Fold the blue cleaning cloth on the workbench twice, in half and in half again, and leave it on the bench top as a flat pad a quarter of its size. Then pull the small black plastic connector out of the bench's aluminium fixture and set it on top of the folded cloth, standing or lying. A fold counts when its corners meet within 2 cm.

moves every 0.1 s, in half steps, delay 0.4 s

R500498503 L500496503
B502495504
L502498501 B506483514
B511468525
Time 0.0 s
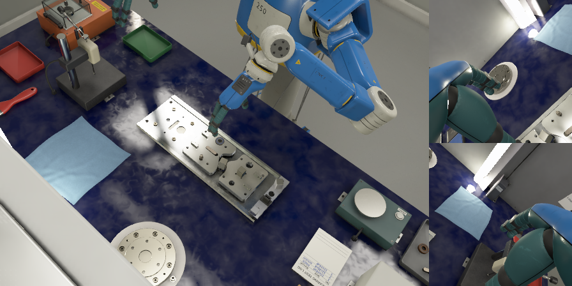C556 R462688475500600500429500430096t515488623i521606624m504606625e454674565 L526704403500600501571499570096t515512623i521394624m504394625e616696409

B515459532
B515458532
R490500510 B512468525
B506484514
hold
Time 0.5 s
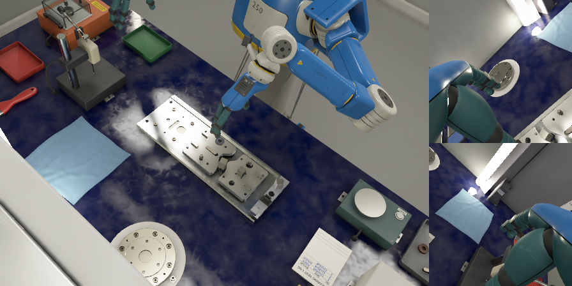C556 R461687473499600501431500427096t515488623i521606624m504606625e448674563 L527705403499600501569500573096t515512623i521394624m504394625e615696413

hold
hold
hold
hold
hold
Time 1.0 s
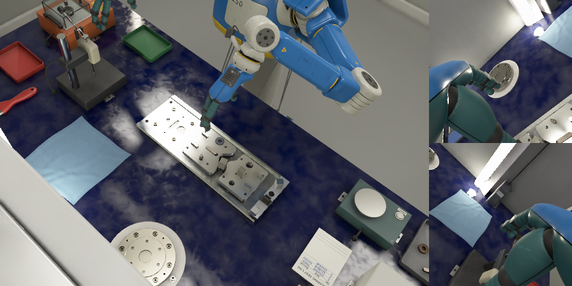C556 R449688473501600500436501423096t515488623i521606624m504606625e434674558 L520704407501600500563499577096t515512623i521394624m504394625e612696422

hold
L502496504
hold
hold
R500500490t500504501i500496501m500495500 L498500496t500496501i500504501m500505500
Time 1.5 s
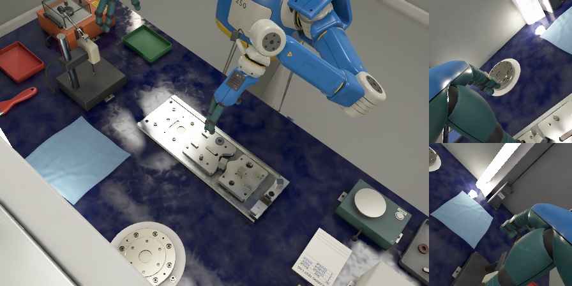C556 R451688471500600500436500423096t515488623i521606624m504606625e434674559 L523704406500600501563499577096t515512623i521394624m504394625e612696421

R499504477t500512501i500488501m500488500 L493504493t500489501i500512501m500512500
R496512450i500486501m500488500 L483510483t500488501i500514501m500512500
R497520426t500512500i500489500m500488500 L476516475t500488500i500511500m500512500
R495530408500498500500t500512500i500489500m500488500 L470524466t500488500i500511500m500512500
R496540400t500513500i500489500m500488500 L470528463t500488500i500511500m500512500
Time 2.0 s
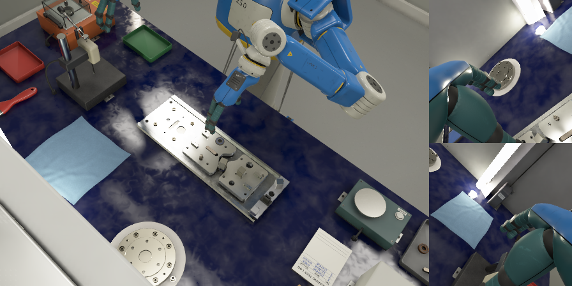C556 R452688470500600500437500423096t515489623i521604625m504605625e434674558 L523704406500600501563499577096t515511623i521396625m504395625e612696421

R496552400t500513500i500489500m500488500 L469530465t500488500i500511500m500512500
R496558406t500511500i500489500m500488500 L472530467t500489500i500512500m500512500
R496566413t500509500i500495500m500495500 L472534470t500491500i500505500m500505500
R494572419t500502500i500495500m500495500 L474534471t500498500i500505500m500505500
R495582425t500502500 L474536474t500497500
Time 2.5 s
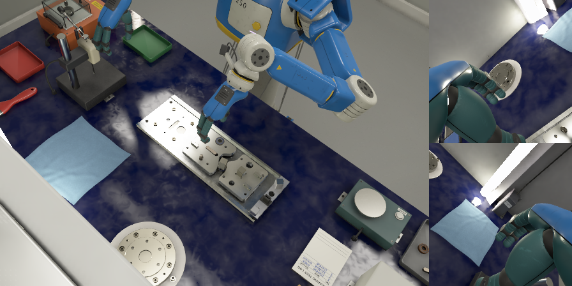C556 R451695449501600501437501422056t515511624i521582626m504583625e437676543 L516710398500600501563499577057t515490625i521418626m504417625e607699420

R496588430498498499500t500502499i500496499 L478536476i500504499
R497594436t501511498i500491498m500496499 L480538480497502500500t500488498i500508498m500504499
R495594442t500501500i500501500m500499500 L481538482t500499500i500499500m500501500
R497594443i500503501 L481536482i500497501m500499500
R495596445 L481536482i500496501
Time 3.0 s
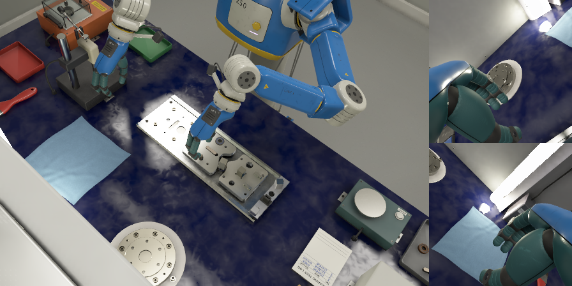C556 R450713428500600501437501422037t515520624i521572626m504573625e443684527 L509719390500600501563499577037t515480625i521428626m504428625e601703420

R498590449i500501500m500501500 L483534483m500499500
R497580456 L483532485
R498556469 L488520489
R498534482 L494510495
R497514493499500502500 L497502500
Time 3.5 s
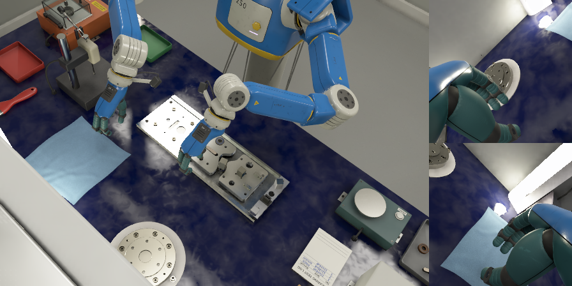C556 R449737413501600501438502422034t515522624i521572626m504571625e450694516 L505729384500600500564500577035t515478624i521428626m504428625e598708420

hold
R500496503
hold
hold
hold
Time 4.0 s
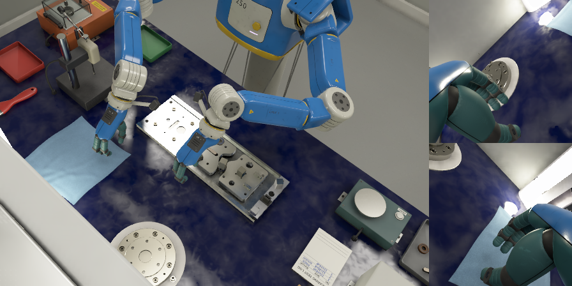C556 R449748406501600501438502422035t515522624i521572625m504572625e457701509 L502734381500600500564500577035t515478625i521428626m504428625e596710420

hold
R500494507 L501494506
L500494507
hold
R499496504
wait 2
R497506500
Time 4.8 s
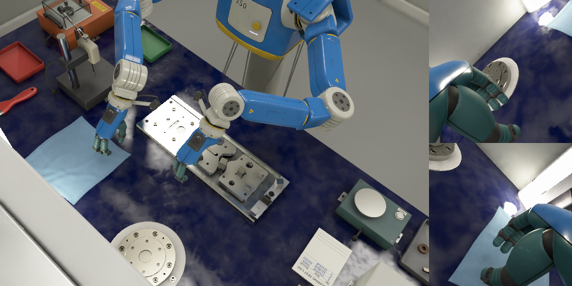C556 R449748406500600501438501422035t515522624i521572625m504572625e456701510 L503734382500600500564500577035t515478625i521428626m504428625e596710420

R492518497
R487538491
R482552487
R484560488
R489556492
R494542498
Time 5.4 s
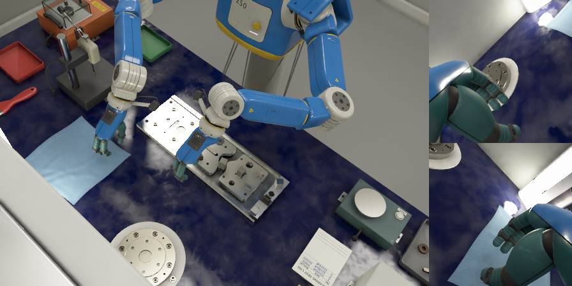C556 R448750406500600501438501422035t515522624i521572625m504572625e457701509 L502734382500600500564500577035t515478625i521428626m504428625e596710420

R499526502
R499514504
R499514504501500498500
hold
Ri500501501
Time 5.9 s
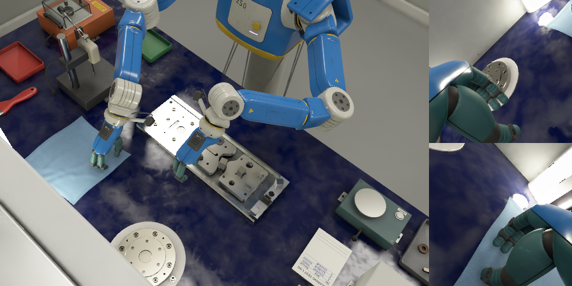C556 R445763402500600501438501422034t515522624i521571625m504571625e462707506 L502734382500600500564500577035t515478625i521428626m504428625e596710420

Ri500502501m500501501
R504512505
R512506504
R529504501
R554504497e513510492
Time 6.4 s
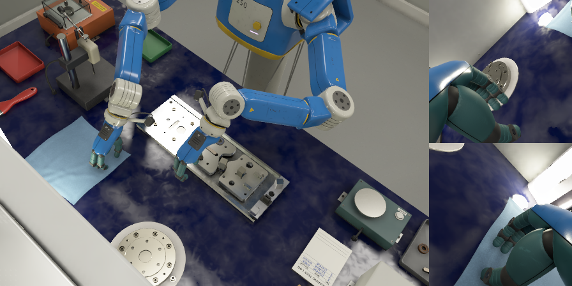C556 R445763402500600500438500422034t515522624i521571625m504571625e462708506 L503733382500600500564500577035t515478625i521428626m504428625e596710420

R572504496501502498500m500501500
R580504496
R574504497
R567504496503502500500
R551502498i501500499
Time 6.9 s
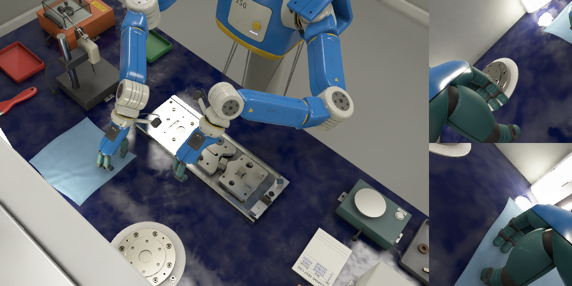C556 R451762402500600500438500422035t515522624i521573626m504572625e462708506 L502734382500600500564500577035t515478625i521428626m504428625e596710420

R532496501
R512480504 L496498502
R495456506 L488502503
R465448514i500499500m500499500 L464512506
R430462528 L430526508500500500500
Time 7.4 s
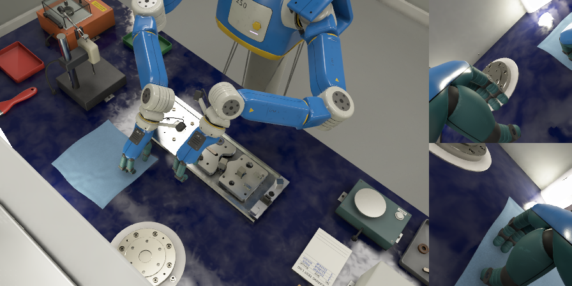C556 R466763400500600501436500423036t515522624i521573625m504573625e467708502 L503734382500600500564500577035t515478625i521428626m504428625e596710420

R401482537 L401540510
R390494539 L390546512
R390496539 L390546512500500500500
R393494539 L393544511
R402494540e470510528 L399544513500500500500
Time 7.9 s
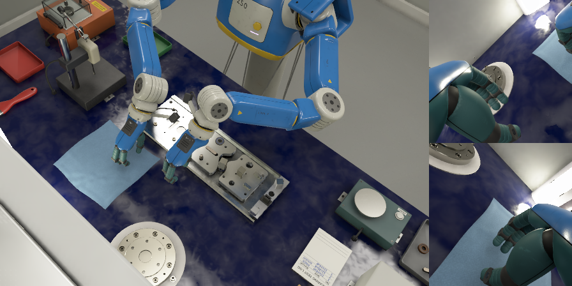C556 R461755402500600501436501423035t515522624i522572625m504572625e463704505 L496737382500600500564500577035t515478625i521428626m504428625e589711421

R413500541 L410546522
R433506538 L432542525
R456506530 L455530524
R480504518500500500500 L478514516
R494500508
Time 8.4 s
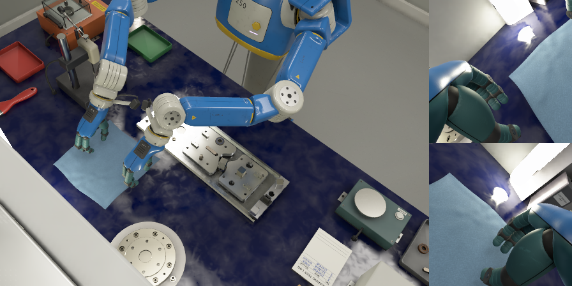C556 R434754411501600501436501423035t515522624i522572625m504572625e452704514 L469749384501600502564498577035t515478625i521428626m504428625e564714427

L503500502
hold
hold
hold
R503496502
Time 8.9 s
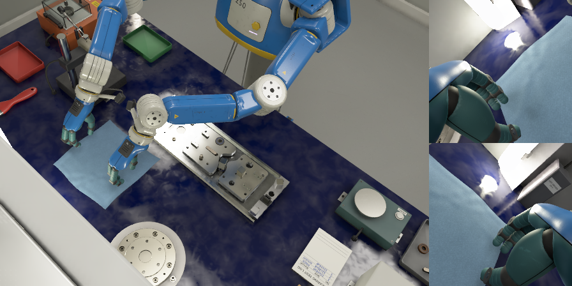C556 R424756417501600501436501423035t515522624i522572625m504572625e447706519 L458756389501600501564499577035t515478625i521428626m504428625e554715433

L504496501
hold
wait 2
R502506501 L503506502
R503514502 L503514502e499502502
R503524502 L504524505500498500500e499506502
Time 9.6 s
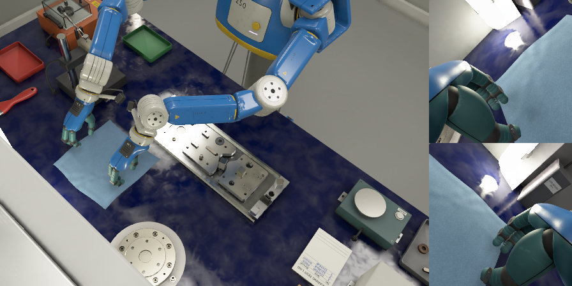C556 R424756417501600501436501423035t515522624i522572625m504572625e447706519 L459756388501600501564499577035t515478625i521428626m504428625e554715433

R503528502 L504528505
R503528502500498500500 L504528505500498500500
R503520502 L503520502
R502510501 L503510502
hold
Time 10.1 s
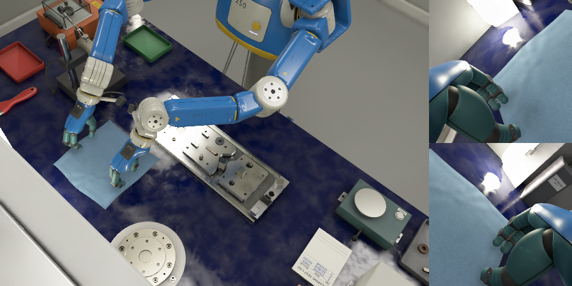C556 R424760417501600501436502423035t515522624i522572625m504572625e448707519 L459760389501600501563499577035t515478625i521428626m504428625e554716432

R502508501i499501501
Rm500501501
hold
Rt500505500i500495500m500496500 L500506500t500494500i500505500m500505500
R498508499m500495500 L500506497
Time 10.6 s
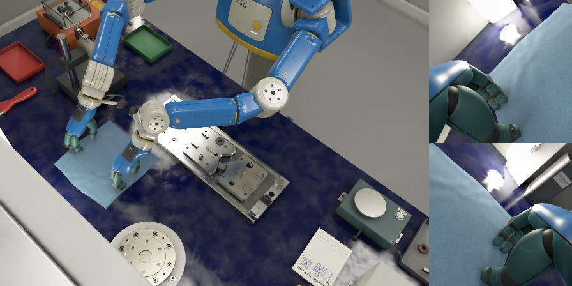C556 R424763417500600501437501422035t515522624i522571625m504571625e448709519 L460763389500600501563499578035t515478625i521428625m504428625e555718433

R497508498501500498500i500494500m500495500 L498506496t500494500i500505500
R497508498t500504500i500495500m500495500 L498506496t500495500i500505500m500505500
R497508498t500504500i500495500m500496500 L498506496t500495500i500505500
R497508498t500504500i500495500m500496500 L496506495t500495500i500505500m500504500
R498508496t500504500i500495500m500496500 L497506493t500495500i500505500m500505500
R497508498t500504500i500495500m500496500 L497506493t500495500i500505500
R498508496t500504500i500495500m500496500 Lt500495500i500505500m500504500
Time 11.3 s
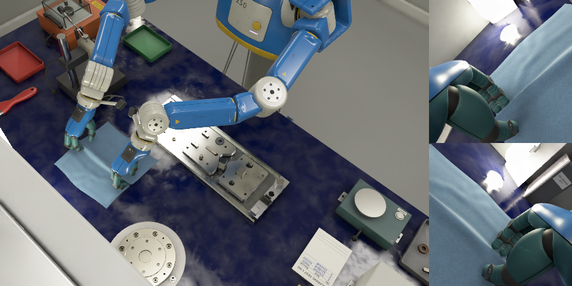C556 R424763416501600500437500422024t515527624i521566625m504565625e449709519 L459763388500600501563499578023t515472625i521434625m504434625e554718433

R497508498t500504500i500495500m500496500 L498506496t500495500i500505500m500505500
R498508496t500504500i500495500m500496500 L496506495t500494500i500505500
R498508496t500505500i500495500m500496500 L496506495t500494500i500506500m500505500
R495508496t500505500i500495500m500496500 L496506495t500494500i500505500m500505500
R495508496t500505500i500495499m500496500 L496508495t500493499i500506499m500505500
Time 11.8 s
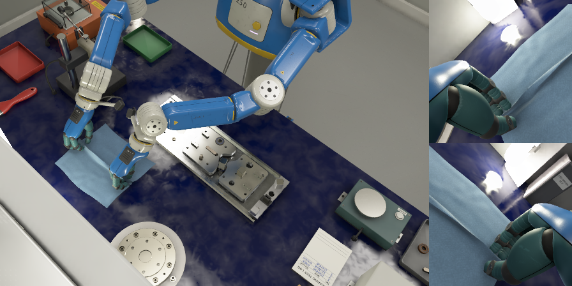C556 R423763415501600500437501422011t515532624i521558625m504559625e450709517 L458763387500600501563499578009t515465625i521442625m504441625e552717434

Rt500506500i500495499m500496501 Lt500492499i500506499m500505500
R497510498t500502499m500496500 L500508497t500496499m500505500
Rm500495500 Lt501488496i499508497m500503498
Rt501519493i499489495m500496497 Lt503470488i497518492m501509495
Rt504534486i498481491m501492495 Lt505456478i496525486m501513492
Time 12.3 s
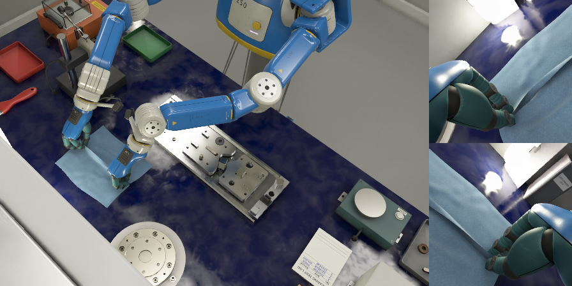C556 R422762414501600500437501422000t515537625i521551626m504553625e452709515 L457763386500600501563499578000t515461626i521448626m504448625e550716435

Rt506544477i497474486m501489493 Lt506453475i496526484m501514492
Lt506457476i496522486
Ri497473485 Li496522487
Rt506542477i497473485 L502508497t508462478
hold
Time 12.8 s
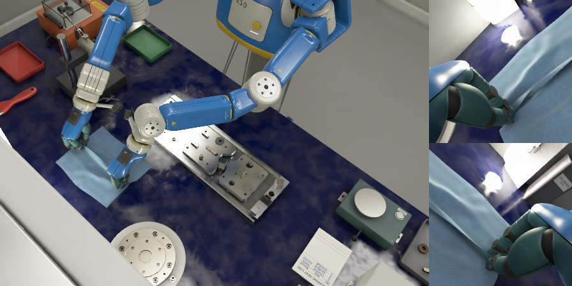C556 R422762414501600500437501422000t515538625i522550625m504548624e452709514 L457763386500600501563499578000t514457625i522456624m505451625e550716436

Li496523486
R499508502
R498500503 L502500497
R498488503 L502488497
R499472502 L504470498
R502454501 L504454501
R505452504 L505452504
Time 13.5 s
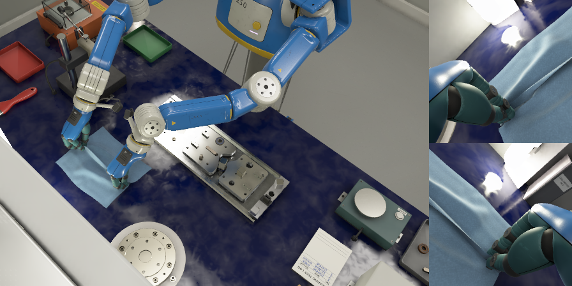C556 R422762413501600500437501422000t515539625i521550626m505548625e452709514 L457762386500600501563499578000t512453624i521456624m503450626e550716436

R504462505 L505464504
R502482504 L503482502
L500492500
hold
R500496503
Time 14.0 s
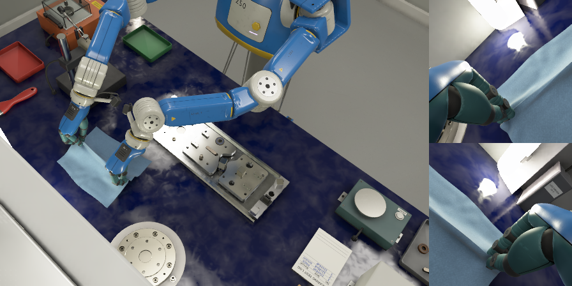C556 R422755413501600501437501422000t515539625i521550626m505548625e451705515 L457755386501600501563499578000t512452624i521455624m503450626e550713434

hold
hold
hold
L503498502t507468482i497518489m502512493
Lt505490495i499501498m501498498
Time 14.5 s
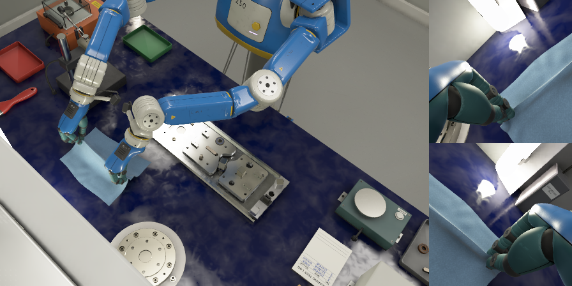C556 R421754413501600501437501422000t515539625i521550626m505548625e451704515 L457754385501600501563499578000t512452624i521455624m503450626e550712434

Lt503515501i500480502m500484500
Lt502527501i501476502m499482500
Li501481502m500487500
Lt501518500i499487500m500490499
hold
Lt500503500i499496500
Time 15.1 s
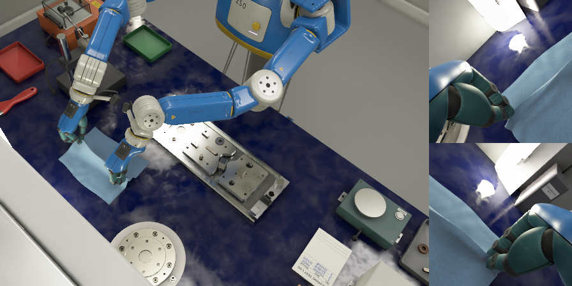C556 R421754414501600501437501422000t515539625i521550626m505548625e451704515 L457754385501600501563499578000t512451622i521451624m504444626e550712434

Lm500499500
hold
hold
hold
L503500510
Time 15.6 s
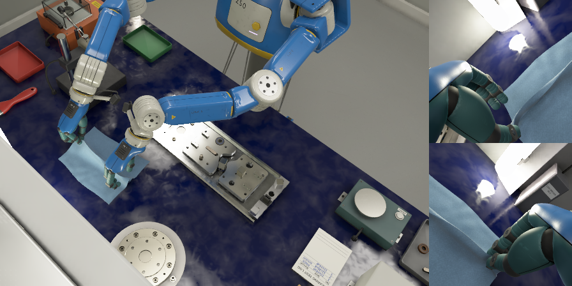C556 R421754414501600501437501422000t515539625i521550626m505548625e451704515 L457754385501600501563499578036t515479624i521428625m504427625e550712434

L504506515
L505518521
L504526518
L502530514
L503530507
L502528504
L502520501
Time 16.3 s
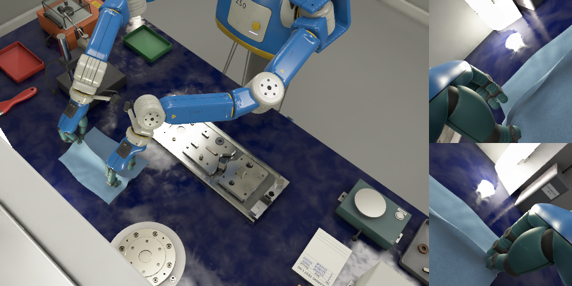C556 R421754414501600501437501422000t515539625i521550626m505548625e451704515 L457757388501600501563499578038t515480624i521427626m504426625e551714434

hold
L503506502500500500500
hold
hold
Li501499500
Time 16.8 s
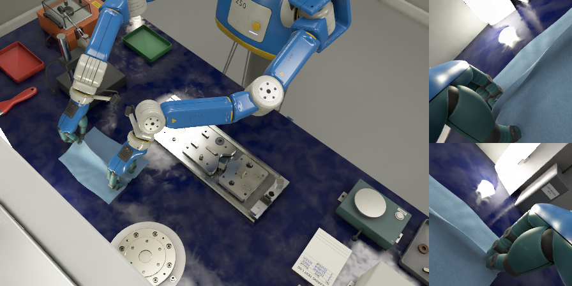C556 R421754414501600501437501422000t515539625i521550626m505548625e451704515 L457763389500600501563499578037t515480624i521428625m504427625e552717434

R502498501 L502506501t500495500i500505500m500504500
L500506500
L498506499t500495500i500505500m500504500
L500506497t500496500i500505500m500504500
L500506497t500496500i500505500m500504500
L500506497t500496500i500505500m500504500
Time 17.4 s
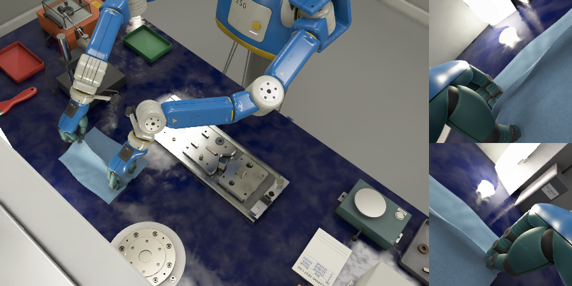C556 R422754414501600501437501422000t515539625i521550626m505548625e451704515 L457763389500600500563500578033t515477624i521429625m504429625e552718434

L500506497t500496500i500505500m500504500
L498506496t500496500i500505500m500504500
L500506497t500496500i500505500m500504500
Lt500496500i500505500m500504500
Lt500496500i500505500m500504500
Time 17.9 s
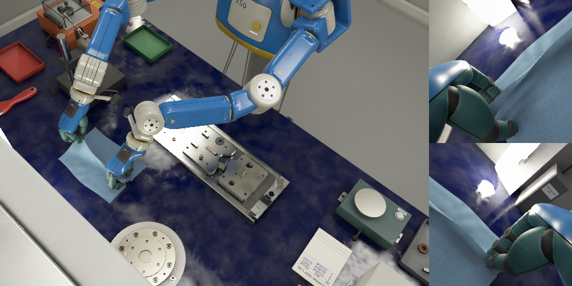C556 R422754414501600501437501422000t515539625i521550626m505548625e451704515 L456763388500600500563500578021t515471624i521437625m504435625e551717435

Lt500495500i500505500m500504500
Lt500495500i500505500m500504500
Lt500495500i500505500m500504500
Lt500495500i500505499m500504500
Lt500494499i500506498m500504500
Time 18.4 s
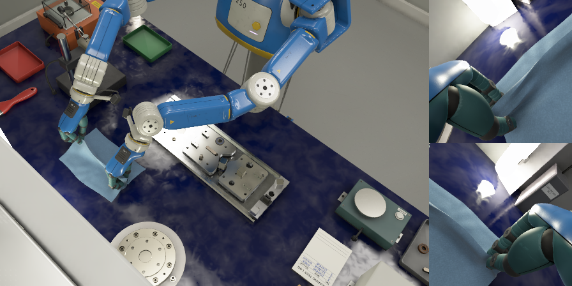C556 R422754414501600501437501422000t515539625i521550626m505548625e451704515 L455763387500600501563500578008t515466624i521444625m504441625e549716436

Lt500497499m500505500
Lt500498499i500501500m500505500
Lm500505500
Lt501491497i499505498m500502498
Lt503475491i498515493m500506496
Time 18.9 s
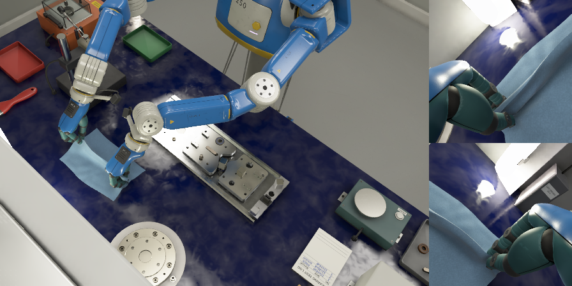C556 R422754414501600501437501422000t515539625i521550626m505548625e451704515 L455763387500600501563499578000t515462625i521449626m504447625e549716436

Lt505463481i498524487m501511493
Lt507460478i499527485m501513493
hold
hold
Lm500512493
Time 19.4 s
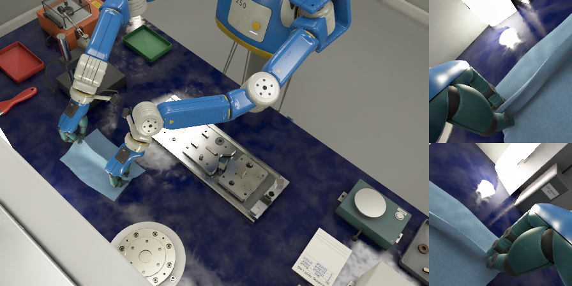C556 R422754414501600501437501422000t515539625i521550626m505548625e451704515 L455763387500600501563499578000t513461624i517448626m504449625e549716436

hold
L502504501
R500494503 L503498502
R499490502 L503486502
R499482502 L504468501
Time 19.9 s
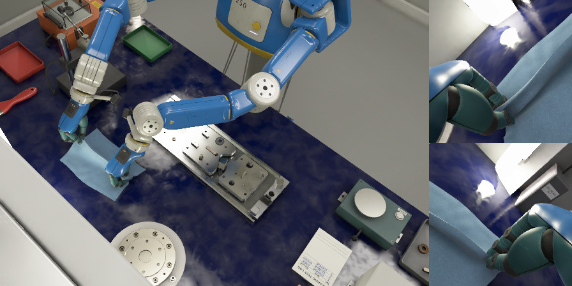C556 R422754414501600501437501422000t515539625i521550626m505548625e451704515 L456763387500600501563499578000t515461624i521449626m505451625e549716436

R500476503 L504454501
R502476504 L504456501
R502484504 L504468501
R502492504
L502494501
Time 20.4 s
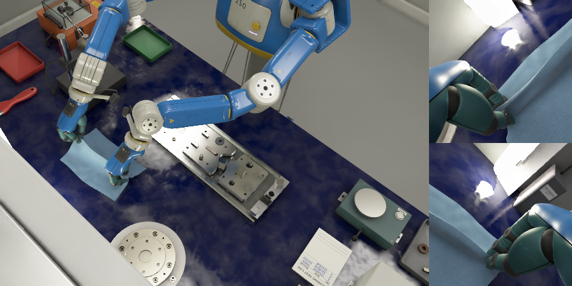C556 R421753413501600501437501422000t515539625i521550626m505548625e451704515 L456761387501600501563499578000t515461624i522449626m506451625e550716435

hold
hold
R500496503 L503494502
R501488498495500504500 L501486498495500504500
R499476494490500507500 L499476492490500507500e507492493
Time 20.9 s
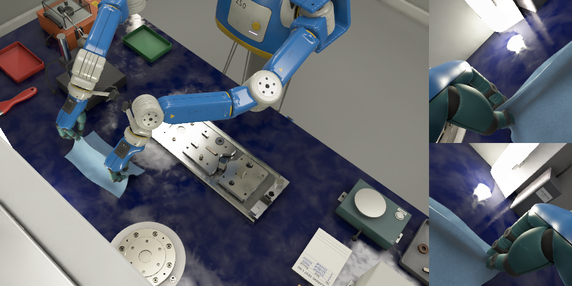C556 R421750414501600501437501422000t515539625i521550626m505548625e450702516 L456755387501600501563499578000t515461624i522449626m506451625e550713435

R495458486482502514500 L495460484482500514500
R492446484478502521500 L491444479476502520500
R500452493475502521500 L499452487475502521500
R513470507476502520500 L510470503476502520500
R526498526481502516500 L522500524481502516500
R535520540486500512500e468530551 L532520538486500512500
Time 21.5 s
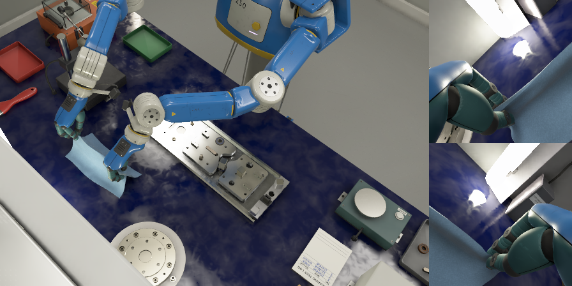C556 R420746412496600495437494423000t515539625i521550626m505548625e449701517 L455751385496600494563507578000t515461624i522449626m506451625e552712433

R541530549489500509500 L537532544490500510500
R542532550489500509500 L536530543487500511500
R542532550486500512500 L535530540486500512500
R542534550486500512500 L533528539486500512500e545534496
R539532545486500509500 L530524534487500511500e540532499
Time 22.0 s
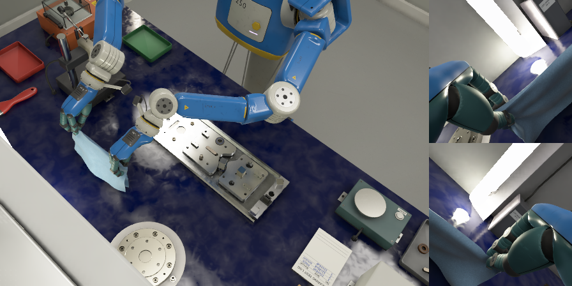C556 R423741414481595477439470427000t515539625i521550626m505548625e441702527 L457746386481595477561530573000t515460624i522449626m506451625e564717428

R538534540487500511500e490496525 L527522532487500511500e533532502
R535530530491498509500e495430496 L520518527490500507500
R528526523493498507500e508380469 L518514520493500507500
R524522518e529358447 L514510515495500504500
R518522520496502502500e552354432 L514510515495500504500
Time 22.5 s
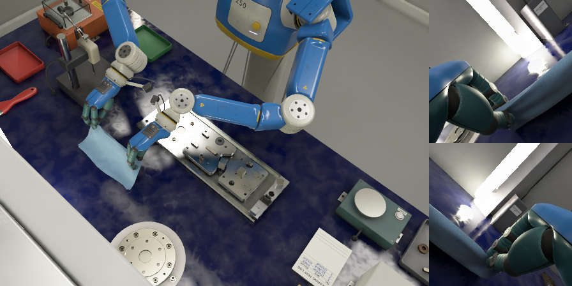C556 R432749424473591467442458431000t515539625i521550626m505549625e436710540 L464753394473590467557543570000t515460624i522449626m506451625e577727426

R518522520e575366416 L513510517495500504500
R502514521498502503500e581392425 L511506513
R497504515e557438452 L507502507
hold
hold
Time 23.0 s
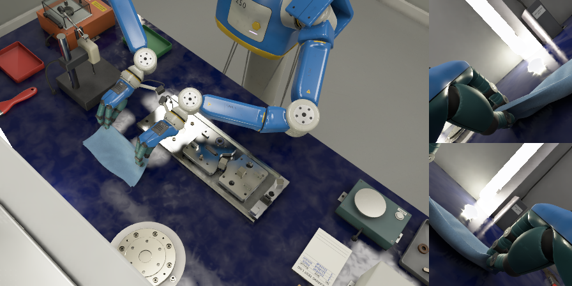C556 R439756430468586460445449433000t515539625i521550626m505548625e440684532 L468757399468586461555551567000t515460624i522449626m506451625e582732428

R498498503500502500500
hold
hold
L500498503499500502500
L500498503
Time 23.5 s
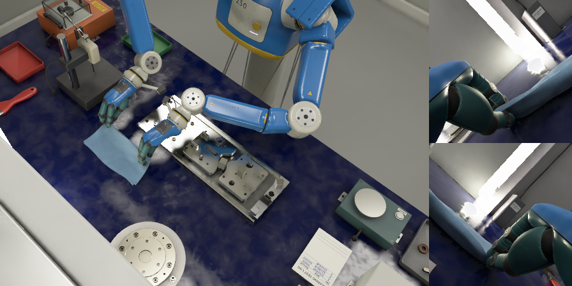C556 R439759433467585459446447435000t515539625i521550626m505548625e451670523 L470759401467585459554553566000t515460624i522449626m506451625e583734428

hold
hold
R503496502t505539478i497474486m500490493 Lt505463480i497525487m499510494
Rt503521490i499491496m500503498 L503496502t502481491i498510495m499498498
R503496502t500490499i500516501m498521501 Lt500511500i500481502m500483501
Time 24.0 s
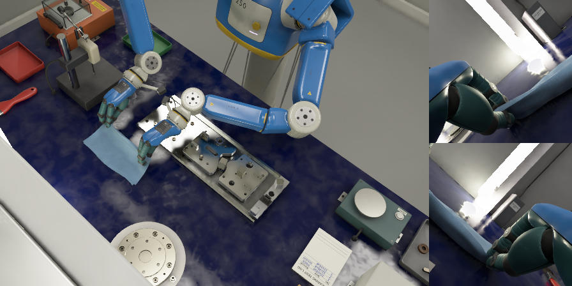C556 R439759433466585459445447435000t515539625i521550626m505548625e451670523 L470759401466585459554553565000t515460624i522449626m506451625e583734428

R502496504t499471500i500530500m499530501 L504496505t500528501i500471500m500469502
Rt500467501i499530499m499524501 Lt501533501i500472499m501474501
R504496505t500479500m499515500 L504496505501500498500t500521500i500484498m501483500
R506496509505500496500t500493499i500506499 L511494513505500496500t500507499
R508494513511500491500t500496500e492492514 L519494521509502491500t500504500i500499500m500497500
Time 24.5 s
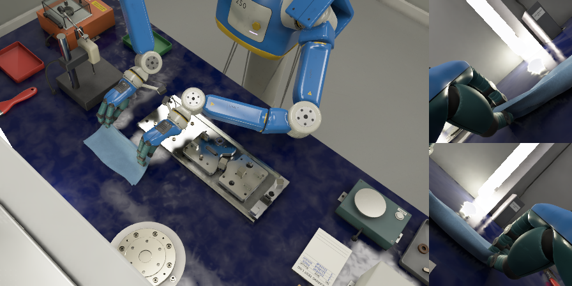C556 R440759433466585459445447435007t515538623i522558626m505561625e451670523 L470759401466585459554553565007t515462623i521440627m504441625e583734428

R510488517518498486500t500496500m500501500e486488527 L528486533516502485500t500503500
R513478519522494484500e486476537 L531476535520504480500
R507460515525486486500t501500500e488468543 L526458526519514477500t500499500
R498444506527476490500t500501500e490462547 L514446508515524476500t500499500
R494444498524468495500e490470545 L501442496509532477500
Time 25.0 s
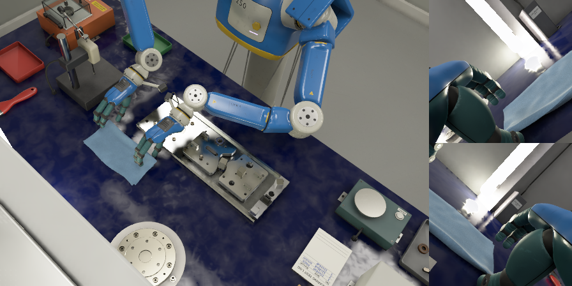C556 R441758435468587462444451433055t515512624i521583625m504582626e451668524 L472759404468587462555550567056t515488624i521417625m504418626e585734428

R495454496520464500500e493480534 L490454490502534480500
R499470494516464505500e492494521 L482470487498536482500
R503480492513462509500e496498509 L476482485496536485500
R506494492510462510500e502498497 L475490484491536489500
R509498491509462511500 L473498486490538490500
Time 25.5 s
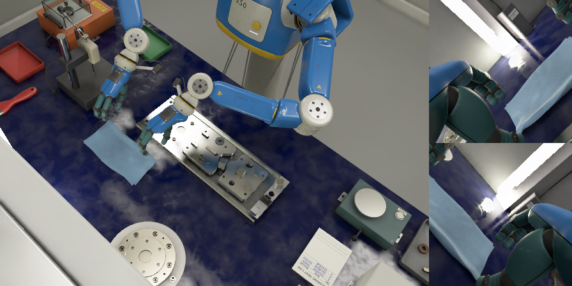C556 R442749438482596479454473416056t515511624i521582625m504582626e448661535 L477749408482596478574528561056t515489624i521418625m504417625e586722423

R509500491508464513500e513492485 L472500487490538490500
R511498491508464513500e513494485 L472498487490538490500
R510500493509464511500e518490478 L472498487488536489500
R509500491509462511500 L472498487488536489500
R510500490508462513500 L471500489490538490500
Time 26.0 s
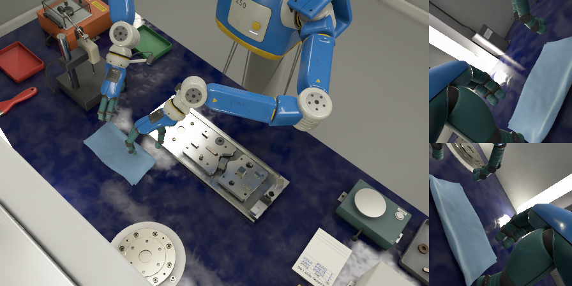C556 R443746435481597483485480403056t515511624i521582625m504582626e448659537 L471746404487596477592520533056t515489624i521418625m504417625e583714422

R511500491508462513500 L473502490490538490500
R514500488506462512500e560478447 L471504492489538492500
R517502487507462510500e535500461 L472504494489538492500
R518510488506464509500e515516469 L468506499490538493500
R519512487506462509500e511520471 L466508505493538493500
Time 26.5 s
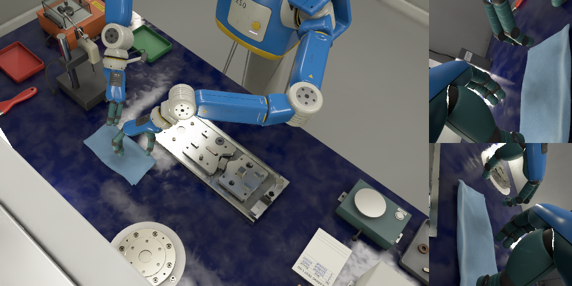C556 R444747433476595483518487403056t515511624i521582625m504582626e454654531 L463747401488595473599513500056t515489624i521418625m504417625e576710423

R522514484503462507500 L466512510495538494500
R527516480504462505500 L467516515494540495500
R532520476502462504500 L464518523494540498500
R536520471500462503500 L464520529496538499500
R532520476500466500500 L470520528498532499500
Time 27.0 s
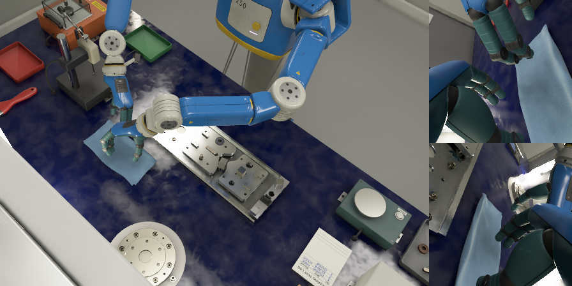C556 R449749429474594479550495414056t515511624i521582625m504582626e463652522 L455749399485594471594505468056t515489624i521418625m504417625e564710426

R526514482500474500500 L475516524500526500500
R514508491500486500500 L487506515500516500500
R507500497 L499500509
hold
hold
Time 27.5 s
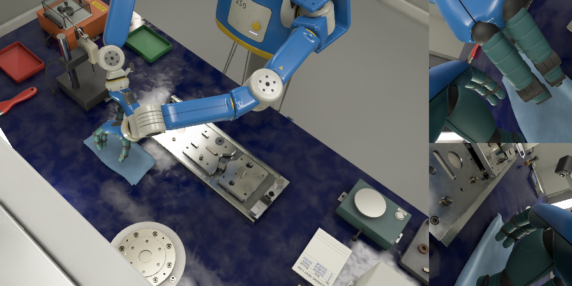C556 R456754422479594473574497433056t515511624i521582625m504582626e464660515 L446754405477594474580503440056t515489624i521418625m504417625e550711434

hold
hold
R501506498 L503504500
R501514496498498499500 L504512498500498500500
R502526494 L504526498
R500534493500498500500 L504536498500498500500
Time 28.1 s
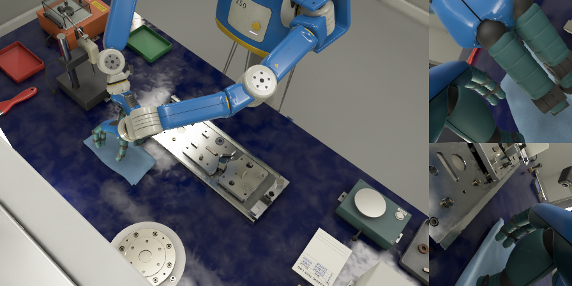C556 R458755421480594472577497436056t515511624i521582625m504582626e465663513 L445755406476594475577503436056t515489624i521418625m504417625e546711437

R501532496 L504534498
R500524500 L503522500
L503508502
R502506504
Li501500500
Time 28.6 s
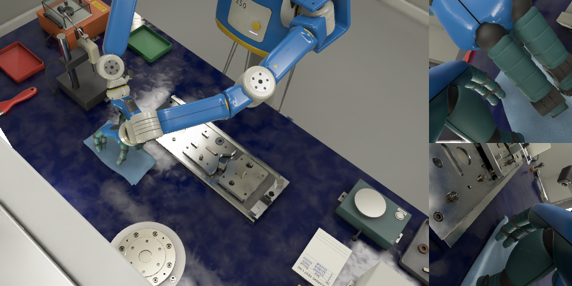C556 R458759420481594472577497437056t515511624i521582625m504582626e464667511 L445759405476594475577503437056t515489624i521418625m504417625e545713438

Rt502501500
hold
Rt501506500i500495500m500495499 Lt501495500i501505500m500505500
L502504501
Rm500495500 Lt501495500m500505500
Rt501504500i500495500m500496500 Lt501495500i500505500m500505500
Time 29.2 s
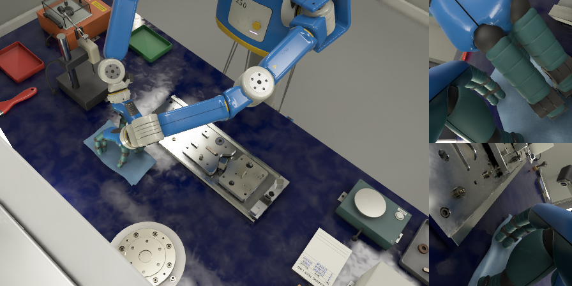C556 R458762419481594471577497437056t514511624i521582625m504582626e463669510 L446762405476594475578503437056t514489624i521418625m504417625e545714439

Rt501504500m500496500 Li500505500m500505500
Rt501504500i500495500m500495500 Lt500496500i500505500m500505500
Rt501504500i500495500m500496500 Lt500496500i500505500m500505500
Rt501504500m500496500 Lt500496500i500505500m500505500
Rt501504500i501495500m500496500 Lt501496500i501505500m500505500
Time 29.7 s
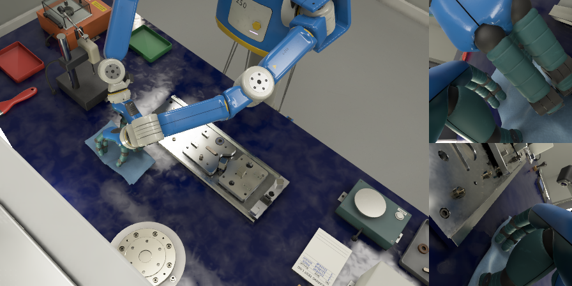C556 R458762419481594471577497437046t514516624i521578625m504576625e463670510 L446762405476594475578503437045t515484624i521422625m504425626e545714439

Rt501499500m500496500 Lt501496500i501505500m500506500
Ri501495500m500496500 Lt500496500i501505500m500506500
Ri500499500m500496500 Lt500496500i500505500m500506500
Rm500496500 Lt500496500i500505500m500506500
Rm500496500 Lt500496500i500505500m500506500
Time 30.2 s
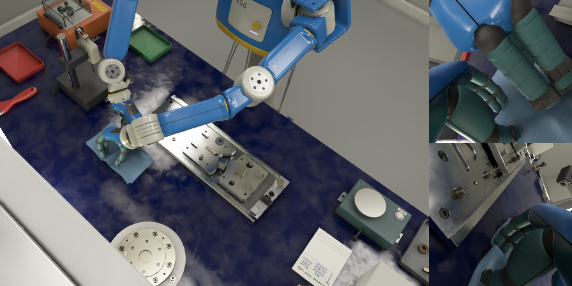C556 R458762419481594471577496437036t514520624i521575625m504569625e463670510 L445762405476594475578503437033t515478624i521427625m504433626e545714439

Rm500496500 Lt500496500i500506500m500506500
Rm500496500 Lt500496500i500506500m500506500
Rm500495500 Lt500495500i500506500m500506500
Rm500495500 Lt500495500i501506500m500506500
Rm500495500 Lt500495500i501507499m500506499
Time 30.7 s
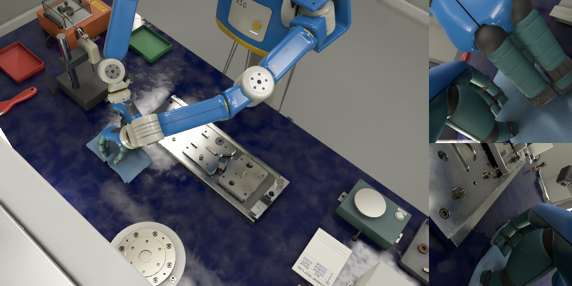C556 R458762419481594471578496437035t514519624i521574625m504563625e463670510 L445762405476594475578504437020t515473624i521433626m504442626e545714439

Rm500495500 Lt500495500i500507499m500505499
Rm500495500 Lt500495500i500506500
Rm500495500 Lt500494500i500505500
Rm500494500 Lt500493500i500506500
Rm500494499 Lt500492499i500507499
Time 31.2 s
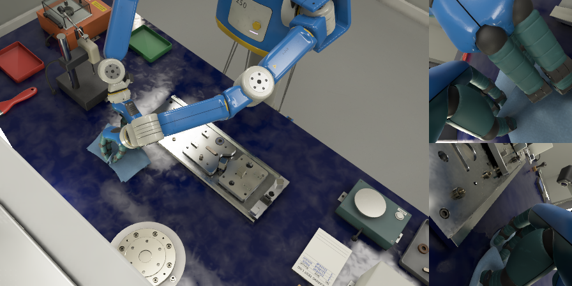C556 R458762419481594471578496437031t514519624i521574625m504556625e463670510 L445762405476594475578504437006t515467625i521441626m504451626e545714439

Rt502515498i500491499m501495497 Lt500497499i500508499
Rt503531492i500481495m501492494 Lt500488496i500508497m500505497
Rt505540485i500473492m501489493 Lt502473490i498516493m501510495
Rt504530487i500478493m501489495 Lt505459480i497523487m502514492
Rm501487494 Lt506455476i498526485m502515491
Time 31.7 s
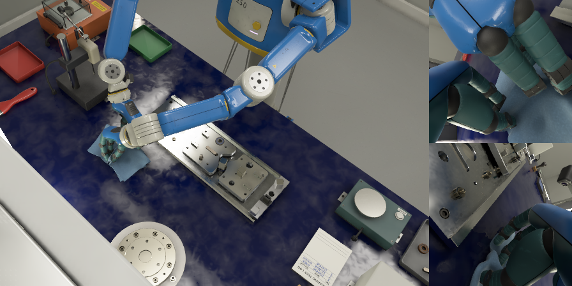C556 R458762419481594471578496437028t514519624i521574625m504549626e463670510 L445762405476594475578503437000t515464626i521446627m504451626e545714439

Rt503525488i499488495
Rt503527487i499487494
Ri499486494
Rt503528486i499485494
hold
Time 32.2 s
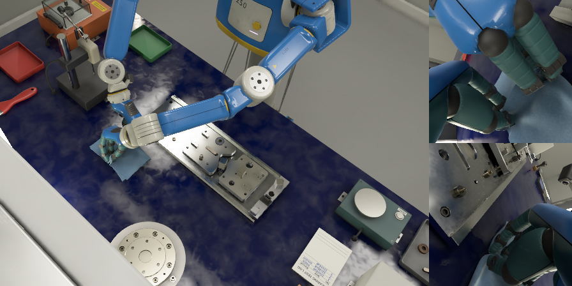C556 R458763419481594471578497437000t517539621i521554622m504546624e463670510 L446762405476594475578503437000t515461625i521448626m503452626e545714439

Rt502529485i497484492
Ri496484492
hold
Ri494485493
hold
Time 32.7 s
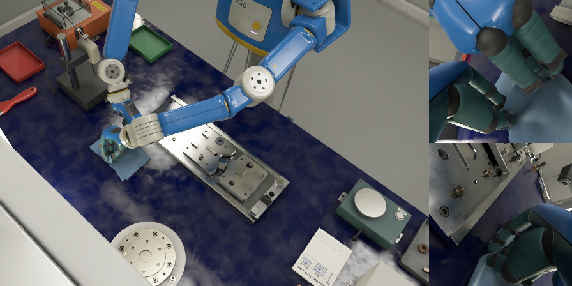C556 R458762419480594471577497437000t518540621i524554623m504546625e463670510 L445762405476594475578503437000t515461625i521448626m503452626e545714439

Ri496484492
Ri501482491
hold
hold
hold
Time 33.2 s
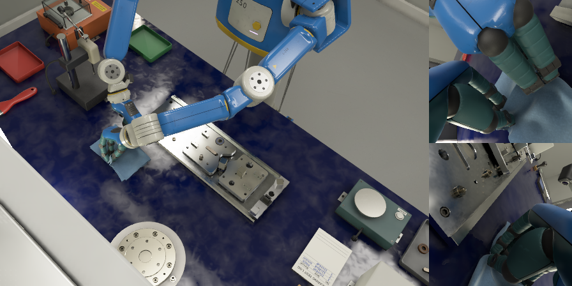C556 R458763419481594471578497437000t516541621i518555623m504546625e463670510 L445762405476594475578503437000t515461625i521448626m503452626e545714439

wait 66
R502496504 L502498501
R502484504 L502488501
R500468503 L502470501
R500454503 L503454500
R502454504t502526487i497484493m501488493 L504452501
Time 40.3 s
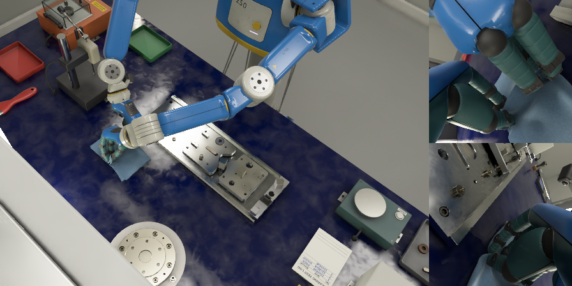C556 R458762419480594471577497437000t518541621i523555623m504546625e463670510 L446762405476594475578503437000t515461625i521448626m503452626e545714439

R504466505t501520491i497489495m501491494 L505462504
R502482504t500513495i498493497m501493496 L503480502
Rt501515494i500491497m501492496
Rt501519491i500488495m500490494
Rt501523489i499486494m499489493
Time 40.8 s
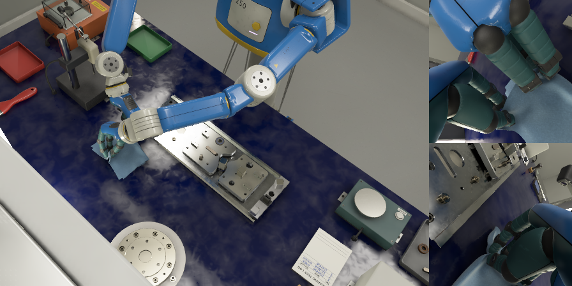C556 R457755419481594471578497437000t517541622i521555623m504546625e465665512 L446755405476594475578503437000t515461625i521448626m503452626e545711438

Rt501527486i499484492m498488492
R503496502t502529484i499482491m500487492
hold
hold
hold
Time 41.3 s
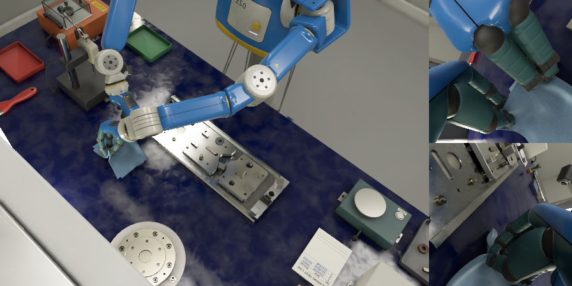C556 R457754419481594472578497437000t517541622i521555624m504546625e465663512 L445754405476594475578503437000t516461625i521448626m503452626e546710437

Rm501487492
R502502504 L503500502
R502514504t503529484 L503512502
R503524502 L502524501
R502530501 L502528501
R502524501 L502524501
hold
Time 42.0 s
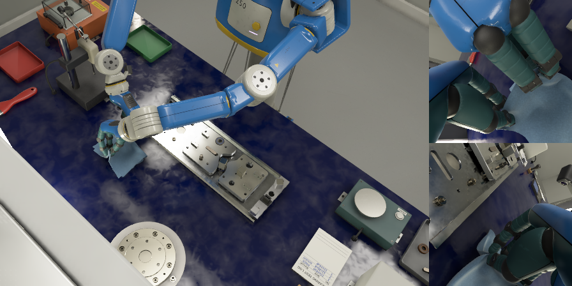C556 R457754419481594472578497437000t517541622i522555624m504546625e465663512 L446754405476594475578503437000t516461625i521448626m503452626e546710437

hold
hold
R502498504 L503496502
hold
Rt501521490i498488494m501495495
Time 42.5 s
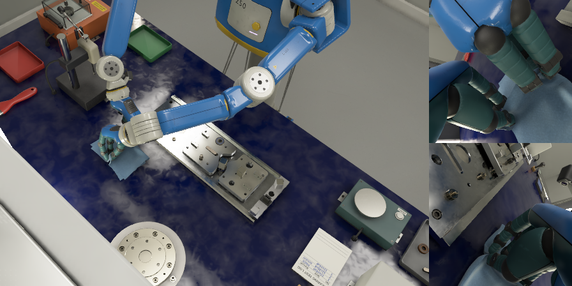C556 R457760419481594472578497437000t517541622i522555624m504546625e464667511 L445760405477594475578503437000t516461625i521448626m503452626e545713438

Rt499501499i499502499m500511500
Rt498486502i499512501m500523502
Rt498481503i500514502m499519501
Rt499483503i500512502m500514500
Rt499493501i500505501m500505499
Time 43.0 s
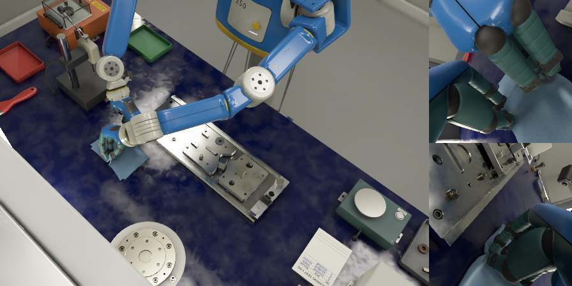C556 R457760419481594472578497437000t517541622i522555624m504546625e464667511 L445760405476594475578503437000t516461625i521448626m503452626e545713438

Ri500501500m500501499
Ri500499500
hold
hold
R509500494m500500501
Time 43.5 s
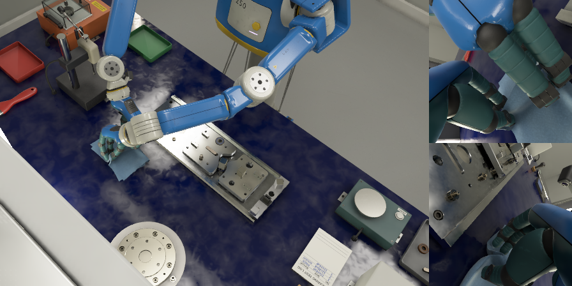C556 R458760419481594472578497437031t515524624i521570625m504570625e464667511 L445760405476594475578503437000t515461625i521448626m503452626e545713438

R515504489
R515514489
R506520495
R502514501
R499506504
Rt501500500
hold
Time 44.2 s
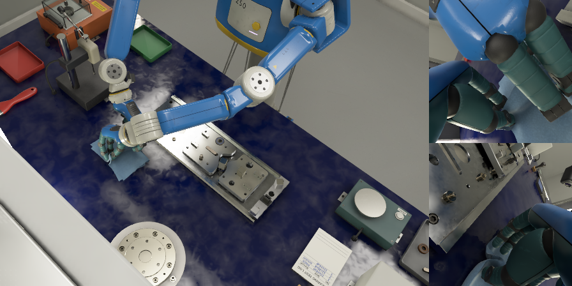C556 R460761418481594472577497437030t515524624i521569625m504570626e465669509 L445759405476594475578503437000t515461625i521448626m503452626e545713438

hold
Rt501505500i500496500m500494499
R495506506
Ri500495500m500495500
R493506510t500504500i500494500m500495500
R494506508t500504500
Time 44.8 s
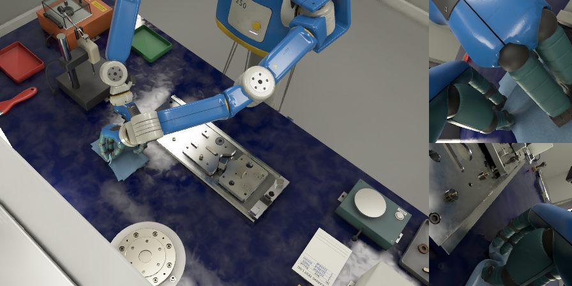C556 R460762417481594471578496437030t515524624i521569625m504569626e465670509 L446759405476594475578503437000t515461625i521448626m503452626e545713438

R491506509t500504500i501493499m500495500
R493506507t500504500i501493499m500495500
R494506508t500504500i500493499m500495500
Rt500504500i500495500m500495500
Rt500504500i500495500m500495500
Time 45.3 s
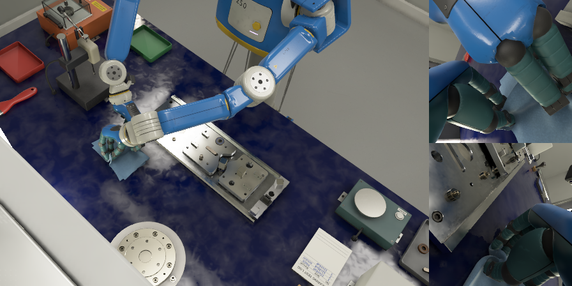C556 R459762418481594471577496437017t515531624i521565626m504560625e464670510 L446759405476594475578503437000t515461625i521448626m503452626e545713438

R496506505t500505500i500494500m500495500
Rt500505500i500493500m500494500
Rt500505499i500492499m500494499
Rt500506499i500491498m500495499
Rt500506500m500497499
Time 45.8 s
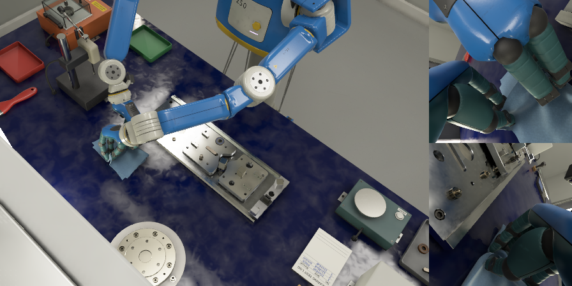C556 R458762418481594471577496437005t515536625i521559626m504553626e464670510 L446759405476594475578503437000t515461625i521448626m503452626e545713438

Rt502519493i499486494m501493496
Rt504533484i498477489m502487493
Rt506542476i497470484m502483490
hold
Rt506541477
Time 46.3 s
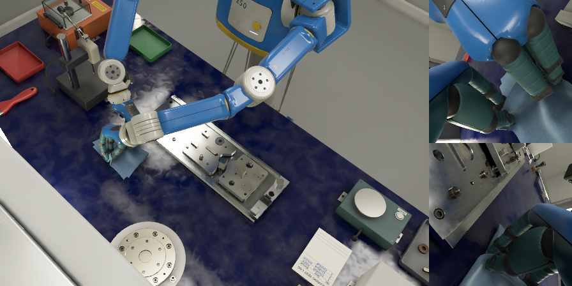C556 R458762418481594471577496437000t515538626i521554627m504550627e463670510 L446759405476594475578503437000t515461625i521448626m503452626e545713438

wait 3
R499504504
R499500504502500501500
R499498504
hold
hold
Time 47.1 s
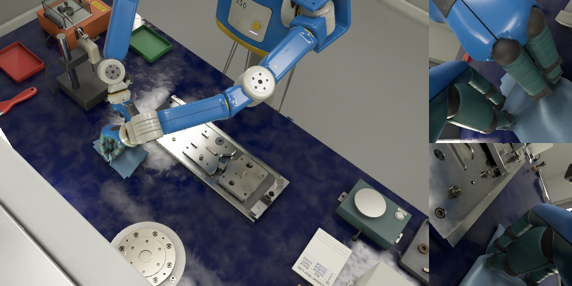C556 R458762418481594471577496437000t515539625i521553626m503549626e464670510 L446759405476594475578503437000t515461625i521448626m503452626e545713438

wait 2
Ri497472485
Rt503530485i498481491m501491494
Rt501509495i499499498m501505498
Rt500492499i500510499m501514500
Rt500490500i500512500m501514500
R502498501t500488501i500512500m501511500
Rt500494501m500504500
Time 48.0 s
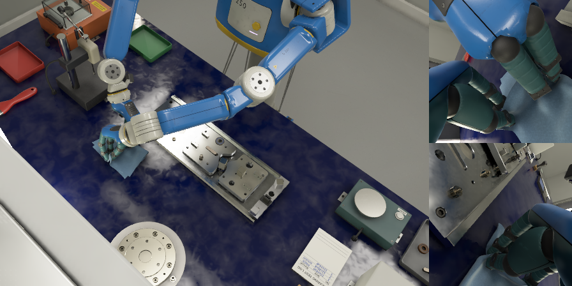C556 R458762419480594472578497437000t515539625i522553626m503550626e464669510 L445759405476594475578503437000t515461625i521448626m503452626e545713438

Rt500499500
Rm500499500
hold
hold
R502488501i500499500
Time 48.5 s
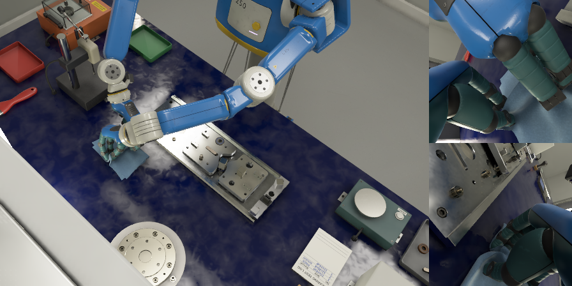C556 R458762419480594472577497437021t515529624i521565625m504565625e464669510 L445759405476594475578503437000t515461625i521448626m503452626e545713438

R503480500498502499500t500501500i500501500m500499500
R508486496t500505499i500497499m500498499
R513500492498500499500t500499500i500497500m500500499
R512512494t500499500m500501500
R506516499
R500512503
hold
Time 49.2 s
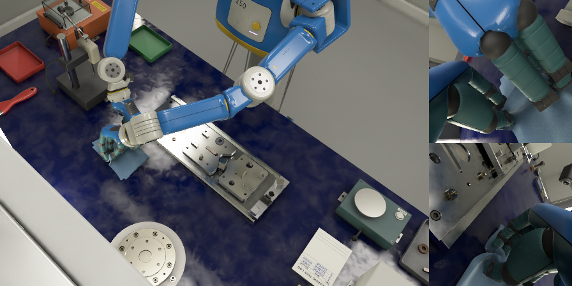C556 R458760418481594471577496436019t515531624i521567625m504564625e464668511 L445759405476594475578503437000t515461625i521448626m503452626e545713438

Rt500499500
hold
hold
Rt500499501
Rt500504500i500496500m500495500
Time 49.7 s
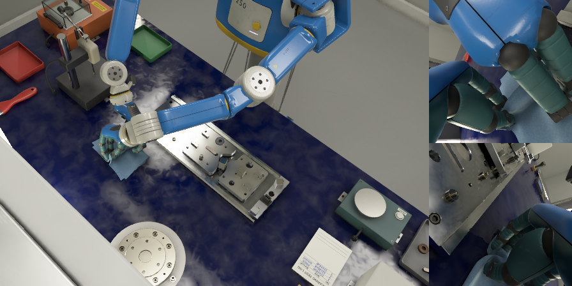C556 R460762417481594471577496437019t515530624i521564625m504565625e464670510 L446759405476594475578503437000t515461625i521448626m503452626e545713438

R496506505
R495506506t500505500i500495500m500495500
R491506509t500504500i500494500m500495500
R491506509t500504500i500494500m500495500
R491506509t500504500i501493499m500495500
R494508508t500504500i501492499m500495500
Rt500505500i500492499m500494500
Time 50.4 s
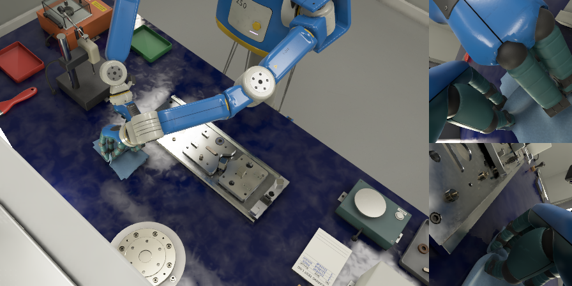C556 R459762417481594471577495437012t515534624i521562626m504559625e464670510 L446759405476594475578503437000t515461625i521448626m503452626e545713438

Rt500505500m500494500
Rt500506500i500492499m500494500
R496508505i500492498m500495499
Rt501506498i500495498m500496498
Rt502521492i498486494m501491495
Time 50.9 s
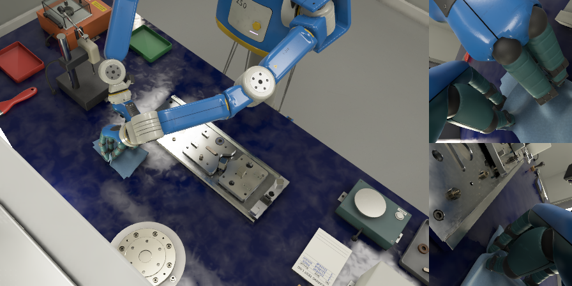C556 R459762418481594470577495437001t515538625i521555626m504552626e463670510 L446759405476594475578503437000t515461625i521448626m503452626e545713438

R496506505t504535483i497477489m502486492 L500496503
R496496505t506544476i497471485m502483490 L500486503
R498480503t506543476 L500474503
R499458504 L500454503
R501440506t505537482i497477489m502485492 L502442504e498466496
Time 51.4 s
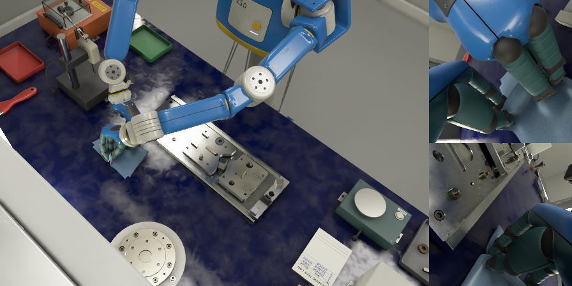C556 R459762418481594471577496437000t514538625i520553626m503550627e463670510 L446759405476594475578503437000t515461625i521448626m503452626e545713438

R501442506t503530487i497482492m501488494 L504444505
R502456504t502523491i498486494m501490495 L502456504
R502476501 L502478501
Rt503524491
hold
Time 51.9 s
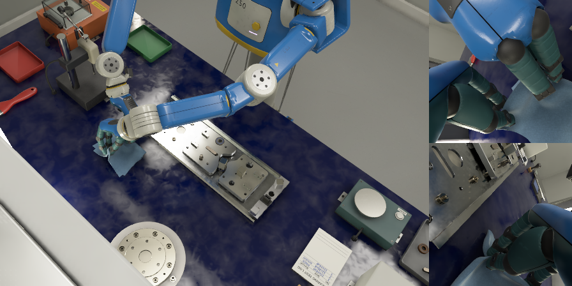C556 R458756419481594471577496437000t515539625i522551626m504550627e464665512 L445752405476594475578503437000t516461625i521448626m503452626e546709437

hold
L504496505
hold
hold
hold
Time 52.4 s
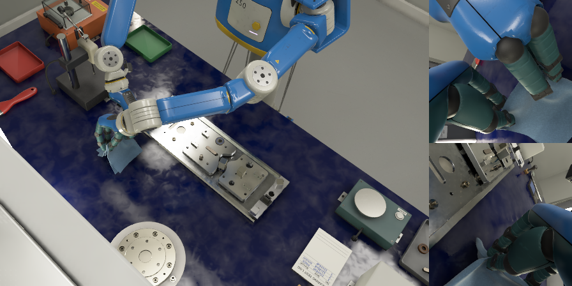C556 R458750419481594471577496437000t514539625i521551626m503550627e466661513 L445747405476594475578503437000t516461625i521448626m503452626e545706437

hold
R494490508 L494490508
R485480517 L487480515
R473464527 L473464527
R465456534 L467456535
R473464527 L473464530500500503500
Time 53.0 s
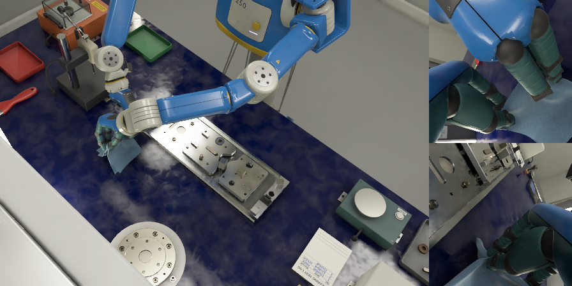C556 R458750419481594471577496437000t514539625i521551626m503550627e466661513 L445747405476594475578503437000t515461625i521448626m503452626e546706437

R489480512503500502500 L491480513504500505500
R515504489505500504500 L518506488506500509500
R537522470505500506500 L539524469509500511500
R550534462507500507500 L555536458511500513500
R553530462506500509500 L555532458513500517500
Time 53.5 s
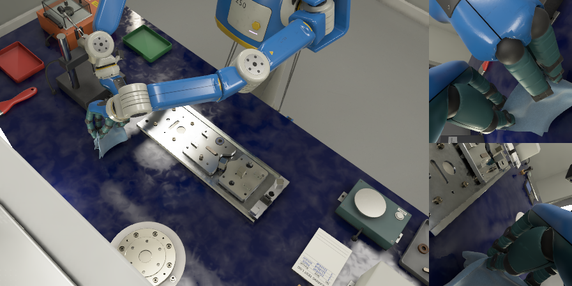C556 R452743424481594471577496437000t514539625i521551626m503550627e463656518 L439740410476594475578503437000t515461625i521448626m503452626e540701442

R549526464506500509500 L555530461514500518500
R546524467507500510500 L555528461516500519500
R543526467507500510500 L551530463516500519500
R542528469507500510500 L549536464516500519500
R537526473506502509500 L543536467514500518500
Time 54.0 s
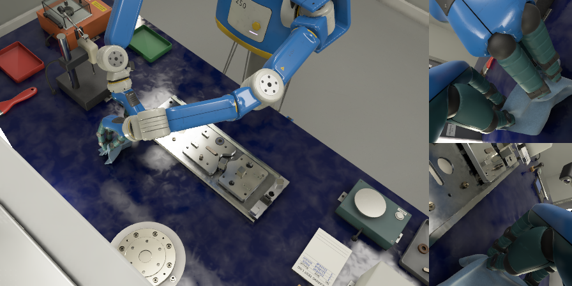C556 R460749417476594476577504437000t514539625i521551626m503550627e471659510 L447746403466592483577517438000t515461625i521448626m503452626e550710434

R532522476505500506500 L537532473512500514500
R526516482504500505500 L530524479507500510500
R518512488502500504500 L521516488505500506500
R511506495 L514508495
hold
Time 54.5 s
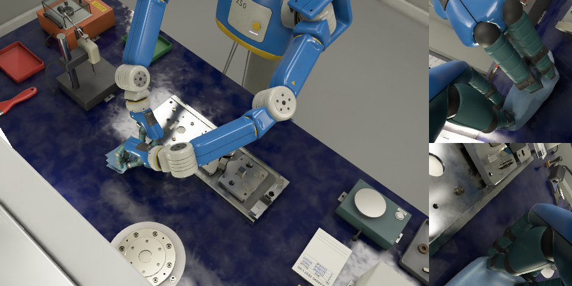C556 R470756409468593482576514437000t514539625i521551626m503550627e481666501 L459755394451587495572537442000t515461625i521448626m503452626e561721431

hold
hold
hold
hold
L499496504
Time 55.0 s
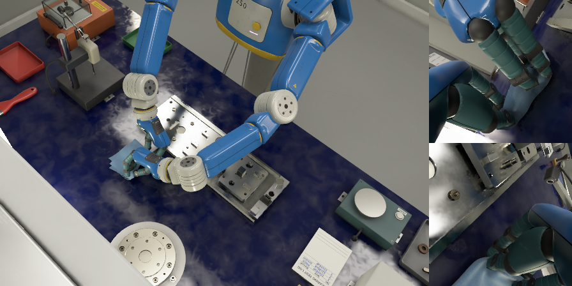C556 R473759406466593484576517437000t514539625i521551626m503550627e484670498 L463758391448585498571542443000t515461625i521448626m503452626e562724431

hold
hold
L499496504
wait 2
Rt503521492i499489495m502493495 Lt505462480i497524487m502512492
Rt502508496i499499498m501502497 Lt502480491i499510495m501501497
Rt501494499i500512501m501514500 Lt500502498i500490500m501486500
Rt501489499i499515500m501514499 Lt499511499i499487499m501486500
Rt501487500i500512499m501512499 Lt499514500i499487499m501485500
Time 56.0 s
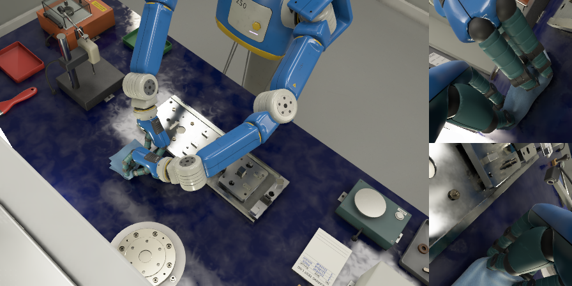C556 R473759406466593484576517437000t514539625i521551626m503550627e484670498 L462758391448585498571542443000t515461625i521448626m503452626e562724431

Rt500492500i500505499m500505499 Lt500511501i499493500m500493500
Rt500497500m500501500 Lt500504500i500498500
Ri500499500 Li500501500m500501500
R503496500498500499500t500501500 L504496501497500498500t500499500m500501500
R512496494497500498500 L511496495493500493500
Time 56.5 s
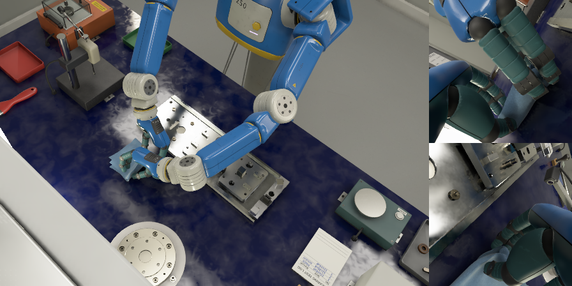C556 R473759406466593484576517437022t515529624i521566625m504566625e484670498 L462758391448585498571542443021t515471624i521434625m505435625e562724431

R523498485496500495500 L520496490488500486500e507478487
R535498476493500493500 L526496484484500481500
R539492469493500490500 L532492479480500476500
R539484469491500489500 L530482479480500476500
R528464481493502490500 L527464483484498478500
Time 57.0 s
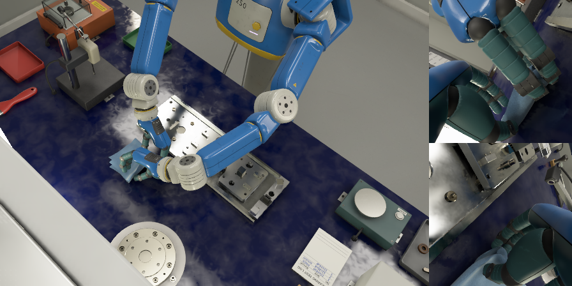C556 R474759405467593482576515437022t515528624i521565625m504566625e484671498 L463758390451587496572538442022t515472624i521434625m504435625e562724430

R511438498491504491500 L521438491489496485500
R490426517490512493500 L525430496495490489500
R471440541490522490500 L533440499503482492500
R457458556490532490500 L541460498509476491500
R454470560491534489500 L542472496510472493500
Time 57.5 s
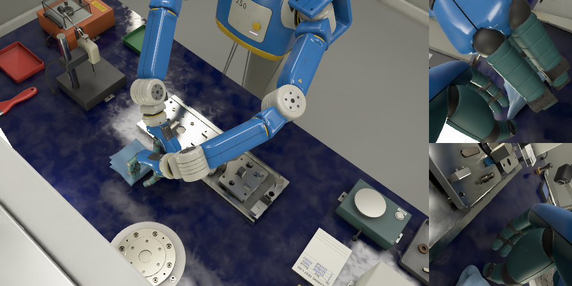C556 R483755398474594477577505436022t515529624i521565625m504566625e486674496 L471755384468593482577515439022t515472624i521435625m504435625e566716427

R454474560491534489500 L541476495511472495500
R452476559493534490500 L544474494511470495500
R455474559491536491500 L542474496511472495500
R455474559491536491500 L542474496509472494500
R454474560491534489500 L544476494509472494500e540480492
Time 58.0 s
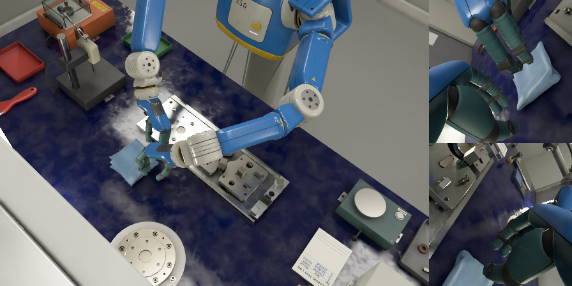C556 R475743408477594475561494421022t515529624i521565625m504566625e479657507 L480743383478596481588512454022t515472624i521435625m504435625e576711423

R452476559491534489500 L541476495512472494500
R452476559491534489500e446494567 L541476495512472494500
R453476558491534491500e441506571 L541476495512472494500
R452476559491534491500e439514574 L544476494509472494500
R455476559491534491500e442520574 L542474496509472494500
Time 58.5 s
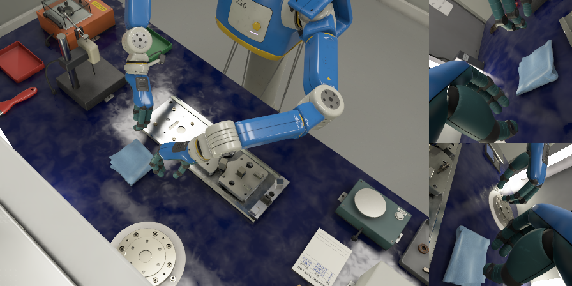C556 R464737422477594474533483407022t515529624i521565625m504566625e467648522 L491738381486598485597510478022t515472624i521435625m504435625e588709420

R461478551491530491500e453520562 L537478497508476496500
R472484539495522494500e470514545 L527484497507482497500
R482490524498512496500e485508524 L517490497504490498500
R493494510500506497500e497502508
hold
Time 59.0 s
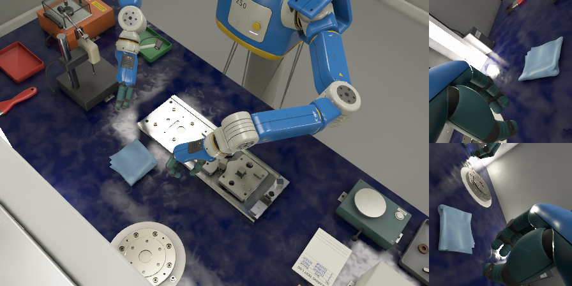C556 R452732436477594474503474404022t515529624i521565625m504566625e452649541 L502733379494599492600507503022t515472624i521435625m504435625e598704420

hold
hold
R500502493502500501500t500498500i500502500m500501500
R499510477504500501500
R495526452510502497500m500501500
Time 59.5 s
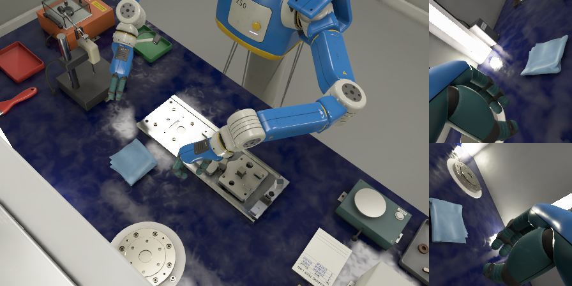C556 R449730440478594474494472404022t515529624i521565625m504566625e448651548 L505732378495600494599505509022t515472624i521435625m504435625e601702420

R493538431512504497500e535516407
R492546413517506497500e532542395
R492552405517506497500e519572398
R492556408517504497500e515592405
R494560416515504496500
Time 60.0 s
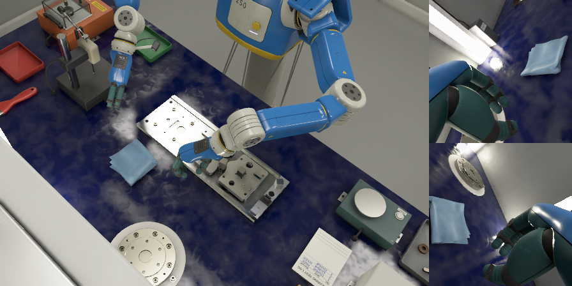C556 R448733435478595477494475403025t515527624i521567625m504567625e451651541 L504731379495600494599505509022t515472624i521435625m504435625e601702420

R494562426512504497500
R494560436510504497500
R496546455508502499500
R497528473506502499500
R497512490
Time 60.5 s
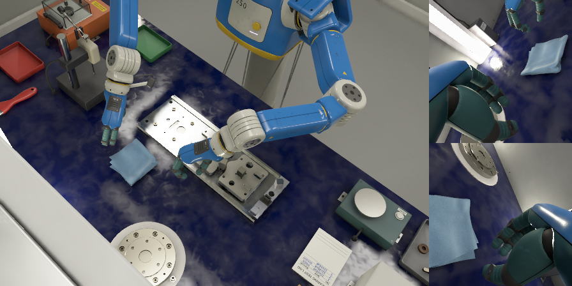C556 R447747413481598493489490401025t515527624i521567625m504567625e457667517 L504732378495600494599505509022t515472624i521435625m504435625e601702420

hold
hold
hold
hold
R500504503
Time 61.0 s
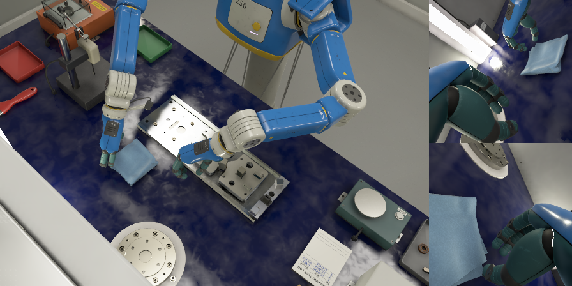C556 R446758402482598500487498401025t515527624i521567625m504567625e462685506 L505732378495600494599505509022t515472624i521435625m504435625e601702420

R500510503500502500500
R500518503
R500520503500504500500
R502520504500504500500
R502514504
R501506506500502500500
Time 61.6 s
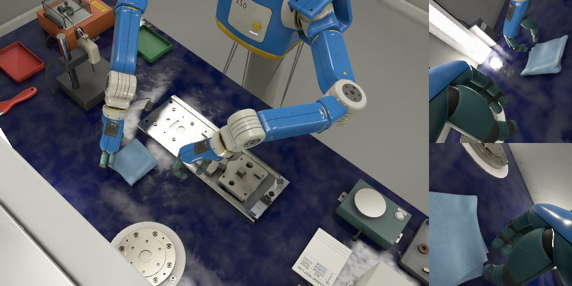C556 R446759402482598500486497401025t515527624i521567625m504567625e462686506 L505732378495600494599505509022t515472624i521435625m504435625e601702420

R501506506
hold
R499506504500500500500t501499501i500500501
hold
hold
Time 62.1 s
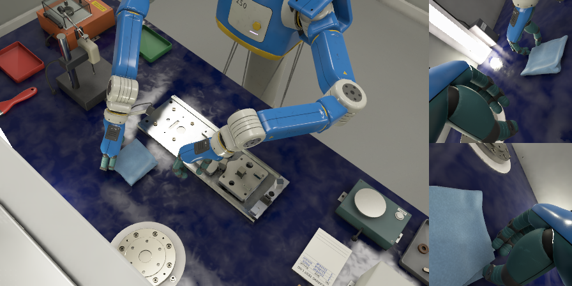C556 R446762402482598500484497401025t515527624i521567625m504567625e463688505 L505731379495600494599505509022t515472624i521435625m504435625e601702420

R499506504
R499506504500504500500t501505500i500494500m500495500
R499506504500512500500
R499506502500518500500t501506500i500493500m500495500
R499506502500522500500t500505500i500494500m500495500
R498506503500526500500t500505500m500495500
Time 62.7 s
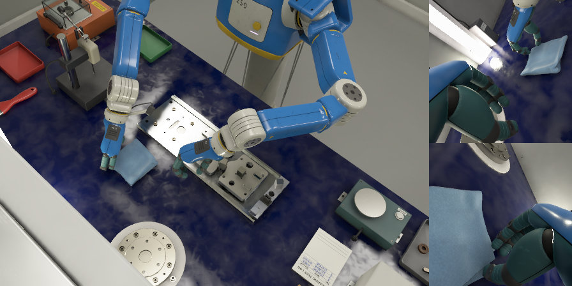C556 R446762402482598500484497401025t514527625i521567626m504567625e463688505 L505731379495600494599505509022t515472624i521435625m504435625e601702420

R498506506500530500500t501508498i500494498m500497499
R498506506500536500500t503521492i499485494m500493497
R499506504498540499500t503525489i499482492m500491496
R499504502499546502500t502517493i499488495m500495498
R499504502499552502500t502512496i499491497e539542477
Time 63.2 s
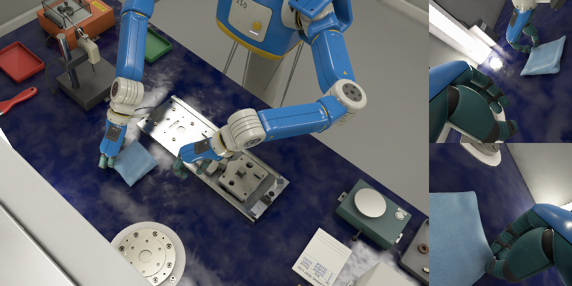C556 R446762402482598501471496404011t515534625i521559626m504560626e467686503 L505731379495600494599505509022t515472624i521435625m504435625e601702420

R500504503499546502500t502507498i499493498m500502501
Rt502504499i500494499
Rt502503500i500496499m500502502
Rt502502500i499497499
Rt501501500i499498499m500501501
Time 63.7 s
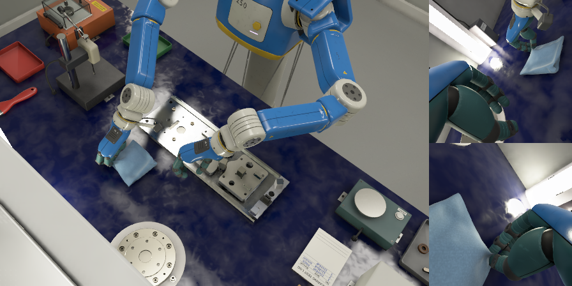C556 R445763402483598506442495419000t514542622i521553624m504551622e475688498 L505731379495600494599505509022t515472624i521435625m504435625e601702420

Rt501500500i499498500
R499498504i500499500m500501500
R499490504t502500500
R498476506
R499464504
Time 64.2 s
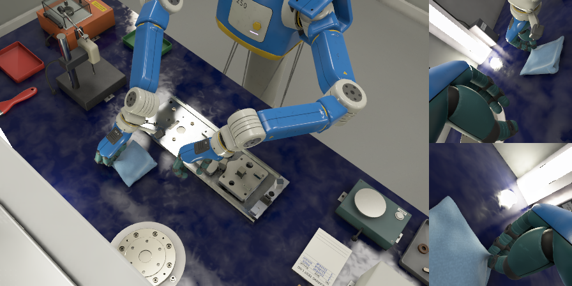C556 R445762402484598507430494429000t514540624i521553625m504554625e477691497 L505731379495600494599505509022t515472624i521435625m504435625e601702420

R501464506
R501474506t501500500
R501484506m500500501
hold
hold
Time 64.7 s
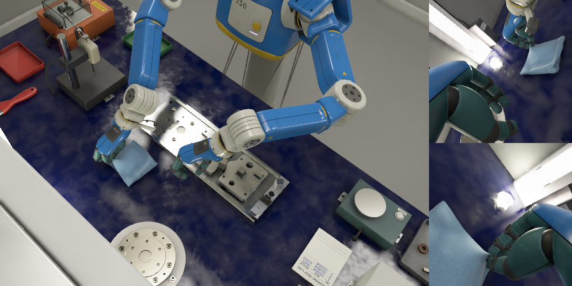C556 R445758402484598508430494429000t515539624i521553625m504555625e476688497 L504732378495600494599505509022t515472624i521435625m504435625e601702420

R500498503500502500500
hold
hold
hold
hold
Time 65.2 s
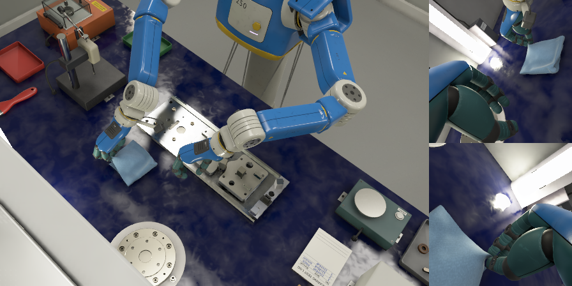C556 R445756402484598508430494429001t515538624i521553625m504555626e476686498 L504732378495600494599505509022t515472624i521435625m504435625e601702420

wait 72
R499506504
R498514503
R496520502
R496518502
R496512505
hold
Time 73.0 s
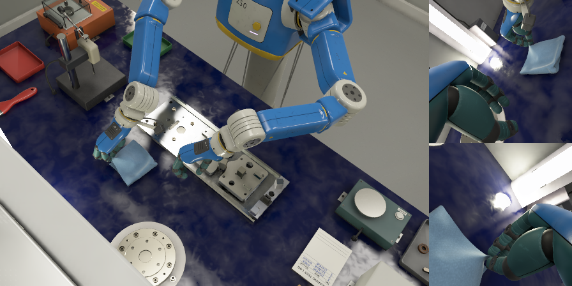C556 R445756402484598508429494430001t515538624i521553625m504555626e476687497 L505732378495600494599505509022t515472624i521435625m504435625e601702420

hold
hold
R502496504
hold
hold
R499496504i499500500
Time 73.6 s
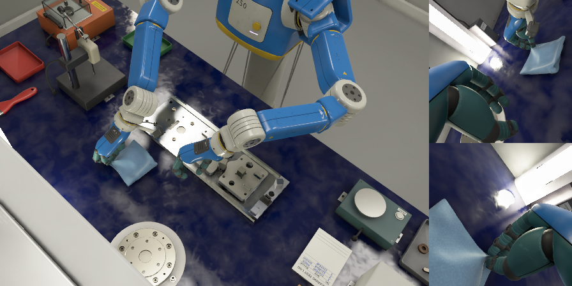C556 R445761402484598508429494430001t515538624i521553625m504555626e477690497 L505732378495600494599505509022t515472624i521435625m504435625e601702420

R499494504t500498500i500503500m500503500
Rt500494501i500508501m500507500
R499492504500498500500t500491500i501512500m500510500
R499488504500492500500t500492500
R498480506500484500500
R497470508498478499500i500502500
R497464508498472499500
R497462508500470500500
R497464508500468500500
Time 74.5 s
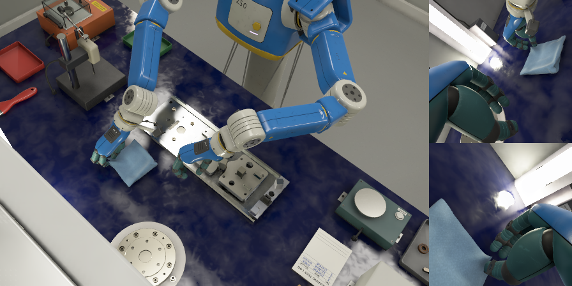C556 R444760402484598508431494428018t515530624i521563625m504564625e476689497 L505732378495600494599505509022t515472624i521435625m504435625e601702420

R497468508500472500500
R496474505500478500500
R499484504
hold
hold
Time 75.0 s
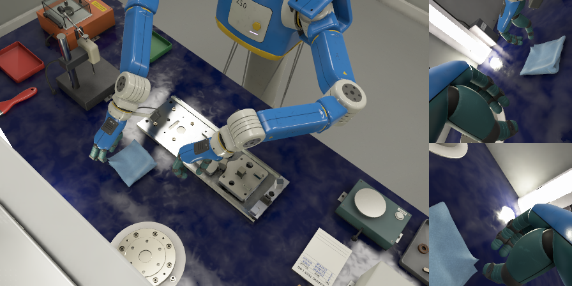C556 R444752402482598504449494414022t515528624i521565625m504565626e469681502 L505732378495600494599505509022t515472624i521435625m504435625e601702420

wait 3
R501498506
hold
R499498504
hold
hold
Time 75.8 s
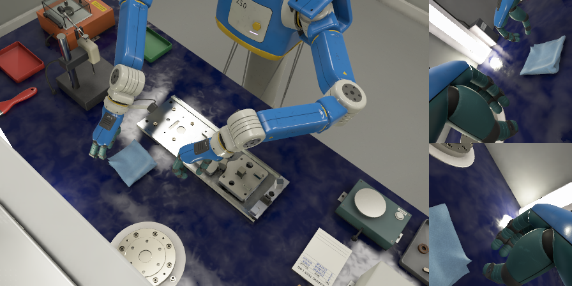C556 R443749403482598502457494410022t515528624i521565625m504565626e466680505 L505732378495600494599505509022t515472624i521435625m504435625e601702420

hold
R499506502493500503500
R498518499486500505500
R497534498480500510500
R497544498475500511500
R498544499480498510500
R500536500489498505500
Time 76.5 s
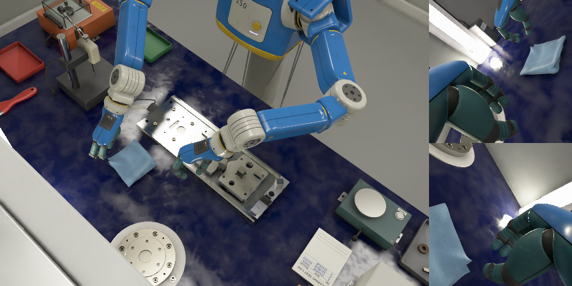C556 R443750403482598501457493410022t515528624i521565625m504565626e466679505 L505732378495600494599505509022t515472624i521435625m504435625e601702420

R500528503
R499520504497500500500
R499508504
hold
R500508500
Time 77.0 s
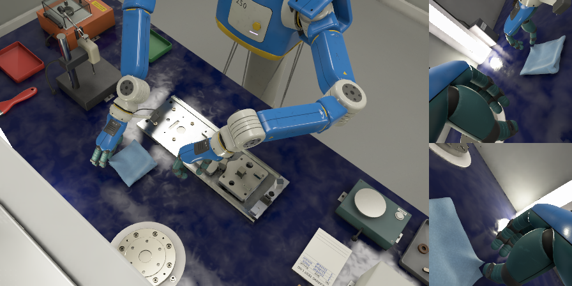C556 R442760401474596486459476412022t515528624i521565625m504565626e466681504 L505732378495600494599505509022t515472624i521435625m504435625e601702420

R501508496
R500508493t501498501
R500506493t502498501
R500508493t503498501
R502508494
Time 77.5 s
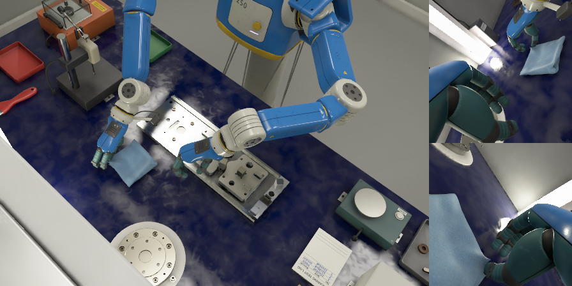C556 R442761401474595485459475412021t514530624i521565625m504565626e466682504 L505731379495600494599505509022t515472624i521435625m504435625e601702420

R502508494t504499501
R502508494t505499501
R504508495
Rt506499501
hold
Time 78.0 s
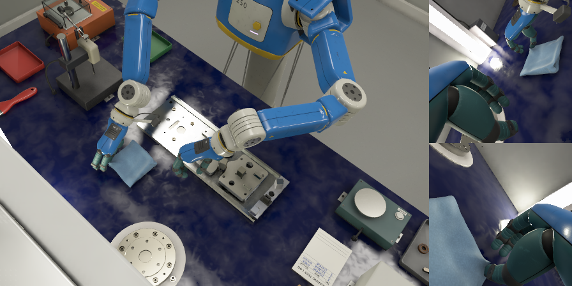C556 R442761399474595485459475412022t513528624i521565625m504565626e468684503 L505731379495600494599505509022t515472624i521435625m504435625e601702420

Rt506498500
hold
Rt506497500
R504508498
R505508496
R508508496
R507504497t505496501
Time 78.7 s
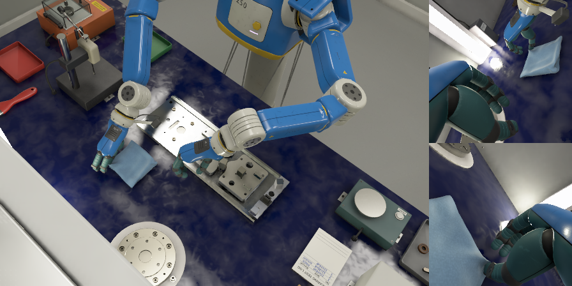C556 R443761398474595485459475412021t514529624i521565625m504565626e468685502 L505731379495600494599505509022t515472624i521435625m504435625e601702420

R506500499t504496501
R503490502
R501476506
R497462508t501497501
R492450511t497501500
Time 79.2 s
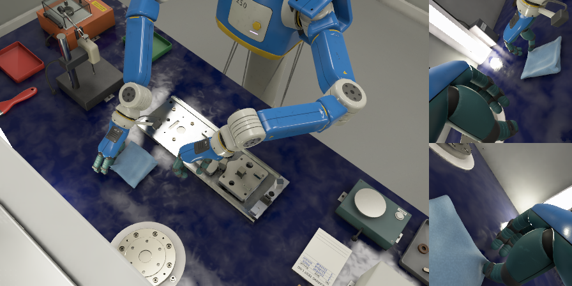C556 R444761397474595485459475412021t517529624i521565625m504565626e469685501 L505731379495600494599505509022t515472624i521435625m504435625e601702420

R489452515t496502500
R491462513
R495478511t498502500
hold
hold
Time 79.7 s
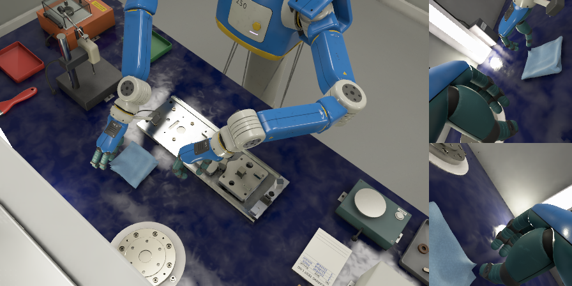C556 R443754397474595485459475412024t518526625i521565625m504565626e468681503 L505732378495600494599505509022t515472624i521435625m504435625e601702420

hold
R500502503504494498500t500498500i500502500m500502500
R503506502510486497500
R502512504515478496500
R505516504518472496500
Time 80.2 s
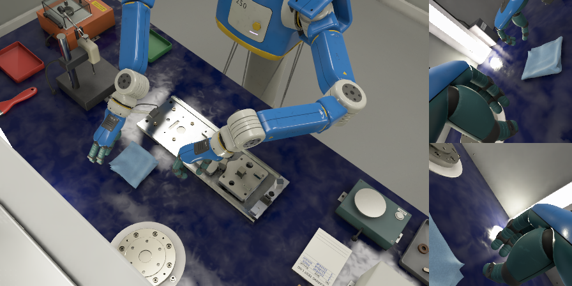C556 R442751399474595485459475412022t515528625i521565625m504565626e467677505 L505732378495600494599505509022t515472624i521435625m504435625e601702420

R505518504519472494500
R506518505519472494500
R506524505515474496500
R507528507511480498500
R507528510506490499500
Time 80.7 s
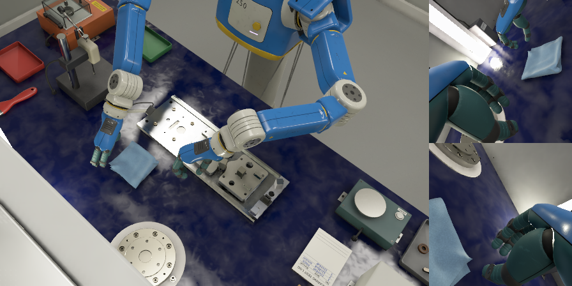C556 R443754399479597492473486405026t515527625i521567625m504567626e464682505 L505732378495600494599505509022t515472624i521435625m504435625e601702420

R508520513
R505516511
R503510507
R501506506500500500500
hold
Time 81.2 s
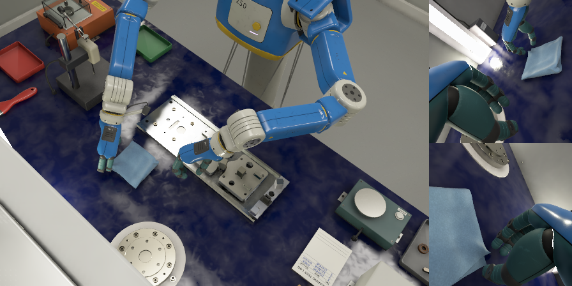C556 R445761400482598499488497401026t515526625i521567625m504567626e463692505 L504732378495600494599505509022t515472624i521435625m504435625e601702420

Rt501499500
hold
hold
R500504500500510500500t501504500i500495500m500495500
R501504498498520499500
R504504495498528499500t501501500i499500500m500499500
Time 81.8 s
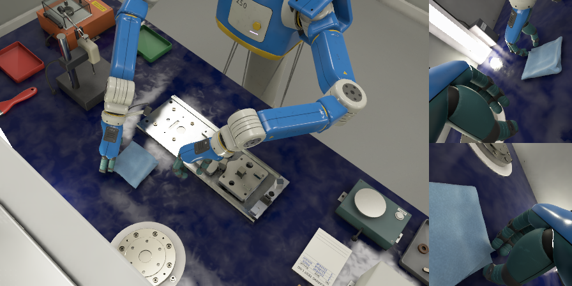C556 R445762401482598499488497401025t514527624i521567625m504567626e463692505 L505731379495600494599505509022t515472624i521435625m504435625e601702420

R505504496497532500500t502515496i499492497m500495498
R507504497499536502500t504527490i499484494m500491496
R507502500499538502500t505527490i500484494
R504498501500536500500t502511496i500493498m500496499
R506498502500532500500t501504499i500496500m500500501
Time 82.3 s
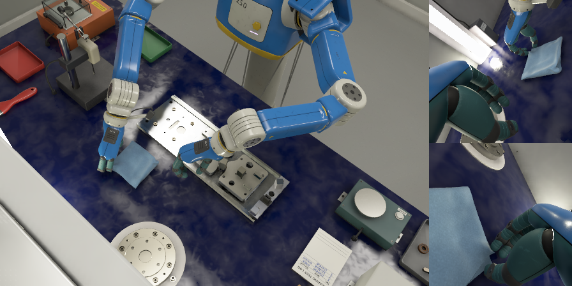C556 R445762400483598501477497403019t513529624i521563625m504563626e465691503 L505731379495600494599505509022t515472624i521435625m504435625e601702420

R503498502500520500500t501500501i499498500m500501501
Rt501498501i500499500m500501501
Rt501497501m500501501
R499500504t501496502i500501501m500501501
Rt501496502i500502501m500501501
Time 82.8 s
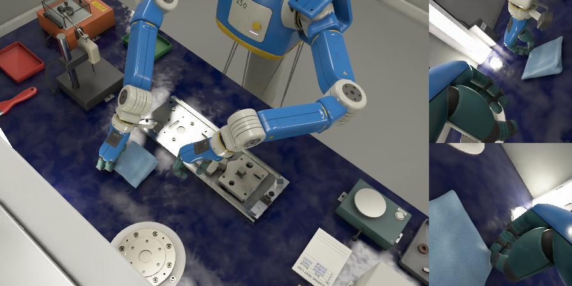C556 R447763399484598506448496415000t515545620i521555623m504556623e473691498 L505731379495600494599505509022t515472624i521435625m504435625e601702420

Rt500496502i500503502m500501501
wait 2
R499502504500500500500
hold
R499500504t500497501i500503501
R499494504t500495501i500505501m500503500
R499490504t500492501i500508501m500506501
R499486504t501492500i500507500m500506500
R501486506m500504500
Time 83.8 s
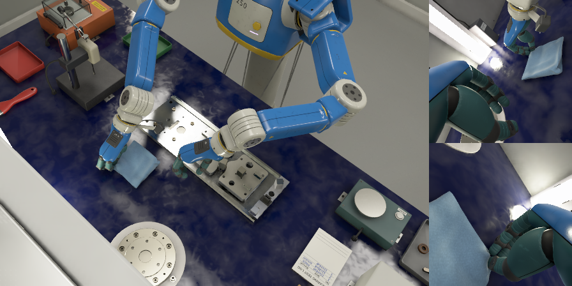C556 R447763399484598506446496416003t515539623i521555624m504557625e474692498 L505731379495600494599505509022t515472624i521435625m504435625e601702420

R501488506
R499490504
R500490503
R499484504
R498476506
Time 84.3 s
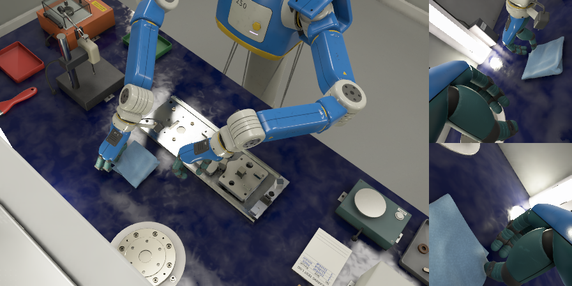C556 R447761399484598506447496416019t515530624i521564625m504564625e474690498 L504732378495600494599505509022t515472624i521435625m504435625e601702420

R496466509
R496458509
R495456511
R495460511
R497474510
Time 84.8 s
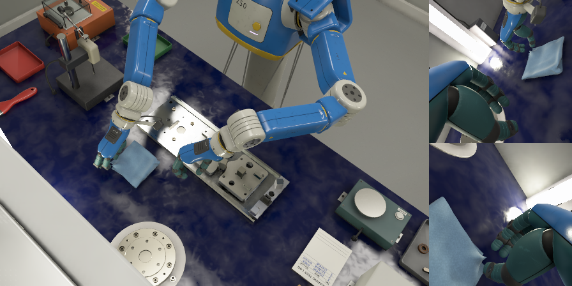C556 R446758399483598506446496416020t515529624i521564625m504564625e473688499 L505732378495600494599505509022t515472624i521435625m504435625e601702420

R497486508
hold
hold
R503504502500492500500t500498500i500502500m500502500
R504510501500482500500
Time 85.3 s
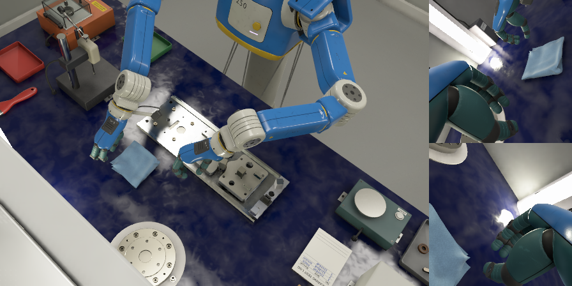C556 R445749401483598506447496416020t515529624i521564625m504564625e471682501 L505732378495600494599505509022t515472624i521435625m504435625e601702420

R504514501500474500500
R504516501499470502500
R506520502498466499500
R509522501500466500500
R507524500500470500500
R509526501500474500500
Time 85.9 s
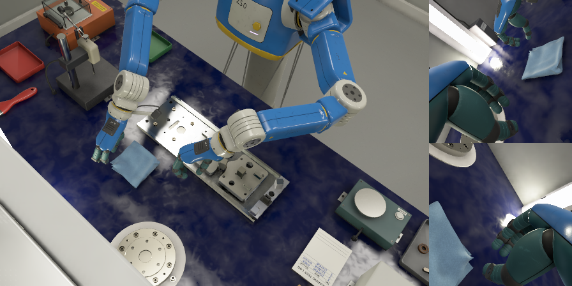C556 R446751400483598505455496411023t515528624i521566625m504566625e469683502 L505732378495600494599505509022t515472624i521435625m504435625e601702420

R506528505498484499500
R504526505
R503524507
R502516504500500500500
R502508504
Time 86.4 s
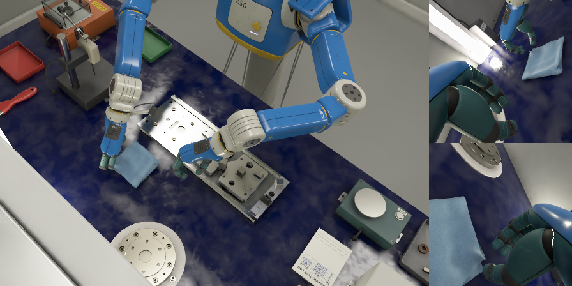C556 R447758400482598500481496402024t515528624i521566625m504566625e464688504 L504732378495600494599505509022t515472624i521435625m504435625e601702420

Rt500499501
hold
hold
Rt503516499
Rt502515500
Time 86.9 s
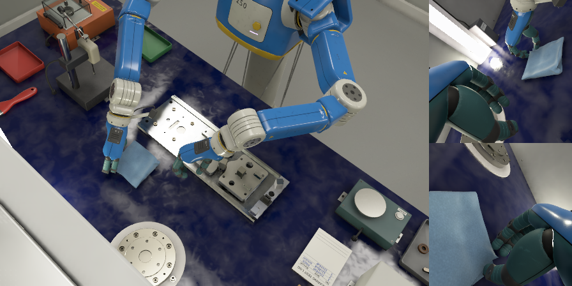C556 R448762400482598499484496401023t515528624i521566625m504566625e464691504 L505731379495600494599505509022t515472624i521435625m504435625e601702420

Rt501515499
Rt502518496
Rt503521493
Rt503511496
Rt501497500
Rt501493502
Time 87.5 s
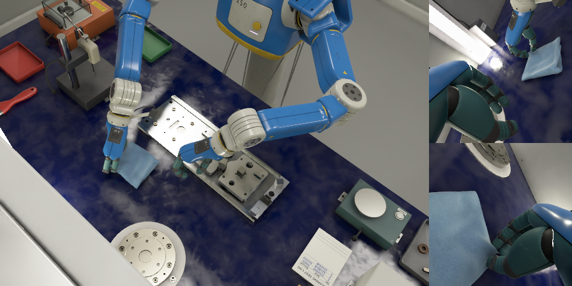C556 R448762400482598499484496401010t515541624i521566625m504566625e464691504 L505731379495600494599505509022t515472624i521435625m504435625e601702420

Rt500492502
hold
hold
hold
R499494504t498478501i500502501m500501500
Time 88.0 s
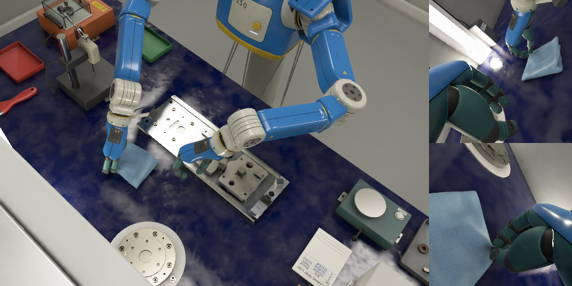C556 R448763400482598498484495401002t517549622i521566625m504567625e464691504 L505731379495600494599505509022t515472624i521435625m504435625e601702420

R499484504t498474501
R499474504t498475500
R501466506t500492500
R504460508t500503500e502474504
R507458510t501507501
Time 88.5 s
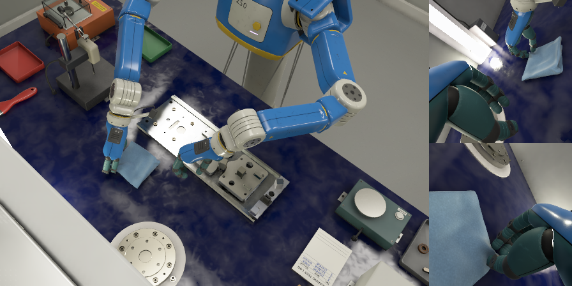C556 R448762400482598499484496401017t516535624i521567625m504567625e464691504 L505732378495600494599505509022t515472624i521435625m504435625e601702420

R511458513
R512464514
R508472513t500501500
R506482512
hold
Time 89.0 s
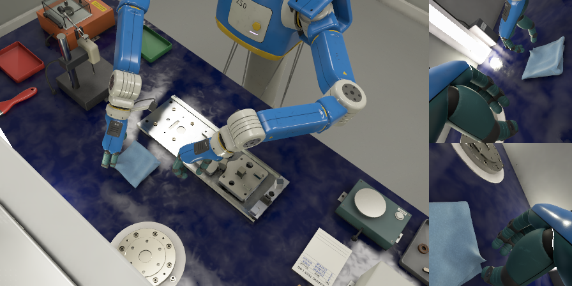C556 R449754401482598499484496401028t515524624i521567626m504567625e463685505 L505732378495600494599505509022t515472624i521435625m504435625e601702420

hold
hold
R499490512497500500500 L492500514497504500500t500507500i500494500m500493500
R499482522494498501500 L481506526494512501500t500519500i500482500m500482500
R495468538493496503500 L467512543490522500500t500523500i500477500m500478500
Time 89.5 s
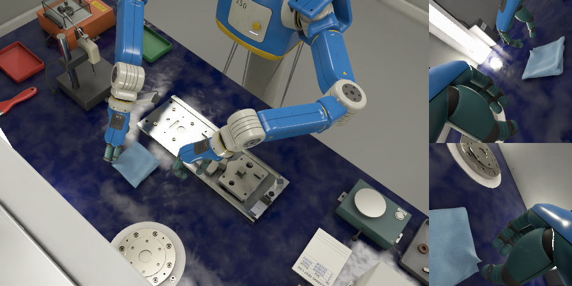C556 R450750402482598499484496401026t515526625i521567626m504567625e462679507 L505732378495600494599505509022t515472624i521435625m504435625e601702420

R494462550492496501500 L457516556486530502500m500483500
R493458557489496502500 L450522562483534503500t500509500
R494460560489494502500 L448526566483536503500
R495460565488494503500 L442530567483536503500
R494462573488494503500 L438534569483536503500e456520503
R496464584488494503500 L433542572484536501500e449520505
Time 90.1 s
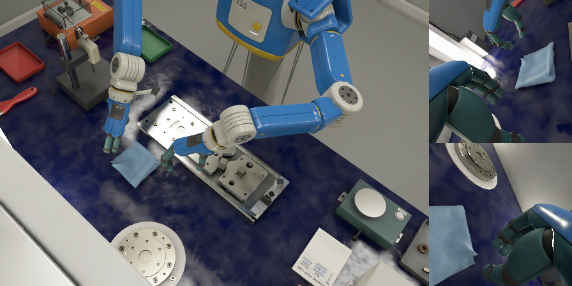C556 R450745408481598494486492401026t515526625i521567626m504567625e458671514 L499734385493599489600506496065t515493624i521413625m504413626e599705420

R497468589489494502500 L430542573484534501500
R498472588489494502500 L431546571486532502500
R499476580489494502500 L437544563488526503500
R501484560492496501500 L454534546490518503500
R501488540496498502500 L471522531494512501500
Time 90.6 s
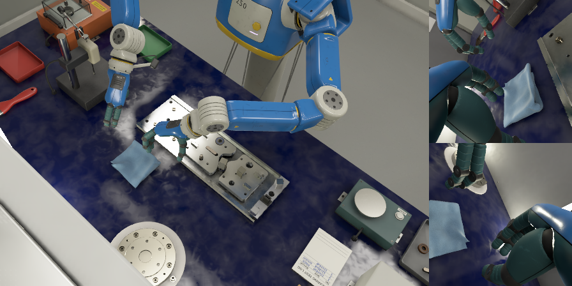C556 R448737421479596484490481402026t515526625i521567626m504567625e451658531 L486742399487597479595505468071t515497624i521410625m504410626e590710420

R502494518 L488508513
hold
R504498501500500500500
L502496501
hold
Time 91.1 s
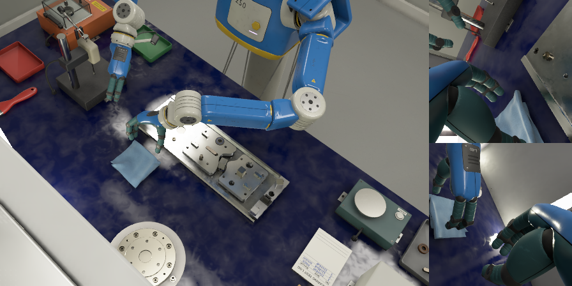C556 R447731440478594474495472404026t515526625i521567626m504567625e443658551 L470752413481594473585502447071t515497624i521410625m504410626e579715423

hold
hold
hold
R501496498 L503498500
hold
hold
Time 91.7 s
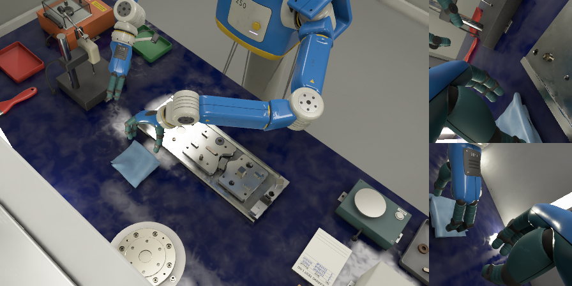C556 R448731441478594474495472404026t515526625i521567626m504567625e443658552 L469753414480594473584502446071t515497624i521410625m504410626e578716423

R502498501
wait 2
L502506501
L500516503
L500526503
L499530502499502502500
L498530499
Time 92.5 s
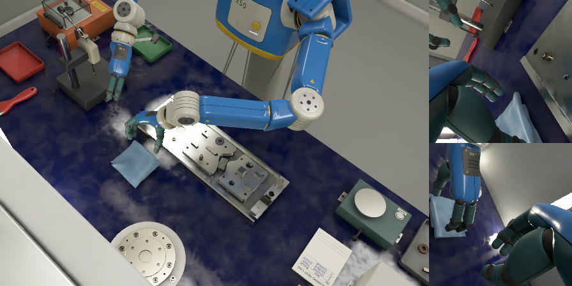C556 R448731440478594474495472404026t515526625i521567626m504567625e443658551 L469753413480594473584502446071t515497624i521410625m504410626e578716423

L498524496
L497518498
L498512499
L500506503
L502502501
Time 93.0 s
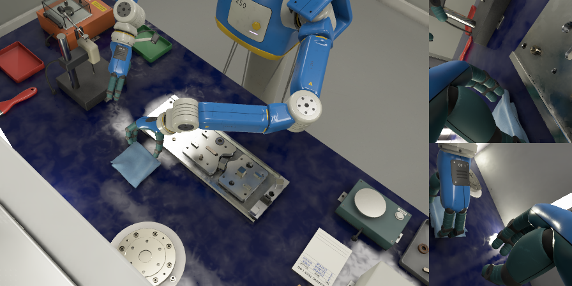C556 R448731440478594474495472404026t515526625i521567626m504567625e443658551 L469760413479594473584502445071t515497624i521410625m504410626e578719424

hold
Li501499501
hold
L502494501t501500500
L502482501
L507472497500506500500
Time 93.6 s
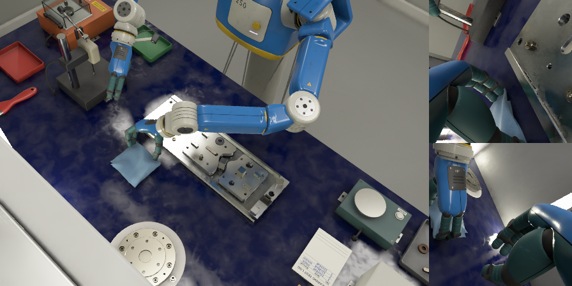C556 R448731440478594474495472404026t515526625i521567626m504567625e443658551 L468762413479594472584502445072t514497624i521410626m504410626e577721424

L515466493500518500500
L520472490500528500500
L521482488502530501500
L517492493502524501500
L510496497
hold
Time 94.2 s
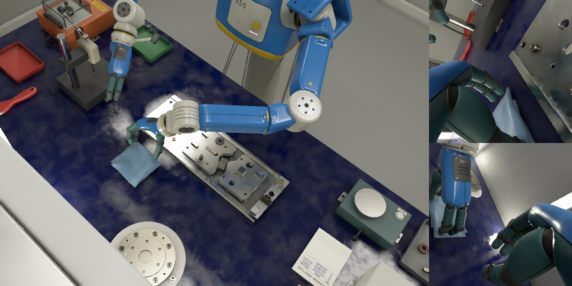C556 R447731440478594474495472404026t515526625i521567626m504567625e443658551 L470758412477594474579502439072t515497624i522409626m504410626e578719424

hold
hold
Lt501493500i499507500m500491500
Lt501490500i499514500m500481499
Lm500483499
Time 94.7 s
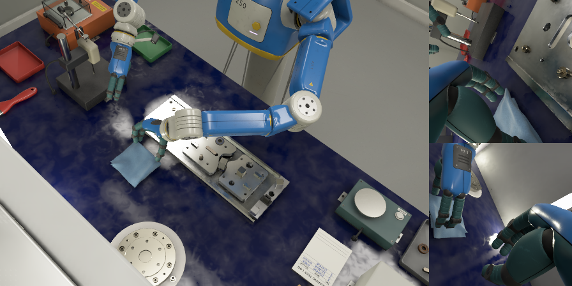C556 R448731440478594474495472404026t515526625i521567626m504567625e443658551 L472757411474594478570503429072t515497624i522409626m504410626e578719424

Li500507499m500488499
hold
hold
hold
hold
hold
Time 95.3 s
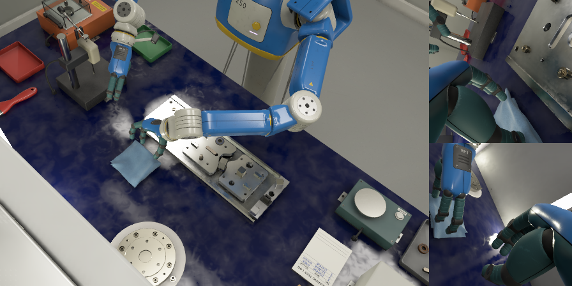C556 R448731440478594474495472404026t515526625i521567626m504567625e443658551 L472757411474594478570503429066t516488624i521423626m504391625e578719424

L500504503498502499500
L500514503498504499500
L498522503498506499500e490502503
L499524502498504499500e490502503
L500518500e490504503
L502514501
hold
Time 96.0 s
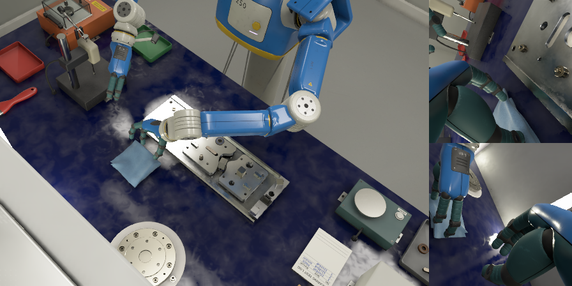C556 R448731440478594474495472404026t515526625i521567626m504567625e443658551 L472758411474594478569502428066t516487624i521424625m504389625e577720424

L502502501
hold
Li501500501
hold
Lt498518500
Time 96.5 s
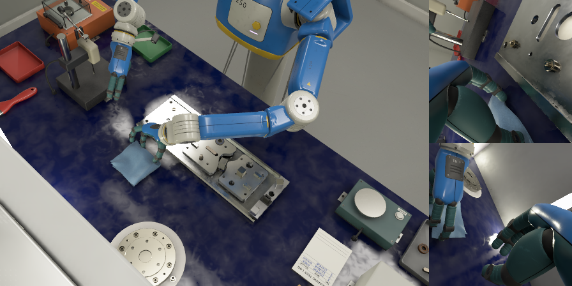C556 R448730440478594474495472404026t515526625i521567626m504567625e443657551 L472762411474594478568501427066t516487624i521424625m504389625e576720425

hold
Li500499500
Li500498500
hold
Li500497499
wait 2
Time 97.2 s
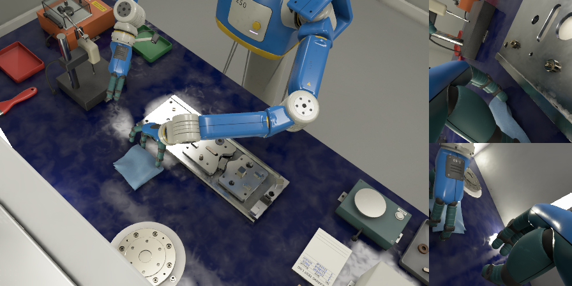C556 R448731440478594474495472404026t515526625i521567626m504567625e443658551 L472762411474594478568502427083t513504625i521424626m504389625e576721425

hold
Li500499501
Li500500502
Li500502502
hold
L500502500
L502492501i501500500
L502478501i501499498
L508454499501494498500i501498498
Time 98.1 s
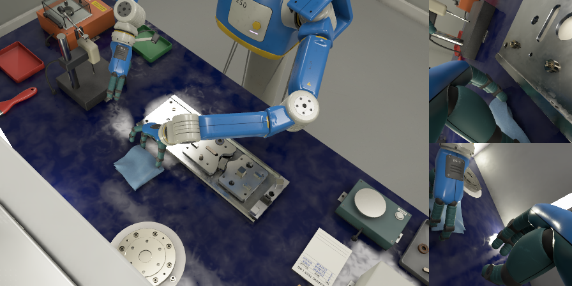C556 R448730441478594474495472404026t515526625i521567626m504567625e443658551 L472762411474594478568502427083t513505624i521424626m504389625e576721425

L516436495504488498500i500499499
L528436486508478496500
L534450477511470495500
L538462471514464495500
L539466469514464495500
L539470469514464495500
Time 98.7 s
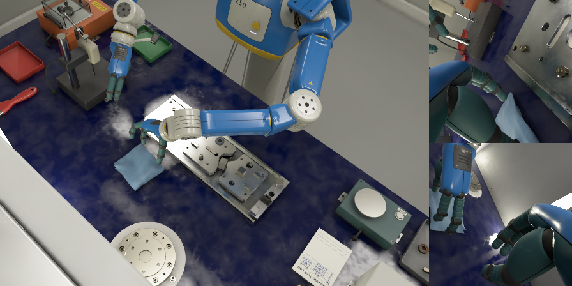C556 R447731440478594474495472404026t515526625i521567626m504567625e443658551 L473755410475594478571502429084t513505624i522423625m504389625e578717423

L537470473514466495500
L537470473514466495500
L536468471514466495500e526472494
L537470470514466495500
L537470470514466495500
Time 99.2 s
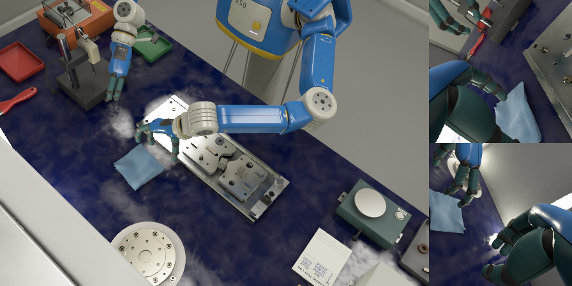C556 R448731440478594474495472404026t515526625i521567626m504567625e443658551 L482746403485597483588505453084t513505624i522424625m504389625e586712421

L531476478511472495500
L525478483508478496500
L514488491504486498500
hold
hold
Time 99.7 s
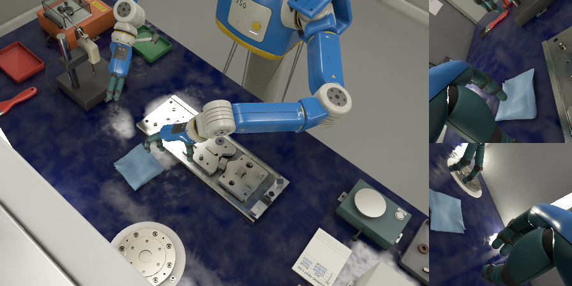C556 R448731440478594474495472404026t515526625i521567626m504567625e443658551 L491740397493599491597505478084t513505624i522424625m504389625e594706420

hold
hold
hold
L499496504
hold
hold
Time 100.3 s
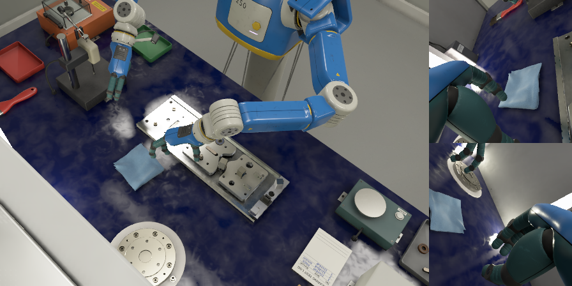C556 R448731440478594474495472404026t515526625i521567626m504567625e443658551 L495737394496600495600504492084t513505624i522424625m504389625e596705420

hold
Li499499501m500501500
Lt500502500i498491502m500518500
Lt501504499i496481501m500550487
Lt501506499i495479499m501561463
Lt502505499i496481497m502542455
Lm502517469
Lm501504488
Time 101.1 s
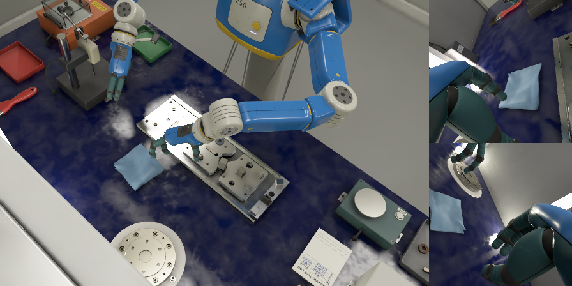C556 R448731440478594474495472404026t515526625i521567626m504567625e443658551 L495737394496600495600504492083t513506624i521420626m504394625e596705420

Lm500502493
hold
L507496500500496500500t500489501i500516501
L519492494500488500500m500500499
L534488487503478500500t500486500i500514500
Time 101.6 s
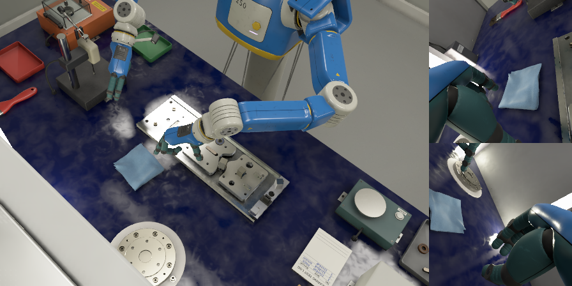C556 R448731440478594474495472404026t515526625i521567626m504567625e443658551 L495737394496600495600504492071t515512623i516395624m506456580e596705420

L547484480503468500500t500488500i500513500
L556484477503462500500t500487500i500514500
L562484476503460500500t500486500i500513500
L564486477504460498500t500488500i500512500
L568488475504460498500t500490500i500504500
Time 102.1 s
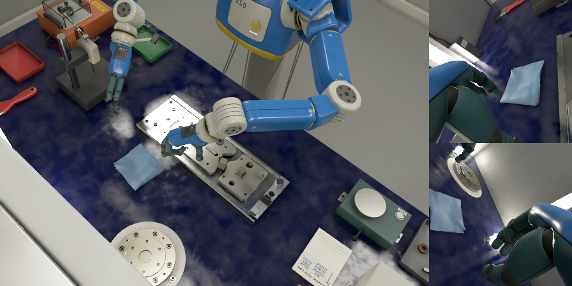C556 R447731440478594474495472404026t515526625i521567626m504567625e443658551 L498736392496600495600504500051t516500624i516411625m506457575e600704420

L572490473504460498500t500491500i500504500
L577492472503462500500t500498499i500505499m500500499
L586496471503460500500t501487497i502518496m500500497e564476521
L596500470503460500500t500496499i500504499m500499500e567472526
L604506472503462500500t501483496i501512496m500500499
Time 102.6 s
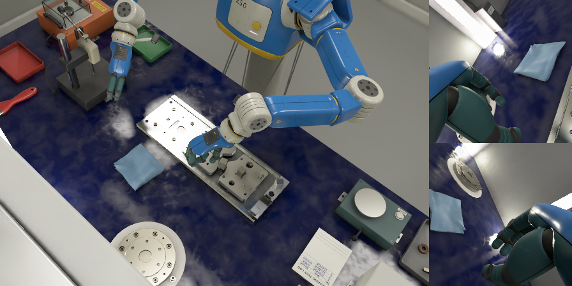C556 R448731440478594474495472404026t515526625i521567626m504567625e443658551 L513733386499600497594502533023t515481624i516429625m506457574e613699422

L612514472501466498500t499504502i498491503m500500502
L613518473501470498500
L605522477501476498500i499490502
L583520484500482500500i500497500
L557514489500488500500
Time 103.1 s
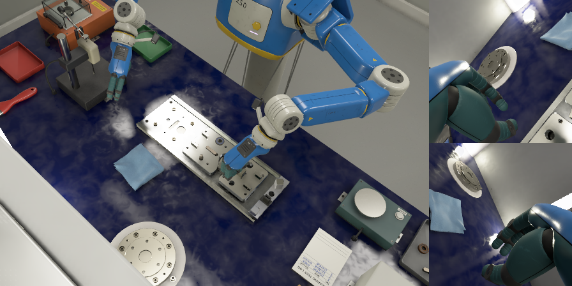C556 R448731440478594474495472404026t515526625i521567626m504567625e443658551 L532733379499600499580501560007t516470623i517439623m506456573e630693428

L531506495
L513500499
hold
hold
L494508501
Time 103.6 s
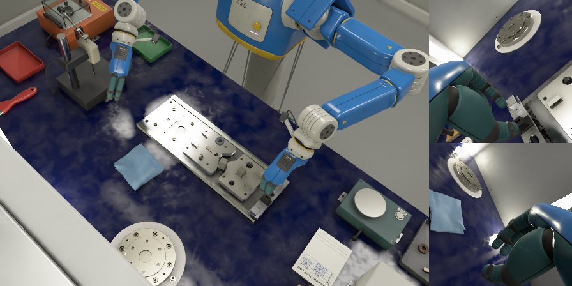C556 R448730440478594474495472404026t515526625i521567626m504567625e443658551 L558739373500600500565500576015t515474625i515432625m506457574e644687437

L490522497
L489540495
L490546493
L492542497
L497528500
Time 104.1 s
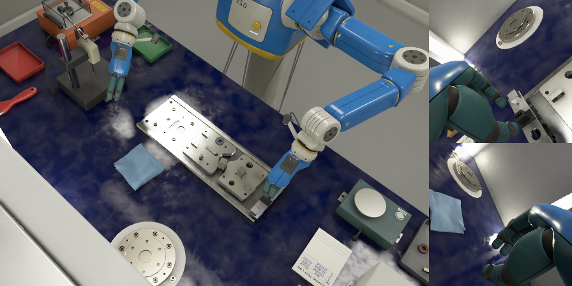C556 R448731440478594474495472404026t515526625i521567626m504567625e443658551 L559740372500600500564500577015t515474625i515432625m506457574e644687438

L499512504500498500500
hold
hold
L499496502
hold
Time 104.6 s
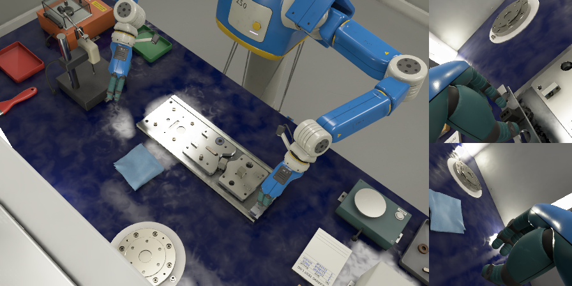C556 R448731440478594474495472404026t515526625i521567626m504567625e443658551 L557750371500600500564500577015t515474625i515432625m506457574e642692435

Lt501493500i500504500
hold
Lt500493500i500505500
Lt500495500i500505500
Lt499495500i500505500
Lt500495500i500505500
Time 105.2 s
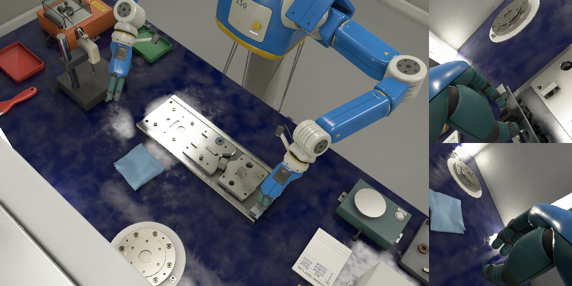C556 R448731440478594474495472404026t515526625i521567626m504567625e443658551 L557750371500600500564500577013t515473625i516433625m506457574e642692435

Lt500499500i500502500
Lt501495498i501504498m500500499
Lt501491496i501508497m500500497
hold
L500492503m500500497
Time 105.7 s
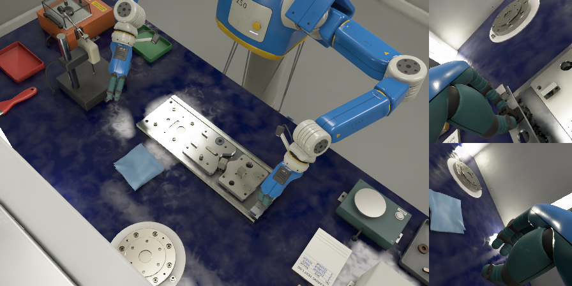C556 R448731440478594474495472404026t515526625i521567626m504567625e443658551 L557750371500600500564500577002t515465625i516439626m506457574e642692435

L500484503t500492498m500500497
L500472503m500500497
L500460503
L499458504m500500497
L499464504
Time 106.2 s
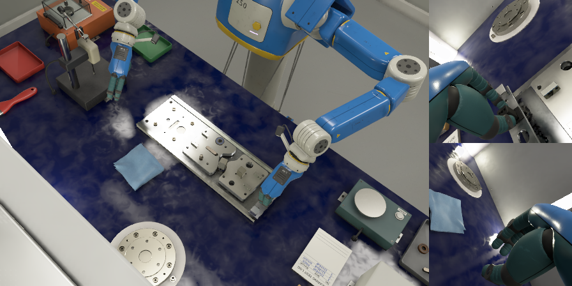C556 R448731440478594474495472404026t515526625i521567626m504567625e443658551 L557750371500600500564500577001t516464624i516440625m506456572e642692435

L500476503m500500497
hold
Lm500500497
hold
hold
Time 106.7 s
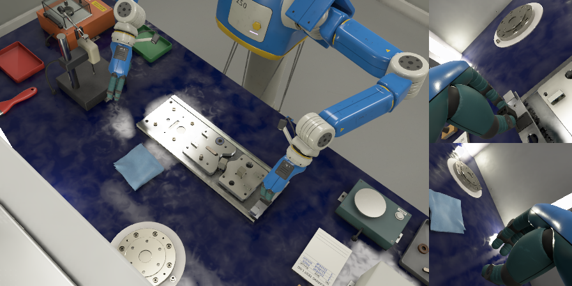C556 R448731440478594474495472404026t515526625i521567626m504567625e443658551 L557743371500600500564500577001t515464624i516440625m506456567e642690436

L486494505m500499498
L471490506
L446484510e464514474
L422482513e450520466
L401480517e433526459
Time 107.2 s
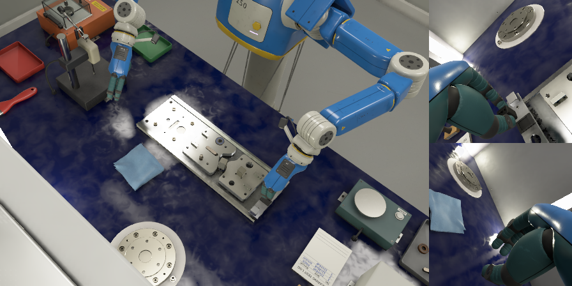C556 R448731440478594474495472404026t515526625i521567626m504567625e443658551 L557742371500600500564500577001t515464624i516440625m506456564e642690436

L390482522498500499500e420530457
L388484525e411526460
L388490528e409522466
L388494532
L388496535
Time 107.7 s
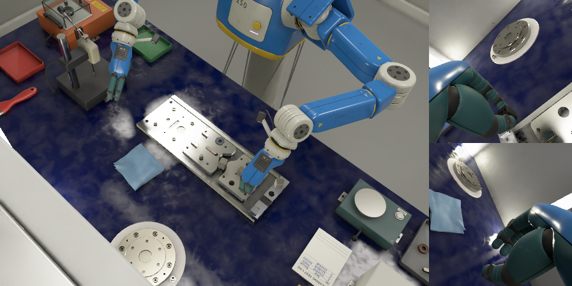C556 R448731440478594474495472404026t515526625i521567626m504567625e443658551 L540739373500600501564500577001t515464624i516440625m506455562e633694429

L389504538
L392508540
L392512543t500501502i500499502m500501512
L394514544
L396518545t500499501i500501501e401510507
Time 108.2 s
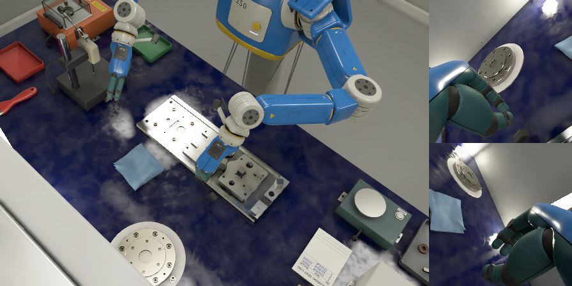C556 R448731440478594474495472404026t515526625i521567626m504567625e443658551 L515737379501600500564499577000t515459623i516446624m506455562e610699421

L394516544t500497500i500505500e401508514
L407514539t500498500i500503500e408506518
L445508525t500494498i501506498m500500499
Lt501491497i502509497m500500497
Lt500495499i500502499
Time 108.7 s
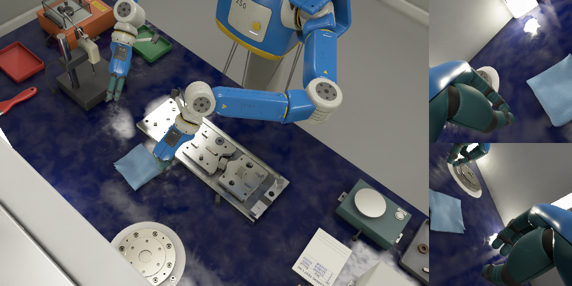C556 R448731440478594474495472404026t515526625i521567626m504567625e443658551 L485742390501600500564499577000t515459625i516445626m506456574e586703420

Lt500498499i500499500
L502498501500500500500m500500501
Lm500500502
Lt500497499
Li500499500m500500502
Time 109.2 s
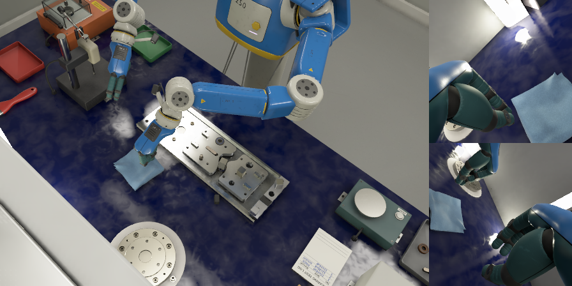C556 R447731440478594474495472404026t515526625i521567626m504567625e443658551 L476744394501600500564500577000t515460625i517449625m506456571e574703422

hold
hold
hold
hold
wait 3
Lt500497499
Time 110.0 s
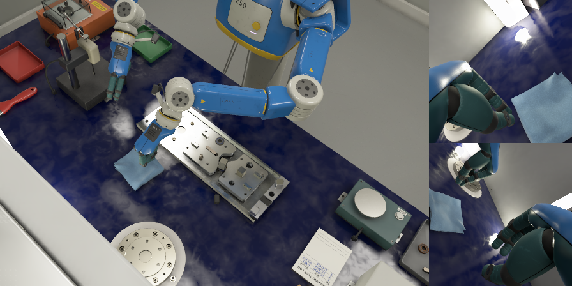C556 R448731440478594474495472404026t515526625i521567626m504567625e443658551 L475744394501600500564499577000t515461625i517449625m506456574e574704422

hold
hold
hold
hold
hold
hold
hold
hold
hold
hold
hold
Lt500497499
Li500498500
hold
Li500499500
hold
hold
hold
Li500498500
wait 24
Lm500500499
hold
hold
hold
hold
hold
hold
hold
hold
hold
hold
hold
hold
hold
hold
hold
hold
hold
hold
hold
hold
hold
hold
hold
L504496501
L512496497500506500500t500499499i500496501
L527494490500514500500t500506499i499490501
L545494478500524500500t500513500i498481502m500500501
L560496472502532501500t500513500i498481501
L571498467502538501500
L575500468500540503500t500503500i499495498
L574502470499540502500i499500498
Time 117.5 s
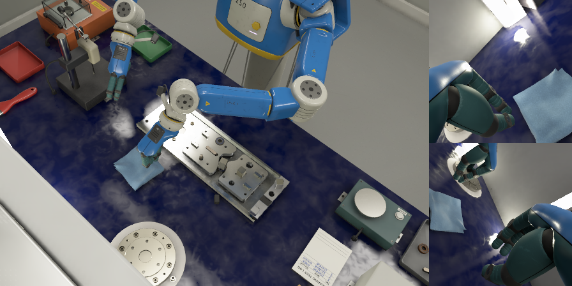C556 R447731440478594474495472404026t515526625i521567626m504567625e443658551 L478743392501600500568499573000t515464624i517446626m506456573e577704422

L573506471500538500500t500499500
L570508472500538500500
L573512471500540500500
L573514474500540500500
L574518477501538498500
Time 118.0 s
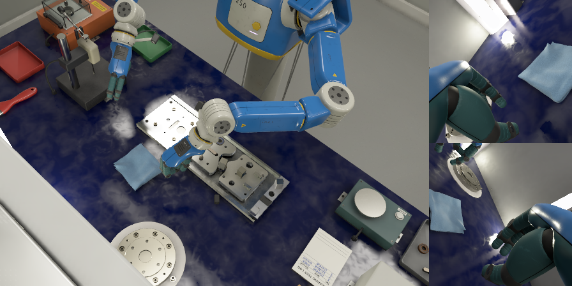C556 R448731440478594474495472404026t515526625i521567626m504567625e443658551 L496744384500600499588500547016t515475624i515432626m506456574e595705420

L574520477501538498500
L570522479500538500500e524508505
L556518484500530500500e515506503
L539512491500520500500
L520504497500510500500
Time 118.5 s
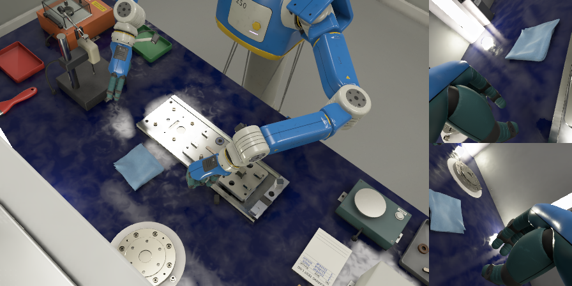C556 R448731440478594474495472404026t515526625i521567626m504567625e443658551 L512747378500600500598500520014t515474624i515432625m506456574e607708421

L507500500
hold
hold
L498504503500506497500t500498500i500501500
L496514505500510497500t501494499i501505499m500500498
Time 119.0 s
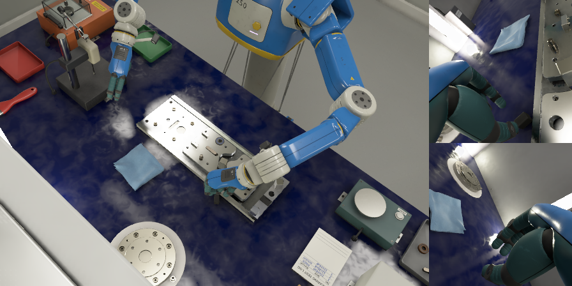C556 R448731440478594474495472404026t515526625i521567626m504567625e443658551 L524752374499600500600501497014t515474624i515432625m506456574e612710422

L495524506500514497500t500499500i500501500m500501500
L496530505501514498500t501496499i501504499m500500499
L499528504500510500500t501500500i500499500m500500501
L499524504t500496499i500503499m500500499
L500518503t500495499i500504499m500500497
L500512503
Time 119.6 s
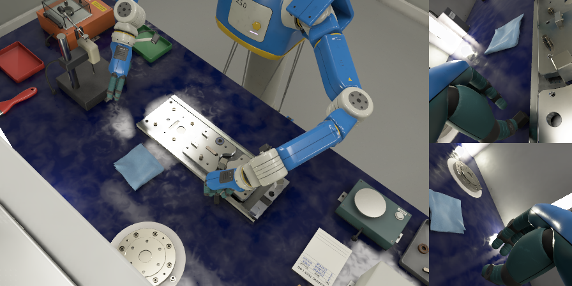C556 R448731440478594474495472404026t515526625i521567626m504567625e443658551 L524755374500600500600500492009t515470624i516435625m506456573e609712422

L500506503m500500497
Lt500503501i500496501m500500503
Lt500499500i500500501m500500502
Lt500497499i500503499m500500498
Lt499504501i499498501m500500502
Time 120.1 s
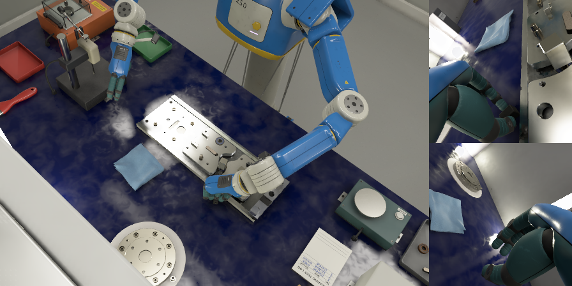C556 R448731440478594474495472404026t515526625i521567626m504567625e443658551 L523761374500600500599500487003t516466623i516439624m507456571e608715422

Li499497501m500500502
Lt500506502
L502496501t500502501m499500501
hold
Lm500500501
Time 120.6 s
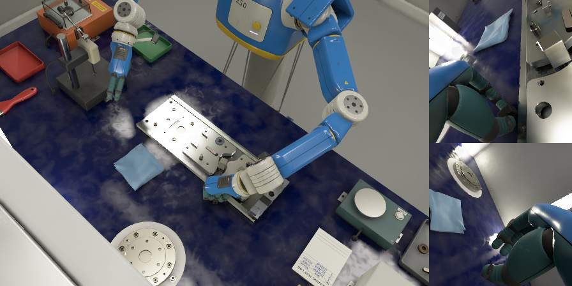C556 R448731440478594474495472404026t515526625i521567626m504567625e443658551 L523762374500600500599500487003t515466623i516438625m507457571e608715422

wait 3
Lt500493500i500506500
hold
Lt500493500i501507500
Li501505500
Lt501495498i501505498m500500499
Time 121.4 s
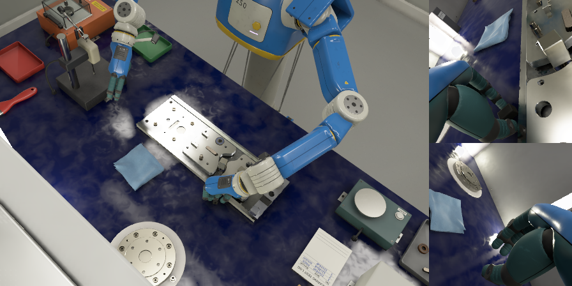C556 R448731440478594474495472404026t515526625i521567626m504567625e443658551 L523762374500600500599500487010t515471625i515435626m507457574e608715422

Lt501491496i501509496m500500497
L500492503
L500484503t501490497m500500497
L498472503m500500497
L492462501m500500497
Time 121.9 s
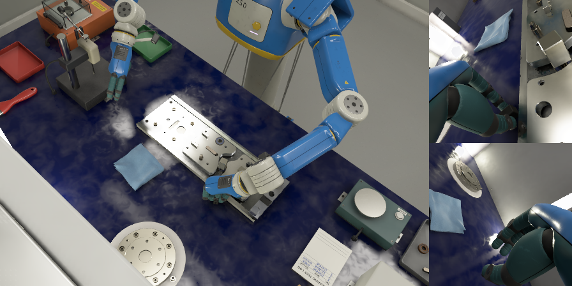C556 R448731440478594474495472404026t515526625i521567626m504567625e443658551 L523762374500600500599500487002t515465625i516441626m506457574e608715422

L487460501
L486468499i502509498m500500497
L488482499
L493490500m500500497
hold
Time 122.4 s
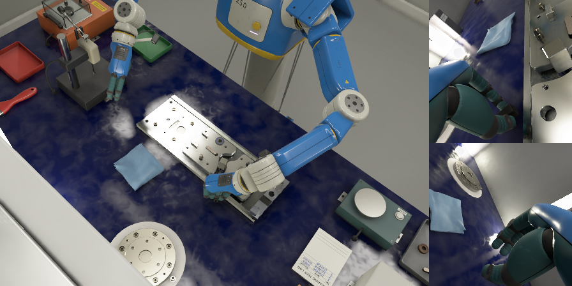C556 R448731440478594474495472404026t515526625i521567626m504567625e443658551 L523758374500600500599500487001t515464624i516441625m507456569e608713422

Lt501492498m500500497
hold
L498496503
L487494508m500499499
L472494512
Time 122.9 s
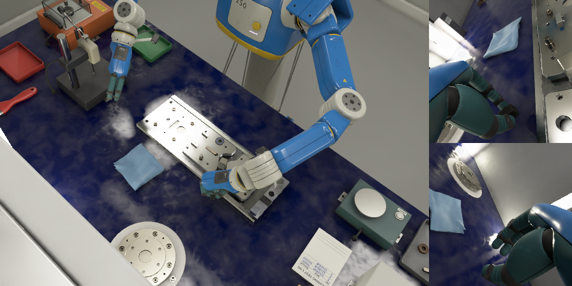C556 R448731440478594474495472404026t515526625i521567626m504567625e443658551 L521754374501600500599499487001t515464624i517441626m507456566e605712421

L446492520
L424490526
L411490534
L406490538
L406492541e430490504
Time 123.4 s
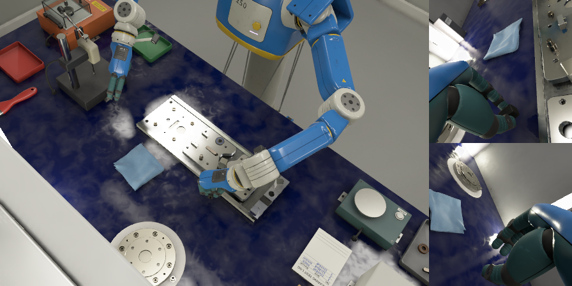C556 R448731440478594474495472404026t515526625i521567626m504567625e443658551 L519754374500600500599500487001t515465625i517441626m507456563e603712421

L410494543e431492507
L411494544
L412496547
L412496547
L413498548
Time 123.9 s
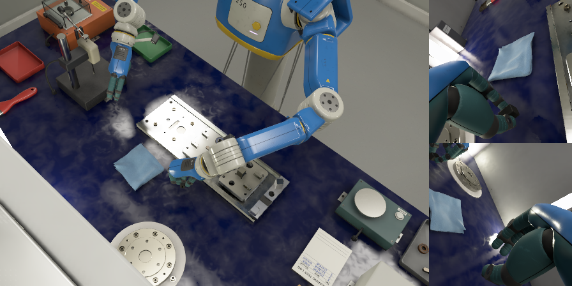C556 R448731440478594474495472404026t515526625i521567626m504567625e443658551 L497752382501600500599499487001t515465625i517441626m507455563e588711421

L414498547
L420502546
L444520533t502491498
L473538517
L494540505
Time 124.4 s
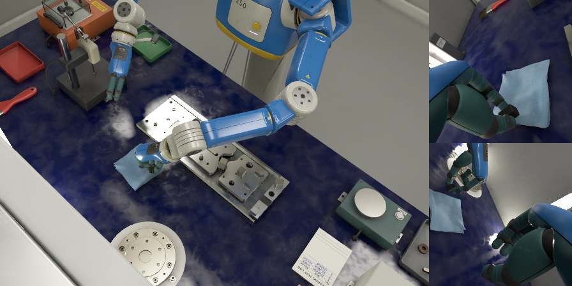C556 R448731440478594474495472404026t515526625i521567626m504567625e443658551 L475752392501600501599499487001t515465625i517441626m507455563e570711424

L502528501
hold
L503500502
hold
hold
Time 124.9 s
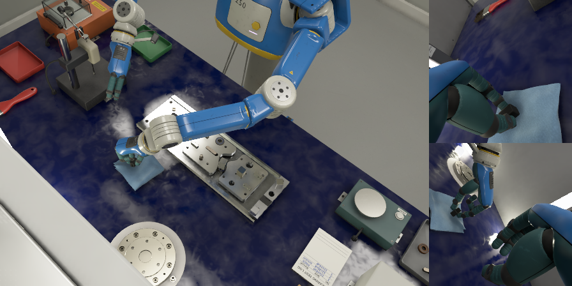C556 R447731440478594474495472404026t515526625i521567626m504567625e443658551 L462758399501600500599499487001t516464625i517441626m507455563e559713429

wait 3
L503498500
hold
hold
L503496502
hold
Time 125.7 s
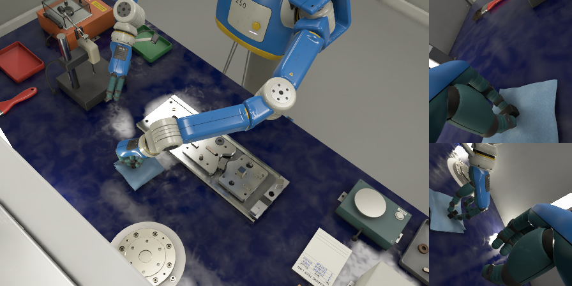C556 R447731440478594474495472404026t515526625i521567626m504567625e443658551 L462760399501600500599499487001t516464625i517441626m507455563e559714429

hold
Lt501495499i500505499
Lt500499500i500501500
Lt500502500i500498500
Lt500504500i500496500
Lt500510499i500491499m500500502
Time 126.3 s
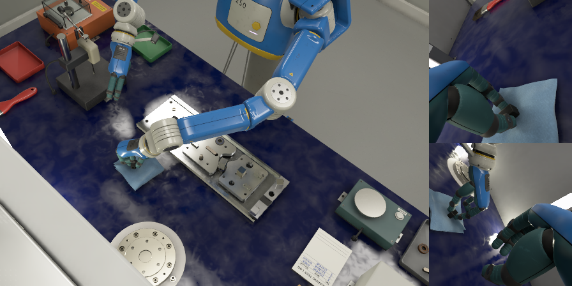C556 R447731440478594474495472404026t515526625i521567626m504567625e443658551 L463760399501600500599499487001t516464625i517441626m507455563e559714429

Li499493499m500503504
Lt500505499i499496499m500502508
Li499500500m500501507
L502490501m499499506
L502480501m500500502
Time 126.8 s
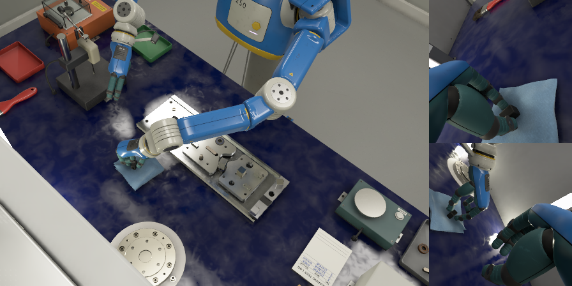C556 R447731440478594474495472404026t515526625i521567626m504567625e443658551 L463760399501600500599499487009t516469625i516436626m507455563e559714429

L503462502m500499502e498476496
L507444500m500499502
L521428495
L541426488
L561430480
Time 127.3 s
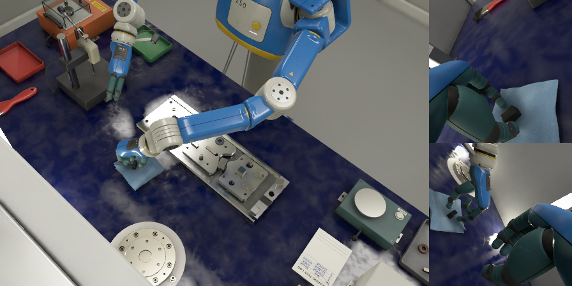C556 R447731440478594474495472404026t515526625i521567626m504567625e443658551 L463759398501600500599499487014t516474624i515432626m506457572e559713429

L580434471
L586442471
L579448473
L561456480
L544468487
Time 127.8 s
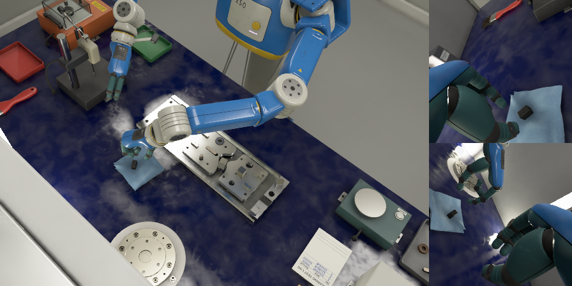C556 R447731440478594474495472404026t515526625i521567626m504567625e443658551 L469744396500600500599500487015t516474624i515432626m506456574e566706425

L525482493e517488497
hold
hold
hold
hold
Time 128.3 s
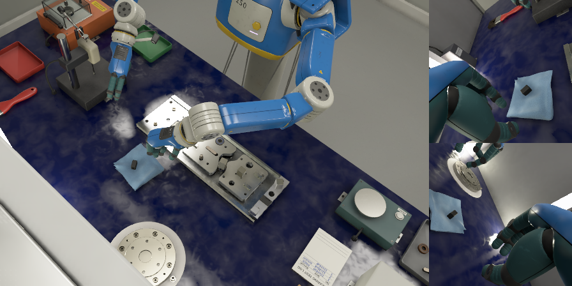C556 R448731440478594474495472404026t515526625i521567626m504567625e443658551 L486732390500600500599500487015t516474624i515432626m506456574e580703421

hold
hold
hold
hold
hold
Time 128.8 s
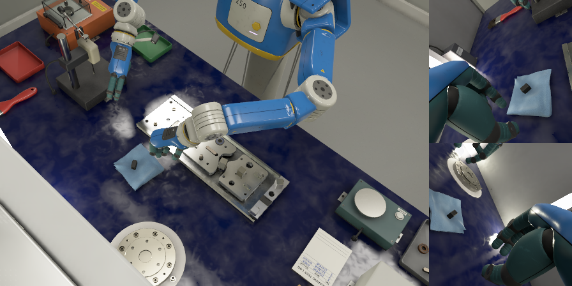C556 R448731440478594474495472404026t515526625i521567626m504567625e443658551 L487732389500600500599500487015t516474624i515432626m506456574e581701421

hold
hold
hold
hold
hold
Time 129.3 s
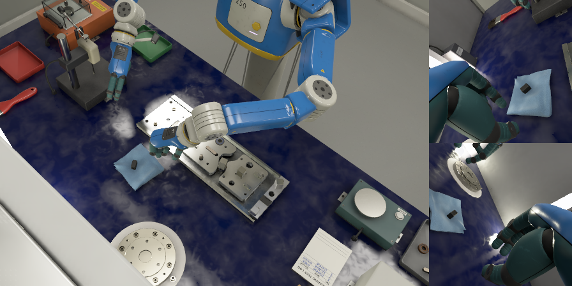C556 R448731440478594474495472404026t515526625i521567626m504567625e443658551 L487732389500600500599500487015t516474624i515432626m506456574e581701421

done
